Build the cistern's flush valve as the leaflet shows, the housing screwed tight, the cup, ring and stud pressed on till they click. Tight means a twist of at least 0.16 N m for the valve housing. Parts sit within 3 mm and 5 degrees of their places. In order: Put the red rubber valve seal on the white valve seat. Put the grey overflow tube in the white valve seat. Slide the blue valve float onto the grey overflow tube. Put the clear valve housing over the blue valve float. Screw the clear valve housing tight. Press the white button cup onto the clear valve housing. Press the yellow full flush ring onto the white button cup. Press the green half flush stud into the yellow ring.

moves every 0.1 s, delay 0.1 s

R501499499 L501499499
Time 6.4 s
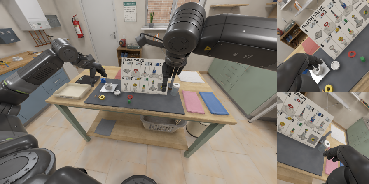C540 R529556336500600500537500593096t515488623i521606624m504606625r487607622l472604602e591518275 L440576370500600500464500407096t515512623i521394624m504394625r487393622l472396602e381560298 E521539

R500499498
R498501497500500503500
R495503496499500507500
R491505495498501511500e504504500
R486507492497502515500e505506500
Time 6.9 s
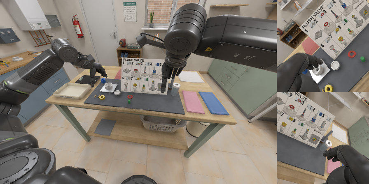C540 R528557336495600499537502593096t515488623i521606624m504606625r487607622l472604602e592519276 L440576370500600500464500407096t515512623i521394624m504394625r487393622l472396602e381560298 E521539

R482507489495502519500e508509500
R478507486493503524500e511513500
R475504483491505528500e513514499
R472502480489507532500e515518499
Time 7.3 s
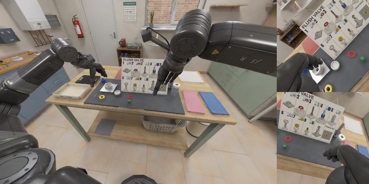C540 R518560330464593492537522590096t515488623i521606624m504606625r487607622l472604602e597524275 L440576370500600500464500407096t515512623i521394624m504394625r487393622l472396602e381560298 E521539

R471496478486509535500e516520498
R471490475482511539500e518522496
R473482474478512541500e519523494
R477474474474514543500e519525493
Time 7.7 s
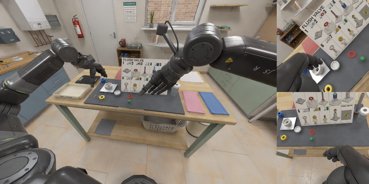C540 R503557321421559483527559576096t515488623i521606624m504606625r487607622l472604602e605533273 L440576370500600500464500407096t515512623i521394624m504394625r487393622l472396602e381560298 E521539

R483466477470515544500e520527491
R491458481465516546500e520528489
R501453488462516546500e521528486
R512448496459516547500e520527485
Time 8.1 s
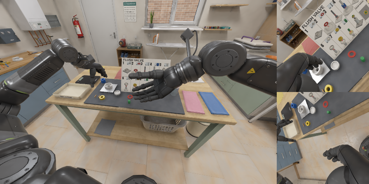C540 R496540313401491493489592537096t515488623i521606624m504606625r487607622l472604602e613544268 L440577370500600500464500407096t515512623i521394624m504394625r487393622l472396602e380560298 E521539

R524448504456515547500e519528483
R536449512454514549500e518527481
R546457519453513549500e516525480
R555465523452511550500e516524478
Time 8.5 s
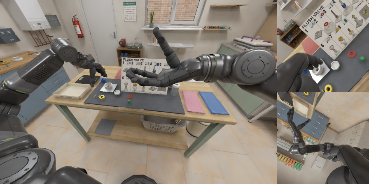C540 R507517317430440538432572489096t515488623i521606624m504606625r487607622l472604602e621554260 L440576370500600500464500407096t515512623i521394624m504394625r487393622l472396602e380560298 E521539

R562477525452510551500
R565487526454509551500
R565497525458509549500
R563507522461510547500
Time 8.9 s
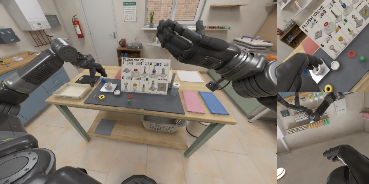C540 R534508330482452586403494476096t515488623i521606624m504606625r487607622l472604602e626561251 L440576370500600500464500407096t515512623i521394624m504394625r487393622l472396602e380560298 E521539

R560516518463511545500
R555524513465512542500
R550533508466513539500
R545540502467514536500
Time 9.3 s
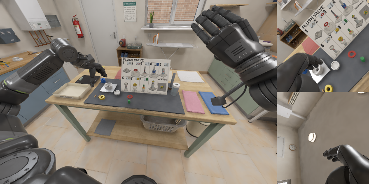C540 R559518338513503599427433512096t515488623i521606624m504606625r487607622l472604602e629564243 L440576370500600500464500407096t515512623i521394624m504394625r487393622l472396602e380560298 E521539

R541546496468515534500e504508487
R535549490469515531500e503507488
R529550483469515528500e503506489
R524550477470515525500
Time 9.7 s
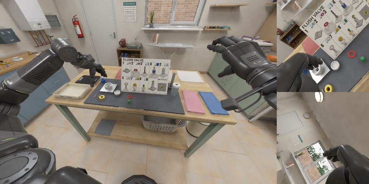C540 R576540336519554582471423557096t515488623i521606624m504606625r487607622l472604602e631568238 L440576370500600500464500407096t515512623i521394624m504394625r487393622l472396602e380560298 E521539

R520548473472515522500
R517544469473515519500
R514540466475514515500e502501490
R511536465476513512500e502503492
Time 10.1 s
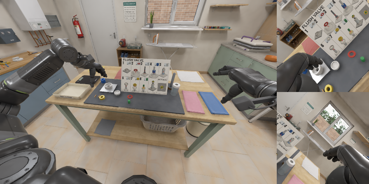C540 R583561323511586550507449586096t515488623i521606624m504606625r487607622l472604602e632568232 L440576370500600500464500407096t515512623i521394624m504394625r487393622l472396602e380560298 E521539

R510531465478513510500e501502494
R508525467481512508500e502501493
R507522469482510506500e501501495
R506517473485508505500e500500496
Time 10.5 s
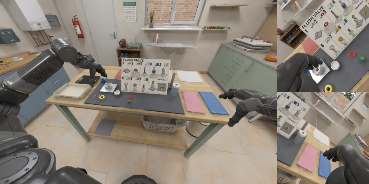C540 R587575307504598521529478593096t515488623i521606624m504606625r487607622l472604602e633569229 L440576370500600500464500407096t515512623i521394624m504394625r487393622l472396602e380560298 E521539

R505513476487507504500e501500496
R504510480490506502500e500500498
R503507484492504501500
R502504489495503501500
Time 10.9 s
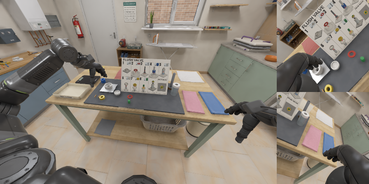C540 R588580297500600504538496592096t515488623i521606624m504606625r487607622l472604602e633569227 L440576370500600500464500407096t515512623i521394624m504394625r487393622l472396602e380560298 E521539

R501502494497502500500
hold
hold
R501499500
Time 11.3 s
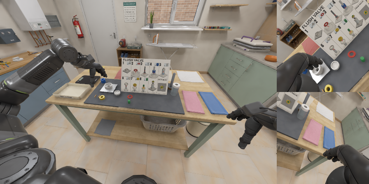C540 R589581295500600500541500591096t515488623i521606624m504606625r487607622l472604602e633569227 L440576370500600500464500407096t515512623i521394624m504394625r487393622l472396602e380560298 E521539

hold
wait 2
R501499499
R502499499
hold
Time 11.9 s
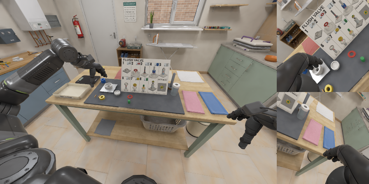C540 R589581295500600500540500591096t515488623i521606624m504606625r487607622l472604602e633569227 L440576370500600500464500407096t515512623i521394624m504394625r487393622l472396602e380560298 E521539

hold
hold
B501501501
B504506505
L500499500 B510514512
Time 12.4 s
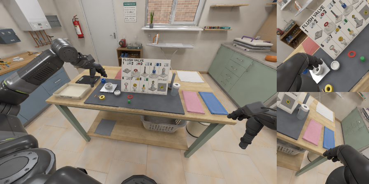C540 R589581295500600501541499591096t515488623i521606624m504606625r487607622l472604602e633569227 L440576370500600500464500407096t515512623i521394624m504394625r487393622l472396602e380560299 E521539

B516524521
B522533529
B527540535
B532546540
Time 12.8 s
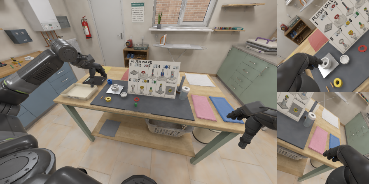C540 R589581295500600501540500591096t515488623i521606624m504606625r487607622l472604602e633569228 L439576371500600500464500407096t515512623i521394624m504394625r487393622l472396602e379560299 E521539

B535552545
B536555547
B537557549
B537557550
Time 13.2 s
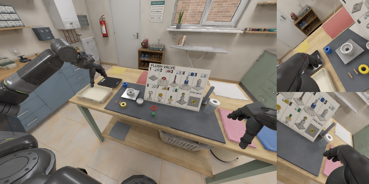C540 R589581295500600500540500591096t515488623i521606624m504606625r487607622l472604602e633569227 L440576370500600500464500407096t515512623i521394624m504394625r487393622l472396602e379560298 E521539

B536555548
B535553546
B532548542
B529543537
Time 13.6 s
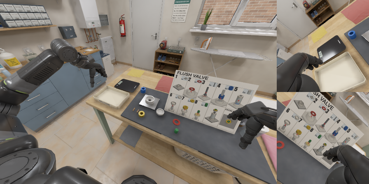C540 R589581295500600500540500591096t515488623i521606624m504606625r487607622l472604602e634569226 L440576370500600500464500407096t515512623i521394624m504394625r487393622l472396602e380560297 E521539

B524536531
B519527524
B512518516
B506509508
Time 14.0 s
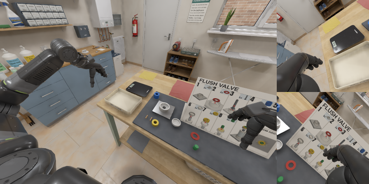C540 R590581294500600500541500591096t515488623i521606624m504606625r487607622l472604602e635568224 L440576369500600500464500407096t515512623i521394624m504394625r487393622l472396602e381560296 E521539

hold
hold
hold
hold
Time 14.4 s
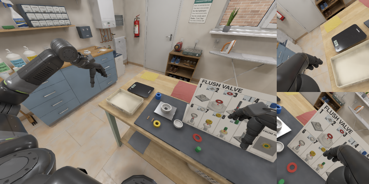C540 R589581295500600500541500591096t515488623i521606624m504606625r487607622l472604602e633569227 L440576370500600500464500407096t515512623i521394624m504394625r487393622l472396602e380560299 E521539

hold
hold
hold
hold
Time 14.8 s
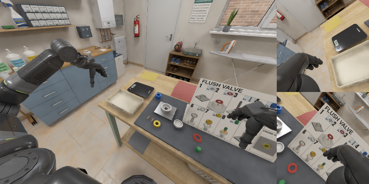C540 R589581295500600500540500591096t515488623i521606624m504606625r487607622l472604602e634569226 L440576370500600500464500407096t515512623i521394624m504394625r487393622l472396602e380560298 E521539

hold
E488501
E462502
E428504
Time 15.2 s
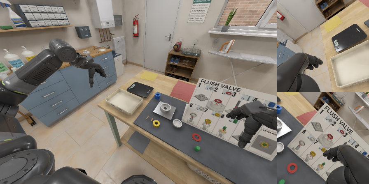C540 R586581299500600500536500593096t515488623i521606624m504606625r487607622l472604602e633569233 L433576367500600500468500405096t515512623i521394624m504394625r487393622l472396602e377560292 E518539

E400506
E385507
E390506
E413505
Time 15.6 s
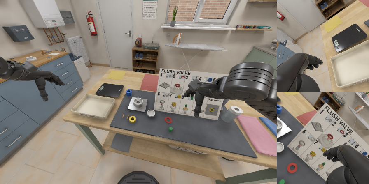C541 R554580326500600500499500600096t515488623i521606624m504606625r487607622l472604602e623568283 L387576333500600500506500400096t515512623i521394624m504394625r487393622l472396602e363560242 E497541

hold
hold
hold
hold
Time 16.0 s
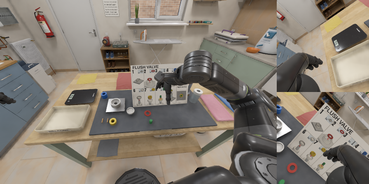C542 R530580337500600500475500597096t515488623i521606624m504606625r487607622l472604602e607568310 L366575304500600500529500404096t515512623i521394624m504394625r487393622l472396602e364559210 E483541

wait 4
Ri499500500m500490500r500496501
Ri497500500m500465493r500476499l501488505
Ri495500500m501445471r501442481l505457504
Ri495500500m502451457r502441455l507437480
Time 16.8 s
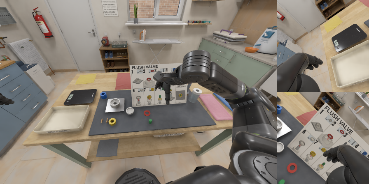C542 R530580337500600500475500597091t515488623i519606624m504582622r487590622l473597606e607568311 L366575303500600500530500404096t515512623i521394624m504394625r487393622l472396602e364559210 E483541

Rm502474462r502463451l505450456
Rm501492480r501489468l503478458
Rm500498493r501499489
Rm500500495l500502493
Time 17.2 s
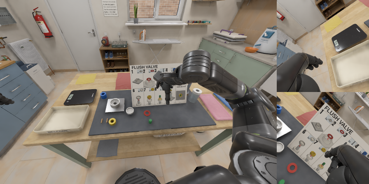C542 R530580337500600500475500597072t515488623i515605624m506544579r489540572l479538565e607568311 L366575303500600500530500404096t515512623i521394624m504394625r487393622l472396602e364559210 E483541

Rm500500496r501500498l500501496
Rr500500498
Rr500500496
R500501500t500505502i500489502
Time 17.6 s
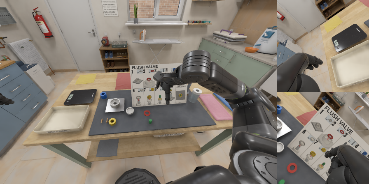C542 R530580337500600500475500597072t515488623i515605624m506543575r490540569l479539560e607568311 L366575303500600500530500404096t515512623i521394624m504394625r487393622l472396602e364559210 E483541

R499504501500499500500t500510501i500484500
R498508502500498500500t500511501i500484496
R496513503500497500500t500511500i500488490
R494519504500496500500t500510495i500495492
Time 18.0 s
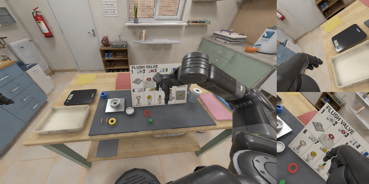C542 R529583337500600500473500596052t515498624i515587622m506543575r490540566l479539560e607569310 L366575303500600500530500404096t515512623i521394624m504394625r487393622l472396602e364559210 E483541

R491525506500494500500t500511489i500497494
R490529507500493500500t501513496i501493498m500500499r500501499l500500499
R489532508500493501500t500498503i500500499r500501500
R490534508500492501500t500499499
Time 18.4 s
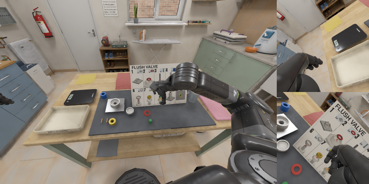C542 R525592339500600500466500594036t516511617i515581615m506543575r490540566l479539560e607573309 L366575303500600500530500404096t515512623i521394624m504394625r487393622l472396602e364559210 E483541

R491535508500492500500t499504497i500497499r499500500
R491535508500492500500t500519494i501485497m500500497r500500497l501501498
R490534508500493501500t499500495i499501500m500500501r500499500l501500500
R490533508501493501500t500500499i500499500m501500500r500500499
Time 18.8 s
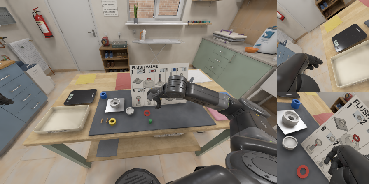C542 R520609343500600499454501589022t515521616i516572613m506543572r490540565l479539558e607581306 L366575303500600500530500404096t515512623i521394624m504394625r487393622l472396602e364559210 E483541

R491531507501493500500t499490498i499510501m500500502r500500502
R493528506500493500500l500500501
R494523506500495500500t500496498r500500501
R496518505500496501500
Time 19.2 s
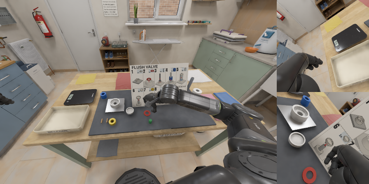C542 R516622346500600499446501584035t515512614i515582614m506543574r490540566l479539559e605586305 L366575303500600500530500404096t515512623i521394624m504394625r487393622l472396602e364559210 E483541

R497512504
R499507502500499500500
hold
hold
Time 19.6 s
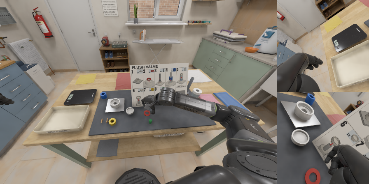C542 R515626347500600499443501582037t515511613i515582614m506543574r490540566l479539560e605588305 L366575303500600500530500404096t515512623i521394624m504394625r487393622l472396602e364559210 E483541

R501499500
hold
Rt500502500i500499500
R501501501t500507499i501493499m500500498r500500498l500500499
R501503500t500502499i500498500m500501500r500500499l500501500
R501506500t500507499i501493499m500500498r500500498l500500499
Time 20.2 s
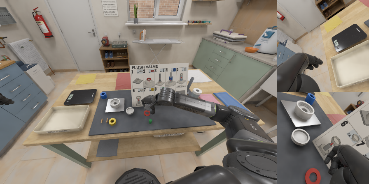C542 R515627348500600499443501582030t515516612i515578613m506544573r490540565l479539559e605588304 L366575303500600500530500404096t515512623i521394624m504394625r487393622l472396602e364559210 E483541

R500508500t501512498i502489497m500500497r500500497l501500497
R500511500501499501500t501514497i502486496l501500497
R501512500t500493498i499507498m500500502r500500502l500500501
R502513500t500493497i499506497r500500502l500500502e501501498
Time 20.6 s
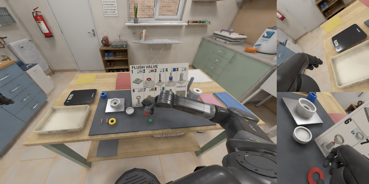C542 R515632348499600500442500582016t516525610i517569610m506543571r490540563l479539557e605590303 L366575303500600500530500404096t515512623i521394624m504394625r487393622l472396602e364559210 E483541

R501511500t500489499i499511499r500500502
R500509500t499494501i499505501r500500501l500500501
R500507500
R501505500t500498501
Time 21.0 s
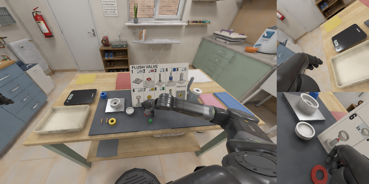C542 R515635348499600500443499582032t515514610i515579610m506544574r490540565l479539559e605590303 L366575303500600500530500404096t515512623i521394624m504394625r487393622l472396602e364559210 E483541

hold
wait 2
R500500500
R500501499
R500502499500501500500
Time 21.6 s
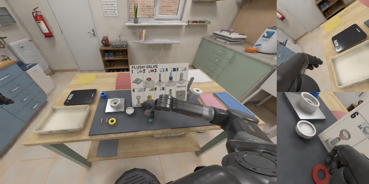C542 R515637347499600500443499582034t516513610i515580611m506544574r490540566l479539559e605591302 L366575303500600500530500404096t515512623i521394624m504394625r487393622l472396602e364559210 E483541

R501503499
R501504499
R501504499
R501504499
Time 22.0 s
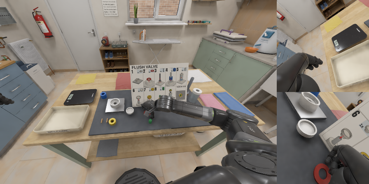C542 R515638347499600501443499582034t515513610i515580611m506544574r490540566l479539559e605591302 L366575303500600500530500404096t515512623i521394624m504394625r487393622l472396602e364559210 E483541

R501505500
hold
hold
Rt501505497i501495497
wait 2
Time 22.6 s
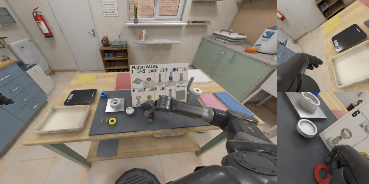C542 R515638347499600501443499582031t516515608i516578609m506544574r490540566l479539559e605591302 L366575303500600500530500404096t515512623i521394624m504394625r487393622l472396602e364559210 E483541

Rt500504499i500497499
Rt501505500i501495500
hold
Rt500500499i500499500
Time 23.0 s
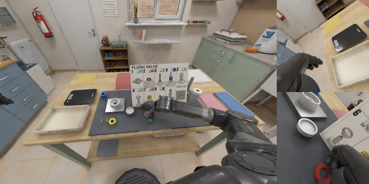C542 R515639347499600501443499582025t516519606i516575608m506544574r490540566l479539559e605592302 L366575303500600500530500404096t515512623i521394624m504394625r487393622l472396602e364559210 E483541

Rt500502499i500497499m500500498r500500499l500500499
Rt500503499m500500497r500500497l501500497
Ri500496499m500500497
Rm500500497r500500497
Rm500500497r500500497l500500498
Rm500500497l500500498
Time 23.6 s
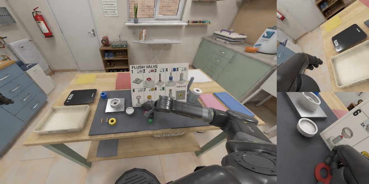C542 R515639347499600500443499582025t516519606i516575607m506544570r490540562l479539556e605592302 L366575303500600500530500404096t515512623i521394624m504394625r487393622l472396602e364559210 E483541

R501500499m500500497r500500497l500501498
R501499499
R501498500m500500497r500501498l500501498
R501496500
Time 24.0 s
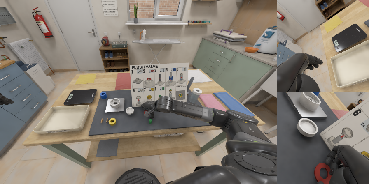C542 R515639347499600500443499582025t516519606i516575607m506544567r490540559l479540554e605591302 L366575303500600500530500404096t515512623i521394624m504394625r487393622l472396602e364559210 E483541

R501494501
R501492501t500504499m500501499r499501499l500501499
R500491500
R500490500
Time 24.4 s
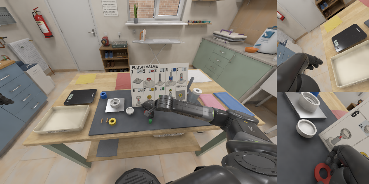C542 R515636347499600500443499582025t516519606i516575607m506544564r490541558l478541552e605591302 L366575303500600500530500404096t515512623i521394624m504394625r487393622l472396602e364559210 E483541

R500491500
R501491500
R500491500
R500491500
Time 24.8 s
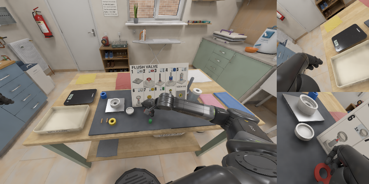C542 R515633347499600500443499582025t516519606i516575607m506545564r490541558l478541552e605589303 L366575303500600500530500404096t515512623i521394624m504394625r487393622l472396602e364559210 E483541

R500492500
R501494500
R501495500
R501496499
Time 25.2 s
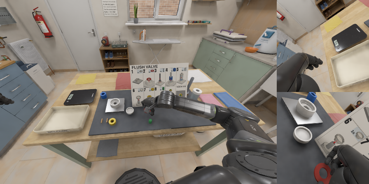C542 R515630347499600500443499582025t516519606i516575607m506545564r490541558l478541552e605589304 L366575303500600500530500404096t515512623i521394624m504394625r487393622l472396602e364559210 E483541

hold
R500499500
hold
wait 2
R498499500
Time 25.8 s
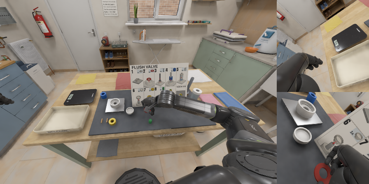C542 R515629347499600500443499582025t516519606i516575607m506545564r490541558l478541552e605588304 L366575303500600500530500404096t515512623i521394624m504394625r487393622l472396602e364559210 E483541

R495498500
R489497500
R483495501500499501500
R477494502499498501500
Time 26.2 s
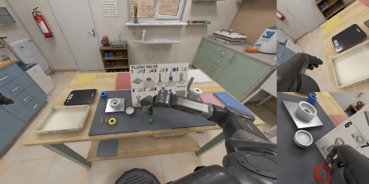C542 R510628347499600500443499582025t516519606i516575607m506545564r490541558l478541552e601590306 L366575303500600500530500404096t515512623i521394624m504394625r487393622l472396602e364559210 E483541

R473493502499498501500
R469492503500498502500
R468492504500498502500
R468492503500498502500e472503515
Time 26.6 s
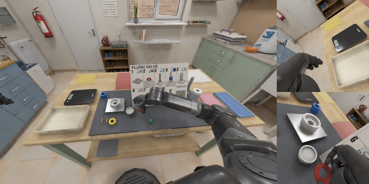C542 R497625348497600499440499580025t516519606i516575607m506545564r490541558l478541552e590594313 L366575303500600500530500404096t515512623i521394624m504394625r487393622l472396602e364559210 E483541

R467493502500498502500
R467493502500498502500
R468494503499498502500
R470494505500498502500
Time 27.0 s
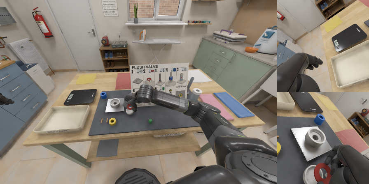C542 R483623350495600498438498578025t516519606i516575607m506545564r490541558l478541552e577595318 L366575303500600500530500404096t515512623i521394624m504394625r487393622l472396602e364559210 E483541

R472494507500499502500
R475496510500499502500
R477497513
R478499515
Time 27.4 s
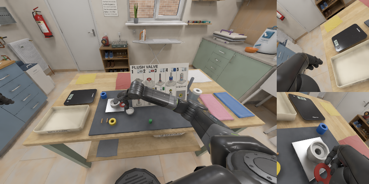C542 R472621354493600498437497577025t516519606i516575607m506545564r490541558l478541552e566595321 L366575303500600500530500404096t515512623i521394624m504394625r487393622l472396602e364559210 E483541

R478499515
R479500515
R481500514
R485501513
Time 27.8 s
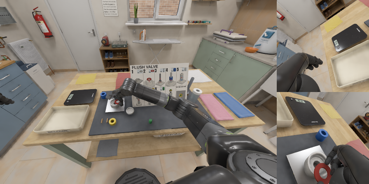C542 R462622360493600498437497577025t516519606i516575607m506545564r490541558l478541552e557594323 L366575303500600500530500404096t515512623i521394624m504394625r487393622l472396602e364559210 E483541

R488502510
R492503507
R495503504
hold
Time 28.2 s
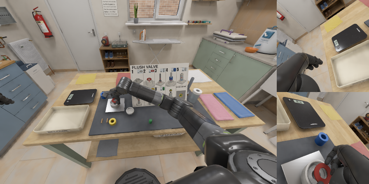C542 R458623364493600498437497577025t516519606i516575607m506545564r490541558l478541552e552593323 L366575303500600500530500404096t515512623i521394624m504394625r487393622l472396602e364559210 E483541

R501502500
hold
hold
hold
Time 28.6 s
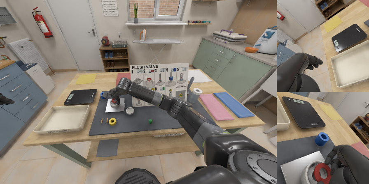C542 R458624364492600498437497577025t516519606i516575607m506545564r490541558l478541552e552594323 L366575303500600500530500404096t515512623i521394624m504394625r487393622l472396602e364559210 E483541

hold
hold
R501498498
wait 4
R501500499
R500501499
R500501500
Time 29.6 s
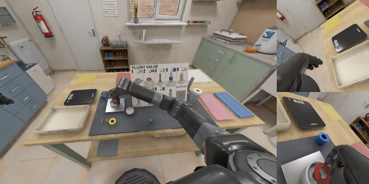C542 R458624364492600498437497577025t516519606i516575607m506545564r490541558l478541552e552594323 L366575303500600500530500404096t515512623i521394624m504394625r487393622l472396602e364559210 E483541

R501501500
R501502499
R501503499
R500503499
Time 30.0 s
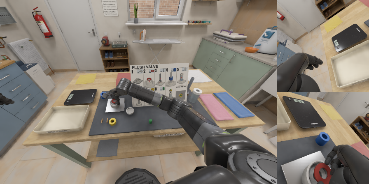C542 R458625364492600498437497577025t516519606i516575607m506545564r490541558l478541552e552594323 L366575303500600500530500404096t515512623i521394624m504394625r487393622l472396602e364559210 E483541

R500502499
R500501499
hold
R501500499
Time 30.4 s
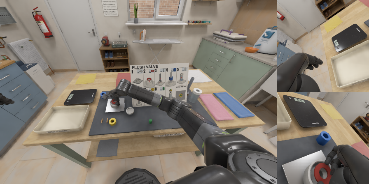C542 R457627364492600498437497577025t516519606i516575607m506545564r490541558l478541552e551595323 L366575303500600500530500404096t515512623i521394624m504394625r487393622l472396602e364559210 E483541

hold
hold
hold
Rt500502500i500498500
Rt500499500i500499500
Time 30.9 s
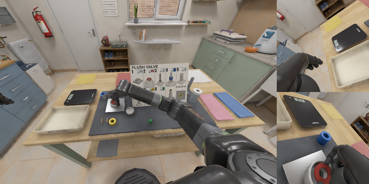C542 R457627364492600498437497577025t516519606i516575607m506545564r490541558l478541552e551595323 L366575303500600500530500404096t515512623i521394624m504394625r487393622l472396602e364559210 E483541

Rt499499500i500501500
Rt499498501i500502500
Rt499496502i499504501m500500502r500500501l500499501
Rt500496502i499504502m500499505r500498503l500499504
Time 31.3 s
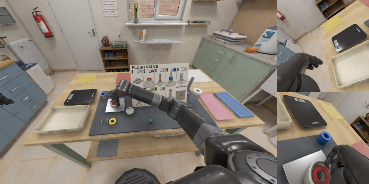C542 R457627364492600498437497577028t515518607i516576608m506545564r490541558l478541552e551595323 L366575303500600500530500404096t515512623i521394624m504394625r487393622l472396602e364559210 E483541

Rt500496502m500499505
Rm500499504r500499502l501499502
Rr500500502l501500501
Rt500497501l501500501
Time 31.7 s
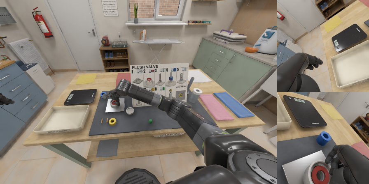C542 R457626364492600498437497577032t515515609i515580609m506543570r490540562l479540557e551595323 L366575303500600500530500404096t515512623i521394624m504394625r487393622l472396602e364559210 E483541

Rr500501501
Rr500501501
Rt501498501
R502500499
R502499499
R502496499
R502493499t500498501e501494503
R502488499t500499500
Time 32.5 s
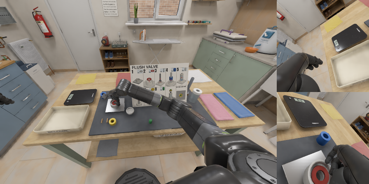C542 R457626364493600498437497577033t516513609i515580609m506543570r490540563l479540557e552594323 L366575303500600500530500404096t515512623i521394624m504394625r487393622l472396602e364559210 E483541

R502484499t500501499m500500502r500500502l500499501
R504482496500501500500m500500503
R509482492500502499500t499501499m500500503r500500502l500500502
R513480488500503499500r500500502l500500502
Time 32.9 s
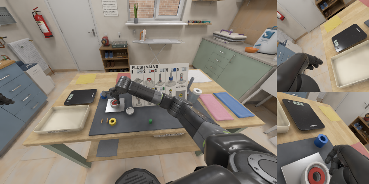C542 R458620363493600498438497578033t516514609i515580609m506543572r490540564l478539558e553591324 L366575303500600500530500404096t515512623i521394624m504394625r487393622l472396602e364559210 E483541

R518479485500503498500m500500501
R522478482501504498500
R525478478501505498500
R526479477500506497500
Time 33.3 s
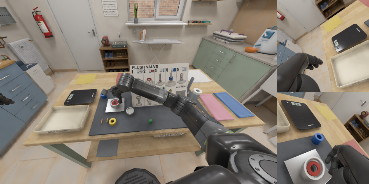C542 R465612357495600499441497581032t515514608i515580609m506543574r490540566l478539559e557590325 L366575303500600500530500404096t515512623i521394624m504394625r487393622l472396602e364559210 E483541

R526479477500506497500
R523480480500505497500
R519484484500504498500
R514488488499503498500
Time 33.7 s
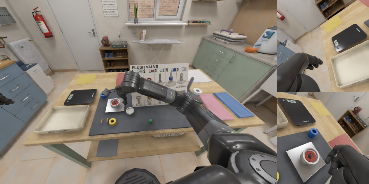C542 R476603347498600501449498586032t515514608i515580609m506543574r490540566l478539560e563587326 L366575303500600500530500404096t515512623i521394624m504394625r487393622l472396602e364559210 E483541

R510492492
R506495495500501499500
hold
hold
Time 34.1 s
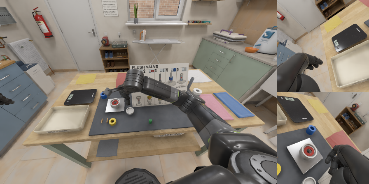C542 R479600344500600501451499587032t515514608i515580609m506543574r490540566l478539560e564586326 L366575303500600500530500404096t515512623i521394624m504394625r487393622l472396602e364559210 E483541

hold
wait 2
Rt501498504i500503505m500500505
Rt503491511i502512513m499505523
Rt501483514i504520514m499528544
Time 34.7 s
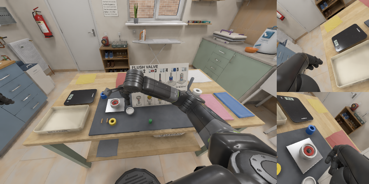C542 R479600344500600500451500587035t516513611i515582613m506543577r490540566l478539560e563586326 L366575303500600500530500404096t515512623i521394624m504394625r487393622l472396602e364559210 E483541

Rt499478510i505520508m500552543
Rt499484504i506509503m501555526
Rt499491500i505503500m501534506
Ri503502500m501517501
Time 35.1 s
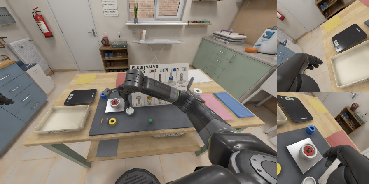C542 R479600344500600500451500587095t516490623i522604625m506596626r490540566l478539560e563586326 L366575303500600500530500404096t515512623i521394624m504394625r487393622l472396602e364559210 E483541

Rm500507500
hold
Rm500501500
Rt500505501i500499500m500499500
R504499500t500511501i500494501m500493500
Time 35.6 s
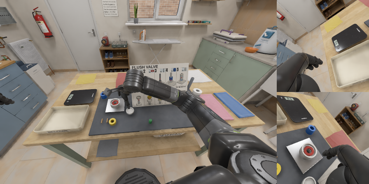C542 R479600344500600500451500587096t516488623i524606624m506607625r490540566l478539560e563586326 L366575303500600500530500404096t515512623i521394624m504394625r487393622l472396602e364559210 E483541

R508498500500501500500t499515501i500489501m500488500
R514498502500502500500t499513500i500486501m500488500
R521497503500503500500t500512500i500488500m500488500e518496498
R530496505500505500500t500511500i500489500m500488500
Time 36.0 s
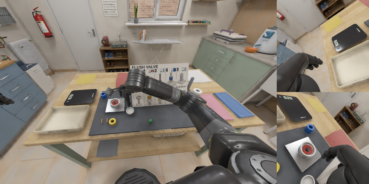C542 R483600345500600500452500588073t515505624i523592626m506594625r490540566l478539560e568586325 L366575303500600500530500404096t515512623i521394624m504394625r487393622l472396602e364559210 E483541

R537495505500506500500i500489500m500488500
R540495505500506500500t500505500i501500500m501500500
R542494506500506500500t500499500i501500500m500499500
R543493507499506500500i500500499
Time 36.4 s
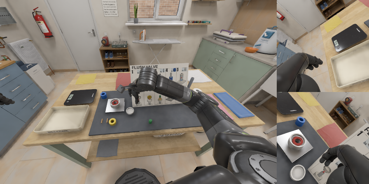C542 R498598347500600501460499592055t515514624i524584626m506585626r490540566l478539560e582584322 L366576303500600500530500404096t515512623i521394624m504394625r487393622l472396602e364559210 E483541

R542493507499507500500t500503500i499495500m500495500r500500499l501500499
R543494507500507500500t500507500i499495500m500495500r500500497l501500497
R542495506500506500500t500502500i500497500m500497500r500500501l501500500
R542495507500506500500t500499500m500498500r500500501l500500501
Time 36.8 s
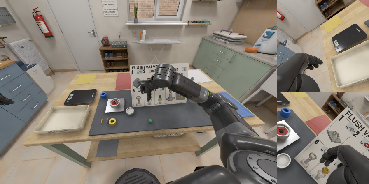C542 R513596350500600500468500595050t515515625i523580625m506581626r490540565l479539558e592582317 L366576303500600500530500404096t515512623i521394624m504394625r487393622l472396602e364559209 E483541

R542494507500507500500r500500502
R543494507500507500500
R543494507500507500500e533482475
R543495507500506500500
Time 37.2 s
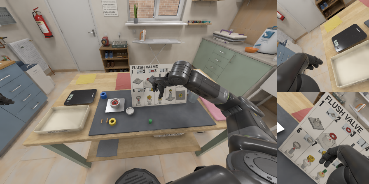C542 R533594353499600500478500598049t515515625i524579625m506579626r490540566l479539559e610576305 L366575303500600500530500404096t515512623i521394624m504394625r487393622l472396602e364559210 E483541

R543494507500506500500
R542493507500507500500
R541493508500507500500
R542494508500507499500
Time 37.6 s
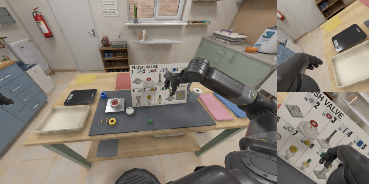C542 R548592356499600500487500599049t515515625i524579625m506579626r490540566l479539559e619569296 L366575303500600500530500404096t515512623i521394624m504394625r487393622l472396602e364559210 E483541

R542495508500507500500
R541495507500506500500
R542495507500506500500
R542495507500507500500
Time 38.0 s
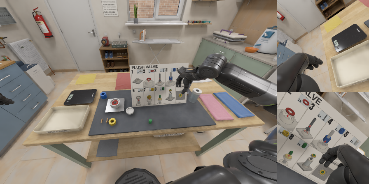C542 R568589360500600500497500600049t515515625i524579625m506579626r490540566l479539559e628556282 L366575303500600500530500404096t515512623i521394624m504394625r487393622l472396602e363559210 E483541

R541495506500507500500
R541495506500507500500
R542494506500507500500
R538495507500506500500
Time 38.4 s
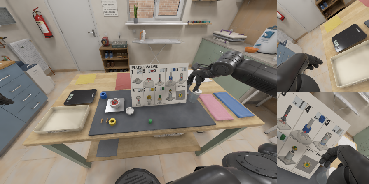C542 R586587362499600500508500600049t515515625i524579625m506579626r490540566l479539559e630546272 L366575303500600500530500404096t515512623i521394624m504394625r487393622l472396602e363559210 E483541

R535495510500506499500
R528497515500505499500
R522498520500504500500
R513500526500504500500
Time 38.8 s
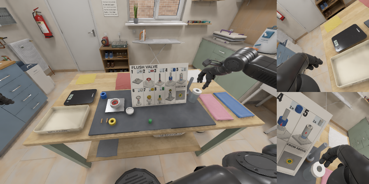C542 R600586367500600500515500599049t515515625i524579625m506579626r490540566l479539559e630547273 L366575303500600500530500404096t515512623i521394624m504394625r487393622l472396602e363559210 E483541

R506501532
R501502535500503499500
R498502535e481534540
R497501535501502500500e479526536
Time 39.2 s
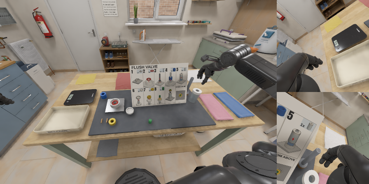C542 R602586380499600500520500598049t515515625i524579625m506579626r490540566l479539559e624562288 L366575303500600500530500404096t515512623i521394624m504394625r487393622l472396602e363559210 E483541

R497501534501502500500
R498501530500502499500
R498500524500502499500
R498499517
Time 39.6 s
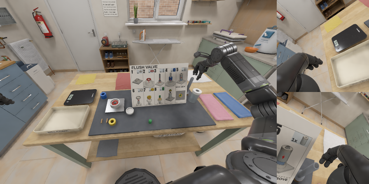C542 R602587394499600499522501598049t515515625i524579625m506579626r490540566l479539559e615569301 L366575303500600500530500404096t515512623i521394624m504394625r487393622l472396602e363559209 E483541

R499500511
R500499506
hold
hold
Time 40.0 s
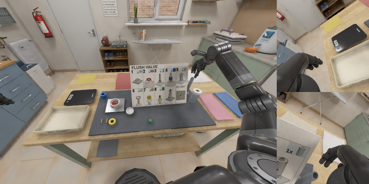C542 R602588398500600500523501597049t515515625i524579625m506579626r490540566l479539559e613569304 L366575303500600500530500404096t515512623i521394624m504394625r487393622l472396602e363559209 E483541

hold
hold
hold
R499499500
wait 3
R500500499t500504500i500496500m500496500
R500502499t500505500i500495500m500495500
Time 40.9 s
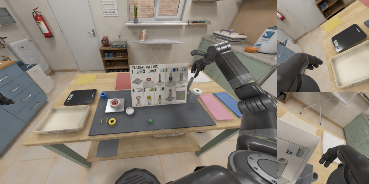C542 R601588398500600500523500597048t515515625i524578625m506578626r490540566l479539559e613569304 L366575303500600500530500404096t515512623i521394624m504394625r487393622l472396602e363559209 E483541

R501505500t500505500i500495500m500495500
R501507500t500501500i500500501m500499500
R501510500t500505499i500498500m500497499r500500499l500500499
R500512501t500501500m500498500r500499500l500499500
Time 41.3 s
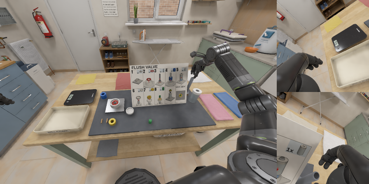C542 R602591398500600500523500597040t515520624i524575626m506574625r490540566l479539559e613570303 L366575303500600500530500404096t515512623i521394624m504394625r487393622l472396602e363559209 E483541

R500513501t500503500m500498500r500500499l501500500
R500515501t500506499i500496499m500497499r500501498l501500498
R500515500t499500500i500499500m501500500r500501500l500500501
R500513499t500498500m500501500r500500501l500500501
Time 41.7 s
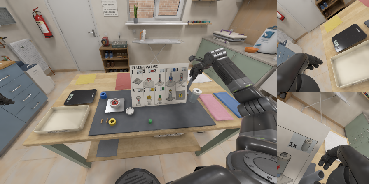C542 R602597399500600500523500597031t515525624i524571625m506571625r490541564l479539558e614572302 L366575303500600500530500404096t515512623i521394624m504394625r487393622l472396602e363559209 E483541

R500510499i500502501
R500508499
R500505500
R500503500
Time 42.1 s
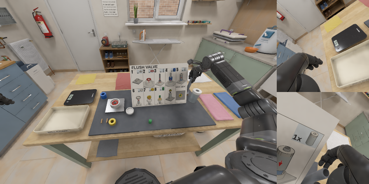C542 R602601399500600500523500597036t515521624i524573626m506572625r490540566l479539560e614573301 L366575303500600500530500404096t515512623i521394624m504394625r487393622l472396602e363559209 E483541

hold
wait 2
Rt500505500i500494499m500495500
hold
Ri500494500
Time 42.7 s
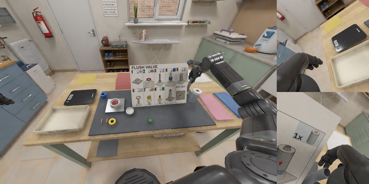C542 R602602399500600500523500597035t515522624i524571626m506572625r490540566l479539560e614573301 L366575303500600500530500404096t515512623i521394624m504394625r487393622l472396602e363559209 E483541

Rt500504500i500496500m500495500
Ri500496500
Rt500504500i500495500m500495500
Rt500504500i500496500m500495500
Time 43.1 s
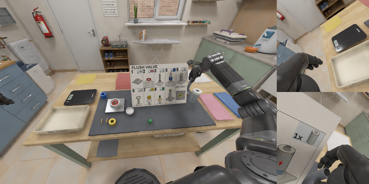C542 R602602399500600500523500597021t515528624i524564625m506564625r490540566l479539560e614573301 L366575303500600500530500404096t515512623i521394624m504394625r487393622l472396602e363559209 E483541

Rt500504500i500496500m500495500
Rt500499500i500495500m500501500
Rt500504499i500499500m500498499
Rt501513496i499496498m500494497r500500498l500500498
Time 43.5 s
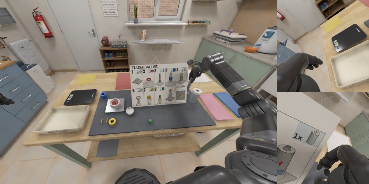C542 R602602399500600500523500597019t515528625i524560626m506562626r490540566l479539560e614573301 L366575303500600500530500404096t515512623i521394624m504394625r487393622l472396602e363559209 E483541

R500500499t501518495i499495498m500492497r500500497
Rt501516495i499494497l501500497
Rt501515496i499493498r500500497
Rr500500497l501501497
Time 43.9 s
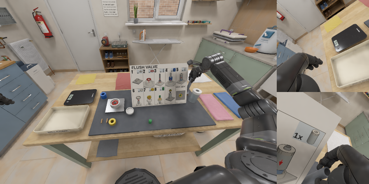C542 R602602399500600500523500597015t515531624i524560625m506562625r490540563l479539557e614573301 L366575303500600500530500404096t515512623i521394624m504394625r487393622l472396602e363559209 E483541

hold
Rr500500497l500500498
R500499500m499492497l500500498
R500498500r500501497l500500498
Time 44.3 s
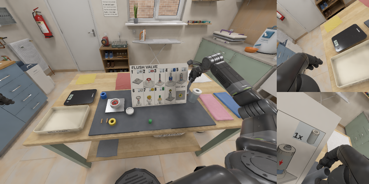C542 R602602399500600500523500597015t515531624i524560625m506562625r490540559l479540554e614573301 L366575303500600500530500404096t515512623i521394624m504394625r487393622l472396602e363559209 E483541

R499496500
R499494500l500501498
R499492499r499501498
R500490499
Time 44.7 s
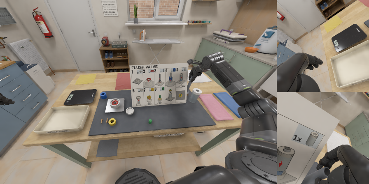C542 R602600399500600500523500597015t515531624i524560625m506561625r490541557l479541552e614573301 L366575303500600500530500404096t515512623i521394624m504394625r487393622l472396602e363559209 E483541

R500487500
R500485500r500502499l500501500
R500482499
R500478499
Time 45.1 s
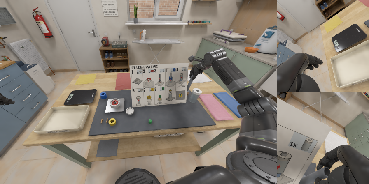C542 R602594399500600500523500597015t515531624i524560625m506561625r490543556l478542551e613571302 L366575303500600500530500404096t515512623i521394624m504394625r487393622l472396602e363559209 E483541

R499475499
R499473500
R499471500
R500469500
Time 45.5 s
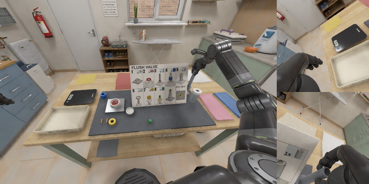C542 R601583399500600500523500597015t515531624i524560625m506561625r490543556l478542551e611569305 L366575303500600500530500404096t515512623i521394624m504394625r487393622l472396602e363559209 E483541

R501471499
R501476499
R500482499
R500488499
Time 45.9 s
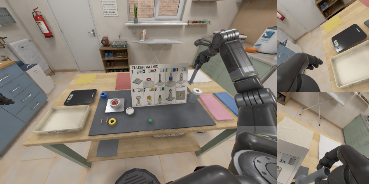C542 R602573399500600500523500597015t515531624i524560625m506561625r490543556l478542551e609565309 L366575303500600500530500404096t515512623i521394624m504394625r487393622l472396602e363559209 E483541

R500493499
hold
hold
hold
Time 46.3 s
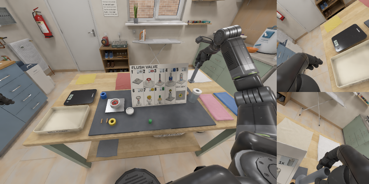C542 R602572399500600500523500597015t515531624i524560625m506561625r490543556l478542551e608564309 L366575303500600500530500404096t515512623i521394624m504394625r487393622l472396602e363559209 E483541

R500499496
R500499491i498492497
R501499484500499500500
R501500477500498500500e519499479
R501501469500497500500
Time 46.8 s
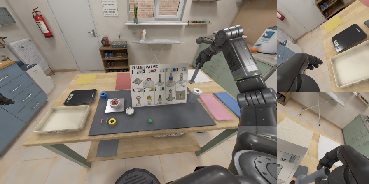C542 R602572394500600500522500598015t515530624i524560625m506561625r490543556l478542551e613565304 L366576303500600500530500404096t515512623i521394624m504394625r487393622l472396602e363559209 E483541

R501501464500497500500t502516495
R501500460500497501500t502518494i498491497m500492496
R500500459500496501500t502520493i498490496m500491496
R496500461500496500500t502521493m500490496
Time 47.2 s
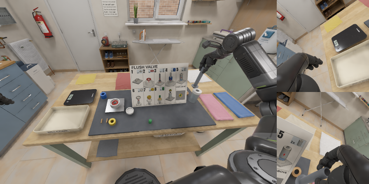C542 R602573379500600501518499598015t515531624i524560625m506561625r490543556l478542551e625559287 L366575303500600500530500404096t515512623i521394624m504394625r487393622l472396602e363559209 E483541

R490500466500495500500
R482500473499495501500
R475501479499495501500
R469502485500494501500
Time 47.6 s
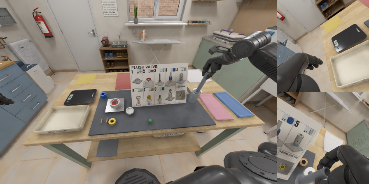C542 R597573366500600501511499599015t515531624i524560625m506561625r490543556l478542551e630549275 L366575303500600500530500404096t515512623i521394624m504394625r487393622l472396602e363559210 E483541

R465503489500493500500t501514496i499493498m500493497
R461502491500493500500
R460502492499494500500
R461502493499494501500
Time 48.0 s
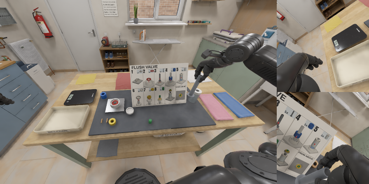C542 R582574361500600501502499600015t515531624i524560625m506561625r490543556l478542551e628554280 L366575303500600500530500404096t515512623i521394624m504394625r487393622l472396602e363559210 E483541

R460502493500493501500
R459502492500493500500
R459502492500494500500
R458502493500494500500e480518531
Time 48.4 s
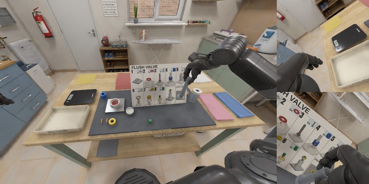C542 R567575358500600501493499600015t515530624i524560625m506561625r490543556l478542551e624561288 L366575303500600500530500404096t515512623i521394624m504394625r487393622l472396602e363559210 E483541

R459503494500493500500t502517495i498492497m500492497
R460503493499493500500t501514495m500493497
R461502492499494500500
R459502493500494500500t501514496i499493498
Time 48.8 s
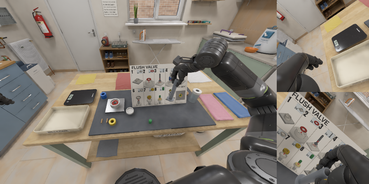C542 R548577354500600500483500599015t515530624i524560625m506561625r490543556l478542551e613569304 L366575303500600500530500404096t515512623i521394624m504394625r487393622l472396602e364559210 E483541

R458502494500494500500
R458503495500494500500e473500525
R460503496500494501500e476496521
R460503497500494501500e473499521
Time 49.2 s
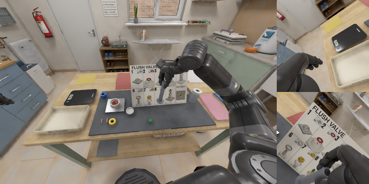C542 R530578352500600500474500597015t515530624i524560625m506561625r490543556l478542551e601570314 L366575303500600500530500404096t515512623i521394624m504394625r487393622l472396602e364560210 E483541

R459503498500495501500t502515496e470498521
R460503498501495500500e471494519
R461504497501495500500e470496517
R460504497500495501500e467500516
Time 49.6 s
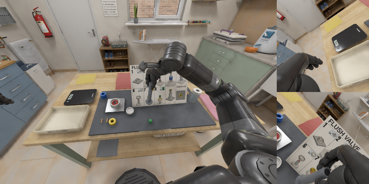C542 R513579351500600501467499594015t515530624i524560625m506561625r490543556l478542551e589569323 L366575303500600500530500404096t515512623i521394624m504394625r487393622l472396602e364559210 E483541

R459503497500495501500
R461502497501495501500
R462502497501495500500
R461501498500495500500
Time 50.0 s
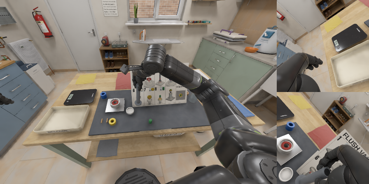C542 R497581350500600501461499592015t515530624i524560625m506561625r490543556l478542551e578570327 L366575303500600500530500404096t515512623i521394624m504394625r487393622l472396602e364559210 E483541

R461500499500495501500
R463501500501495501500
R464503500501496501500
R468502504500497501500
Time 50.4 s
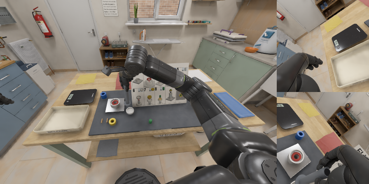C542 R479582350500600501454499589015t515530624i524560625m506561625r490543556l478542551e560569331 L366575303500600500530500404096t515512623i521394624m504394625r487393622l472396602e364559210 E483541

R471502509500497500500
R477502514t502516495i498492497
R480503517t502518495i498491497m500492497
R483504518t502520493i498490496m500491496
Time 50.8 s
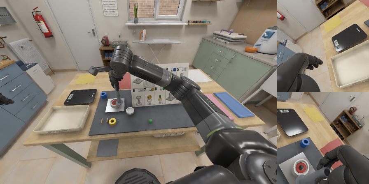C542 R466583354500600501451499587015t515530624i524560625m506561625r490543556l478542551e550569332 L366575303500600500530500404096t515512623i521394624m504394625r487393622l472396602e364559210 E483541

R484504519501500501500t502521493m500490496e486496500
R486504516
R490505513
R493505508
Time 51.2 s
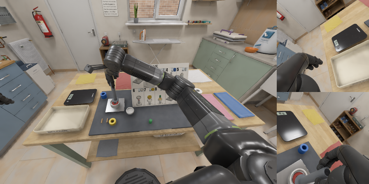C542 R459586362500600501451499587015t515531624i524560625m507561625r490543556l478542551e545568331 L366575303500600500530500404096t515512623i521394624m504394625r487393622l472396602e364559210 E483541

R497505505t502514496i498493498m499493497
R499503502
R501502500
hold
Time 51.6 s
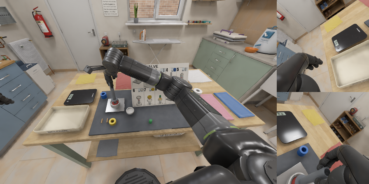C542 R458588364499600501451498587015t516531624i524560625m506561625r490543556l478542551e544568331 L366575303500600500530500404096t515512623i521394624m504394625r487393622l472396602e364559210 E483541

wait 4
R502499499
hold
R502499499
hold
hold
hold
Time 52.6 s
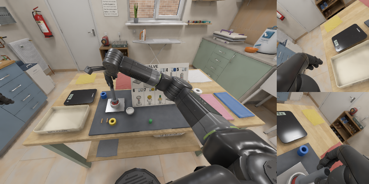C542 R458588364499600502451498587015t516531624i524560625m506561625r490543556l478542551e545569331 L366575303500600500530500404096t515512623i521394624m504394625r487393622l472396602e364559210 E483541

R501500499
R501501499
R501502499
R501503499
R501504498
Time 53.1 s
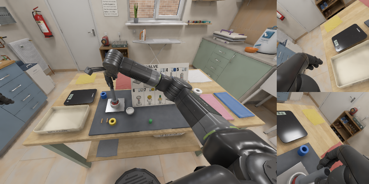C542 R458590364499600501451498587015t516531624i524560625m506561625r490543556l478542551e545569331 L366575303500600500530500404096t515512623i521394624m504394625r487393622l472396602e364559210 E483541

R501503498
R501502499499500500500
hold
R501500499500500500500
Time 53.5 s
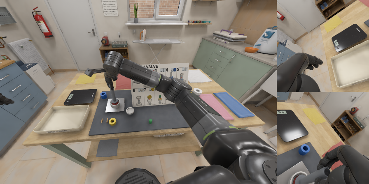C542 R458591364499600500451499587015t516531624i524560625m506561625r490543556l478542551e545570331 L366575303500600500530500404096t515512623i521394624m504394625r487393622l472396602e364559210 E483541

hold
Rt500514496
R501499500
hold
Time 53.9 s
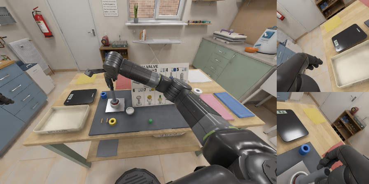C542 R457591364499600501451499587015t515531624i524560625m506561625r490543556l478542551e545570331 L366575303500600500530500404096t515512623i521394624m504394625r487393622l472396602e364559210 E483541

hold
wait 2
R501500500
R501501500
R502502499
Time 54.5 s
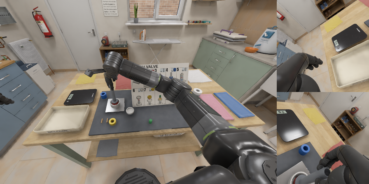C542 R457592364499600501451499587015t515530624i523560625m506561625r490543556l478542551e544571331 L366575303500600500530500404096t515512623i521394624m504394625r487393622l472396602e364559210 E483541

R502502499
R502502499
R501502499
R501502499
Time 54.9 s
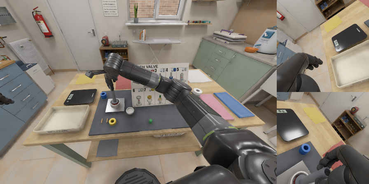C542 R457593364499600501451499587015t515530624i523560625m506561625r490543556l478542551e545571331 L366575303500600500530500404096t515512623i521394624m504394625r487393622l472396602e364559210 E483541

R500502499
hold
R501501499
hold
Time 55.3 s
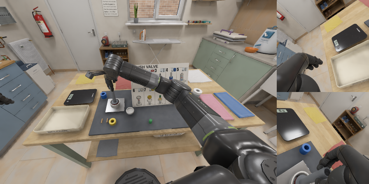C542 R457594364499600501451499587015t515530624i523560625m506561625r490543556l478542551e545572331 L366575303500600500530500404096t515512623i521394624m504394625r487393622l472396602e364559210 E483541

R501500500
R501499500
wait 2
Rt502514496
hold
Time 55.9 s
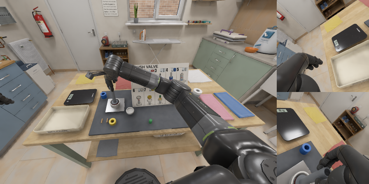C542 R457595364499600501451499587015t515530624i523560625m506561625r490543556l478542551e545572331 L366575303500600500530500404096t515512623i521394624m504394625r487393622l472396602e364559210 E483541

R501499498
hold
R501499497
hold
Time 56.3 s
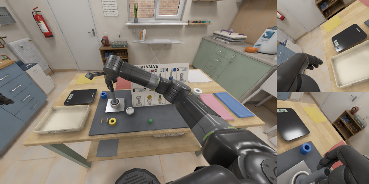C542 R457595364499600501451499587015t515530624i523560625m506561625r490543556l478542551e545572331 L366575303500600500530500404096t515512623i521394624m504394625r487393622l472396602e364559210 E483541

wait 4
R501499499
hold
R501500500
R501501500
hold
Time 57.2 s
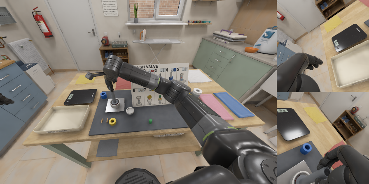C542 R457595363499600501451499587015t515530624i523560625m506561625r490543556l478542551e544573330 L366575303500600500530500404096t515512623i521394624m504394625r487393622l472396602e364559210 E483541

R502500500
R502501500
hold
R501501500
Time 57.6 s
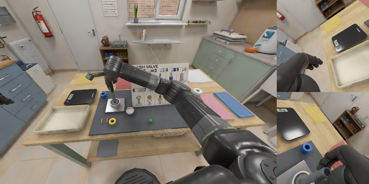C542 R457596363499600501451499587015t515530624i523560625m506561625r490543556l478542551e545573330 L366575303500600500530500404096t515512623i521394624m504394625r487393622l472396602e364559210 E483541

R501501500
R501501499
hold
Rt502515495i499492497m500492497
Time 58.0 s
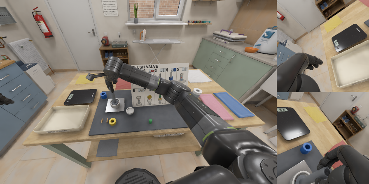C542 R457596364499600501451499587015t515530624i523560625m506561625r490543556l478542551e545573330 L366575303500600500530500404096t515512623i521394624m504394625r487393622l472396602e364559210 E483541

R501501500t502517494i498491496m500491496
Rt502519494i498490496m500490496
Rt503521493
hold
Rt502516495i499493497m500493497
Rt501505499i500497499m500497499
Rt500499500i500501500m500501500
Rt500499500m500501500
Rt500498500i499502500m500502500
Rt500498500i500503500m500502500
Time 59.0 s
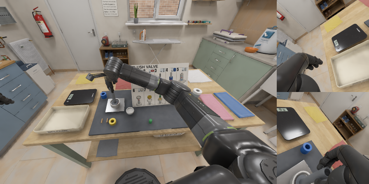C542 R457597364500600501451499587019t515528624i524561625m506563625r490543556l478542551e544573330 L366575303500600500530500404096t515512623i521394624m504394625r487393622l472396602e364559210 E483541

Rt500495500i500507500m500507500r500499501l500499501
Rt500490500i500512501m500512500r500499502l500500503
Rt500490500i500513501m500512500r500498506l501498505
Rr500499504l500499503
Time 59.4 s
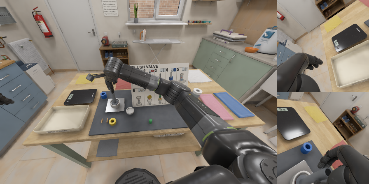C542 R457597364500600501451499587035t515521624i523570625m506572625r490542557l478541553e545574330 L366575303500600500530500404096t515512623i521394624m504394625r487393622l472396602e364559210 E483541

Rr500499507l501498505
Rr500499505
Rr500499503
Rr500500502l500500501
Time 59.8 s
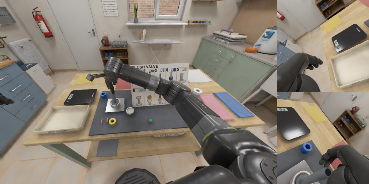C542 R457597364499600501451499587046t515516624i524577626m506577625r490540565l479539559e545573330 L366575303500600500530500404096t515512623i521394624m504394625r487393622l472396602e364559210 E483541

Rr500500501l500500501
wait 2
R502496499t500495500i500506500m500505500
R502493499t500489500i500511500m500511500
R502488499t500484500i500516500m500516500
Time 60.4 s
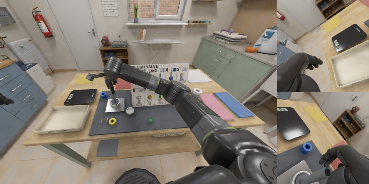C542 R457596364499600501451499587055t515512624i524582626m506582625r490540566l478539560e545573330 L366575303500600500530500404096t515512623i521394624m504394625r487393622l472396602e364559210 E483541

R501483499
R501478499
R501476499
R501478500
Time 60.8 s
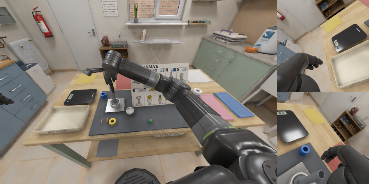C542 R457589364499600501451499587079t515500624i524594626m506594625r490540566l478539560e544570331 L366575303500600500530500404096t515512623i521394624m504394625r487393622l472396602e364559210 E483541

R502481499
R502487499e499489501
R502491499
hold
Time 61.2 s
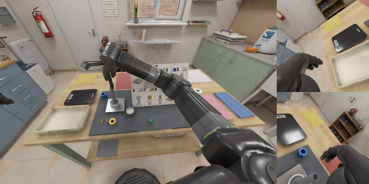C542 R457582364499600501451499587080t515499624i524594626m506594625r490540566l478539560e543565332 L366576303500600500530500404096t515512623i521394624m504394625r487393622l472396602e364559210 E483541

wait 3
Lr500502500
Li501500500m501500500r500520501l501508504
Li502500500r501551487l503537506
Li502500500m502500500r502562458l507561486
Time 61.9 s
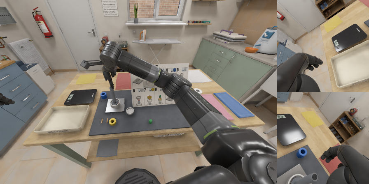C542 R457582364499600501451499587080t515499624i524594626m506594625r490540566l478539560e543565332 L366576303500600500530500404096t515512623i522395624m504394625r487406623l472401605e364559210 E483541

Lr502542447l506553460
Lr502515462l505527456
Lr501501486l501504474
Ll500500491
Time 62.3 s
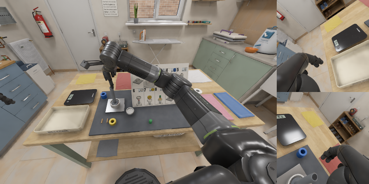C542 R457582364499600501451499587080t515499624i524594626m506594625r490540566l478539560e543565332 L366576303500600500530500404096t515512623i523394624m506394625r490460570l479462567e364559210 E483541

Rt500502500i500499500m500498500 Lt500498501i501506501m500503500r500500497l500499495
R504498497t500505501i500499500 L502499501t500492501i501511501m500508500
R507498494500501500500t500512501i500496500m500495500r500500498l501501498 L504500503500500499500t500489501i500514501m500512500r500500497
R513498490500502500500t500502500i500501500m500499500r499500500l501500500 L506501506501499498500t500488501i500512500m500512500l500500499
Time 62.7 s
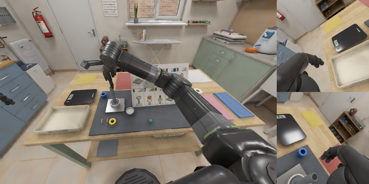C542 R458582363500600501451499587075t515502625i524593626m506592625r490540566l478539560e544565332 L366576304500600500530500404091t515507624i524403626m506399625r490460567l479461560e364560210 E483541

R519497486500502500500t500497499i500500499m500501500r500500501 L507502508501499498500t500489500i500504500m500511500
R526497481500502500500r500500501l500500501 L509504512501499497500t500495500i500503500m500505500
R532497478499503500500 L512505515502499496500t500496500m500504500
R534498478499504500500 L515506519502499496500t500492500i500506500m500504500r500500499l500500499
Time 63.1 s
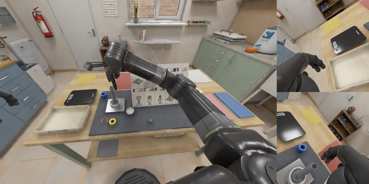C542 R466581357499600501454499589075t515502624i524592625m506592625r490540566l479539560e552567332 L369578308505600501531500405070t515496624i524411626m506411625r490460566l479461560e364562215 E483541

R535497480499504500500 L516507521502499495500t500498500i500501500m500501500r500499500l501500500
R536498484499504499500e531493499 L516508523503499494500t500492500i500503500m500504500r500500499l500500499
R538499489499505499500e535489498 L516509524503498494500t500503500i500498500m500499500r500500501l501500500
R540500495499505500500e536494495 L516509523503498495500
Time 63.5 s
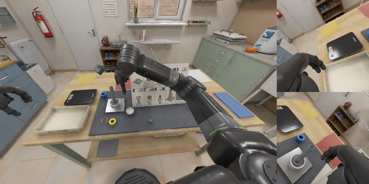C542 R478581350499600501458499591076t515502624i524592625m506592625r490540566l479539560e561567331 L375581316511599504532500405062t515491625i524414626m506414625r490460566l479461559e364566221 E483541

R542502499499505500500 L516508522503498495500l500500501
R543503502500505500500 L516508522503498494500
R542503503500505499500 L516508522503498494500
R543504503500506499500 L516508523502498494500
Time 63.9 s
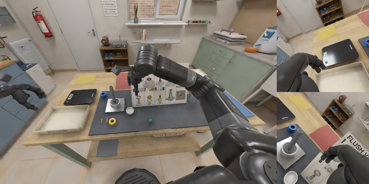C542 R495581349499600500465499594076t515502624i524592625m506592625r490540566l479539560e577566328 L381584326520598509535501406066t515494625i524413626m506413625r490460566l479461560e366570229 E483541

R542504502500506500500 L517508523502499494500
R543505502500505500500 L518508523503499495500
R544504503500505500500 L518509522503498495500
R544504504500506500500 L518508522503498494500
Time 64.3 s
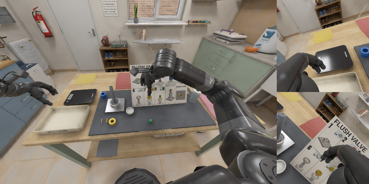C542 R515584351500600501474499597076t515502624i524592625m506592625r490540566l479539560e597568318 L389589338529595513537501407066t515494625i524413626m506413625r490460566l479461560e369576239 E483541

R542504503499506500500e535494474 L516507522503498494500
R541504503499505500500 L515508523503498494500
R542504503500505500500 L516509523503498494500
R542504504500505500500 L516510522503499495500
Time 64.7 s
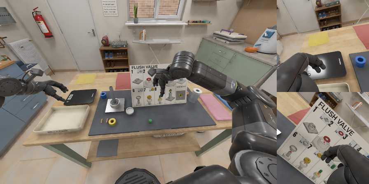C542 R533586352499600500482500598076t515502624i524592625m506592625r490540566l479539560e611566306 L396593348537591517540501408066t515494625i524413626m506413625r490460566l479461560e373580247 E483541

R544503504500506500500 L515509522502499495500
R543503504500506500500 L515508523502498494500
R543503505500506499500 L515508524503498494500
R541503504500505499500 L514509523503498494500
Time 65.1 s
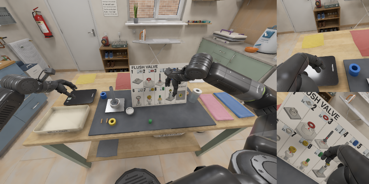C542 R551588355499600500490500600076t515502624i524592625m506592625r490540566l479539560e622561292 L403597358544588520542500409066t515494625i524413626m506413625r490460566l479461560e377584255 E483541

R541504503500505500500 L514509522503498494500
R541504503501506500500 L514509521503498495500
R541503504501506500500 L515510520503498495500e512506514
R541503504500505500500 L515510519502499496500e512505513
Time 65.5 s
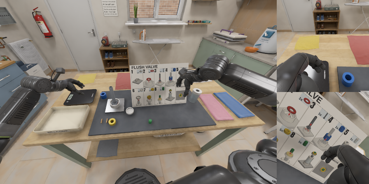C542 R568590357500600500498500600076t515502624i524592625m506592625r490540566l479539560e629554278 L409601368550583525544500410066t515494625i524413626m506413625r490460566l479461560e383587261 E483541

R541504505500505500500 L514511518502499496500e512505513
R539504505500505500500 L514511516502499497500
R537504506500505500500 L513512514501499498500
R533505508500504500500 L513512512501499499500
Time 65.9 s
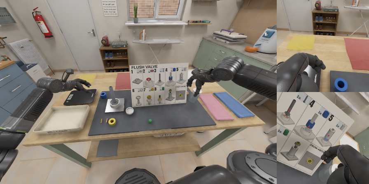C542 R586592359499600500505500600076t515502624i524592625m506592625r490540566l479539560e631548269 L415606376554579527545500411066t515494625i524413626m506413625r490460566l479461560e388589266 E483541

R529506511500503500500 L512513511
R524507516 L511514510
R519509518501501499500 L510513510
R515510519 L510512509
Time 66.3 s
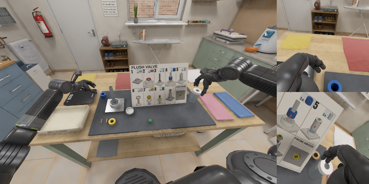C542 R598596365499600500509500600076t515502624i524592625m506592625r490540566l479539560e631548270 L421612381555579528546500411066t515494625i524413626m506413625r490460566l479461560e393592270 E483541

R514509519 L511511508
R514508519 L510511507
R514507518 L509510507
R512506517 L507507505
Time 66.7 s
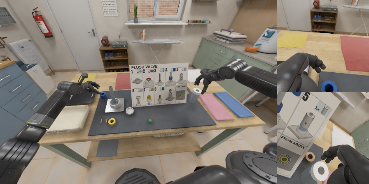C542 R604600373500600500509500600076t515502624i524592625m506592625r490540566l479539560e629552275 L425617385554579528546500411066t515494625i524413626m506413625r490460566l479461560e397593273 E483541

R509504513 L506505503
R506503508 L503504501
R504501504 L501502500
R502500501 L500500499
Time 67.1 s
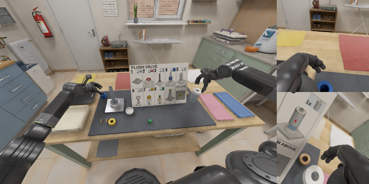C542 R608602378500600500509500600076t515502624i524592625m506592625r490540566l479539560e628554278 L428620386554579528546500411066t515494625i524413626m506413625r490460566l479461560e399594274 E483541

hold
hold
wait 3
R498498498 L499498498
R497498498 L499497498
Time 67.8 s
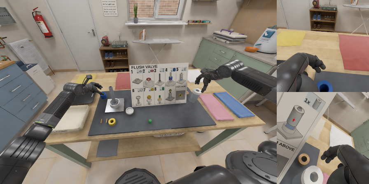C542 R608603379500600500509500600076t515502624i524592625m506592625r490540566l479539560e628555278 L428620387554579528546500411066t515494625i524413626m506413625r490460566l479461560e399594274 E483541

hold
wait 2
L499500498t500496500i500504500m500504500
L499502498t500489500i500505500m500505500r500500499l500500499
L498505498t500498500i500501500m500502500
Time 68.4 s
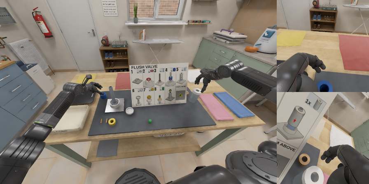C542 R608603379500600500509500600076t515502624i524592625m506592625r490540566l479539560e628555278 L428620386554579528546500411062t515492625i524415626m506415625r490460566l479461560e399594274 E483541

L498508498t500493500i500504500m500504500
L499511498t500503500i500500499m501500500
L499513498i500500499r500500501
L499513498i500498500m500499500
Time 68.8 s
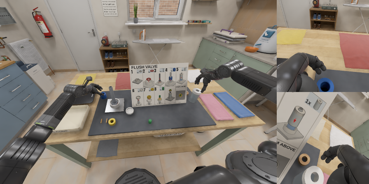C542 R608603379500600500509500600076t515502624i524592625m506592625r490540566l479539560e628555278 L427624386554579528546500411054t515487625i524418625m506418625r490460566l478461559e399596273 E483541

L499513499
L499511499
L499508499
L499505499
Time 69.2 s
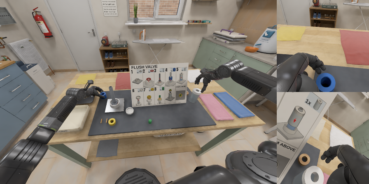C542 R608603379500600500509500600076t515502624i524592625m506592625r490540566l479539560e628555278 L427629386554579528546500411058t515490625i524416625m506417625r490460566l478461559e400598272 E483541

L499503499
L499501499
hold
hold
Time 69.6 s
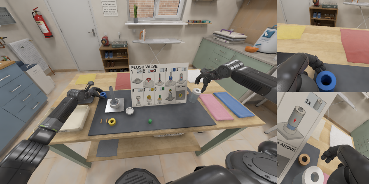C542 R608603379500600500509500600076t515502624i524592625m506592625r490540566l479539560e628555278 L427631386554579528546500411058t515490625i524416625m506417625r490460566l478461559e401598272 E483541

Lt500497500i500503500m500503500
Lt500495500i500505500m500505500
Li500505500m500505500
Lt500496500i500505500m500505500
Lt500496500i500505500m500505500
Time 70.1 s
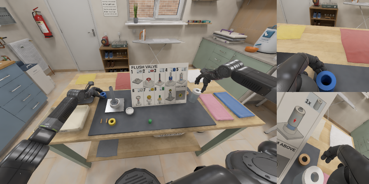C542 R608603379500600500509500600076t515502624i524592625m506592625r490540566l479539560e628555278 L427631386554579528546500411048t515485625i524422625m506423625r490460566l478461559e401598272 E483541

Lt500496500i500505500m500505500
Lt500496500i500505500m500505500
Lt500501500i500505500m500501500
Lt500497499i500501499m500501499r500500499
Lt500490498i499502499m500503498r500499498l501500499
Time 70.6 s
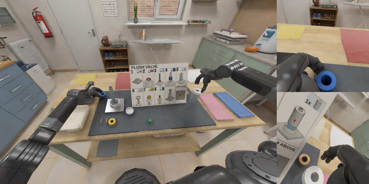C542 R608603379500600500509500600076t515502624i524592625m506592625r490540566l479539560e628555278 L427631386554579528546500411042t515484625i524427626m506427626r490460566l478461559e401598272 E483541

Lt501484497i499504499m500506498r500500497l501500497
Li499506499m500507498r500500497
Lt501486498i500507499m500508498r500500497l501500497
Li500508499r500500497
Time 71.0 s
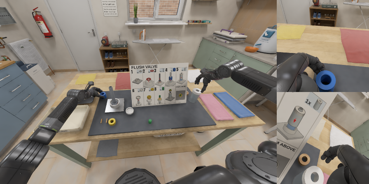C542 R608603379500600500509500600076t515502624i524592625m506592625r490540566l479539560e628555278 L427631386554579528546500411040t515481624i523426625m506427625r490460563l479461556e401598272 E483541

Lr500500497l500500498
Li499507499r500500497l500500498
hold
Li499506499r499499497l500499498
L499497499
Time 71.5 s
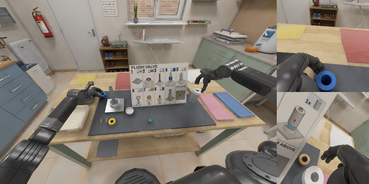C542 R608603379500600500509500600076t515502624i524592625m506592625r490540566l479539560e628555278 L427631386554579528546500411040t515482624i524427625m506427625r491460559l479461553e401598272 E483541

L499495499
L499492499m500507499r500499499l500499499
L500489498
L500483498
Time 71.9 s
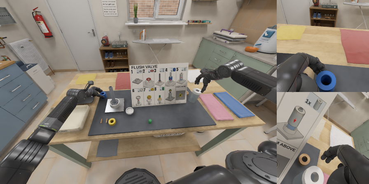C542 R608603379500600500509500600076t515502624i524592625m506592625r490540566l479539560e628555278 L427629386554579528546500411040t515482624i524427625m506427625r490459557l478459552e400597272 E483541

L501478497r500499499l500499499
L503473496e493490501
L505470494e492488501
L506465493
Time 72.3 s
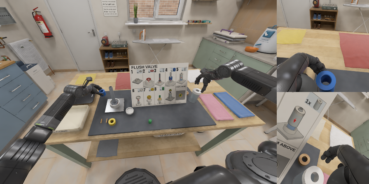C542 R608603379500600500509500600076t515502624i524592625m506592625r490540566l479539560e628555278 L428620385554579528546500411040t515482624i524427625m506427625r490458556l478458551e397594273 E483541

L507462491
L507459490
L507459489
L507459490
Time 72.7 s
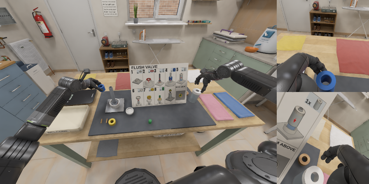C542 R608603379500600500509500600076t515502624i524592625m506592625r490540566l479539560e628555278 L431604382554579528546500411040t515482624i524427625m506427625r490458556l478458551e395589273 E483541

L507458490499501500500
L507460490
L508463489
L511470488500500500500
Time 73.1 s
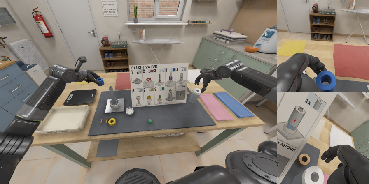C542 R608603379500600500509500600076t515502624i524592625m506592625r490540566l479539560e628555278 L434588378554579528545500411040t515482624i524427625m506427625r490458556l478458551e393583276 E483541

L514475487e498489504
L516484487
L518491486
L520497485
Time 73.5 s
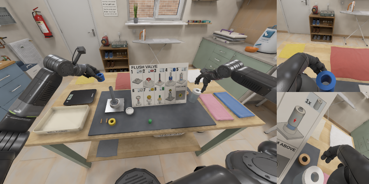C542 R608603379500600500509500600076t515502624i524592625m506592625r490540566l479539560e628555278 L440579374554579528546500411040t515482624i524427625m506427625r490458556l478458551e393580276 E483541

L521500483
L520501483
L518501485
L515501487
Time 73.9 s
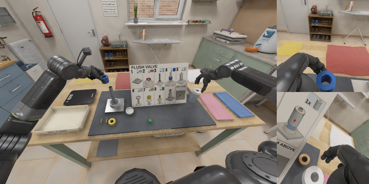C542 R608603379500600500509500600076t515502624i524592625m506592625r490540566l479539560e628555278 L449579367554579528546500411040t515482624i524427625m506427625r490458556l478458551e394582276 E483541

L513501489
L509501492
L505500495
L502499497
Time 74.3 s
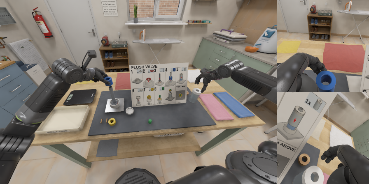C542 R608603379500600500509500600076t515502624i524592625m506592625r490540566l479539560e628555278 L455579363554579528546500411040t515482624i524427625m506427625r490458556l478458551e395583277 E483541

hold
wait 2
L499499499
L499500499500500501500
L500502499
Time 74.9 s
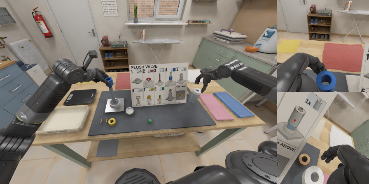C542 R608603379500600500509500600076t515502624i524592625m506592625r490540566l479539560e628555278 L455580363554580527546500411040t515482624i524427625m506427625r490458556l478458551e395583277 E483541

L500502499500500501500
L500504498500500501500
L500504498499500502500
L500505498
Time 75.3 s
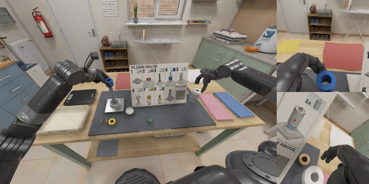C542 R608603379500600500509500600076t515502624i524592625m506592625r490540566l479539560e628555278 L455581363553581527546500411040t515482624i524427625m506427625r490458556l478458551e395584277 E483541

L500505499500500501500
L499506499500500501500
L499505499500500501500
L499504499
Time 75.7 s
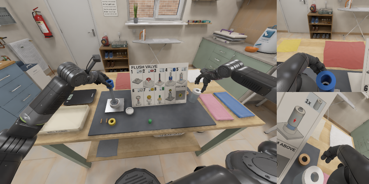C542 R608603379500600500509500600076t515502624i524592625m506592625r490540566l479539560e628555278 L455584363551582527546501411040t515482624i524427625m506427625r490458556l478458551e395585276 E483541

L499505499
L499505498
L499506498t502486498m499508497r500499500
L499507498
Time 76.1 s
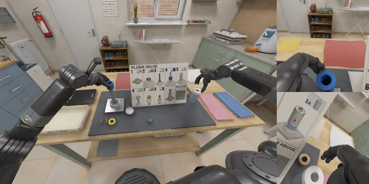C542 R608603379500600500509500600076t515502624i524592625m506592625r490540566l479539560e628555278 L455586362551582527545501411040t515482624i524427625m506427625r490458556l478458551e395586276 E483541

L499508499
L499509499
L499509499
L500508498e498501498
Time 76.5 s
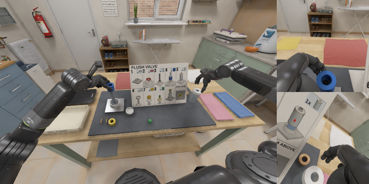C542 R608603379500600500509500600076t515502624i524592625m506592625r490540566l479539560e628555278 L455591362551582526546501411039t517482624i524427625m506428625r490457556l478458551e395588274 E483541

L500505499t500485497m500506498e498500498
L499503499
hold
L499500499
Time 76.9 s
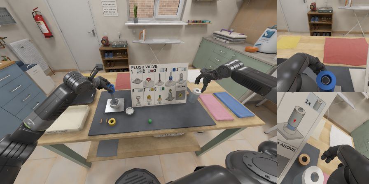C542 R608603379500600500509500600076t515502624i524592625m506592625r490540566l479539560e628555278 L455593362551582527546501411039t516482624i524427625m506428625r490457556l478458551e395589274 E483541

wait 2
L499500499t499486498
L499501499
L499503498
L499505498501500499500
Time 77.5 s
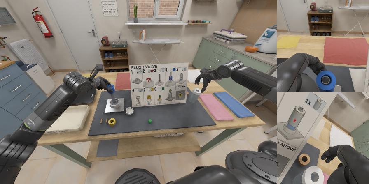C542 R608603379500600500509500600076t515502624i524592625m506592625r490540566l479539560e628555278 L455594363551582527546501411039t515482624i524427625m506428625r490457556l478458551e395589273 E483541

L499508498
L500511498
L500514499
L500516500
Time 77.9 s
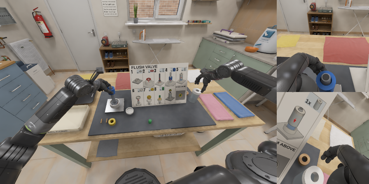C542 R608603379500600500509500600076t515502624i524592625m506592625r490540566l479539560e628555278 L455597362551581527546501411039t515482625i524427625m506428625r490457556l478458551e394591272 E483541

L499517499
L499517498
L499517498
L499516499
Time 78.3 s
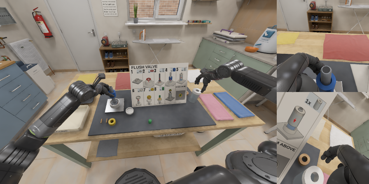C542 R608603379500600500509500600076t515502624i524592625m506592625r490540566l479539560e628555278 L456605362551581527546501411039t515482625i524427625m506428625r490457556l478458551e395596269 E483541

L499517499
L499517499501500500500
L499516499
L499515499
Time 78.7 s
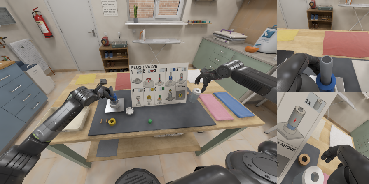C542 R608603379500600500509500600076t515502624i524592625m506592625r490540566l479539560e628555278 L456613362551581528545501411039t515482625i524427625m506428625r490457556l478458551e396600267 E483541

L499513499
L498511499
L499508500
L499507499e500500499
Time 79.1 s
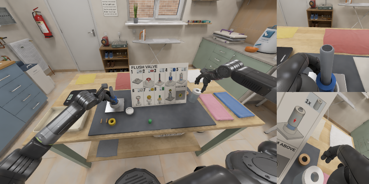C542 R608603379500600500509500600076t515502624i524592625m506592625r490540566l479539560e628555278 L455618362551581528545502411039t515482625i524427625m506428625r490457556l478458551e396602265 E483541

L500504499e499499500
L499503500
L499502500
L499501499
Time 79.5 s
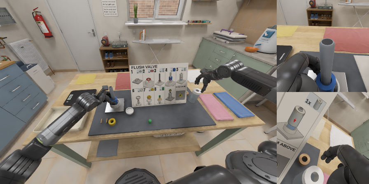C542 R608603379500600500509500600076t515502624i524592625m506592625r490540566l479539560e628555278 L455621363551581528545502411039t515482625i524427625m506428625r490457556l478458551e396602265 E483541

hold
L499500499
hold
hold
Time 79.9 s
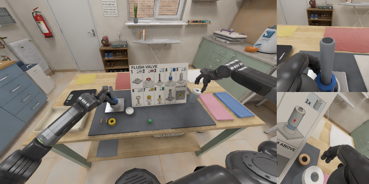C542 R608603379500600500509500600076t515502624i524592625m506592625r490540566l479539560e628555279 L455621363551581528545502411039t515482625i524427625m506428625r490457556l478458551e396602265 E483541

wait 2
Lt500493499i500503499m500503499
Lt499500500i500501500m500501500
Lt500501500i500499500m500499500
Lt500501500i500498500m500498500
Lt500502500i500497500m500497500
Lt500503500i500497500m500497500
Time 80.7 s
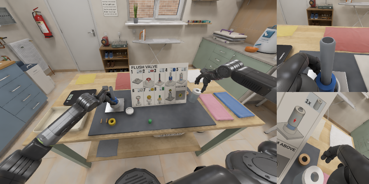C542 R608603379500600500509500600076t515502624i524592625m506592625r490540566l479539560e628555278 L455621363551581528545502411043t515484625i524425625m506426625r490457556l478458551e396602265 E483541

Lt500507500i500492500m500492500r500501502l500501503
Lt500508500i500490500m500490500r500502506
Lr500501505l501502506
Lr500501503l500501503
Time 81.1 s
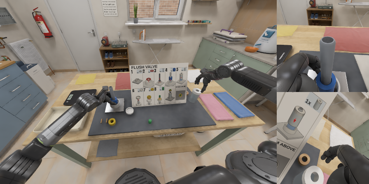C542 R608603379500600500509500600076t515502624i524592625m506592625r490540566l479539560e628555278 L455621363551581528545502411060t515491625i524416625m506416625r490459560l478459553e396602265 E483541

Lm501498500r500500502l500500503
Lr500500502l500500502
Lr500500502
Lr500500502
Lr500500502l501500501
hold
Lr500501501
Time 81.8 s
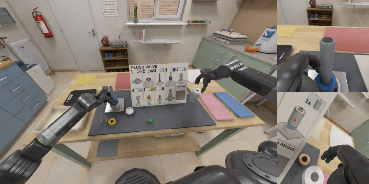C542 R608603379500600500509500600076t515502624i524592625m506592625r490540566l479539560e628555278 L455621363551581528545502411064t515493625i524414625m507414625r490459565l479460559e396602265 E483541

Rt500504501i500497501m500499500 L498499498r500501501l500501501
Rt500510501i500494501m500496500r500500499l500500499 L497498498
Rt500503500i500497500m500499500r500499500l500499500 L494497496
R500499499t500508500i500496500m500496500r500500499l500500499 L491496494
R500500499t500496500i500502500m500499500r500500501l500500501 L488495492
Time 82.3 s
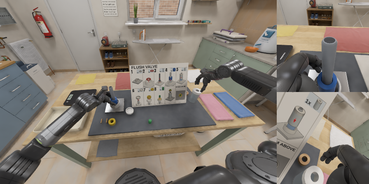C542 R608603379500600500509500600066t515508625i524588625m506590625r490540566l479539559e628555278 L454621362551581528546502411064t515493625i524414625m507414625r490460566l479461559e394602263 E483541

R499500499t500496500 L484493490
R499501499 L481492490
R499501499 L480491490500501500500
R499501499 L479491491500503501500
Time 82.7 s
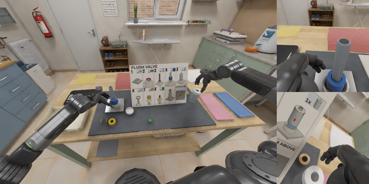C542 R608604379500600500509500600069t515505625i524589626m506589625r490540566l478539560e628555279 L447618358551581528545502411064t515493625i524414625m507414625r490460566l479461559e389600259 E483541

R499501500 L479490492500505503500
R499502500 L479489494500507505500
R500502500 L478488496500510506500
R500502499 L477489497500512507500
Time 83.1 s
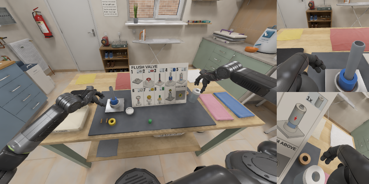C542 R608605379500600500509500600070t515504625i524589626m506589625r490540566l478539560e628555279 L439614355549584524538504407064t515493625i524414625m507414625r490460566l479461559e383594255 E483541

R499503499 L476487498501513508500
R499504499 L476487498501514509500
R499504500 L477487499500514509500e489479499
R499503500 L477486499500514509500
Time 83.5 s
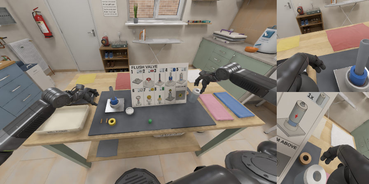C542 R608607379500600500509500600070t515504625i524589626m506589625r490540566l478539560e628555279 L429609354542589515518508402064t515493625i524414625m507413625r490460566l479461559e378586254 E483541

R499503500 L477486498501514508500
R499504499 L477487497501514508500
R500504498 L477486497500514509500
R500503498 L478486497500514509500
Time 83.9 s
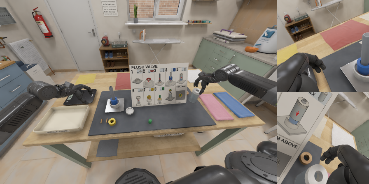C542 R608609380500600500509500600070t515504625i524589626m506589625r490540566l478539560e628555279 L420605354534593509500510400064t515493625i524414625m507413625r490460566l479461559e376581254 E483541

R500503499 L478487497501514509500
R499503500 L478487498501514508500
R499502499 L478487498500514508500
R499501499 L478487498500514509500
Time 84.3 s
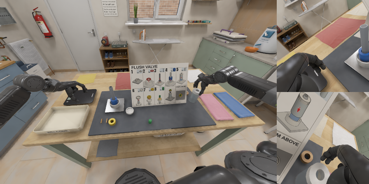C542 R608611380500600500509500600070t515504625i524589626m506589625r490540566l478539560e628556279 L410600353523597504478509403064t515493625i524414625m507413625r490460566l479461559e375577255 E483541

R499501499 L478487498501514509500
L477488497501513509500
R499500499 L477488497500513509500
R499500499 L480489497500512508500
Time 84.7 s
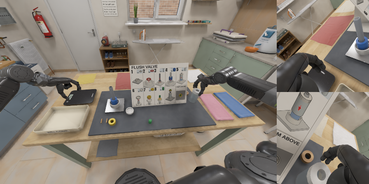C542 R608612380500600500509500600070t515504625i524589626m506589625r490540566l478539560e628556279 L400594352509600500456505410064t515493625i524414625m507413625r490460566l479461559e375571259 E483541

R499501499 L484491497500510506500
L488493497500507504500
L491494498501505503500
R500499499 L495497498
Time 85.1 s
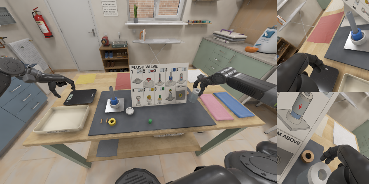C542 R608612380500600500509500600070t515504625i524589626m506589625r490540566l478539560e628556279 L393591351501600500444501417064t515493625i524414625m507413625r490460566l479461559e376568261 E483541

L498498498500501501500
hold
hold
L499500499
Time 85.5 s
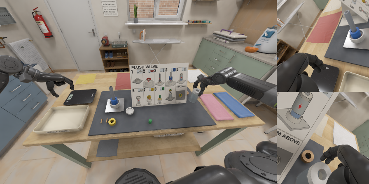C542 R608613380500600500509500600070t515504625i524589626m506589625r490540566l478539560e628556279 L392590351500600500443500418064t515493625i524414625m507413625r490460566l479461559e376568261 E483541

hold
hold
L499500499
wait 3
Rt500504500i500496500m500495500
hold
Ri500496500m500495500
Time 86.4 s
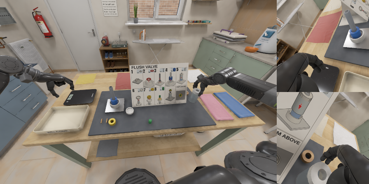C542 R608613380500600500509500600064t515507625i524586626m506585625r490540566l478539560e628556279 L392591351500600500443500418064t515493625i524414625m507413625r490460566l479461559e376568261 E483541

Rt500504500i500496500m500495500
Ri500496500m500495500
Rt500503500i500496500m500495500
Rt500504500i500495500m500495500
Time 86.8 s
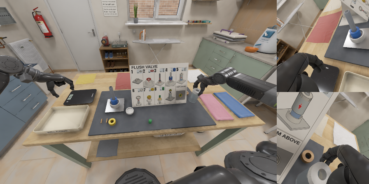C542 R608613380500600500509500600056t515510625i523582626m506580625r490540566l478539560e628556279 L392591351500600500443500418064t515493625i524414625m507413625r490460566l479461559e376568261 E483541

Rt500499500i500495500m500498500
Ri500495500m500501500
Rt500501500i500499500m500499500
Rt501511499i500497499m500495499r500500498l501500498
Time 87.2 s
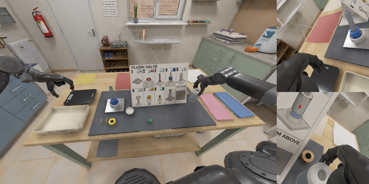C542 R608613380500600500509500600055t515509625i524578626m506579625r490540566l478539560e628556279 L392591351500600500443500418064t515493625i524414625m507413625r490460566l479461559e376568261 E483541

Rt501520498i499494499m500491498r500500497l501500497
Rt501524496i499490498m500489497
Rt501522497r500500497l501500497
Rt501523497i499488499m500487497r500500497
Rl501500498
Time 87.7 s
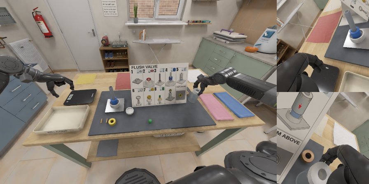C542 R608613380500600500509500600051t515512624i524578625m506578625r490540563l479539557e628556279 L392590351500600500443500418064t515493625i524414625m507413625r490460566l479461559e376568261 E483541

Rr500500497l500500498
hold
Rt501523496i499489498r500501497l500500498
R499497498
R499496498r500501498l500501498
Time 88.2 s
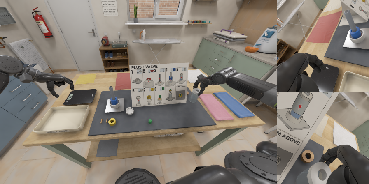C542 R608613380500600500509500600050t515512625i524577626m507577625r490540558l479539553e628556279 L392591351500600500443500418064t515493625i524414625m507413625r490460566l479461559e376568261 E483541

R499493499
R500490499
R499486498m499488497r499501499l500501499
R498483495500499500500
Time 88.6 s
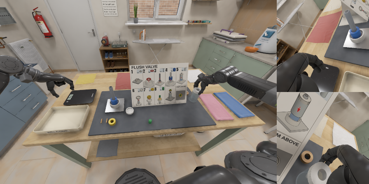C542 R608609379500600500509500600050t515512624i524577625m507577625r490541557l478540552e628555279 L392591351500600500443500418064t515493625i524414625m507413625r490460566l479461559e376568261 E483541

R496480490500498500500
R494479485500497500500r500502499l500501500
R490477479500495500500
R488475473500493500500
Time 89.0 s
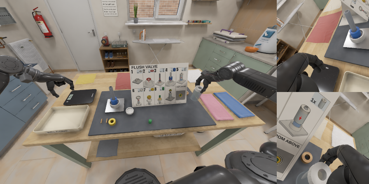C542 R607602375500600500506500600050t515512624i524577625m506577625r490543556l478541551e629553276 L392591351500600500443500418064t515493625i524414625m507413625r490460566l479461559e376568261 E483541

R486475471500492500500
R483476472499492500500
R479478475499491500500
R474480479500489500500
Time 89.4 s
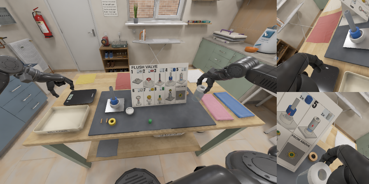C542 R599592363500600500493500600050t515512624i524577625m506577625r490543556l478542551e631545266 L392590351500600500443500418064t515493625i524414625m507413625r490460566l479461559e376568261 E483541

R470482484500488501500
R466483489499487501500
R463483492499487500500
R461485494500487500500
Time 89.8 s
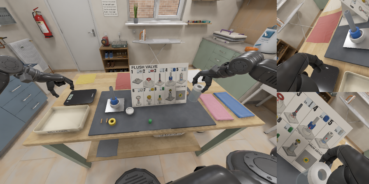C542 R586585358500600500475500597050t515512624i524577625m506577625r490543556l478542551e631546267 L392590351500600500443500418064t515493625i524414625m507413625r490460566l479461559e376568261 E483541

R459485495500486500500
R460485494500486500500
R461485494500487501500
R462486495500487501500
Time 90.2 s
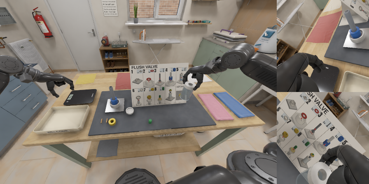C542 R571580356500600500458500591050t515512624i524577625m506577625r490543556l478542551e630550274 L392591351500600500443500418064t515493625i524414625m507413625r490460566l479461559e376568261 E483541

R462486495500486500500
R461486495500486500500e485515535
R460486495500486500500
R460486495500487500500
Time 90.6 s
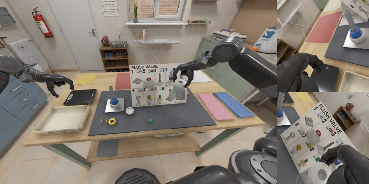C542 R553574354500600500439500579050t515512624i524577625m506577625r490543556l478542551e623558290 L392590351500600500443500418064t515493625i524414625m507413625r490460566l479461559e376568261 E483541

R459486494500486500500
R460485495500486500500
R460485496500486500500
R461487497500486500500
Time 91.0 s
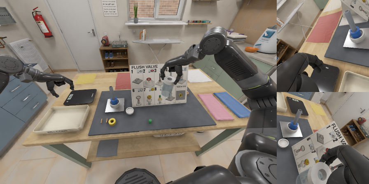C542 R536568352500600500424500565050t515512624i524577625m506577625r490543556l478542551e612562306 L392590351500600500443500418064t515493625i524414625m507413625r490460566l479461559e376568261 E483541

R462488498500486501500t500523496m500488497
R463490499500485501500
R462492500500484500500
R460494502500484500500
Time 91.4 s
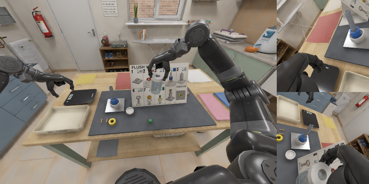C542 R521564352500600500413500549050t515512624i524577625m506577625r490543556l478542551e602562315 L392590351500600500443500418064t515493625i524414625m507413625r490460566l479461559e376568261 E483541

R460495503500484500500
R460496503501483501500
R461496503501483501500
R461495502500484500500
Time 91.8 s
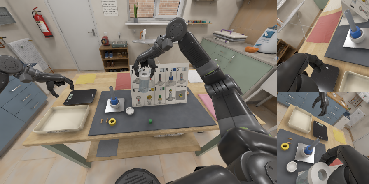C542 R503563354500600500403500524050t514512624i524577625m506577625r490543556l478542551e583562326 L393590351500600500443500418064t515493625i524414625m507413625r490460566l479461559e377568260 E483541

R461495501500484500500
R462496501501483500500
R463496502501484501500
R463496503500485501500
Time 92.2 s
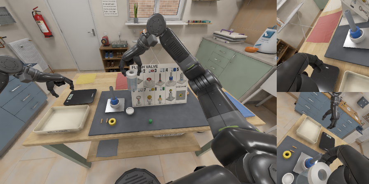C542 R486561355500600500400500500050t514512624i524577625m506577625r490543556l478542551e566559331 L393590351500600500443500418064t515493625i524414625m507413625r490460566l479461559e377568260 E483541

R465497504500486500500
R468497505501487500500
R471498507501489501500
R472500508500491501500
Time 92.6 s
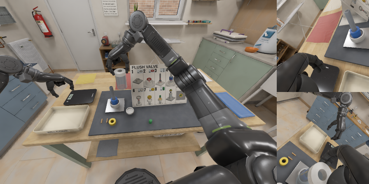C542 R472561357500600500402500481050t514512624i524577625m506577625r490543556l478542551e550555332 L393591351500600500443500418064t515493625i524414625m507413625r490460566l479461559e377568260 E483541

R474502509500492500500
R475502509501493500500
R478501508501494501500
R482500506501495501500
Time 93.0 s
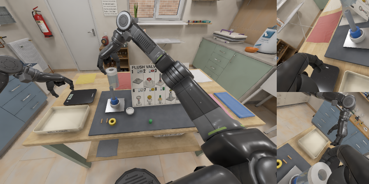C542 R462562361500600499404500471050t514512624i524577625m506577625r490543556l478542551e539552331 L393591351500600500443500418064t515493625i524414625m507413625r490460566l479461559e377568260 E483541

R488499504501496500500
R493499502
R497499501500499500500
Rt502523496
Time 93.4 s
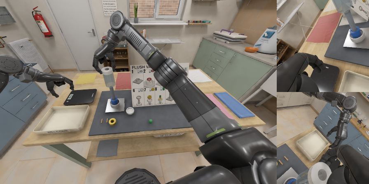C542 R456562363500600500406500467050t514512624i524577625m506577625r490543556l478542551e530547329 L393591351500600500443500418064t515493625i524414625m507413625r490460566l479461559e377568260 E483541

R501499499
hold
hold
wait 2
R504499499 L501499499
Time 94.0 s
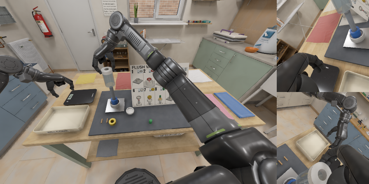C542 R456562363500600500406500466050t515512624i524577625m506577625r490543556l478542551e530547329 L393590351500600500443500418064t515493625i524414625m507413625r490460566l479461559e377568260 E483541

hold
hold
hold
R502500499
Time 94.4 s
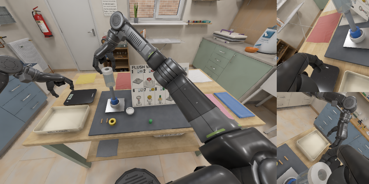C542 R457562363500600500406500466050t515512624i524577625m506577625r490543556l478542551e530548329 L393591351500600500443500418064t515493625i524414625m507413625r490460566l479461559e377568260 E483541

R501501498
R502504498
R502507498
R502511498500500501500
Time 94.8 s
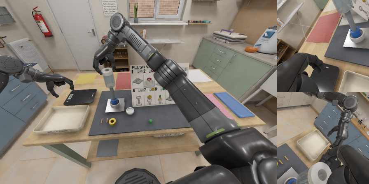C542 R457564363500600499406500467050t515512624i524577625m506577625r490543556l478542551e531549329 L393591351500600500443500418064t515493625i524414625m507413625r490460566l479461559e377568260 E483541

R501514498e506509502
R502517499
R502518499
R502520499
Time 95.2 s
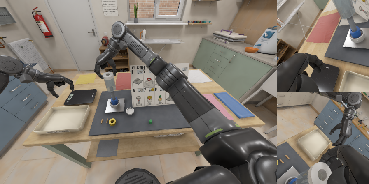C542 R457571362499600500406499466050t515512624i524577625m506577625r490543556l478542551e533553330 L393591351500600500443500418064t515493625i524414625m507413625r490460566l479461559e377568260 E483541

R502518498
R501518498
R501518498
R502515499
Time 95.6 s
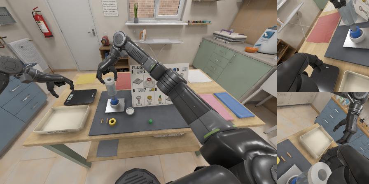C542 R457581362500600500406499466050t515512624i524577625m506577625r490543556l478542551e536561330 L393591351500600500443500418064t515493625i524414625m507413625r490460566l479461559e377568260 E483541

R502512499
R501508499
R501504499
R501501499
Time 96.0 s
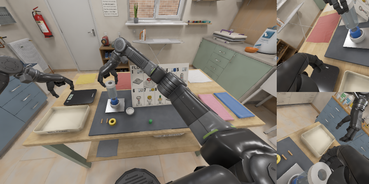C542 R457585362499600500406499466050t515512624i524577625m506577625r490543556l478542551e536563330 L393591351500600500443500418064t515493625i524414625m507413625r490460566l479461559e377568260 E483541

hold
hold
R502499499
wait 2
R502500499
R502502499
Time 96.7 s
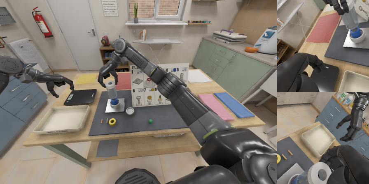C542 R457585362499600499406499466050t515512624i524577625m506577625r490543556l478542551e537564330 L393591351500600500443500418064t515493625i524414625m507413625r490460566l479461559e377568260 E483541

R501503499
R501503500
R502503500
R502504499
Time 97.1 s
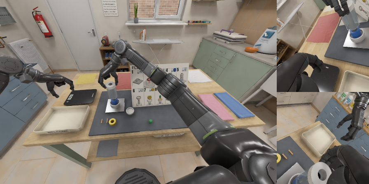C542 R457587362499600499406499466050t515512624i524577625m506577625r490543556l478542551e537565330 L393591351500600500443500418064t515493625i524414625m507413625r490460566l479461559e377568260 E483541

R502505499
R501506499
R502506499
R502506499
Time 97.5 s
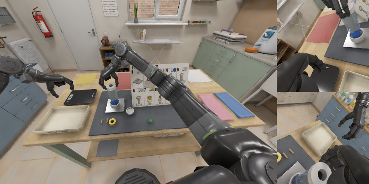C542 R457590362499600499406499466050t515512624i524577625m506577625r490543556l478542551e537567330 L393591351500600500443500418064t515493625i524414625m507413625r490460566l479461559e377568260 E483541

R502507499
R501508499
R501508499
R502509499
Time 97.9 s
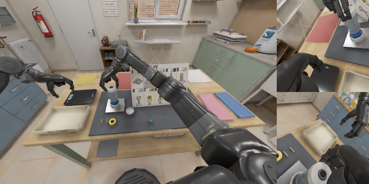C542 R457594362499600499406499466050t515512624i524577625m506577625r490543556l478542551e538569330 L393591351500600500443500418064t515493625i524414625m507413625r490460566l479461559e377568260 E483541

R502509499
R502509499
R501508499
R501507499
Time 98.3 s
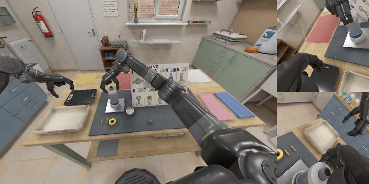C542 R457598362499600500406499466050t515512624i524577625m506577625r490543556l478542551e538571329 L393591351500600500443500418064t515493625i524414625m507413625r490460566l479461559e377568260 E483541

R501505499
R501503499
R501501499
hold
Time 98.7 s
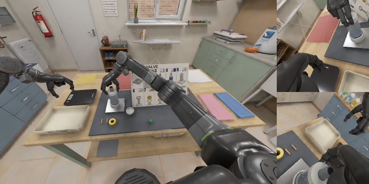C542 R457600362499600499406499466050t515512624i524577625m506577625r490543556l478542551e538573329 L393591351500600500443500418064t515493625i524414625m507413625r490460566l479461559e377568260 E483541

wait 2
R502499500
hold
R502500499
hold
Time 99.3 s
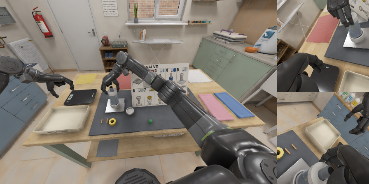C542 R457600362499600499406499466050t515512624i524577625m506577625r490543556l478542551e538573329 L393591351500600500443500418064t515493625i524414625m507413625r490460566l479461559e377568260 E483541

R502501499
hold
R502501499
R501501499
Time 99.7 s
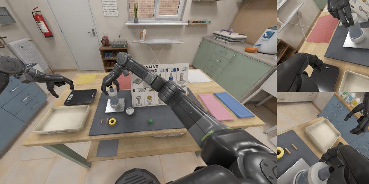C542 R457601362499600499406499466050t515512624i524577625m506577625r490543556l478542551e538573329 L393591351500600500443500418064t515493625i524414625m507413625r490460566l479461559e377568260 E483541

R501501499
R501501499
hold
hold
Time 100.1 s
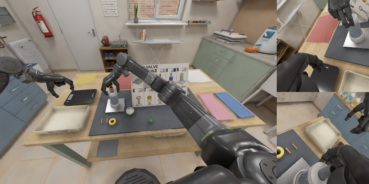C542 R457602362499600499406499466050t515512624i524577625m506577625r490543556l478542551e538574329 L393591351500600500443500418064t515493625i524414625m507413625r490460566l479461559e377568260 E483541

R502499500
hold
hold
hold
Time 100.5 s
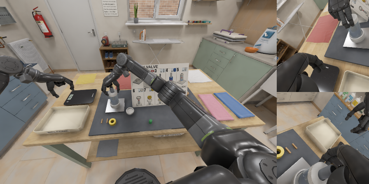C542 R457602363499600499406499466050t515512624i524577625m506577625r490543556l478542551e538574329 L393591351500600500443500418064t515493625i524414625m507413625r490460566l479461559e377568260 E483541

Rt502523497i498489498m500488497
hold
R501499499
R501500499
R502501498
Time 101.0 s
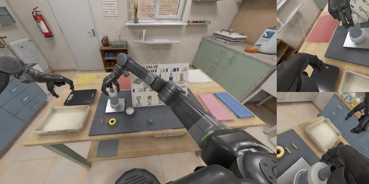C542 R457603363499600499406499466051t516512624i523577625m506577625r490543556l478542551e538574329 L393591351500600500443500418064t515493625i524414625m507413625r490460566l479461559e377568260 E483541

hold
R502500499
hold
R501501499
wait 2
Rt500523496
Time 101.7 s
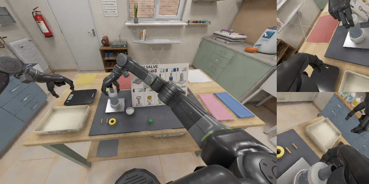C542 R457603362499600500406499466050t516512624i523577625m506577625r490543556l478542551e538574329 L393591351500600500443500418064t515493625i524414625m507413625r490460566l479461559e377568260 E483541

R502500499499501500500t500522496m501489497
R502500499499504500500t499520497i499490498m501490497
R501500499500508500500t500518498i499491499m501491498e508501501
R501500499500513500500t500517498i499492499
R501500499500516501500m500492498
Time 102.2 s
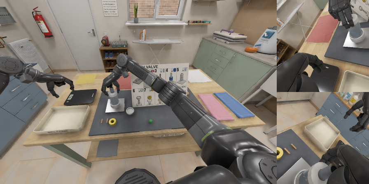C542 R457603362500600499403500474051t514511624i523577625m507577625r490543556l478542551e541574329 L393591351500600500443500418064t515493625i524414625m507413625r490460566l479461559e377568260 E483541

R502500499500518501500t502516498i499493499
R501500499500519500500t502516499
R501500500500519500500t503515499
R501500499500518500500
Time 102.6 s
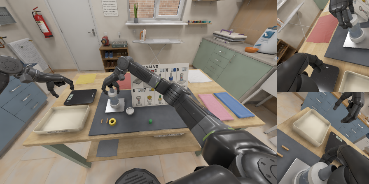C542 R457603363499600499400499497051t514511624i523577625m507578625r490543556l478542551e546576329 L393591351500600500443500418064t515493625i524414625m507413625r490460566l479461559e377568260 E483541

R502500499500518500500
R502500499500519500500i499493499
R502500499500519500500
R502500499500519500500
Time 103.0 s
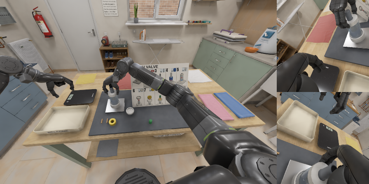C542 R457603363499600499404500527051t514511624i523577625m507578625r490543556l478542551e550578329 L393591351500600500443500418064t515493625i524414625m507413625r490460566l479461559e377568260 E483541

R502500499500519500500e503498501
R502500499500519500500
R502500499500519500500
R502500498500519500500
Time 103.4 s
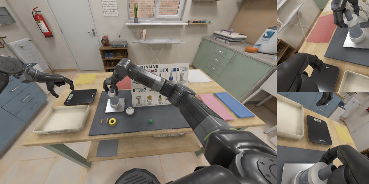C542 R457603363499600500415500552051t515512624i523578625m507578625r490543556l478542551e551577329 L393591351500600500443500418064t515493625i524414625m507413625r490460566l479461559e377568260 E483541

R502500498500518500500
R501500498500518500500
R501500498500515500500
R502500499500511500500
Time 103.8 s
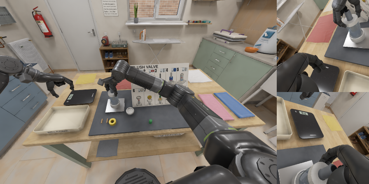C542 R457603363499600500431499572051t515512624i523578625m507578625r490543556l478542551e549578329 L393591351500600500443500418064t515493625i524414625m507413625r490460566l479461559e377568260 E483541

R502500499500506500500
hold
hold
R501500498500504500500
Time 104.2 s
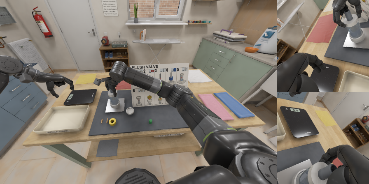C542 R457603364499600500436499577051t515512624i523578625m507578625r490543556l478542551e548578329 L393591351500600500443500418064t515493625i524414625m507413625r490460566l479461559e377568260 E483541

R501500498500508500500
R502500498500513500500
R502500499500517500500t503514498m499491498
R501500499500518500500
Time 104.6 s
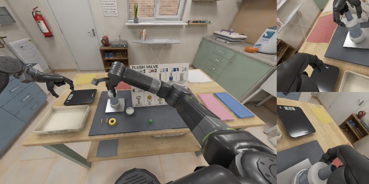C542 R457603364499600500448499585051t515512624i524578625m507578625r490543556l478542551e546578329 L393591351500600500443500418064t515493625i524414625m507413625r490460566l479461559e377568260 E483541

R502500499500519500500
R501500498500519499500
R501500499500519499500
R501500499500519500500t500514499e485496499
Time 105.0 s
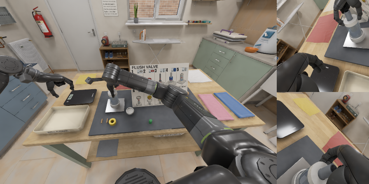C542 R457603364499600500473500596051t517512624i523578625m506578625r490543556l478542551e540578328 L393591351500600500443500418064t515493625i524414625m507413625r490460566l479461559e377568260 E483541

R501500498500519500500
R501500498500519500500
R501500498500519500500e484493498
R501500498500519499500e485487499
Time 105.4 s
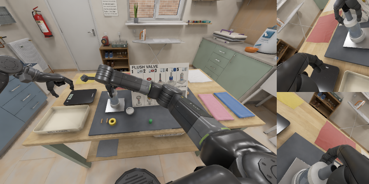C542 R458603364499600501500499600051t516512624i523578625m506578625r490543556l478542551e534575328 L393591351500600500443500418064t515493625i524414625m507413625r490460566l479461559e377568260 E483541

R501500498500519499500e485485499
R501500498500519500500e485486499
R501500498500519500500e485486498
R501500498500519500500e484486497
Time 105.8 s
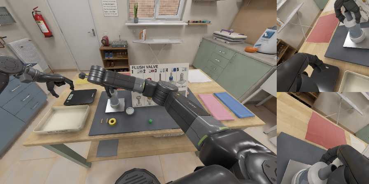C542 R458603364499600501524499597051t516512624i523578625m506578625r490543556l478542551e529571327 L393591351500600500443500418064t515493625i524414625m507413625r490460566l479461559e377568260 E483541

R501500498500519500500e483486496
R501500498499518500500e483486496
R501500498499518500500t500514499e482488495
R501500498500519500500e481488494
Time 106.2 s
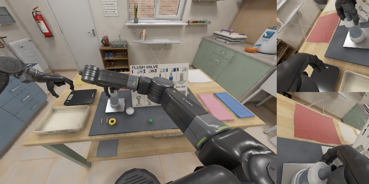C542 R458603364500600501553500585051t516512624i523578625m506578625r490543556l478542551e522564326 L393591351500600500443500418064t515493625i524414625m507413625r490460566l479461559e377568260 E483541

R500500497500519500500e480489492
R501500497500519500500e481488492
R501500498500518500500
R501500498500515500500e483491492
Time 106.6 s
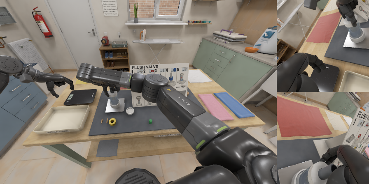C542 R458603364500600501574499567051t516512624i523578625m506578625r490543556l478542551e514559323 L393591351500600500443500418064t515493625i524414625m507413625r490460566l479461559e377568260 E483541

R501500498499511500500
hold
R501500498500502500500
Rt499514498
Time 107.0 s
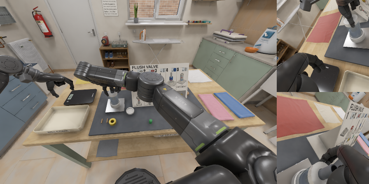C542 R459603364500600501582499557051t516512624i523578625m506578625r490543556l478542551e512557321 L393591351500600500443500418064t515493625i524414625m507413625r490460566l479461559e377568260 E483541

hold
Rt499510499i500494499m500493499
Rt500503500i500498500m500498500
Rt500499500i500501500m500501500
Rt500499500i499502500m500501500
Rt500498500i499502500m500502500
Rt500498500i500502500m500502500
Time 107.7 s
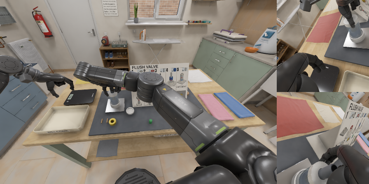C542 R459603363500600501583499556056t516510624i523581625m507581625r490543556l478542551e511558321 L393591351500600500443500418064t515493625i524414625m507413625r490460566l479461559e377568260 E483541

Rt500495500i500506500m500507500r500499501l500499501
Rt500494500i500509500m500509500r500500503l500500503
Ri500507500m500507500r500499504l501498505
Rt499498500r500497505l501499503
R502498499500498500500r500498506l501498505
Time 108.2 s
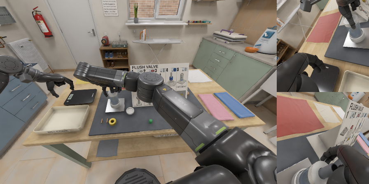C542 R458603363500600501582499557070t516504624i523589625m507589625r490542560l478540555e512558321 L393591351500600500443500418064t515493625i524414625m507413625r490460566l479461559e377568260 E483541

R502498499500492500500e508492504
R502499500500483501500
R502499500500472501500r500500502l500500501e527491513
R502499499500464500500l500500501
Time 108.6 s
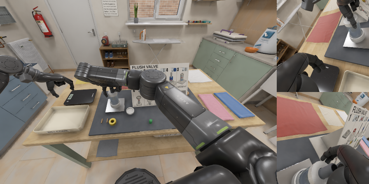C542 R459603364500600501571499570071t515504624i523589625m507589625r490541565l479539559e519555325 L393591351500600500443500418064t515493625i524414625m507413625r490460566l479461559e377568260 E483541

R501497499500461500500
R501499499500460500500
R500498499500459500500
R500498499500460501500
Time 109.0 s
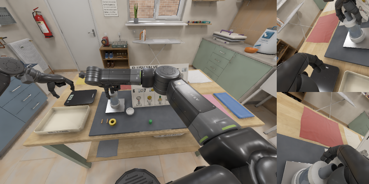C542 R458604364500600501522499598071t515504624i523590625m507589625r490540566l478539560e534555330 L393592351500600500443500418064t515493625i524414625m507413625r490460566l479461559e377568260 E483541

R501498499499460501500
R501498499500459500500
R501499500500459500500
R501499500500459501500
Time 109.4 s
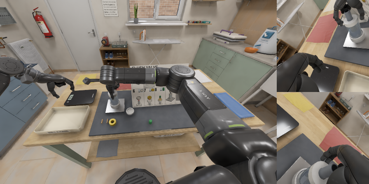C542 R457604363500600501463499593071t515504624i523590625m507589625r490540566l478539560e548556332 L393592351500600500443500418064t515493625i524414625m507413625r490460566l479461559e377568260 E483541

R501499500499460501500e522504501
R501498499499460501500
R501498499500460501500
R501497499500460501500
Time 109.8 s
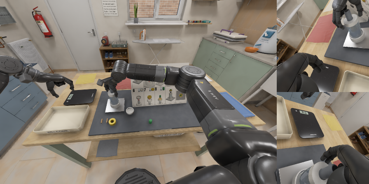C542 R457603363500600500422500562071t515504624i523590625m507589625r490540566l478539560e554556332 L393591351500600500443500418064t515493625i524414625m507413625r490460566l479461559e377568260 E483541

R502499500500460500500
R501499499500459500500
R501499499500459501500
R501499498500460501500
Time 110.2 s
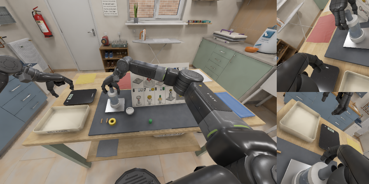C542 R457602362500600499400500501071t515504624i523590625m507589625r490540566l478539560e550563332 L393590351500600500443500418064t515493625i524414625m507413625r490460566l479461559e377568260 E483541

R501499498500468500500
R501499498500476500500e473493498
R501498499500487500500
R502498500501495500500
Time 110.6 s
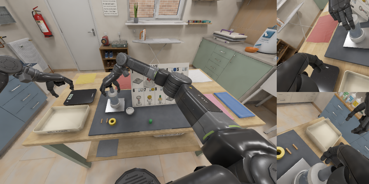C542 R457603362499600498408499460071t515504624i523590625m507589625r490540566l478539560e540562331 L393591351500600500443500418064t515493625i524414625m507413625r490460566l479461559e377568260 E483541

hold
hold
hold
R501499499
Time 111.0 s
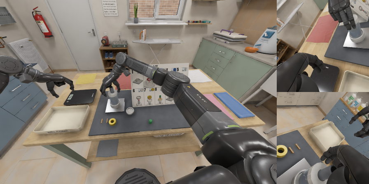C542 R457603362500600499409499458071t515504624i523590625m507589625r490540566l478539560e540562331 L393591351500600500443500418064t515493625i524414625m507413625r490460566l479461559e377568260 E483541

Rt500506500i500495500m500495500
R501499499
Ri500495500m500495500
Rt500505500i500495500m500495500
Rt500499500i500495500m500495500
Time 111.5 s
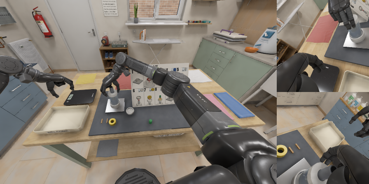C542 R457603362500600499409499458059t515509624i523583625m507583625r490540566l478539560e540562331 L393591351500600500443500418064t515493625i524414625m507413625r490460566l479461559e377568260 E483541

R501499499t500499500i500495500m500495500
Ri500495500m500495500
Ri500495500m500495500
Ri500495500m500495500
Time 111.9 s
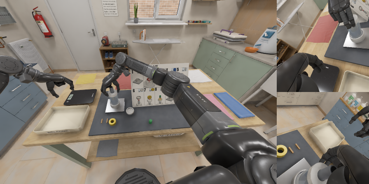C542 R457603362500600499409499458054t515507624i523576625m506577626r490540566l478539560e540562331 L393591351500600500443500418064t515493625i524414625m507413625r490460566l479461559e377568260 E483541

Rt500501500i501500500m500499500
Rt500507500i500499500m500498499r500500499l501500499
Rt501513500i500497500m500496499r500500497l501500497
Rt501515499i499494499m500494498
Ri499493499m500493498r500500497l501500497
Rt501514499i499492499m500491498r500500497l501500497
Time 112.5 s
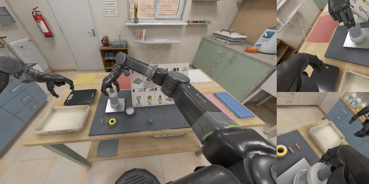C542 R457603362500600499409499458052t515510624i524577625m507577625r490540563l479539557e540562331 L393591351500600500443500418064t515493625i524414625m507413625r490460566l479461559e377568260 E483541

hold
Rr500500497l500500498
Rl500500498
R502499500r500501497
hold
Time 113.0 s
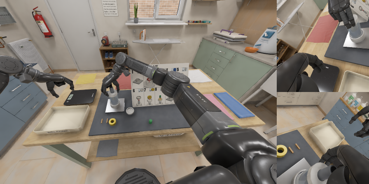C542 R457603362500600499409499458051t515510624i524576626m507577625r490541558l479539553e540562331 L393591351500600500443500418064t515493625i524414625m507413625r490460566l479461559e377568260 E483541

Rr500501498l500501499
R502500500
hold
Rr499501499l500501499
R503499500
hold
Rr500501499l500501499
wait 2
R502500500500505500500
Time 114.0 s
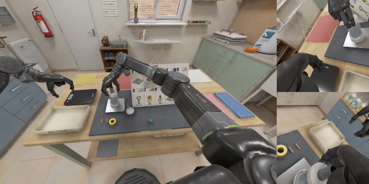C542 R457603362500600499409499458051t515510624i524576626m507577625r490543556l478542551e540562331 L393591351500600500443500418064t515493625i524414625m507413625r490460566l479461559e377568260 E483541

R502500500500510500500
R503500500500515500500
R502500500500519500500
R502500500500521500500e518496502
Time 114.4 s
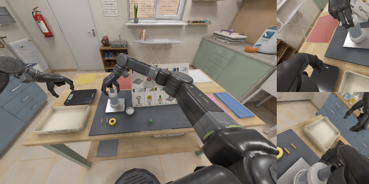C542 R457603363500600499403500477051t515510624i524576626m507577625r490543556l478542551e546562332 L393591351500600500443500418064t515493625i524414625m507413625r490460566l479461559e377568260 E483541

R502500500500522500500
R502500500500522500500
R502500499500521500500
R502500499500521500500
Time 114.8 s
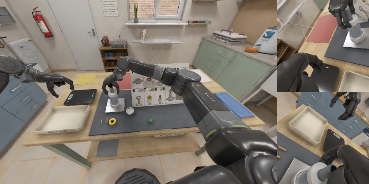C542 R456603363500600499400500504051t515510624i524576626m507577625r490543556l478542551e551560332 L393591351500600500443500418064t515493625i524414625m507413625r490460566l479461559e377568260 E483541

R502500499500522500500
R503500499500522500500
R503500499500521500500
R503500499500522500500e502489500
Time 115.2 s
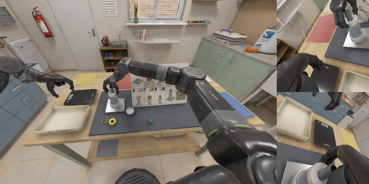C542 R457603363499600499407499538051t515511624i524576626m507577625r490543556l478542551e556557332 L393591351500600500443500418064t515493625i524414625m507413625r490460566l479461559e377568260 E483541

R503500499500522500500
R503500499500522500500
R502500499500521500500
R502500498500522500500
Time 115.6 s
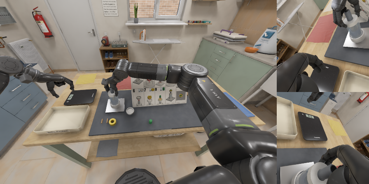C542 R457603364498600500424499565051t515511624i524577626m507577625r490543556l478542551e555553332 L393591351500600500443500418064t515493625i524414625m507413625r490460566l479461559e377568260 E483541

R503500498500522499500
R502500498500521499500
R502500499500521500500e485495500
R502500499500522500500
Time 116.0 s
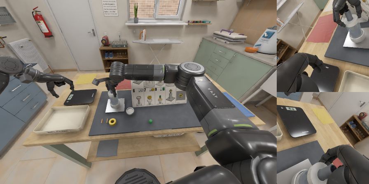C542 R457603364498600500447499585051t515511624i524577626m507577625r490543556l478542551e551551332 L393591351500600500443500418064t515493625i524414625m507413625r490460566l479461559e377568260 E483541

R502500498500522499500
R502500498500521499500
R502500498500521500500
R502501498500522500500e479498498
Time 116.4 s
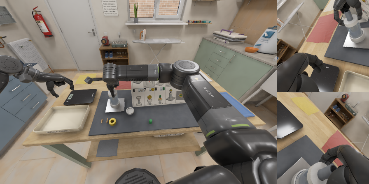C542 R457603364499600501476499597051t515511624i524577626m507577625r490543556l478542551e544550332 L393591351500600500443500418064t515493625i524414625m507413625r490460566l479461559e377568260 E483541

R502501498500522500500 Le500498500
R501501498500521499500
R501501498499521499500
R501501498499521500500
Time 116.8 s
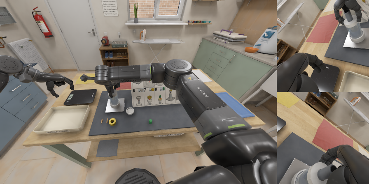C542 R458603364499600501507499600051t515511624i524577626m507577625r490543556l478542551e536549330 L393591351500600500443500418064t515493625i524414625m507413625r490460566l479461559e377567260 E483541

R501501498500521500500
R501501498500521500500
R501500498500521500500
R501500498499522500500
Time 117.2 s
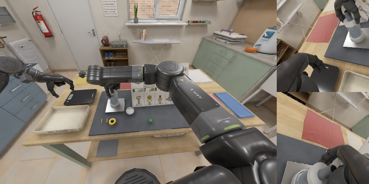C542 R458603364499600501537499593051t515511624i524577626m507577625r490543556l478542551e528551329 L393591351500600500443500418064t515493625i524414625m507413625r490460566l479461559e377567260 E483541

R501501498499522499500
R501501498500521499500
R501501497500521500500e478502491
R501500498500521500500
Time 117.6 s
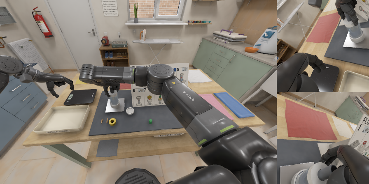C542 R458603364500600501561499579051t515511624i524577626m507577625r490543556l478542551e521552326 L393591351500600500443500418064t515493625i524414625m507413625r490460566l479461559e377567260 E483541

R501500498500520500500t503513499i499491499m499492499
R501501498500517500500
R500500498499512500500
R500500498499506500500
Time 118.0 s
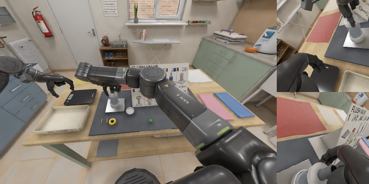C542 R459603364501600501581499558051t516510624i524577626m506577626r490543556l478542551e512553322 L393591351500600500443500418064t515493625i524414625m507413625r490460566l479461559e377567260 E483541

R500501498500502501500
hold
hold
Rt501510499i499494499m500494499
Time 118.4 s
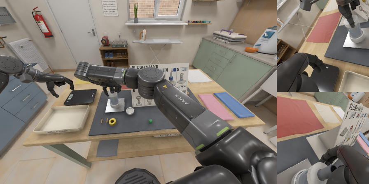C542 R459603364500600502583499556052t516510624i524577626m506577626r490543556l478542551e512553322 L393591351500600500443500418064t515493625i524414625m507413625r490460566l479461559e377567260 E483541

Rt500503500i500498500m500498500
Rt500499500i500501500m500501500
Rt500499500i500501500m500501500
Rt500498500i500502500m500502500
Rt500497500i500502500m500502500
R501499499t500495500i500507500m500507500r500499502l500499501
Rt500494500i500511499m500511499r500497503
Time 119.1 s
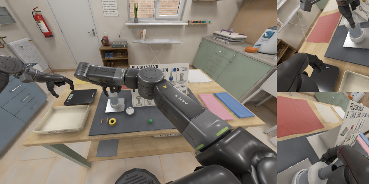C542 R459603364500600501582499557057t516508624i524580626m506580626r490543556l478542551e512553321 L393591351500600500443500418064t515493625i524414625m507413625r490460566l479461559e377567260 E483541

Rt500498500i500508499m500509499r500498506l500499504
Ri500503500m500503500r500499504l501498505
R502499499500499500500t499502500m500499500r500500503l501499506
R502499499500492500500r500500502
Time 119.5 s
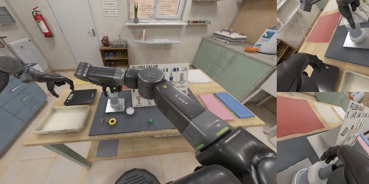C542 R459603364500600501582500557070t516504624i524589625m506589625r490540561l478539555e512553322 L393591351500600500443500418064t515493625i524414625m507413625r490460566l479461559e377567260 E483541

R502499499500483500500r500500502l501500503
R502498500500472500500r500500502l500500502
R501498500500464500500r500500502e531492514
R501498500500460500500r500500502l500500501
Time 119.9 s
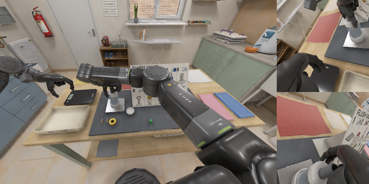C542 R459603364500600501561499579068t515505624i524589626m506588625r490540564l478539559e522551326 L393591351500600500443500418064t515493625i524414625m507413625r490460566l479461559e377568260 E483541

R501499499500460500500r500500502
R501497499500459501500e539496510
R501499499499460501500
R501499499500460501500
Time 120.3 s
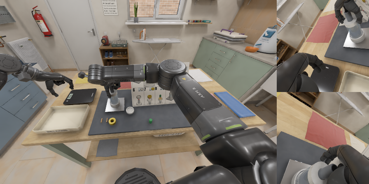C542 R458603364500600501506499600068t515505624i524589626m506588625r490540566l478539560e538550331 L393590351500600500443500418064t515493625i524414625m507413625r490460566l479461559e377567260 E483541

R501500499500460500500e534501504
R501498500500460500500
R501498500500460501500
R501500499499460501500
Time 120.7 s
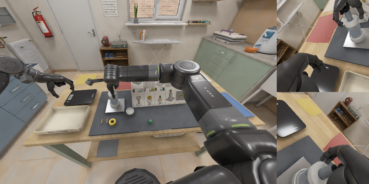C542 R457604364500600501456500590068t515505624i524589626m506588625r490540566l478539560e548551332 L393591351500600500443500418064t515493625i524414625m507413625r490460566l479461559e377568260 E483541

R501500499499460501500
R501499500500460501500
R501499500500459501500
R501499500500459500500
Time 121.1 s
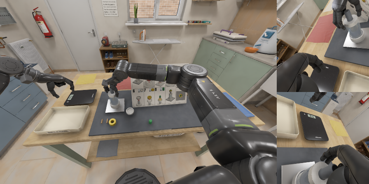C542 R457604363499600500410500544068t515505624i524589626m506588625r490540566l478539560e555557332 L393591351500600500443500418064t515493625i524414625m507413625r490460566l479461559e376568260 E483541

R501499499500460500500
R501499498500459500500
R501499498500460501500
R501499498500467501500
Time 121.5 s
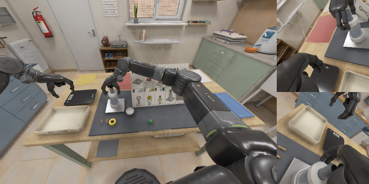C542 R457604363500600499401500487068t515505624i524589626m506588625r490540566l478539560e547562332 L393591351500600500443500418064t515493625i524414625m507413625r490460566l479461559e376568260 E483541

R501499498500476500500
R501499498500487500500
hold
hold
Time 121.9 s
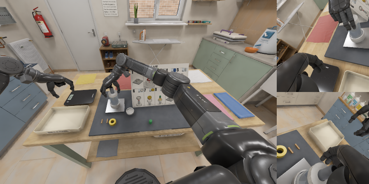C542 R457604362499600498409499458068t515505624i524589626m506588625r490540566l478539560e540563331 L393591351500600500443500418064t515493625i524414625m507413625r490460566l479461559e377568260 E483541

hold
hold
Rt500502500i500498500m500497500
Rt500505500i500496500m500495500
Rm500495500
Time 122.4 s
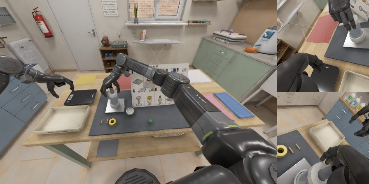C542 R457604362499600499409499459064t515507624i524587626m506586625r490540566l478539560e540563331 L393591351500600500443500418064t515493625i524414625m507413625r490460566l479461559e377568260 E483541

Rt500504500i500496500m500495500
Rt500499500i500496500m500495500
Ri500496500m500495500
Ri500495500m500495500
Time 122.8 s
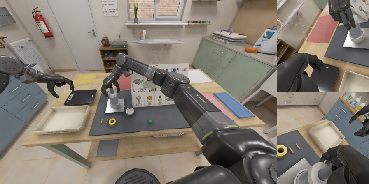C542 R457604362499600499409499459058t515508624i524582626m506580625r490540566l478539560e540563331 L393591351500600500443500418064t515493625i524414625m507413625r490460566l479461559e377568260 E483541

Ri500495500m500495500
Ri500495500m500495500
Ri500494500m501500500
Ri500494500
Rt500502500i500499500m500498500
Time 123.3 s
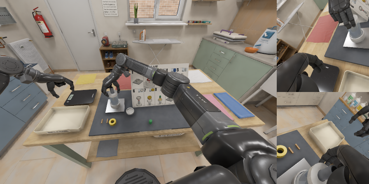C542 R457604362499600499409499459054t515507624i524576626m506576626r490540566l478539560e540563331 L393591351500600500443500418064t515493625i524414625m507413625r490460566l479461559e377568260 E483541

Rt500507500i500497499m500495499r500500499l500500499
Rt501511500i499495499m500494499r500500497l501500497
Rt501512500i499493499m500493498
Rr500500497
Rt500512499i499492499m500492498r500500497l501500497
hold
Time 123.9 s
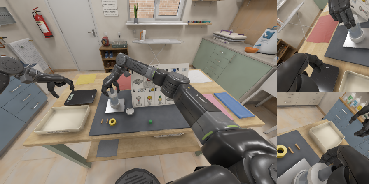C542 R457604362499600499409499459052t515509625i524575626m507576626r490540563l479539557e540563331 L393591351500600500443500418064t515493625i524414625m507413625r490460566l479461559e377568260 E483541

Rr500500497
Rr500501497l500500498
R502498499500503500500
R502499499500507500500r500501498l500500498e508497502
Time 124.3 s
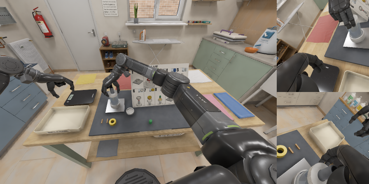C542 R457604362500600498408499460052t515509624i524575626m507576626r490540559l479539553e541563331 L393591351500600500443500418064t515493625i524414625m507413625r490460566l479461559e377568260 E483541

R502499500501512500500
R503499500501516500500r500501498l500501499
R503499500500518500500
R503499500500519500500
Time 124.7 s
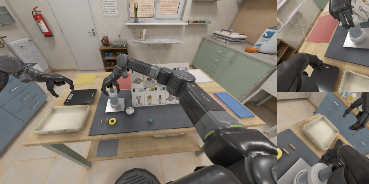C542 R457603362499600499402499480051t513509624i524575626m507576626r490541557l479540552e547561332 L393590351500600500443500418064t515493625i524414625m507413625r490460566l479461559e377567260 E483541

R503499500500518500500t503512500m499492498r499501499l500501499
R503499500500518500500
R503499500500518500500
R503499500500518500500
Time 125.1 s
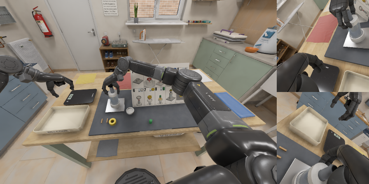C542 R457603362499600499400499503051t514509625i524575626m506576626r490542556l478541551e552560332 L393591351500600500443500418064t515493625i524414625m507413625r490460566l479461559e377567260 E483541

R503499499500518500500e508489500
R503499499500519500500
R503499499500519500500
R503499499500518500500
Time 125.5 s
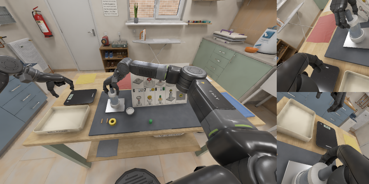C542 R457603363499600499405499532051t515510625i524576626m506576626r490542556l478541551e556556332 L393591351500600500443500418064t515493625i524414625m507413625r490460566l479461559e377567260 E483541

R503499499500518499500
R503499499500518500500
R502499499501515500500t501510499r500501500l500501500
R502499499501511500500
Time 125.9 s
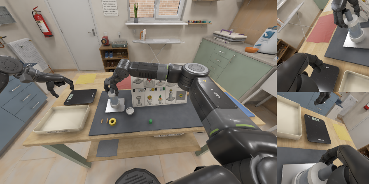C542 R457603363498600500416499554051t515510625i524576626m506577626r490542556l478541551e556553332 L393591351500600500443500418064t515493625i524414625m507413625r490460566l479461559e377567260 E483541

hold
hold
hold
R502499499500504499500
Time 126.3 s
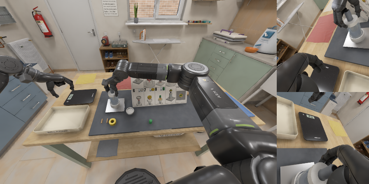C542 R457603363498600500418499558052t515510624i524576626m506576626r490543556l478542551e556553332 L393591351500600500443500418064t515493625i524414625m507413625r490460566l479461559e377567260 E483541

R502499499500509500500
R503499499500514500500e494493500
R503499499499517500500
R502499498500518499500t499510499
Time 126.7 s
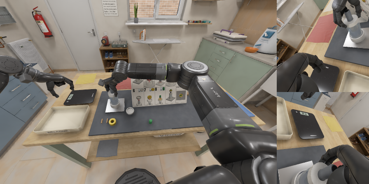C542 R457603364498600500430499571052t515510624i524576626m506576626r490543556l478542551e554550332 L393591351500600500443500418064t515493625i524414625m507413625r490460566l479461559e377567260 E483541

R502499498500519499500
R503499498500519500500
R503499498500519500500
R503499498500519499500
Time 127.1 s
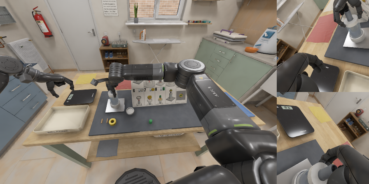C542 R457603364498600501452499587051t514510624i524576626m506576626r490543556l478542551e550549332 L393591351500600500443500418064t515493625i524414625m507413625r490460566l479461559e377567260 E483541

R503499498500519499500e483496499
R503499497500519500500
R503499497499519500500
R502499498499519499500
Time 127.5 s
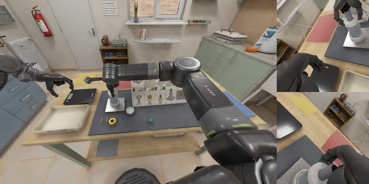C542 R458602364498600501477499597052t515510624i524576626m506577626r490543556l478542551e545547331 L393590351500600500443500418064t515493625i524414625m507413625r490460566l479461559e377567260 E483541

R502499498500519499500
R502499497500515500500e484497497
R502499497500511500500
R502499497499506500500
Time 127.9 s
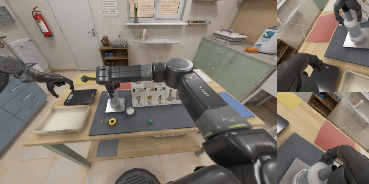C542 R458605364499600501499499600052t515510624i524576626m506577626r490543556l478542551e539549331 L393592351500600500443500418064t515493625i524414625m507413625r490460566l479461559e377568260 E483541

R502500497
hold
R502499497500500499500
hold
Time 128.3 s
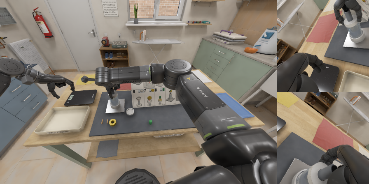C542 R458605364499600501501499600052t515510624i524576626m506576626r490543556l478542551e538549331 L393592351500600500443500418064t515493625i524414625m507413625r490460566l479461559e377568260 E483541

hold
R502499497499504500500
R502499497499508500500
R502499497500513500500
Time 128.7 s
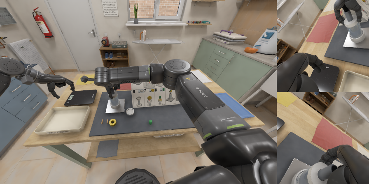C542 R458605364499600501506499600052t515510624i524576626m506576626r490543556l478542551e536549330 L393592351500600500443500418064t515493625i524414625m507413625r490460566l479461559e377568260 E483541

R502499497500517500500
R502499497500518500500
R502499497499519500500
R501499497499519500500
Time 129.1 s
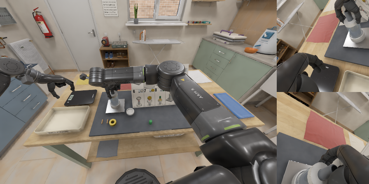C542 R458605364499600501531499595052t515509624i524576626m506576626r490543556l478542551e530550329 L393592351500600500443500418064t515493625i524414625m507413625r490460566l479461559e377568260 E483541

R501499497500519499500
R501499497500518499500e479499492
R501499497499519500500
R501499497499519500500
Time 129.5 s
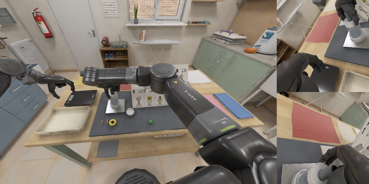C542 R458606365500600501556499583052t515509624i524575626m506576626r490543556l478542551e522552326 L393593351500600500443500418064t515493625i524414625m507413625r490460566l479461559e377569260 E483541

R501499496500519500500
R501499496500518500500
R501499496500518500500
R501499496500515500500
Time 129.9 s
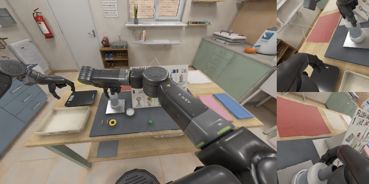C542 R459606364500600501574499568052t515509624i524575626m506576626r490543556l478542551e517553324 L393594351500600500443500418064t515493625i524414625m507413625r490460566l479461559e377569260 E483541

R501499496499511500500
R501499497499506500500
hold
hold
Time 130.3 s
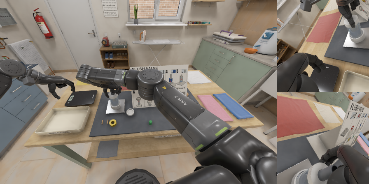C542 R459606364500600501582499557052t515508624i524575626m506576626r490543556l478542551e512554321 L393594351500600500443500418064t515493625i524414625m507413625r490460566l479461559e377569260 E483541

Rt499508500i499494499m500494499
Rt500503500i500498500m500498500
Rt500499500i500501500m500501500
Rt500499500i500502500m500501500
R500499497t500498500i500502500m500502500
Rt500497500i500502500m500502500
Rt500495500i499506500m500507500r500499501l500499501
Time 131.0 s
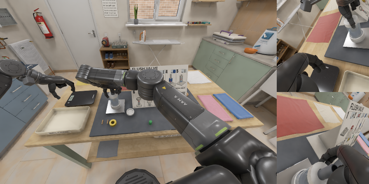C542 R459606364501600501582499557058t515506624i524579626m506579626r490543556l478542551e511555321 L393594351500600500443500418064t515493625i524414625m507413625r490460566l479461559e377569260 E483541

Rt500495500i499512499m500512499r500500503l500500503
Rt500498500m500509499r500499504l500499504
Rt500502500i500505499m500504499r500498507l501498506
R502499499500499500500l501498504
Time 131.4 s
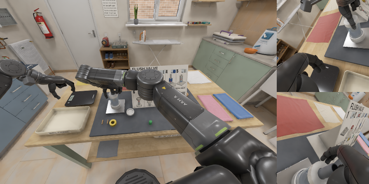C542 R458606364500600501582499557072t515503624i523590625m506589625r490542560l478541554e511555322 L393594351500600500443500418064t515493625i524414625m507413625r490460566l479461559e377569260 E483541

R502499499500493501500i500498500m500499500r500499504l501500502
R501498499500484501500r500500502l500500502
R501498500500474500500r500500502
R502499500500466500500
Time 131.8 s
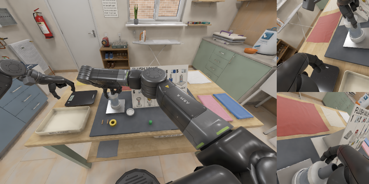C542 R458606364500600501568500573068t515505624i523588625m506589625r490540565l478540559e518554325 L393594352500600500443500418064t515493625i524414625m507413625r490460566l479461559e377569260 E483541

R502499499500463500500l501499501e535492513
R501499499500462501500
R500499499500462501500
R501500499500462500500
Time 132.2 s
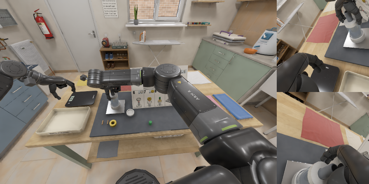C542 R458607364500600501526500597068t515505624i523588625m506588625r490540566l479539560e529553329 L393595352500600500443500418064t515493625i524414625m507413625r490460566l479461559e377569260 E483541

R501498499500462500500e534498507
R501498500500462501500
R502499499500463501500
R501496500500462501500e528503502
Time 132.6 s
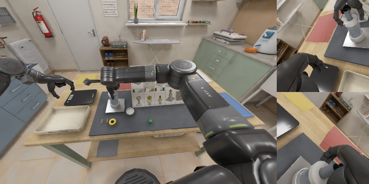C542 R457604364499600501464499593068t515505624i523588625m506588625r490540566l479539560e546550332 L393592351500600500443500418064t515493625i524414625m507413625r490460566l479461559e377568260 E483541

R502500499500462500500e523504501
R501499500500462501500
R501501500499462501500
R501499500499462501500
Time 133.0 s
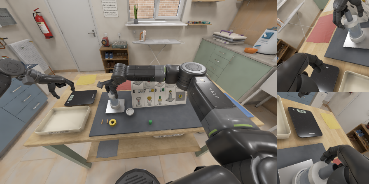C542 R457606364499600500425499566068t515505624i523588625m506588625r490540566l479539560e553552332 L392593351500600500443500418064t515493625i524414625m507413625r490460566l479461559e376568260 E483541

R501499499500462500500
R502499499500462500500
R501499499500462501500e485513500
R501499499500462501500
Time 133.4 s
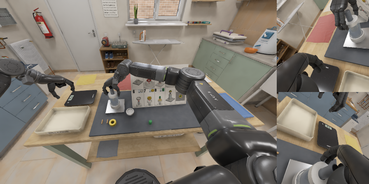C542 R457606363500600499400500509068t515505624i523588625m506588625r490540566l479539560e553560332 L392593351500600500443500418064t515493625i524414625m507413625r490460566l479461559e376568260 E483541

R501499498500469501500
R502501497500477500500
R501499499501488500500
hold
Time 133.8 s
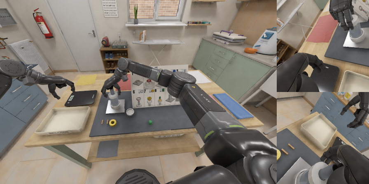C542 R457607363499600499403499476068t515505624i523588625m506588625r490540566l479539560e547563332 L392594351500600500443500418064t515493625i524414625m507413625r490460566l479461559e377569260 E483541

R502499499500499500500
hold
hold
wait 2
Rt500506500i500493500m500495500
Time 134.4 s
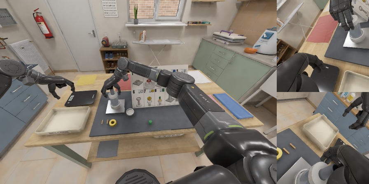C542 R457607363499600499403499474068t515505624i523588625m506588625r490540566l479539560e546563332 L392594351500600500443500418064t515493625i524414625m507413625r490460566l479461559e377569260 E483541

hold
Rt500506500m500495500
Rt500505500i500494500m500495500
Rt500499500m500495500
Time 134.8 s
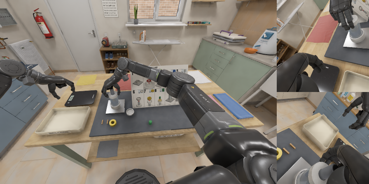C542 R457607363499600499403499474056t515511624i523580625m506582625r490540566l479539560e546563332 L392594351500600500443500418064t515493625i524414625m507413625r490460566l479461559e376569260 E483541

Rt500499500i500495500m500495500
Rt500501500i500500501m500501500
Rt500507500i500499500m500499500r500500499l500500499
Rt501512500i500497500m500498500r500500497l500500498
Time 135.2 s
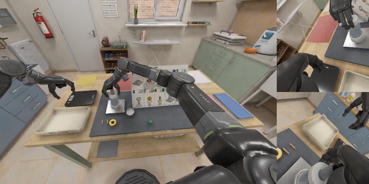C542 R457607363499600499403499474055t515510624i524579626m506580625r490540566l479539560e546563332 L393594351500600500443500418064t515493625i524414625m507413625r490460566l479461559e377569260 E483541

Rt501513499i500494499m500495499l501500497
Rr500500497
Rt500512499i499492499m500493499r500500497l501501497
Rr500500497
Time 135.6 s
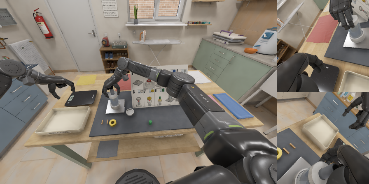C542 R457607363499600499403499475052t515512624i524579625m506580625r490540562l479539556e546563332 L392594351500600500443500418064t515493625i524414625m507413625r490460566l479461559e376569260 E483541

Rr500500497l500500498
Rt501512499r500500497l500500498
R501498499500502500500
R501498499500504500500r500501498l500501498
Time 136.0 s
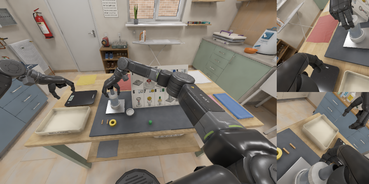C542 R457607363500600499403499476052t515512624i524578625m506579625r490540559l479540554e546563332 L392594351500600500443500418064t515493625i524414625m507413625r490460566l479461559e377569260 E483541

R501498499500507500500
R502498499500511500500
R502498499500513500500t501513499i499494499m500495499r500501498l500501499
R502499500500514501500
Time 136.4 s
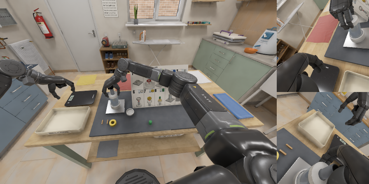C542 R457607363500600499401500489052t514512624i524578625m506579625r490541557l479541552e549562332 L392594351500600500443500418064t515493625i524414625m507413625r490460566l479461559e377569260 E483541

R502499500500514501500e509493501
R502498499500513500500t503513499r499502499l500501499
R501498499501513500500
R501498500500514500500
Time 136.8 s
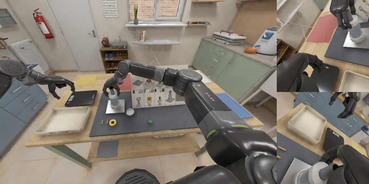C542 R457607363499600499400499508052t513512624i524578625m507580625r490543556l478542551e553560332 L392594351500600500443500418064t515493625i524414625m507413625r490460566l479461559e377569260 E483541

R502498500500514500500
R502498500500514500500
R502498500500514500500
R502498500500514500500t506512499m499494499
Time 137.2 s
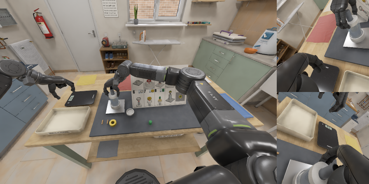C542 R457607363499600499404500528051t512512624i524578625m507580625r490543556l478542551e555557332 L392594351500600500443500418064t515493625i524414625m507413625r490460566l479461559e377569260 E483541

R502498500501514500500
R502498499500514500500
R501498499500513500500
R501498499500510500500t508512499i499493499
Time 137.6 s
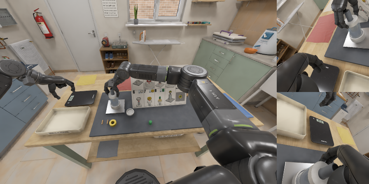C542 R457607363499600499411499545051t512513624i524578625m506579625r490543556l478542551e556555332 L393594351500600500443500418064t515493625i524414625m507413625r490460566l479461559e377569260 E483541

R501498499500507500500
hold
hold
Rt509512499i498493500
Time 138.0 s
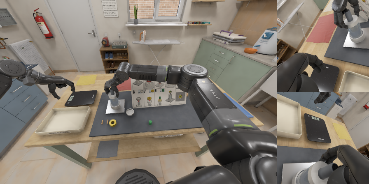C542 R457607364499600499413499550051t512513624i525578625m506579625r490543556l478542551e556554332 L392594351500600500443500418064t515493625i524414625m507413625r490460566l479461559e376569260 E483541

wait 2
Rt510515498i498491498m500493498
Rt510524496i498487498m500489497r500500501l501499501
Rt510527495i497485498m500488497
R501498498t510527495
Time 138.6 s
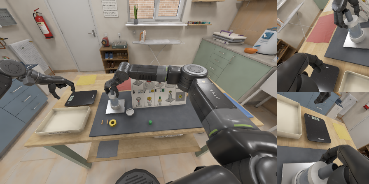C542 R457607364499600499413499550050t513513624i524578626m506578625r490543557l478541552e556554332 L392594351500600500443500418064t515493625i524414625m507413625r490460566l479461559e376569260 E483541

R501498498500502500500r500500499l500500499
R501498498500503500500t511527495i498485497
R501499498500504500500e498494500
R501499498500504500500e498495500
R501499498500505500500
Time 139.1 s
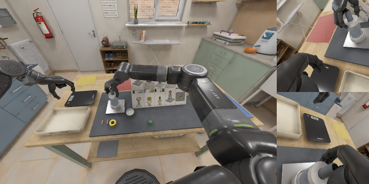C542 R457607363499600500414499552050t513513624i524578626m506578625r490543556l478541551e556554332 L392594351500600500443500418064t515493625i524414625m507413625r490460566l479461559e376569260 E483541

R501499498500506500500
R501499498500506500500t514527495m499488497
R501499498500505500500
R501499499500505500500t516528494
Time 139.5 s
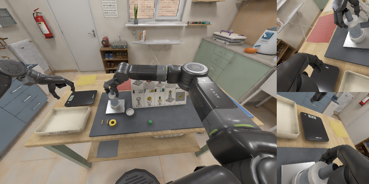C542 R457607363499600500417499556050t511513624i525577625m506579625r490543556l478541551e555553332 L392594351500600500443500418064t515493625i524414625m507413625r490460566l479461559e376569260 E483541

R501499499500506500500
R501499499500506500500
R502499499500505499500
Rt509526494i497486497m499487496
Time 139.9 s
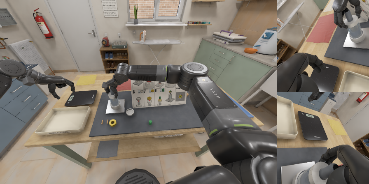C542 R457607363499600500420499560049t517514624i525577625m506579625r490543556l478541551e555552332 L392594351500600500443500418064t515493625i524414625m507413625r490460566l479461559e377569260 E483541

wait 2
Rt504513498i498493499m500493498
Rt500499500i501500500m501500500
Ri500501500m500501500
Rt500499500i500501500m500501500
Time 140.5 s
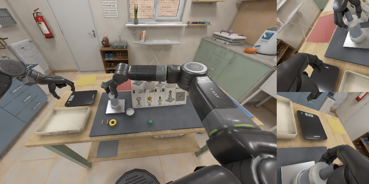C542 R457607363499600500421499561052t517513624i525578625m506580625r490543556l478541551e555552332 L393594351500600500443500418064t515493625i524414625m507413625r490460566l479461559e377569260 E483541

Rt500498500i499502500m500501500
Rt500497500i500502500m500502500
Rt499492500i499509500m500508500r500500503l500499503
Rt499492500i499513500m500511500r500499503
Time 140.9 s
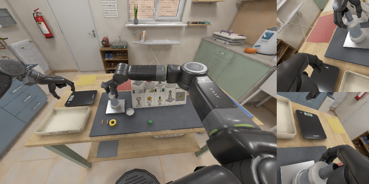C542 R457607363499600500422500562057t517510624i525581625m506583625r490543556l478541551e555552332 L393594351500600500443500418064t515493625i524414625m507413625r490460566l479461559e377569260 E483541

Rt499494500i499509500m500507500r500498507l501498506
Rt499498500i500503500m500502500r500499504l501499503
Ri500499500
Rt499500500r500500502l500500502
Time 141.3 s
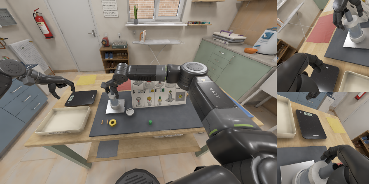C542 R457607363499600500422500562073t516503624i524591625m506591625r490541562l478539556e555552332 L392594351500600500443500418064t515493625i524414625m507413625r490460566l479461559e377569260 E483541

Ri500499500l500500503
Rr500500502l500500502
Rr500500502l501500502
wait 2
R501497499r500499501
R501495499
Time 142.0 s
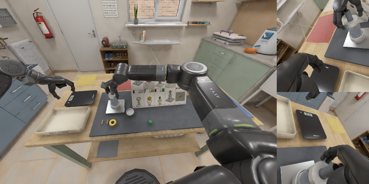C542 R457607363499600500422500562073t515503624i524591625m506591625r490541565l479539560e555552332 L392594351500600500443500418064t515493625i524414625m507413625r490460566l479461559e377569260 E483541

R501490499
R501486499
R501480499
R501476499
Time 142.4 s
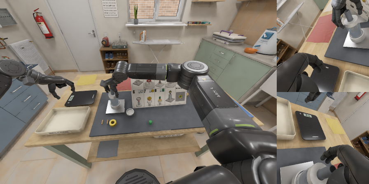C542 R457602363499600500422500562073t515503624i524591625m506591625r490540566l479539560e555550332 L392594351500600500443500418064t515493625i524414625m507413625r490460566l479461559e377569260 E483541

R502474500
R503474499
R505476498500501500500e503486498
R507480496500502500500
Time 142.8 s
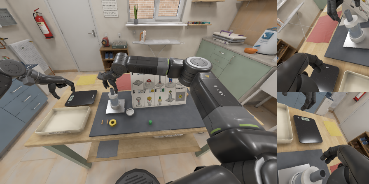C542 R457592363499600500422499562073t515503624i524591625m506591625r490540566l479539560e555545332 L392594351500600500443500418064t515493625i524414625m507413625r490460566l479461559e377569260 E483541

R512486493500504500500
R516491490500506500500
R522497487500508500500
R525502485500510500500
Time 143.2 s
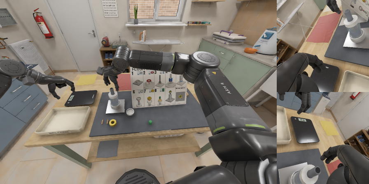C542 R462587360499600500426499568073t515503624i524591625m506591625r490540566l479539560e561541331 L392593351500600500443500418064t515493625i524414625m507413625r490460566l479461559e377569260 E483541

R528506483500511500500
R529506481500512500500
R529507482499511499500
R527509483499511499500e518499496
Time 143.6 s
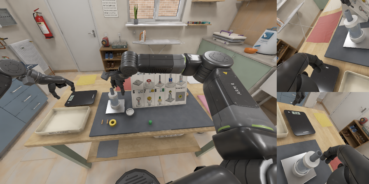C542 R474590353499600500439499579073t515503624i524591625m506591625r490540566l479539560e571541329 L392593351500600500443500418064t515493625i524414625m507413625r490460566l479461559e376569260 E483541

R523513486500509500500e515500496
R519516489500507500500
R514520493499505499500
R509521496500503499500
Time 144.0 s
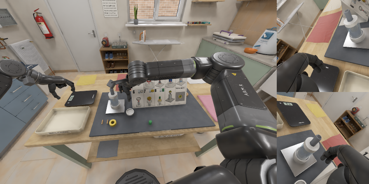C542 R482596348499600500449499586073t515503624i524591625m506591625r490540566l479539560e576543328 L392594352500600500443500418064t515493625i524414625m507413625r490460566l479461559e376569260 E483541

R506526498
R504528500500501500500
R502527501
R502527501
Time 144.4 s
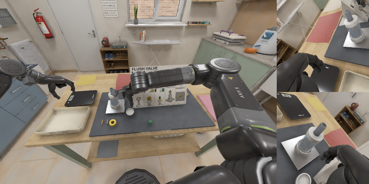C542 R484607348500600500451500587073t515503624i524591625m506591625r490540566l479539560e576549329 L392593352500600500443500418064t515493625i524414625m507413625r490460566l479461559e376569260 E483541

R502528500e500514501
R502526500e498511501
R502523500
R502519499
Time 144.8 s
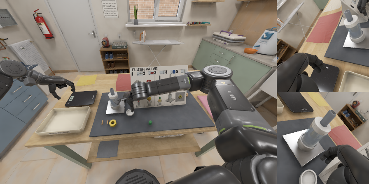C542 R485618349500600500451500587073t515503624i524591625m506591625r490540566l479539560e576554329 L392594352500600500443500418064t515493625i524414625m507413625r490460566l479461559e376569260 E483541

R501511500
R501507500
hold
hold
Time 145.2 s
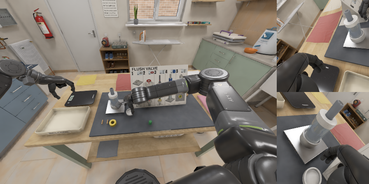C542 R485624349500600500451500587073t515503624i524591625m506591625r490540566l479539560e576557329 L392594352500600500443500418064t515493625i524414625m507413625r490460566l479461559e376569260 E483541

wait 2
R501500499t500503500i500497500m500497500
R501502499t500505500i500495500m500495500
R501504499t500501500i500499500m500499500
R501506500t500508500i500497500m500496500r500500499l500500499
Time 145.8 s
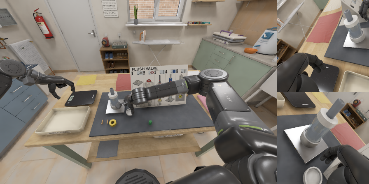C542 R485625349500600500451500587066t515506624i524587625m506587625r490540566l479539560e576558329 L392594352500600500443500418064t515493625i524414625m507413625r490460566l479461559e376569260 E483541

R501509499t500502500m500498500r500501500l500499500
R502511499t500508500i499495500m500496500r500500499l500500499
R502511499t500498500i500499500m501500500r500500501l500500501
R502510500
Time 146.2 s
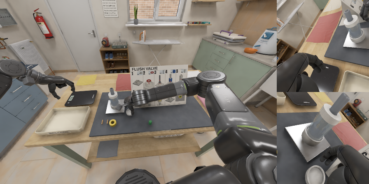C542 R485629349500600500451500587058t515512624i523584625m506585625r490540565l479539559e575561329 L392594352500600500443500418064t515493625i524414625m507413625r490460566l479461559e376569260 E483541

R501508499m500501500
R500507499i500501500
R500504499
R500502499
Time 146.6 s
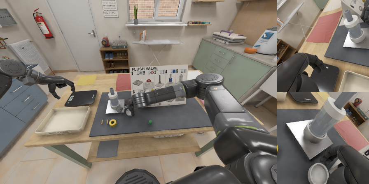C542 R485632349500600500451500587062t515508624i524585625m506585625r490540566l479539560e575563329 L392594352500600500443500418064t515493625i524414625m507413625r490460566l479461559e376569260 E483541

hold
hold
R501499500
hold
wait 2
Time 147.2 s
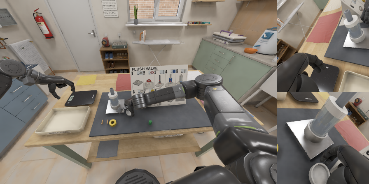C542 R485633349500600500451500587062t515508624i524585625m506585625r490540566l479539560e575563329 L392594352500600500443500418064t515493625i524414625m507413625r490460566l479461559e376569260 E483541

Rt500505500i500495500m500495500
hold
Rt500505500i500495500m500495500
R501499499t500504500i500495500m500495500
Rt500504500i500495500m500495500
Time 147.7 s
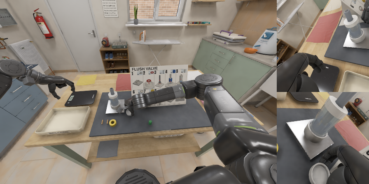C542 R485633349500600500451500587051t515513624i524579625m506579625r490540566l479539560e575563329 L392594352500600500443500418064t515493625i524414625m507413625r490460566l479461559e376569260 E483541

Rt500499500i500495500m500495500
Rt500506499i500498499m500498499r500500499l500500499
Rt501519497i499493499m500493498r500500497l500500497
Rt502532493i499488498m500489496l501500497
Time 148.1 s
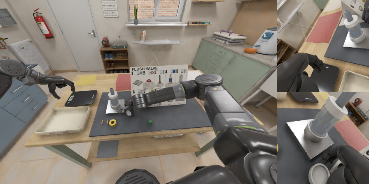C542 R485633349500600500451500587049t515513624i524577625m506577625r490540566l478539560e575563329 L392594352500600500443500418064t515493625i524414625m507413625r490460566l479461559e376569260 E483541

Rt502532492i498485497m500486496r500500497
Rt503532492i498483497m500483496r500500497l501501497
hold
Rr500500497
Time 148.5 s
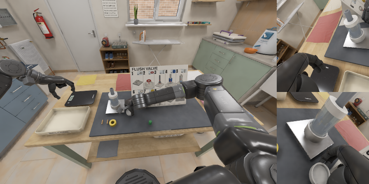C542 R485633349500600500451500587046t515516624i524577625m506577625r490540561l479540555e575563329 L392594352500600500443500418064t515493625i524414625m507413625r490460566l479461559e376569260 E483541

Rr500500497l500500498
hold
R501498499r500501497l500500498
R501497500
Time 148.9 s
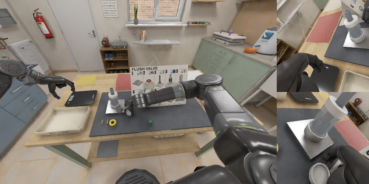C542 R485633349500600500451500587046t515516624i524576625m506577625r490540558l479540553e575563329 L392594352500600500443500418064t515493625i524414625m507413625r490460566l479461559e376569260 E483541

R501495500
R500492499r499501499l500501499
R500488499500499500500e500490501
R501483500500498500500
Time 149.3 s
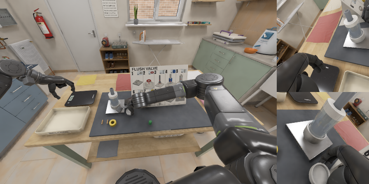C542 R485630349500600500451500587046t515516624i524576625m506577625r490541557l478541552e575561329 L392594351500600500443500418064t515493625i524414625m507413625r490460566l479461559e376569260 E483541

R500478499500497500500r500501499l500501499
R499473499500496500500
R498468499500493500500
R498464498500491500500
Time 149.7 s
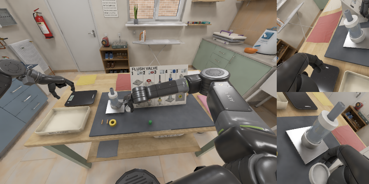C542 R484619349500600500445500583046t515516624i524576625m506577625r490542556l478542551e577555329 L392593351500600500443500418064t515493625i524414625m507413625r490460566l479461559e376569260 E483541

R497461498500490500500e505477498
R497460498500489500500e505475496 Le501500502
R497459498500488500500
R497459498499488500500
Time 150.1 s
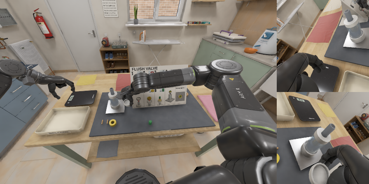C542 R483603348500600500432500574046t515516624i524576625m506577625r490542556l478542551e579545327 L392594352500600500443500418064t515493625i524414625m507413625r490460566l479461559e376569260 E483541

R496460499499489500500
R495462500500489500500
R493467502500490500500
R490473505500491501500
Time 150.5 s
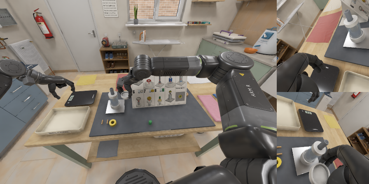C542 R480588349500600500421500562046t515516624i524576625m506577625r490542556l478542551e579539326 L392594352500600500443500418064t515493625i524414625m507413625r490460566l479461559e376569260 E483541

R486481508500492501500e486493503
R482488512500493500500e483493504
R480494513501494500500e478499506
R478498515501495500500e476504507
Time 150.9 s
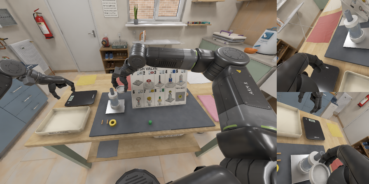C542 R473583353500600500415500553046t515516624i524576625m506577625r490542556l478542551e572537328 L392594352500600500443500418064t515493625i524414625m507413625r490460566l479461559e376569260 E483541

R478500515500495500500e476504506
R477500515500495501500
R478501514501495501500
R480501512501496501500
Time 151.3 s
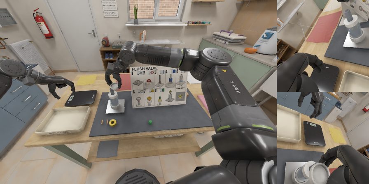C542 R463583360500600500411500546046t515516624i524576625m506577625r490542556l478542551e562539330 L392594351500600500443500418064t515493625i524414625m507413625r490460566l479461559e377569260 E483541

R484501510501497500500
R490501507501498500500
R494501505
R498501502500499501500
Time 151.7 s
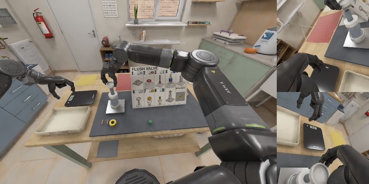C542 R457584363500600501410500543046t515516624i524576625m506577625r490542556l478542551e555541331 L392594351500600500443500418064t515493625i524414625m507413625r490460566l479461559e377569260 E483541

R500500501
hold
hold
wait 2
R502500499501500500500
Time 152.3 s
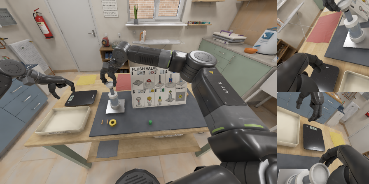C542 R457584364499600501410499543046t515516624i524576625m506577625r490542556l478542551e555541331 L392594351500600500443500418064t515493625i524414625m507413625r490460566l479461559e377569260 E483541

R502502499
R502502499
R501502499
R501503498501500499500
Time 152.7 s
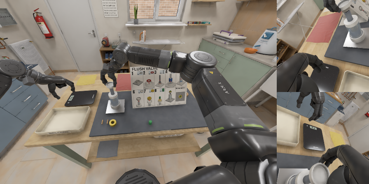C542 R457585364499600501410499543046t515516624i524576625m506577625r490542556l478542551e555542331 L392594351500600500443500418064t515493625i524414625m507413625r490460566l479461559e377569260 E483541

R501503498
R501502498
hold
R502501499
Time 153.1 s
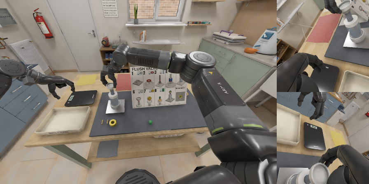C542 R457587363500600502410500543046t515516624i524576625m506577625r490542556l478542551e555542331 L392594351500600500443500418064t515493625i524414625m507413625r490460566l479461559e377569260 E483541

R502501499
R502502499
R501502499
R501502499
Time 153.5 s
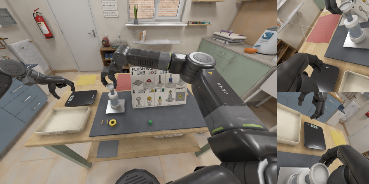C542 R457588363500600502410500543046t515516624i524576625m506577625r490542556l478542551e555543331 L392594351500600500443500418064t515493625i524414625m507413625r490460566l479461559e377569260 E483541

hold
hold
R502499499
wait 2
Rt504532492m499484495r500501500
hold
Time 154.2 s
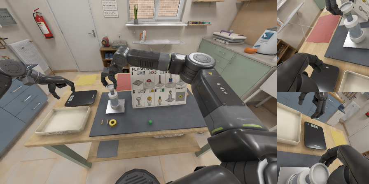C542 R457589363500600502410499543046t515516624i524576625m506577625r490542556l478542551e555543331 L392594351500600500443500418064t515493625i524414625m507413625r490460566l479461559e377569260 E483541

R501500499
hold
R501501499
hold
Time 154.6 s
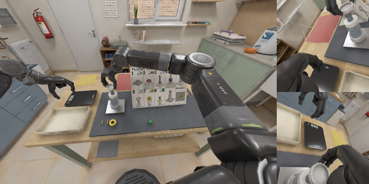C542 R457589363500600502410499543046t517515624i524576625m505576625r490543556l478542551e555543331 L392594351500600500443500418064t515493625i524414625m507413625r490460566l479461559e377569260 E483541

R502501500
R502501500
R502501500t501533491m501485495
R502500500
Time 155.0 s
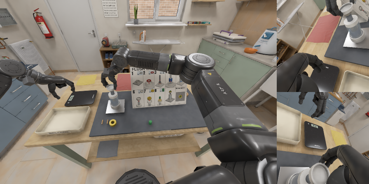C542 R457590364500600502410499543046t517515624i524576625m505576625r490543556l478542551e555544332 L392594351500600500443500418064t515493625i524414625m507413625r490460566l479461559e377569260 E483541

R502500500
R502500499499500501500
R502500499
R502500499
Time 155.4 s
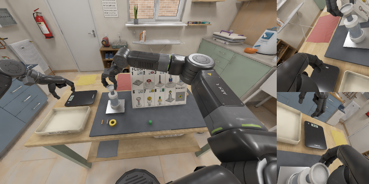C542 R457590364500600501410499543046t516516624i524576625m506576625r490543556l478542551e556544332 L392594351500600500443500418064t515493625i524414625m507413625r490460566l479461559e377569260 E483541

hold
R501501499
hold
hold
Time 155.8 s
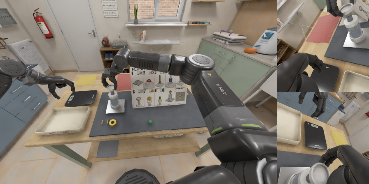C542 R457591364500600501410499543046t516516624i524576625m506576625r490543556l478542551e555544332 L392594351500600500443500418064t515493625i524414625m507413625r490460566l479461559e377569260 E483541

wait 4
R502501499
R502502500
R502503500
R501503499
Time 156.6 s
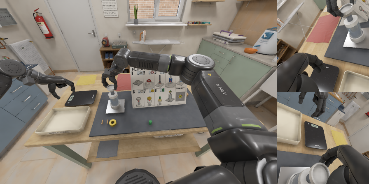C542 R457591364499600501410499543046t516516624i524576625m506577625r490543556l478542551e555545332 L392594352500600500443500418064t515493625i524414625m507413625r490460566l479461559e377569260 E483541

hold
R502503499
R502504500
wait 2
R502504499
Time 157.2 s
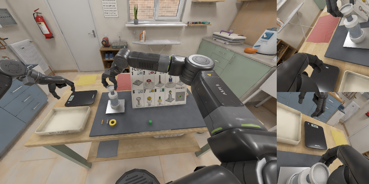C542 R457591364499600501410499543046t516516624i524576625m506576625r490543556l478542551e555545332 L392594352500600500443500418064t515493625i524414625m507413625r490460566l479461559e377569261 E483541

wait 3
R502505499
hold
R501506500
hold
R501507499
R502508499
hold
R502509500
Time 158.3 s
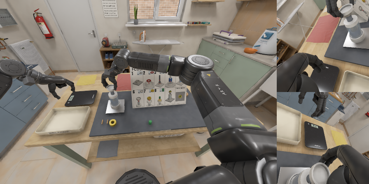C542 R456591364499600502410498543046t516516624i524576625m506576625r490543556l478542551e555545332 L392593352500600500443500418064t515493625i524414625m507413625r490460566l479461559e376569261 E483541

R502510500
Re500500500
R503510499
hold
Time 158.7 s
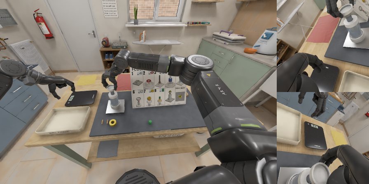C542 R456592365499600502410498543046t515515624i524576625m506576625r490543556l478542551e555545332 L392594352500600500443500418064t515493625i524414625m507413625r490460566l479461559e377569261 E483541

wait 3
R502509500
R502507500
R502506499
R502505499
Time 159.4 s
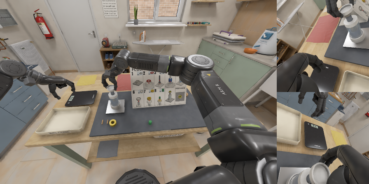C542 R456592364499600501410498543046t516515624i524576625m506576624r490543556l478542551e555545332 L392594352500600500443500418064t515493625i524414625m507413625r490460566l479461559e377569261 E483541

R502504499
R502502499
R502501499
R502500499
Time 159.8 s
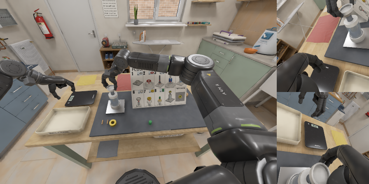C542 R457592364499600501410499543046t516515624i524576625m506576625r490543556l478542551e555544332 L392594352500600500443500418064t515493625i524414625m507413625r490460566l479461559e377569260 E483541

R503498499
R502497499
R502496499
hold
R501497498
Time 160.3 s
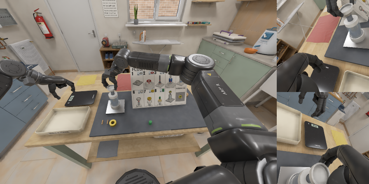C542 R457591364500600501410499543046t516515624i524576625m506576625r490543556l478542551e556544331 L392594351500600500443500418064t515493625i524414625m507413625r490460566l479461559e377569260 E483541

hold
R501498499
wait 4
R502500499
hold
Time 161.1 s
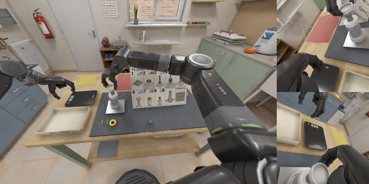C542 R457591364500600501410499543046t516515624i524576625m506576625r490543556l478542551e555544332 L392594351500600500443500418064t515493625i524414625m507413625r490460566l479461559e377569260 E483541

R502501499
hold
R502501500
hold
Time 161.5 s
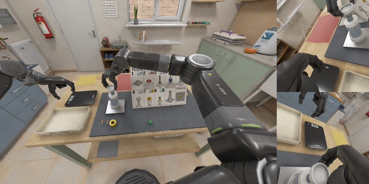C542 R457591364500600501410499543046t516515624i524576625m506576625r490543556l478542551e556544332 L392594351500600500443500418064t515493625i524414625m507413625r490460566l479461559e377569260 E483541

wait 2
Rt501517498i499492499m500492499
Rt501500500i500499500m500499500
Rt500499500i500501500m500501500
R501500499t500499500i500502500m500502500
Rt500499500i500502500m500502500
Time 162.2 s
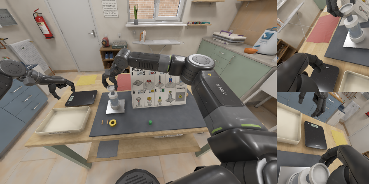C542 R457591364500600501410499543050t516513624i524577625m506578625r490543556l478542551e556544332 L392594352500600500443500418064t515493625i524414625m507413625r490460566l479461559e377569260 E483541

Rt500498500i500503500m500503500
Rt500492500i500508500m500508500r500498503l500499503
Ri500508500m500508500r500497504
Rt499495500r500500505l501498506
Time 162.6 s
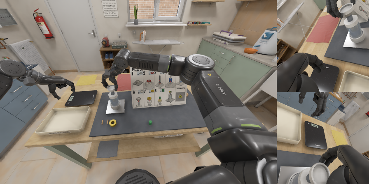C542 R457592364500600501410499543061t516508625i524583625m506584625r490542558l478541552e555545332 L392594351500600500443500418064t515493625i524414625m507413625r490460566l479461559e377569260 E483541

Rt499499500i499502500r500499503l500499503
Rl500500503
Rt500501500r500500502l500500502
Rr500500502
Rr500500502
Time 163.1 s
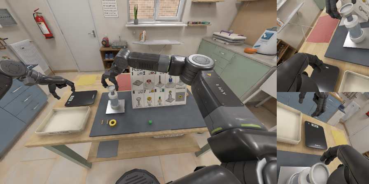C542 R457592364500600501410499543067t515506625i523587625m506587625r490541562l478540558e555545332 L392594351500600500443500418064t515493625i524414625m507413625r490460566l479461559e377569260 E483541

Rr500500502l501500501
R502498499r500500502
R502496499r500500502
R501493499l500499501
R501490499
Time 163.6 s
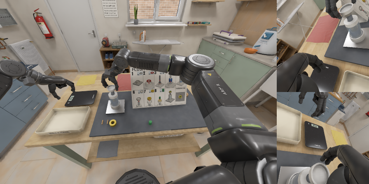C542 R457590364500600501410499543066t515506625i523587625m506587625r490540566l479540559e555544332 L392594351500600500443500418064t515493625i524414625m507413625r490460566l479461559e377569260 E483541

R501488498
R502486497500501500500
R501487494500503500500
R501489489500505500500
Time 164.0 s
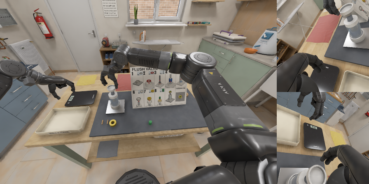C542 R457585363500600501410499545066t515506625i523587625m506587625r490540566l478539560e556541331 L392594351500600500443500418064t515493625i524414625m507413625r490460566l479461559e377569260 E483541

R502494483500507500500
R503498477500511500500e504487497
R503501472500513500500e503484496
R503503468499515500500e499488497
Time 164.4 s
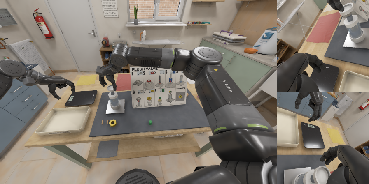C542 R457584354500600501418499557066t515506625i523587625m506587625r490540566l478539560e557536330 L392594351500600500443500418064t515493625i524414625m507413625r490460566l479461559e377569260 E483541

R503505466499516500500e496489497
R502505465499516500500
R501506468500515500500
R501509471500514500500
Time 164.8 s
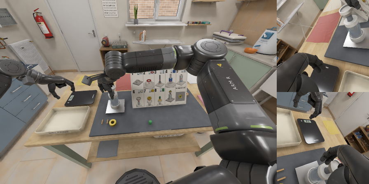C542 R458586340500600501433499574066t515506625i523587625m506587625r490540566l478539560e554531329 L392593351500600500443500418064t515493625i524414625m507413625r490460566l479461559e377569260 E483541

R502514476499512500500
R503519482499510500500
R503524487499508500500
R502528492500506500500
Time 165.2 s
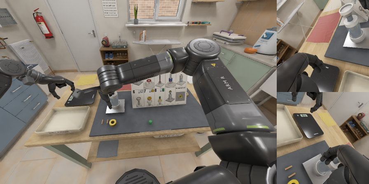C542 R458594332500600500445500584066t515506625i523587625m506587625r490540566l478539560e550533329 L392593352500600500443500418064t515493625i524414625m507413625r490460566l479461559e377569260 E483541

R502530495500505500500e489513503
R501531496500504500500e490514503
R502531496500504500500e491516503
R502532496500504500500e491519503
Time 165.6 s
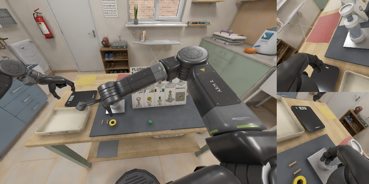C542 R459608331500600500451500587066t515506625i523587625m506587625r490540566l478539560e546540331 L392594352500600500443500418064t515493625i524414625m507413625r490460566l479461559e377569260 E483541

R502530497500504500500e490519502
R501529498500504500500e491519502
R500526498500504500500e490517501
R501521499501503500500
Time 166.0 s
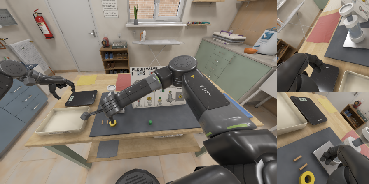C542 R459620330500600500455500589066t515506625i523587625m506587625r490540566l478539560e543546332 L392594352500600500443500418064t515493625i524414625m507413625r490460566l479461559e377569260 E483541

R501516498501502500500
R501510498
R501506499500501500500
hold
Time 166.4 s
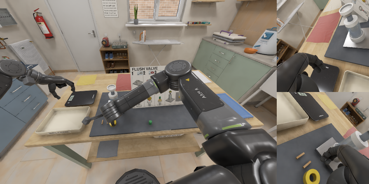C542 R458626330500600500458500591066t515506625i523587625m506587625r490540566l478539560e540551332 L393594352500600500443500418064t515493625i524414625m507413625r490460566l479461559e377569260 E483541

hold
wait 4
R501498500
hold
hold
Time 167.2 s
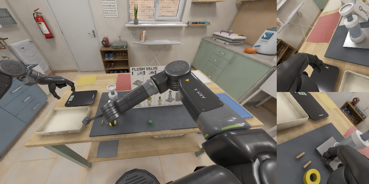C542 R458626330500600500458500591066t515506625i523587625m506587625r490540566l478539560e540551332 L393594352500600500443500418064t515493625i524414625m507413625r490460566l479461559e377569260 E483541

hold
R502500499t500504500i500495500m500495500
R502502499
R502504498t500504500i500495500m500495500
R501505498t500504500i500497500m500497500
R501506498t500501500i500499500m500499500
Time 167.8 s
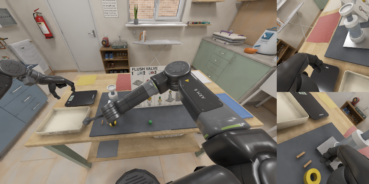C542 R459628330500600500458500591057t515510625i523582625m506582625r490540566l478539560e540552332 L393594352500600500443500418064t515493625i524414625m507413625r490460566l479461559e377569260 E483541

R501508498t500508500i500496500m500496500r500500499l501500499
R501509499t500501500i500499500m500499500r500500501l501500500
R502509499t500506500i500496500m500497500r499500500
R502509499t500499500i500501500m500501500r500500501
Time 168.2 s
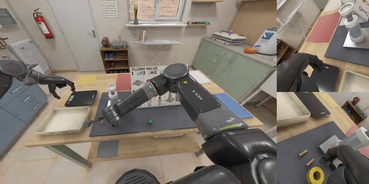C542 R458631329500600500458500591050t515515625i523579625m506579625r490540566l479539559e539554332 L393594352500600500443500418064t515493625i524414625m507413625r490460566l479461559e377569260 E483541

R501508499t500499500e498503500
R501506499
R501503499
R501502499
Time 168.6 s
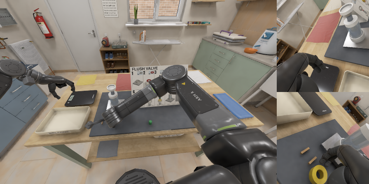C542 R459634329500600500458500591051t515514625i523580625m506580625r490540566l479539560e539556331 L393593352500600500443500418064t515493625i524414625m507413625r490460566l479461559e377569260 E483541

R501501499
R501500500
hold
hold
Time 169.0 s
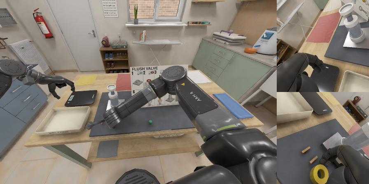C542 R459635329500600500458500591051t515514625i523580625m506580625r490540566l479539560e539556331 L393593352500600500443500418064t515493625i524414625m507413625r490460566l479461559e377569260 E483541

R501499499
Rt500503500i500497500m500497500
Rt500505500i500495500m500495500
Rt500505500m500495500
Rt500505500i500495500m500495500
Rt500504500i500495500m500495500
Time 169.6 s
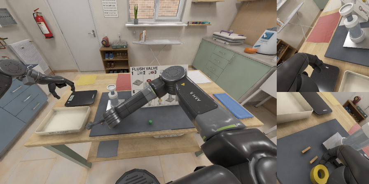C542 R458635329500600500458500591042t515518625i523575625m506575625r490540566l479539560e538556331 L393593352500600500443500418064t515493625i524414625m507413625r490460566l479461559e377569260 E483541

Rt500504500i500495500m500495500
Rt500504499i500498499m500499499
Rt501513497i500495499m500495498r500500498l500501498
Rt502522495i499491498m500492497r500500497l500500497
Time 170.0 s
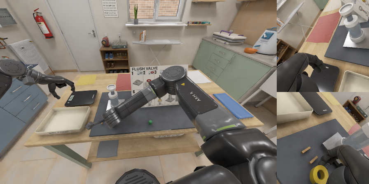C542 R458635329500600500458500591039t515519625i524572625m506573625r490540566l479539560e538556331 L393593352500600500443500418064t515493625i524414625m507413625r490460566l479461559e377569260 E483541

Rt502523494i499489498m500489497
Rt501523494i499488497r500500497l501500497
Rm500488496r500500497
Rr500500497l501501498
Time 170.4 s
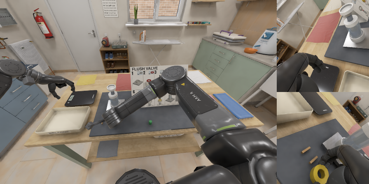C542 R458635329500600500458500591036t515521624i524572625m506573625r490540562l479539556e538556331 L393593352500600500443500418064t515493625i524414625m507413625r490460566l479461559e377569260 E483541

Rm499488497r500500497l500500498
hold
Rt503523494r500501497l500500498
R501497500
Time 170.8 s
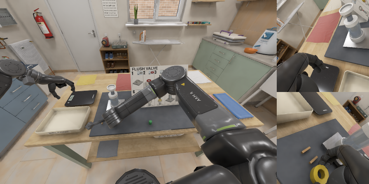C542 R458635329500600500458500591036t515521624i524572625m506573625r491540559l479539554e538556331 L393593352500600500443500418064t515493625i524414625m507413625r490460566l479461559e377569260 E483541

R502496500
R502493500r499501498l500501499
R502490499
R501485499500499501500
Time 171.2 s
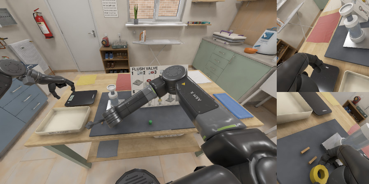C542 R459634329500600500458500591036t516521624i524572625m506572625r490541557l479540552e539556331 L393593352500600500443500418064t515493625i524414625m507413625r490460566l479461559e377569260 E483541

R501481499500498501500r500502499l500501499
R501475501500497500500e505481500
R502470503500495500500
R501465504500492500500
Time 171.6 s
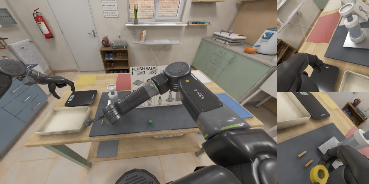C542 R459625330500600500455500589036t516521624i524572625m506572625r490543556l478541551e542548332 L393593352500600500443500418064t515493625i524414625m507413625r490460566l479461559e377569260 E483541

R501462504500491500500
R502460504500490500500e517476498
R502460504500489500500e518475497
R502460504500489500500e517477496
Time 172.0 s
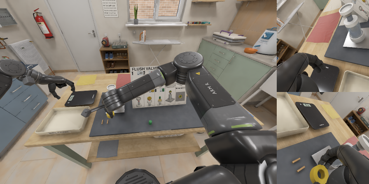C542 R459609332500600500443500582036t516521624i524572625m506572625r490543556l478541551e549539331 L393594352500600500443500418064t515493625i524414625m507413625r490460566l479461559e377569260 E483541

R502460505499489500500e515480495
R501461505499489500500e514482495
R501462507500489500500
R502467510500490501500
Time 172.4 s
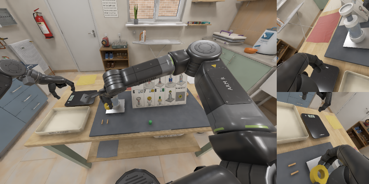C542 R459593334500600500431500572036t516521624i524572625m506572625r490543556l478541551e555530329 L392594352500600500443500418064t515493625i524414625m507413625r490460566l479461559e377569260 E483541

R502473513500490501500
R501480518500490500500
R500487523500491500500
R499495527500492500500
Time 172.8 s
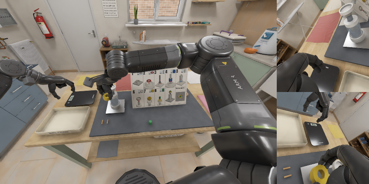C542 R458583341500600500421500561036t516521624i524572625m506572625r490543556l478541551e558530328 L392594352500600500443500418064t515493625i524414625m507413625r490460566l479461559e377569260 E483541

R500498530501492501500
R500500531501492501500e499510503
R501500530501492500500e496510503
R500500527501492500500e494510503
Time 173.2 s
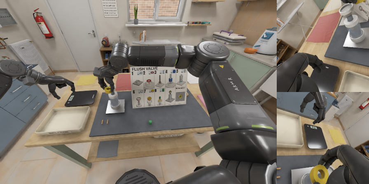C542 R458583353499600500414499551036t516521624i524572625m506572625r490543556l478541551e558535330 L392594352500600500443500418064t515493625i524414625m507413625r490460566l479461559e377569260 E483541

R500501521500494500500t501523494i498488497m501489496
R500501515500496501500
R501501510500497501500
R501501506501498500500
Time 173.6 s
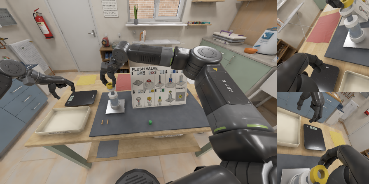C542 R457584362499600500410499544036t515521624i524572625m507572625r490543556l478541551e556538330 L392594351500600500443500418064t515493625i524414625m507413625r490460566l479461559e377569260 E483541

R501500502
R501500500
hold
hold
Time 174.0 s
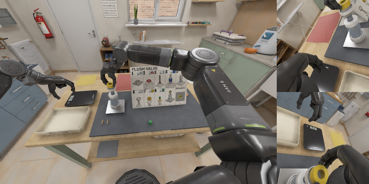C542 R457584363499600500410499543036t515521624i524572625m507573625r490543556l478541551e555539331 L392594351500600500443500418064t515493625i524414625m507413625r490460566l479461559e377569260 E483541

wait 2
R502500499
hold
R502501499
R501501499t503523494i498488498
R501502499
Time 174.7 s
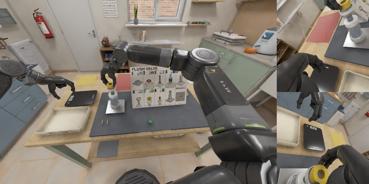C542 R457585363499600500410499543036t515521624i524572625m507573625r490543556l478541551e556539331 L392594351500600500443500418064t515493625i524414625m507413625r490460566l479461559e377569260 E483541

R501502499
R502501499
R502500499501500500500
hold
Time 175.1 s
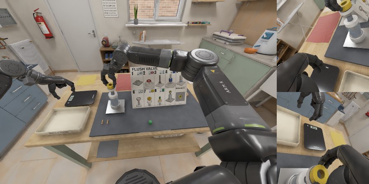C542 R457586363499600501410499543036t516521624i524572626m507572625r490543556l478541551e556540331 L392594351500600500443500418064t515493625i524414625m507413625r490460566l479461559e377569260 E483541

hold
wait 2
R502499500
R501500500
R501500500
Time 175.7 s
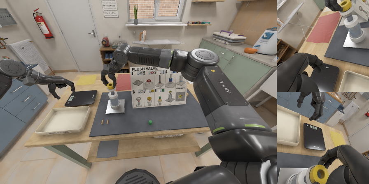C542 R457586363500600501410499543036t516521624i524572626m507572625r490543556l478541551e556540331 L392594351500600500443500418064t515493625i524414625m507413625r490460566l479461559e377569260 E483541

hold
R501500499
R501501499
R502501499
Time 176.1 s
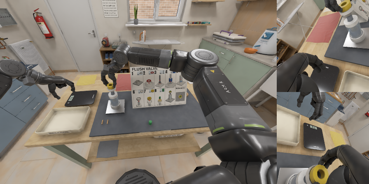C542 R457587364500600501410499543036t516521624i524572626m507572625r490543556l478541551e555540331 L392594351500600500443500418064t515493625i524414625m507413625r490460566l479461559e377569260 E483541

R502500499
R502500500
R501501499
R501501499
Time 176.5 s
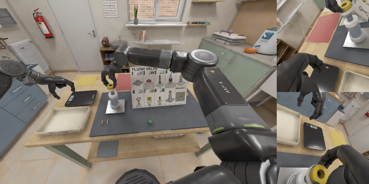C542 R457587364500600501410499543036t516521624i524572626m507572625r490543556l478541551e556540331 L392594351500600500443500418064t515493625i524414625m507413625r490460566l479461559e377569260 E483541

hold
R502500499
R502501499
hold
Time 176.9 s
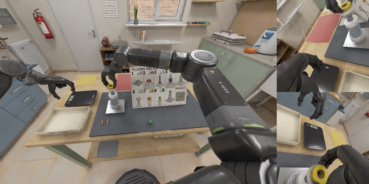C542 R457588364499600501410499543036t516521624i524572626m507572625r490543556l478541551e556541331 L392594351500600500443500418064t515493625i524414625m507413625r490460566l479461559e377569260 E483541

R502501500
hold
R502501499
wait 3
Rt500512498i499494499m500495499
Rt500501500i500499500m500499500
Rt500499500i500501500m500501500
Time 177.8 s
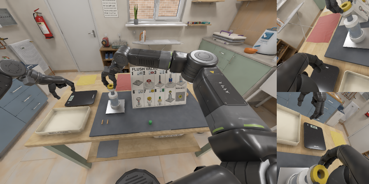C542 R457588364499600501410499543037t516520624i524572626m507573625r490543556l478541551e556541331 L392594352500600500443500418064t515493625i524414625m507413625r490460566l479461559e377569260 E483541

Rt500499500i500502500m500502500
Rt500499500i500503500m500503500
Rt500498500i500503500m500503500
Rt500495500i500507500m500507501r500498504l500500502
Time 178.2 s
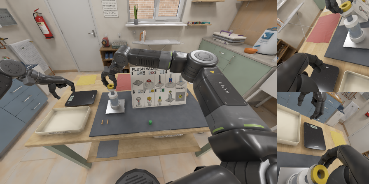C542 R457588364499600501410499543041t516518625i524575626m507574624r490543556l478541551e556541331 L392594352500600500443500418064t515493625i524414625m507413625r490460566l479461559e377569260 E483541

Rt499496500m500508501r500499503l500499503
Rm499507501r500498507l501498506
Ri499500500m499507501r500500504
R502500500m499503501r500500504l500500503
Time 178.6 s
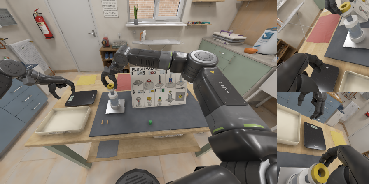C542 R457588364499600501410499543052t515514625i524581626m506582625r490541561l479540555e556541331 L392594352500600500443500418064t515493625i524414625m507413625r490460566l479461559e376569260 E483541

R502498499i500499500m500498500r500500502l500500502
R502497499m500496500r500500502l500500502
Rl501499502
R501497499r500499501
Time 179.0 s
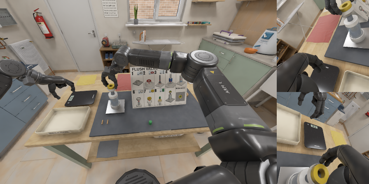C542 R458588364500600501410499543051t515514625i524580626m506580625r490541564l478539558e556541331 L392594351500600500443500418064t515493625i524414625m507413625r490460566l479461559e377569260 E483541

Rr500499501
Rr500499501
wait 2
R501497499
R501495500
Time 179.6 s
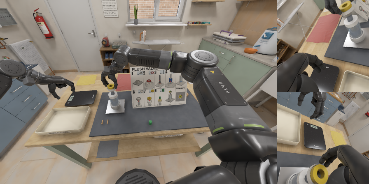C542 R457588364500600501410499543051t515514625i524580626m506580625r490540566l479539559e556541331 L392594351500600500443500418064t515493625i524414625m507413625r490460566l479461559e377569260 E483541

R501493500
R502492499
R502493499
R501494500
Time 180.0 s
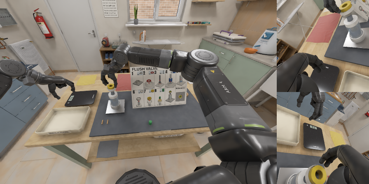C542 R457586364500600501410499543051t515514625i524580626m506580625r490540566l479539559e556540331 L392594351500600500443500418064t515493625i524414625m507413625r490460566l479461559e377569260 E483541

hold
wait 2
R502499499
hold
R503499498
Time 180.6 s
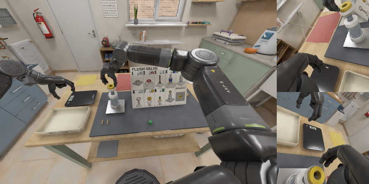C542 R457584364500600501410499543051t515514625i524580626m506580625r490540566l479539559e555539331 L392594351500600500443500418064t515493625i524414625m507413625r490460566l479461559e377569260 E483541

hold
hold
hold
Rt500506500i500494500m500494500
Rt500511500i500488500m500489500
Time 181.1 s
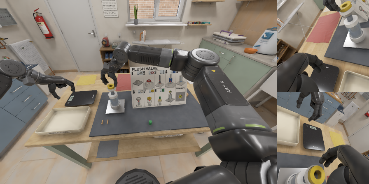C542 R458584364500600501410499543049t515515625i524579626m506578625r490540566l479539559e556539331 L392594351500600500443500418064t515493625i524414625m507413625r490460566l479461559e377569260 E483541

Rt500512500i500487500m500488500
Rt500511500i500487500m500488500
Rt500509500i500494500m500495500
Rt500504500i500496500m500495500
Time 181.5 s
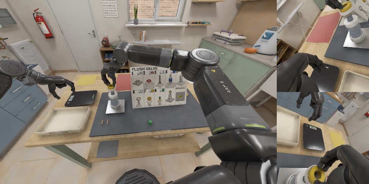C542 R457584364500600501410499543020t515529625i524563626m506564626r490540566l479539559e556539331 L392594351500600500443500418064t515493625i524414625m507413625r490460566l479461559e377569260 E483541

Rt500500499i500498500m500499500
Rt500506498i499495499m500495499r500500499l500500499
Rt500502500i500499500m500499500r500500501l500500501
Rt500505499i499498499m500497499r499500500l500501500
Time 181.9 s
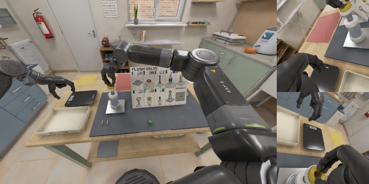C542 R457584364500600501410499543012t515533624i523560625m506561625r490540565l479539559e556539331 L392594351500600500443500418064t515493625i524414625m507413625r490460566l479461559e377569260 E483541

Rt500499501i500502500m500501500r500500501l500500501
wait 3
R501499499
R500500499
hold
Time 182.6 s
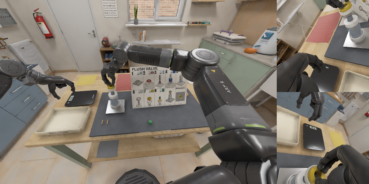C542 R457585364500600501410499543014t515532624i523561625m506561625r490540566l479539560e556539331 L392594351500600500443500418064t515493625i524414625m507413625r490460566l479461559e377569260 E483541

R501500499
R502500498
R502501498
R501502499
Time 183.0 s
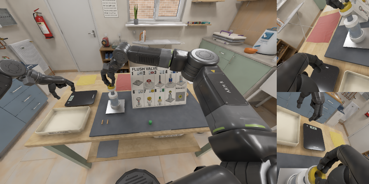C542 R457585363500600501410499543014t515532624i523561625m506561625r490540566l479539560e556540331 L392594351500600500443500418064t515493625i524414625m507413625r490460566l479461559e377569260 E483541

R501503499
R501504499e498499500
R502505499
Rt500499500
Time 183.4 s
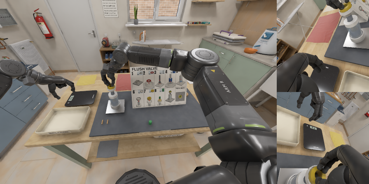C542 R457585363499600501410499543014t515533624i523561625m506561625r490540566l479539560e555539331 L392594352500600500443500418064t515493625i524414625m507413625r490460566l479461559e376569261 E483541

R502506499
R501507499
R501508499
R502509499
R502510500t501498501
hold
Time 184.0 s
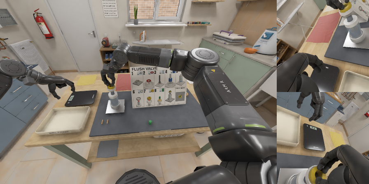C542 R457585364499600502410498543014t514533624i523561625m506561625r490540566l479539560e555539331 L392594352500600500443500418064t515493625i524414625m507413625r490460566l479461559e376569261 E483541

R501511500i501500500
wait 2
R501510499
R502508499
R502504499
R502500500t502497501
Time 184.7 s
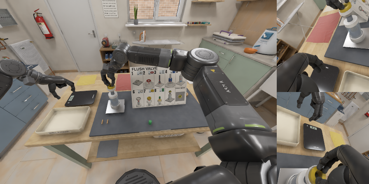C542 R457585364500600501410499543014t515533624i524561625m506561625r490540566l479539560e555539331 L392594352500600500443500418064t515493625i524414625m507413625r490460566l479461559e376569261 E483541

R501494500
R501488499i499501500
R501485499t499500500
R501486498t499502500
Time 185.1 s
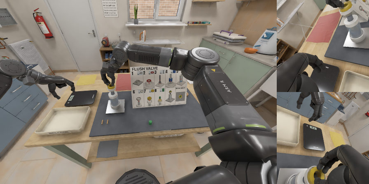C542 R457582363500600501410499543016t516530625i524562625m506561625r490540566l479539560e555538330 L392594351500600500443500418064t515493625i524414625m507413625r490460566l479461559e377569260 E483541

R501490499
R501494499
R502497500i500499500
hold
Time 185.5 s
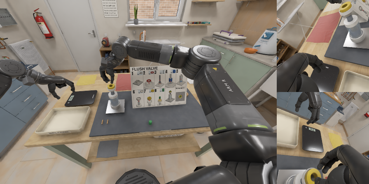C542 R457579363500600501410499543015t516532625i523562625m506561625r490540566l479539560e555537330 L392594351500600500443500418064t515493625i524414625m507413625r490460566l479461559e377569260 E483541

hold
R501499499
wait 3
R501500499
hold
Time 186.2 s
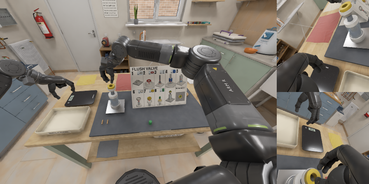C542 R457579363500600501410499543014t516532625i523561625m506561625r490540566l479539560e555537330 L392594351500600500443500418064t515493625i524414625m507413625r490460566l479461559e377569260 E483541

R501499499
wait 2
R504499497t499495499i500505500m500505500
R507500495500501500500t499489499i500511500m500511500
R512502493500503500500
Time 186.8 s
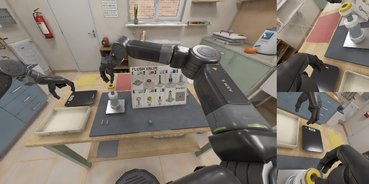C542 R457579363500600501410499543019t515530624i523564625m506564625r490540566l479539560e556537330 L392594351500600500443500418064t515493625i524414625m507413625r490460566l479461559e377569260 E483541

R516503490500505500500e517494497
R522503486499506500500
R526502484499508500500
R529504482499509500500
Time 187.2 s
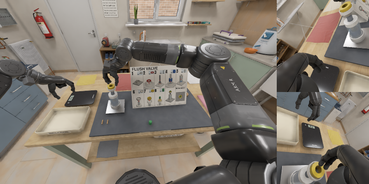C542 R465581358500600501413500550036t514521624i523572625m506572625r490540566l479539560e565534329 L392594351500600500443500418064t515493625i524414625m507413625r490460566l479461559e377569260 E483541

R529504482500508500500
R530505481500508500500
R530505481499509500500
R529505481499509500500
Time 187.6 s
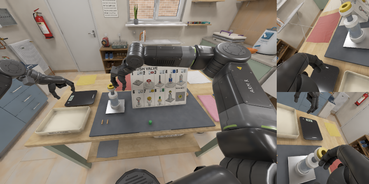C542 R475583352499600501419499559036t514521624i523572625m506572625r490540566l479539560e574534326 L392594351500600500443500418064t515493625i524414625m507413625r490460566l479461559e376569260 E483541

R529506481499508500500e524498490
R529510483500508499500
R529513484500508499500
R528516485499507500500
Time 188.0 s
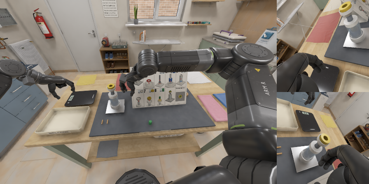C542 R487586345499600500428499569036t514521624i523572625m506572625r490540566l479539560e585533322 L392593352500600500443500418064t515493625i524414625m507413625r490460566l479461559e376569260 E483541

R528518486499507500500
R527520487500507500500
R526521488500506499500
R526522488500506499500
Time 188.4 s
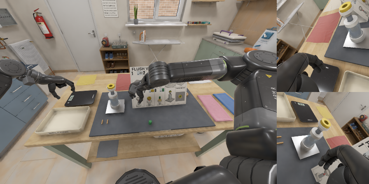C542 R499595339499600500436499577036t514521624i523572625m506572625r490540566l479539560e597539317 L392593352500600500443500418064t515493625i524414625m507413625r490460566l479461559e376569260 E483541

R525521489500506500500
R525522487500507500500
R525523486500507500500e517511488
R522523487499506500500
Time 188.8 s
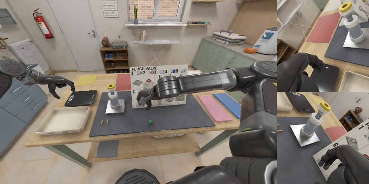C542 R510604334499600500444499583036t514521624i523572625m506572625r490540566l479539560e605545312 L392593352500600500443500418064t515493625i524414625m507413625r490460566l479461559e376569260 E483541

R519522490500504500500
R515523492500503499500
R511523494500503499500
R507521496
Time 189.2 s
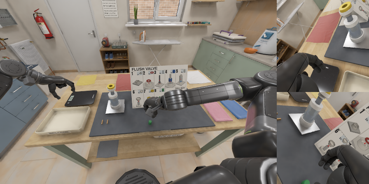C542 R517615330500600500449500586036t514521624i523572625m506572625r490540566l479539560e609551309 L392594352500600500443500418064t515493625i524414625m507413625r490460566l479461559e376569261 E483541

R503519498
R501516499
R501514498
R501509499
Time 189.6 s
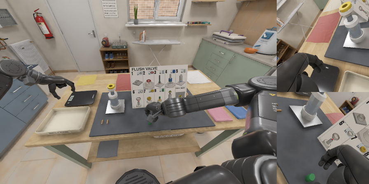C542 R519623330500600500450500587036t514521624i523572625m506572625r490540566l479539560e609555310 L392594352500600500443500418064t515493625i524414625m507413625r490460566l479461559e376569261 E483541

R500505499
R500502500
hold
hold
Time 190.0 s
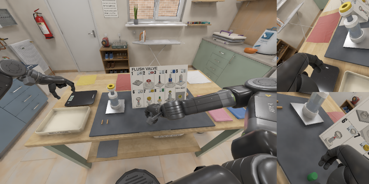C542 R519625330500600500450500587036t514521624i523572625m506572625r490540566l479539560e608556310 L392594352500600500443500418064t515493625i524414625m507413625r490460566l479461559e376569261 E483541

hold
hold
hold
R500498499
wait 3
R500500499t501504500i500496500m500495500
R500502499t501510499m500495499r500500499l500500499
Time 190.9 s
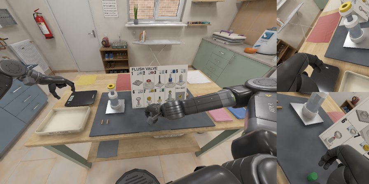C542 R519625330500600500450500587036t514521624i523572625m506572625r490540566l479539560e608555310 L392594352500600500443500418064t515493625i524414625m507413625r490460566l479461559e376569261 E483541

R499504499t500501500i500499500m500499500r499500500
R499506498t500504500i500497500m500498500r500500499
R500507498t502517495i499490497m500490497r500500498l500501498
R500509498t500502500i500499500m500499500r501500500l501500500e499503502
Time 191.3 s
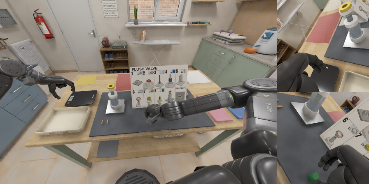C542 R518627330500600500450500587028t515526624i523569625m506569625r490540566l478539559e608556311 L392594352500600500443500418064t515493625i524414625m507413625r490460566l479461559e376569261 E483541

R500509499t500495501r500500501e496502503
R500508500l500500501e499503502
R501507500e498503501
R501505499
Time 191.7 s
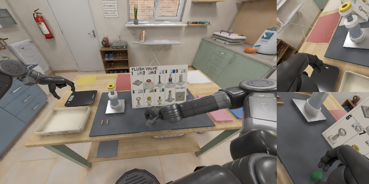C542 R518631330500600500450500587026t515527624i523568625m506568625r490540566l479539559e607558311 L392593352500600500443500418064t515493625i524414625m507413625r490460566l479461559e376569261 E483541

R500503499
R500502499
hold
hold
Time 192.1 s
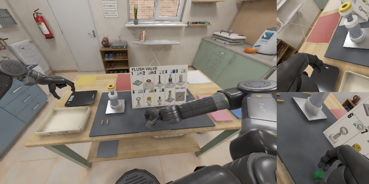C542 R518633330500600500450500587027t515526624i523568625m506568625r490540566l478539559e606559312 L392594352500600500443500418064t515493625i524414625m507413625r490460566l479461559e376569261 E483541

hold
Rt500504500i500496500m500496500
hold
Ri500496500m500496500
Rt500503500i500496500m500496500
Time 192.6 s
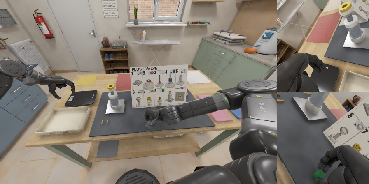C542 R518633330500600500450500587020t515529624i523564625m506564625r490540566l478539559e606559312 L392594352500600500443500418064t515493625i524414625m507413625r490460566l479461559e376569261 E483541

Rt500503500i500496500m500496500
Ri500496500m500496500
Rt499498500i500495500m500501500
Ri500495500m500501500
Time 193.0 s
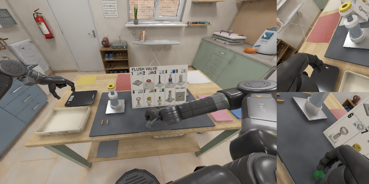C542 R518633330500600500450500587016t515530624i524560626m506561625r490540566l478539559e606559312 L392594352500600500443500418064t515493625i524414625m507413625r490460566l479461559e376569261 E483541

Rt500505499i500499499m500498499
Rt502513497i499498498m500494498r500500497l501500498
Ri499499499
Rt501509498i499497499r500500497l501501497
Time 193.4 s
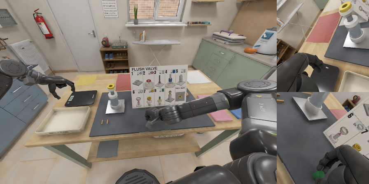C542 R518633330500600500450500587013t516532624i523559625m506561625r490540564l479539558e606559312 L392594352500600500443500418064t515493625i524414625m507413625r490460566l479461559e376569261 E483541

Rt501510497i499495498m500494498r500500497
R501499499t501512497i499493498r500500497l500500498
Rt501513496m500493497r500500497l500500498
Rr500500497l500500498
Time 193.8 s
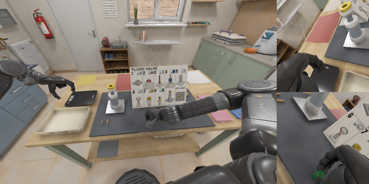C542 R518633330500600500450500587012t516533624i523559625m506561625r490540561l479540555e607559312 L392594352500600500443500418064t515493625i524414625m507413625r490460566l479461559e376569261 E483541

Rl500501498
Rr500501497l500501498
hold
R500498499l500501498
R500496499
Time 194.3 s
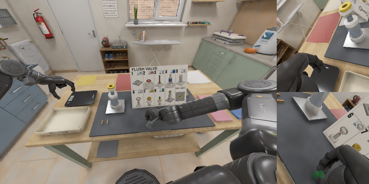C542 R518633330500600500450500587012t516533624i523559625m506560625r490541557l478541552e607559312 L392594352500600500443500418064t515493625i524414625m507413625r490460566l479461559e376569261 E483541

R501494499r499501499
R501492499
R500488499
R498483500m499493497r500502499
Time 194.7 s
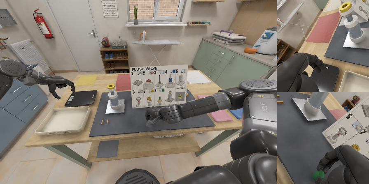C542 R519630330500600500450500587012t516533624i523559625m506560625r490542556l478542551e607557311 L392594352500600500443500418064t515493625i524414625m507413625r490460566l479461559e376569261 E483541

R495479501500498500500
R492477503500496500500
R488474505500495500500
R484471508500494500500e491481506
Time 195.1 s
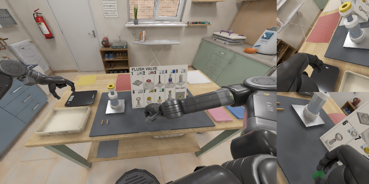C542 R516622331500600500447500585012t516533624i523559625m506560625r490543556l478542551e606553312 L392594352500600500443500418064t515493625i524414625m507413625r490460566l479461559e376569261 E483541

R481469509500492500500
R479468511500491500500
R479467511500491501500
R480467511500491501500
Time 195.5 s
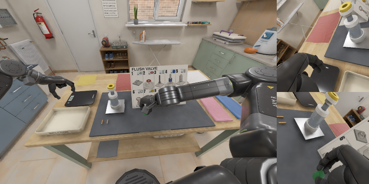C542 R508609335500600500438500578012t516533624i523559625m506560625r490543556l478542551e601545315 L392594352500600500443500418064t515493625i524414625m507413625r490460566l479461559e376569261 E483541

R480467510500491500500
R479466511500491500500e483480507
R479466511500492501500e483481506
R480467511501492501500e484483505
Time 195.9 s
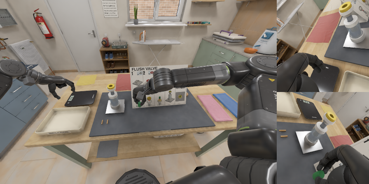C542 R500597339500600499429500570012t516533624i523559625m506560625r490543556l478542551e597539317 L392594352500600500443500418064t515493625i524414625m507413625r490460566l479461559e376569260 E483541

R480469511501492500500
R478471511500492500500
R478476511500493500500
R477481512501493501500
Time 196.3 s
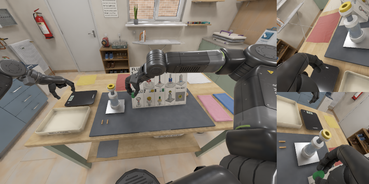C542 R489583345500600499420500560012t516533624i523559625m506560625r490543556l478542551e587532321 L392594352500600500443500418064t515493625i524414625m507413625r490460566l479461559e376569260 E483541

R477487513501494501500
R476492514501495500500
R475495515501496500500
R474495516501496501500t500514496i499493498m500492497
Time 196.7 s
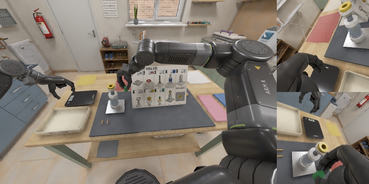C542 R479578351500600500415500553012t516533624i523559625m506560625r490543556l478542551e577531325 L392594352500600500443500418064t515493625i524414625m507413625r490460566l479461559e376569260 E483541

R474496515500496501500
R474496514501496501500t501515495i499493497e471500507
R475497514501496501500t501517494i499492497m500491496e471500506
R476497513501496500500t502518494m500490496
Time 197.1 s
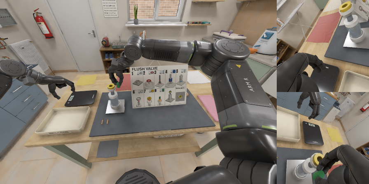C542 R468577357499600501412499548012t515533624i524558625m506560625r490543556l478542551e565531327 L392594351500600500443500418064t515493625i524414625m507413625r490460566l479461559e377569260 E483541

R479498512501496500500i498492497
R483500509501497501500
R489501507501498501500
R494502504
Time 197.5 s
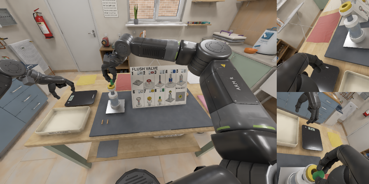C542 R459577362499600501410498544012t515533624i523559625m506560625r490543556l478542551e557533329 L392594351500600500443500418064t515493625i524414625m507413625r490460566l479461559e377569260 E483541

R497502502
hold
R501500499
hold
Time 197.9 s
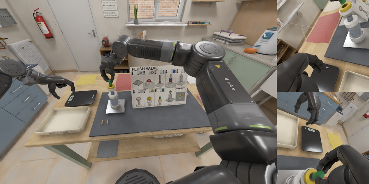C542 R457578363499600502410498543012t515533624i523559625m506560625r490543556l478542551e556534329 L392594351500600500443500418064t515493625i524414625m507413625r490460566l479461559e377569260 E483541

hold
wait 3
R503499499
hold
hold
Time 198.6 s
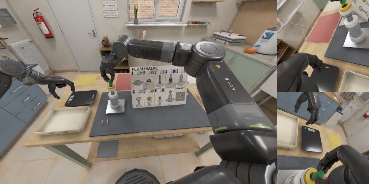C542 R458578363499600502410498543012t515533624i523559625m506560625r490543556l478542551e556534329 L392594351500600500443500418064t515493625i524414625m507413625r490460566l479461559e377569260 E483541

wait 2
R501500498
R500501498
R500502499
R500502499
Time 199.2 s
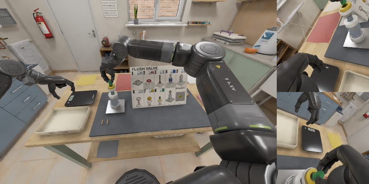C542 R457579363499600502410498543012t515533624i523559625m506560625r490543556l478542551e556534329 L392594351500600500443500418064t515493625i524414625m507413625r490460566l479461559e377569260 E483541

R501502499
R501501499500499499500
R501501499
R501501498500500500500m499490495
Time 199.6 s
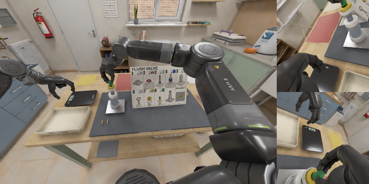C542 R457580363500600502409499543012t515533624i523559625m506560625r490543556l478542551e555534330 L392594351500600500443500418064t515493625i524414625m507413625r490460566l479461559e377569260 E483541

R501500499
hold
R501499499
hold
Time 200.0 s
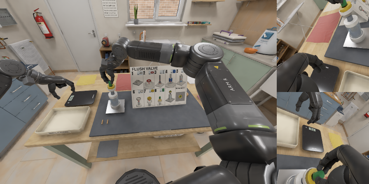C542 R457580363499600502410499543011t515533624i523558625m505560625r490543556l478542551e555535330 L392594351500600500443500418064t515493625i524414625m507413625r490460566l479461559e377569260 E483541

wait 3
R502500500
hold
R502500500
R502500500
R502501499
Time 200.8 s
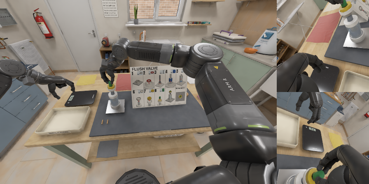C542 R457581363499600502410499543011t515533624i523558625m505560625r490543556l478542551e555535330 L392594351500600500443500418064t515493625i524414625m507413625r490460566l479461559e377569260 E483541

R502502499
R501502499
R501501499
R501501499
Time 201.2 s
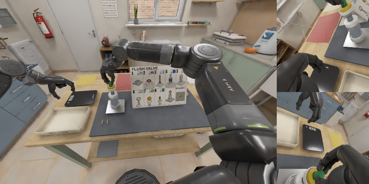C542 R457582363499600502410499543011t515533624i523558625m505560625r490543556l478542551e555536330 L392594351500600500443500418064t515493625i524414625m507413625r490460566l479461559e377569260 E483541

R501501498
R501501499
R502501499
R502502499
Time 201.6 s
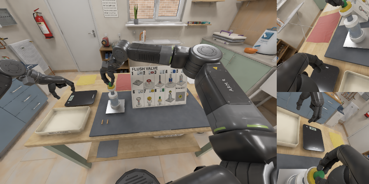C542 R457583363499600502410499543011t515533624i523558625m505560625r490543556l478542551e555536330 L392594351500600500443500418064t515493625i524414625m507413625r490460566l479461559e377569260 E483541

hold
R502501499
R502501499
R502502499
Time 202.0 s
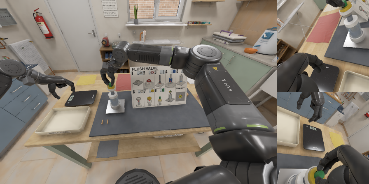C542 R457584363499600502410499543011t515533624i523558625m505560625r490543556l478542551e556536330 L392594351500600500443500418064t515493625i524414625m507413625r490460566l479461559e377569260 E483541

R501502499
R501502499
R501501499
hold
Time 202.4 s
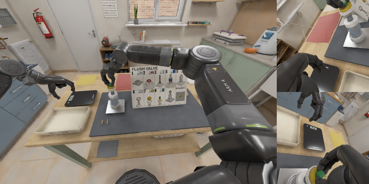C542 R457585363499600502410499543011t515533624i523558625m505560625r490543556l478542551e555537330 L392594351500600500443500418064t515493625i524414625m507413625r490460566l479461559e377569260 E483541

R502500499
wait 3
Rt500509498i499496499m500495498
Rt500499500i500499500m500499500
Ri500501500m500501500
Rt500499500i500502500m500502500
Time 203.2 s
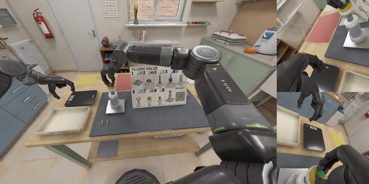C542 R457585363499600502410499543013t515531624i523559625m505560625r490543556l478542551e556537330 L392594351500600500443500418064t515493625i524414625m507413625r490460566l479461559e377569260 E483541

Rt500498500i500502500m500502500
Rt500497500i500503500m500503500
Rt500494500i500506500m500506500r500498504l501498502
Rt500493500i500506500l501497503
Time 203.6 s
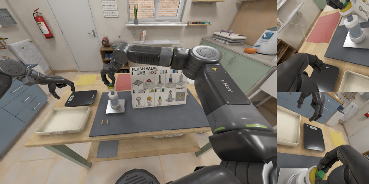C542 R457585363499600502410499543017t515530624i523562625m505564625r490543556l478542551e556537330 L392594351500600500443500418064t515493625i524414625m507413625r490460566l479461559e377569260 E483541

Rt500493500i500506500m501503500r500498507l500498505
Rt500497500i500504500r500500504l500499504
Rt500501500i500504500r500500504
Rl501500502
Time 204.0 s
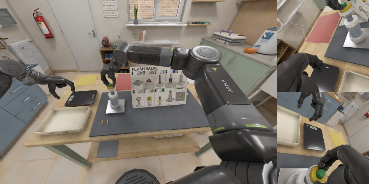C542 R457585363499600502410499543029t515524624i523568625m506568625r490541562l478539556e556537330 L392594351500600500443500418064t515493625i524414625m507413625r490460566l479461559e377569260 E483541

R501498500i501502501r500500502
R501497500r500500502l501500502
Ri501500500l500500502
Ri500498500r500499501
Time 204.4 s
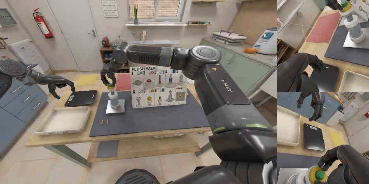C542 R457585363499600502410499543029t515525624i524570626m506568625r490541565l479539558e556537330 L392594351500600500443500418064t515493625i524414625m507413625r490460566l479461559e377569260 E483541

Rr500499501
Ri499498500
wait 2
R501497500
R501496499
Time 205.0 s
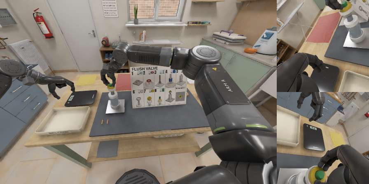C542 R457585363500600502410499543027t515525624i523568625m506568625r490540566l479539560e555537330 L392594351500600500443500418064t515493625i524414625m507413625r490460566l479461559e377569260 E483541

R502494499e499495499
R502493499
R501492499
R500493499
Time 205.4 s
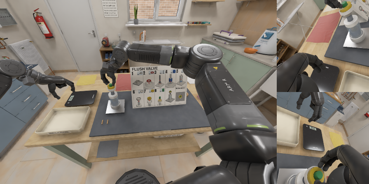C542 R457583363499600502410499543027t515525624i523568625m506568625r490540566l479539560e555535330 L392594351500600500443500418064t515493625i524414625m507413625r490460566l479461559e377569260 E483541

R499494501
R496496502
R494498502
R494499502
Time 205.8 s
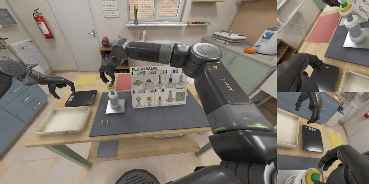C542 R455581364500600502410499543027t515525624i523568625m506568625r490540566l479539560e553535330 L392594351500600500443500418064t515493625i524414625m507413625r490460566l479461559e377569260 E483541

R494498503
R494498502
R496498501
R498499501
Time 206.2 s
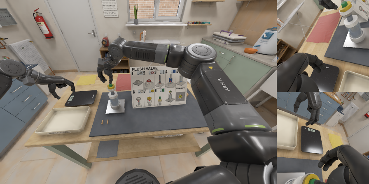C542 R452581365500600502410499543027t515525624i523568625m506568625r490540566l479539560e550535330 L392594351500600500443500418064t515493625i524414625m507413625r490460566l479461559e377569260 E483541

hold
hold
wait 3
R501500499
R501501499
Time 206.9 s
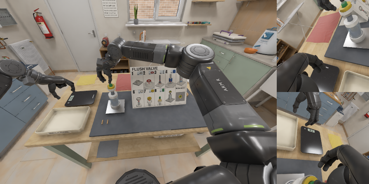C542 R452581366499600502410499543027t515525624i523568625m506568625r490540566l479539560e549536330 L392594351500600500443500418064t515493625i524414625m507413625r490460566l479461559e377569260 E483541

R501502499
R502502499
R502502499
R502501500
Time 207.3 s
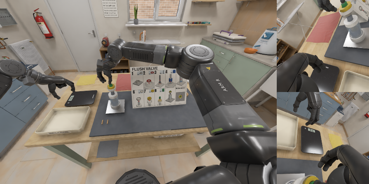C542 R452582365499600502410499543027t515525624i523568625m506568625r490540566l479539560e549536330 L392594351500600500443500418064t515493625i524414625m507413625r490460566l479461559e377569260 E483541

R501502500
R501503499t499500501
R502503499
R503504499
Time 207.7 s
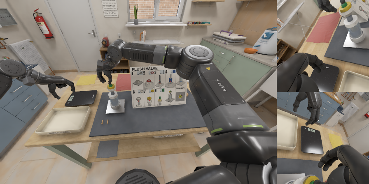C542 R452582366499600502410499543027t515526624i523568625m506568625r490540566l479539560e549536330 L392594352500600500443500418064t515493625i524414625m507413625r490460566l479461559e377569260 E483541

R502505500
hold
R502507500
hold
R502508500
R502508500
Rt500498500
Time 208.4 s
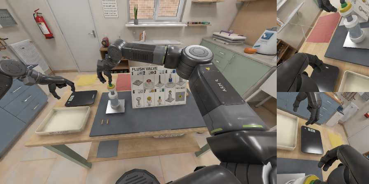C542 R451582366500600502410499543026t515526624i523568625m506568625r490540566l479539560e549537331 L392594352500600500443500418064t515493625i524414625m507413625r490460566l479461559e377569261 E483541

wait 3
R502506499t499498501
R502505499
R502501499
R502498499
R503496499t499498500
R505495498
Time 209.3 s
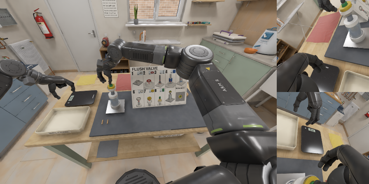C542 R452582365500600501410499543028t515525625i523568625m506568625r490540566l479539560e549536330 L392594352500600500443500418064t515493625i524414625m507413625r490460566l479461559e377569260 E483541

R507495496t500501500
R509497496
R509498496e507496499
R509499496
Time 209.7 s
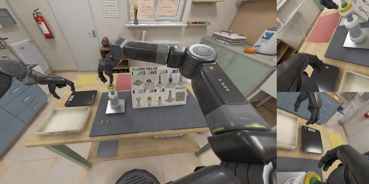C542 R455581364499600502410499543027t514526625i523568625m506568625r490540566l479539560e552535330 L392594351500600500443500418064t515493625i524414625m507413625r490460566l479461559e377569260 E483541

R508499495
R509501496
R506503497
R504505499
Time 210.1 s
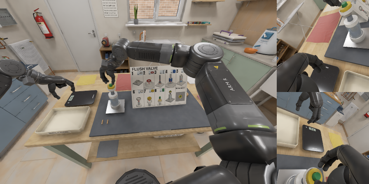C542 R457581363499600502410499543027t514526625i523568625m506568625r490540566l479539560e556535330 L392594351500600500443500418064t515493625i524414625m507413625r490460566l479461559e377569260 E483541

R502506499
R501505499
R501504499
R501502500
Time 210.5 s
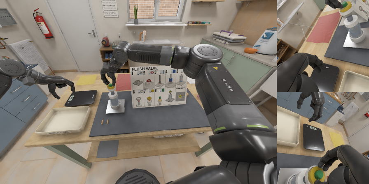C542 R457584363500600502410499543027t514526625i523568625m506568625r490540566l479539560e556536330 L392594351500600500443500418064t515493625i524414625m507413625r490460566l479461559e377569260 E483541

R502501500
hold
R501499499
hold
hold
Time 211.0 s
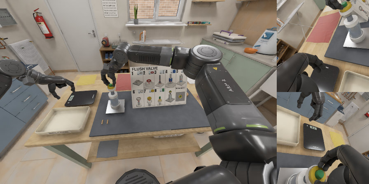C542 R457585363500600502410499543027t514526625i523568625m506568625r490540566l479539560e556536330 L392594351500600500443500418064t515493625i524414625m507413625r490460566l479461559e377569260 E483541

hold
Rt501506500i500495500m500495500
hold
Rt500506500i500495500m500495500
Rt500506500i500495500m500495500
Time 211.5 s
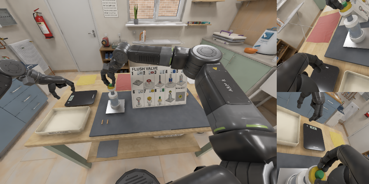C542 R457585363499600502410499543018t515530625i523564625m506563625r490540566l479539560e556536330 L392594351500600500443500418064t515493625i524414625m507413625r490460566l479461559e377569260 E483541

Rt500506500i500495500m500495500
Rt500501499i500495500m500501500
Rt500506498i500498499m500498499
Rt501512496i499497498m500495497r500500498l500500498
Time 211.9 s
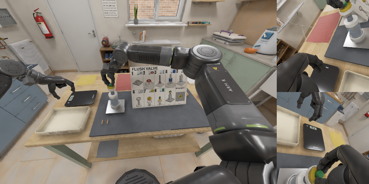C542 R457584363499600502410499543015t515531625i524560626m506562626r490540566l479539560e556536330 L392594351500600500443500418064t515493625i524414625m507413625r490460566l479461559e377569260 E483541

Rt501516495i499495497m499493497r500500497l501500497
Rt501512497i499495499m499494498
Ri499495499r500500497l501501497
Rr500500497
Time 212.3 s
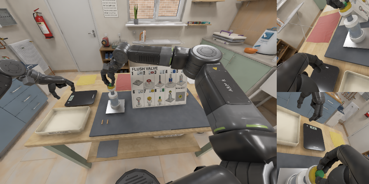C542 R457585363500600502410499543012t515534625i524560625m506562625r490540563l479539557e556536330 L392594351500600500443500418064t515493625i524414625m507413625r490460566l479461559e377569260 E483541

R502499499l501501498
Rr500500497l500500498
hold
Rr500501497l500500498
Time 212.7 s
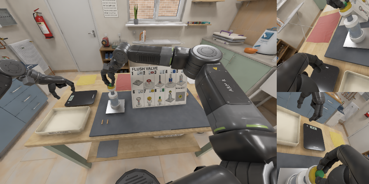C542 R457585363499600502410499543012t515533625i523560626m506562625r490540560l479540554e556536330 L392594351500600500443500418064t515493625i524414625m507413625r490460566l479461559e377569260 E483541

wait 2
Rr499501498l500501499
R501498499
R501497499
R501497500r500502499l500501499
R501497500
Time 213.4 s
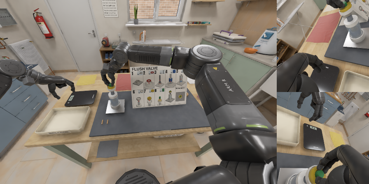C542 R457584363500600502410499543012t515534625i523560626m506562626r490542556l478541552e556536330 L392594351500600500443500418064t515493625i524414625m507413625r490460566l479461559e377569260 E483541

hold
hold
R502497499
hold
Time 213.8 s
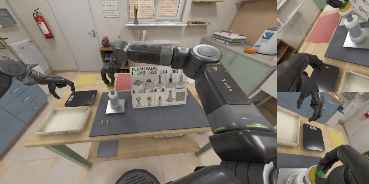C542 R457584363500600502410499543012t515534625i523560626m506562626r490543556l478542551e556536330 L392594351500600500443500418064t515493625i524414625m507413625r490460566l479461559e377569260 E483541

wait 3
R501499499
hold
R501500499
R502501499
hold
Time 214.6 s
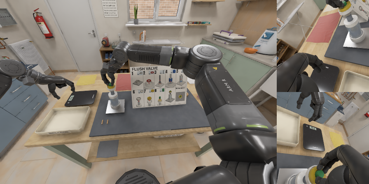C542 R457584363500600502410499543012t515534625i523560626m506562626r490543556l478542551e556536330 L392594351500600500443500418064t515493625i524414625m507413625r490460566l479461559e377569260 E483541

R502500499
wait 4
Rt500506499i500497499m500497499
Rt500499500i500499500m500499500
R501500499i500501500m500501500
Rt500499500i500502500m500502500
Rt500499500i500503500m500503500
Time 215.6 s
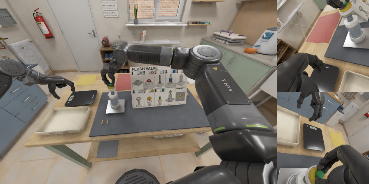C542 R457585363499600502410499543015t515531625i524561626m506562626r490543556l478542551e556536330 L392594351500600500443500418064t515493625i524414625m507413625r490460566l479461559e377569260 E483541

R502499500t500498500i500503500m500503500
Rt500491499i500508500m500508500r500498504l500499503
Rt500487499i500509500m500509500
Rt500491500m500506500r500498507l501498506
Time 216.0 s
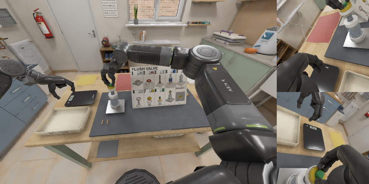C542 R457585363500600502410499543026t515527625i524567626m506569626r490542558l478541552e556537330 L392594351500600500443500418064t515493625i524414625m507413625r490460566l479461559e377569260 E483541

Rt500497500
Rr500500504l500500503
Rr500500502l500500502
Rr500500502l500500502
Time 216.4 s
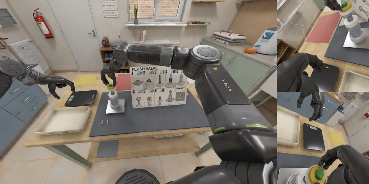C542 R457585363499600502410499543036t515521624i524572626m506573626r490541564l478540558e556537330 L392594351500600500443500418064t515493625i524414625m507413625r490460566l479461559e377569260 E483541

R501499499
Rr500500501
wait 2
R502497499t500495500i500505500m500505500
R502496499t500490500i500511500m500510500
R502493499t500485500i500516500m500515500
R502490498t500483500i500517500m500517500
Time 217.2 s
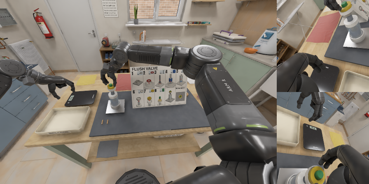C542 R457584363499600502410499543045t515517624i524577626m506577626r490541565l478540559e556536330 L392594351500600500443500418064t515493625i524414625m507413625r490460566l479461559e377569260 E483541

R502487498t500482500i500517500m500518500
R502485498t500482499i500516499m500518500
R505484497500501500500t500487498i500511498m500513499
R510486495500502500500e507490497
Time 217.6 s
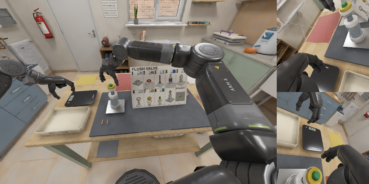C542 R458579363499600502410499543096t515492624i524603625m506603626r490541565l478540559e556534329 L392594351500600500443500418064t515493625i524414625m507413625r490460566l479461559e377569260 E483541

R516488493500504500500i500502499e514490496
R522491491500505500500e520490495
R529494488500507500500
R532495486500508500500i500504499
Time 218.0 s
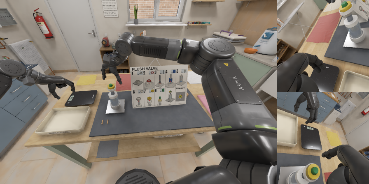C542 R465575360500600502413499548096t515488623i524602625m506607625r490541565l478540559e565529327 L392594351500600500443500418064t515493625i524414625m507413625r490460566l479461559e377569260 E483541

R534496486499508500500
R534497486499508500500
R534497485499509500500
R533497484499509500500
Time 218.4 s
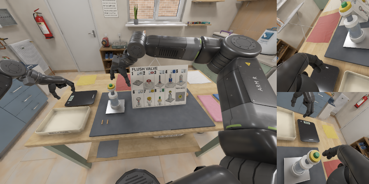C542 R478574354499600502419499559096t515488623i524606624m506607625r490541565l478540559e578528323 L392594351500600500443500418064t515493625i524414625m507413625r490460566l479461559e376569260 E483541

R533497484500509500500e528495486
R532498484500508499500
R534497483499508499500
R536497483499508500500
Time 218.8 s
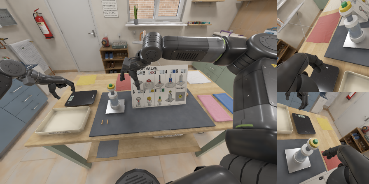C542 R492573348500600501427499569096t515488623i524606624m506607625r490541565l478540559e590527317 L392594352500600500443500418064t515493625i524414625m507413625r490460566l479461559e376569260 E483541

R535497485499509500500
R533497486499508500500
R533497485499508499500
R533497484500508499500
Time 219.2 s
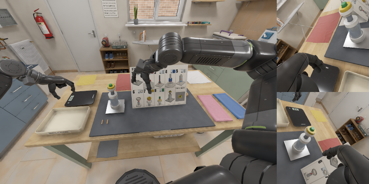C542 R506572342499600501437499577096t515488623i524606624m506607625r490541565l478540559e603530310 L392594352500600500443500418064t515493625i524414625m507413625r490460566l479461559e376569260 E483541

R533497484500508500500
R532497485499508500500e524507478
R527497487499507499500
R520497490499505499500
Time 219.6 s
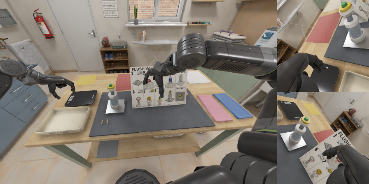C542 R518571336499600500445499584096t515488623i524606624m506607625r490541565l478540559e611533303 L392594352500600500443500418064t515493625i524414625m507413625r490460566l479461559e376569261 E483541

R513498494500504500500
R508498496500502500500
R504499497
hold
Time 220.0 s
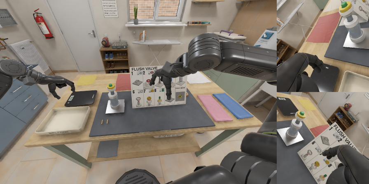C542 R525570334499600500450500587096t515488623i524606624m506607625r490541565l478540559e615535298 L392594352500600500443500418064t515493625i524414625m507413625r490460566l479461559e376569261 E483541

hold
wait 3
R499499499
hold
hold
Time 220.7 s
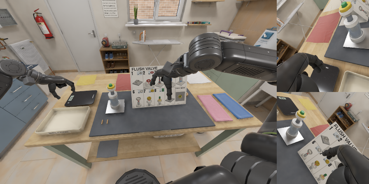C542 R525570334500600500450500587096t515488623i524606624m506607625r490541565l478540559e615535298 L392594352500600500443500418064t515493625i524414625m507413625r490460566l479461559e376569261 E483541

hold
hold
hold
hold
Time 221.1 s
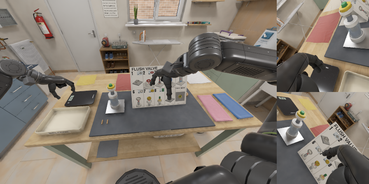C542 R525570334499600500450500587096t515488623i524606624m506607625r490541565l478540559e615535298 L392594352500600500443500418064t515493625i524414625m507413625r490460566l479461559e376569261 E483541

hold
hold
hold
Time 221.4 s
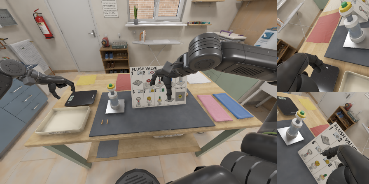C542 R525570334500600500450500587096t515488623i524606624m506607625r490541565l478540559e615535298 L392594352500600500443500418064t515493625i524414625m507413625r490460566l479461559e376569261 E483541

hold
hold
hold
hold
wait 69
done
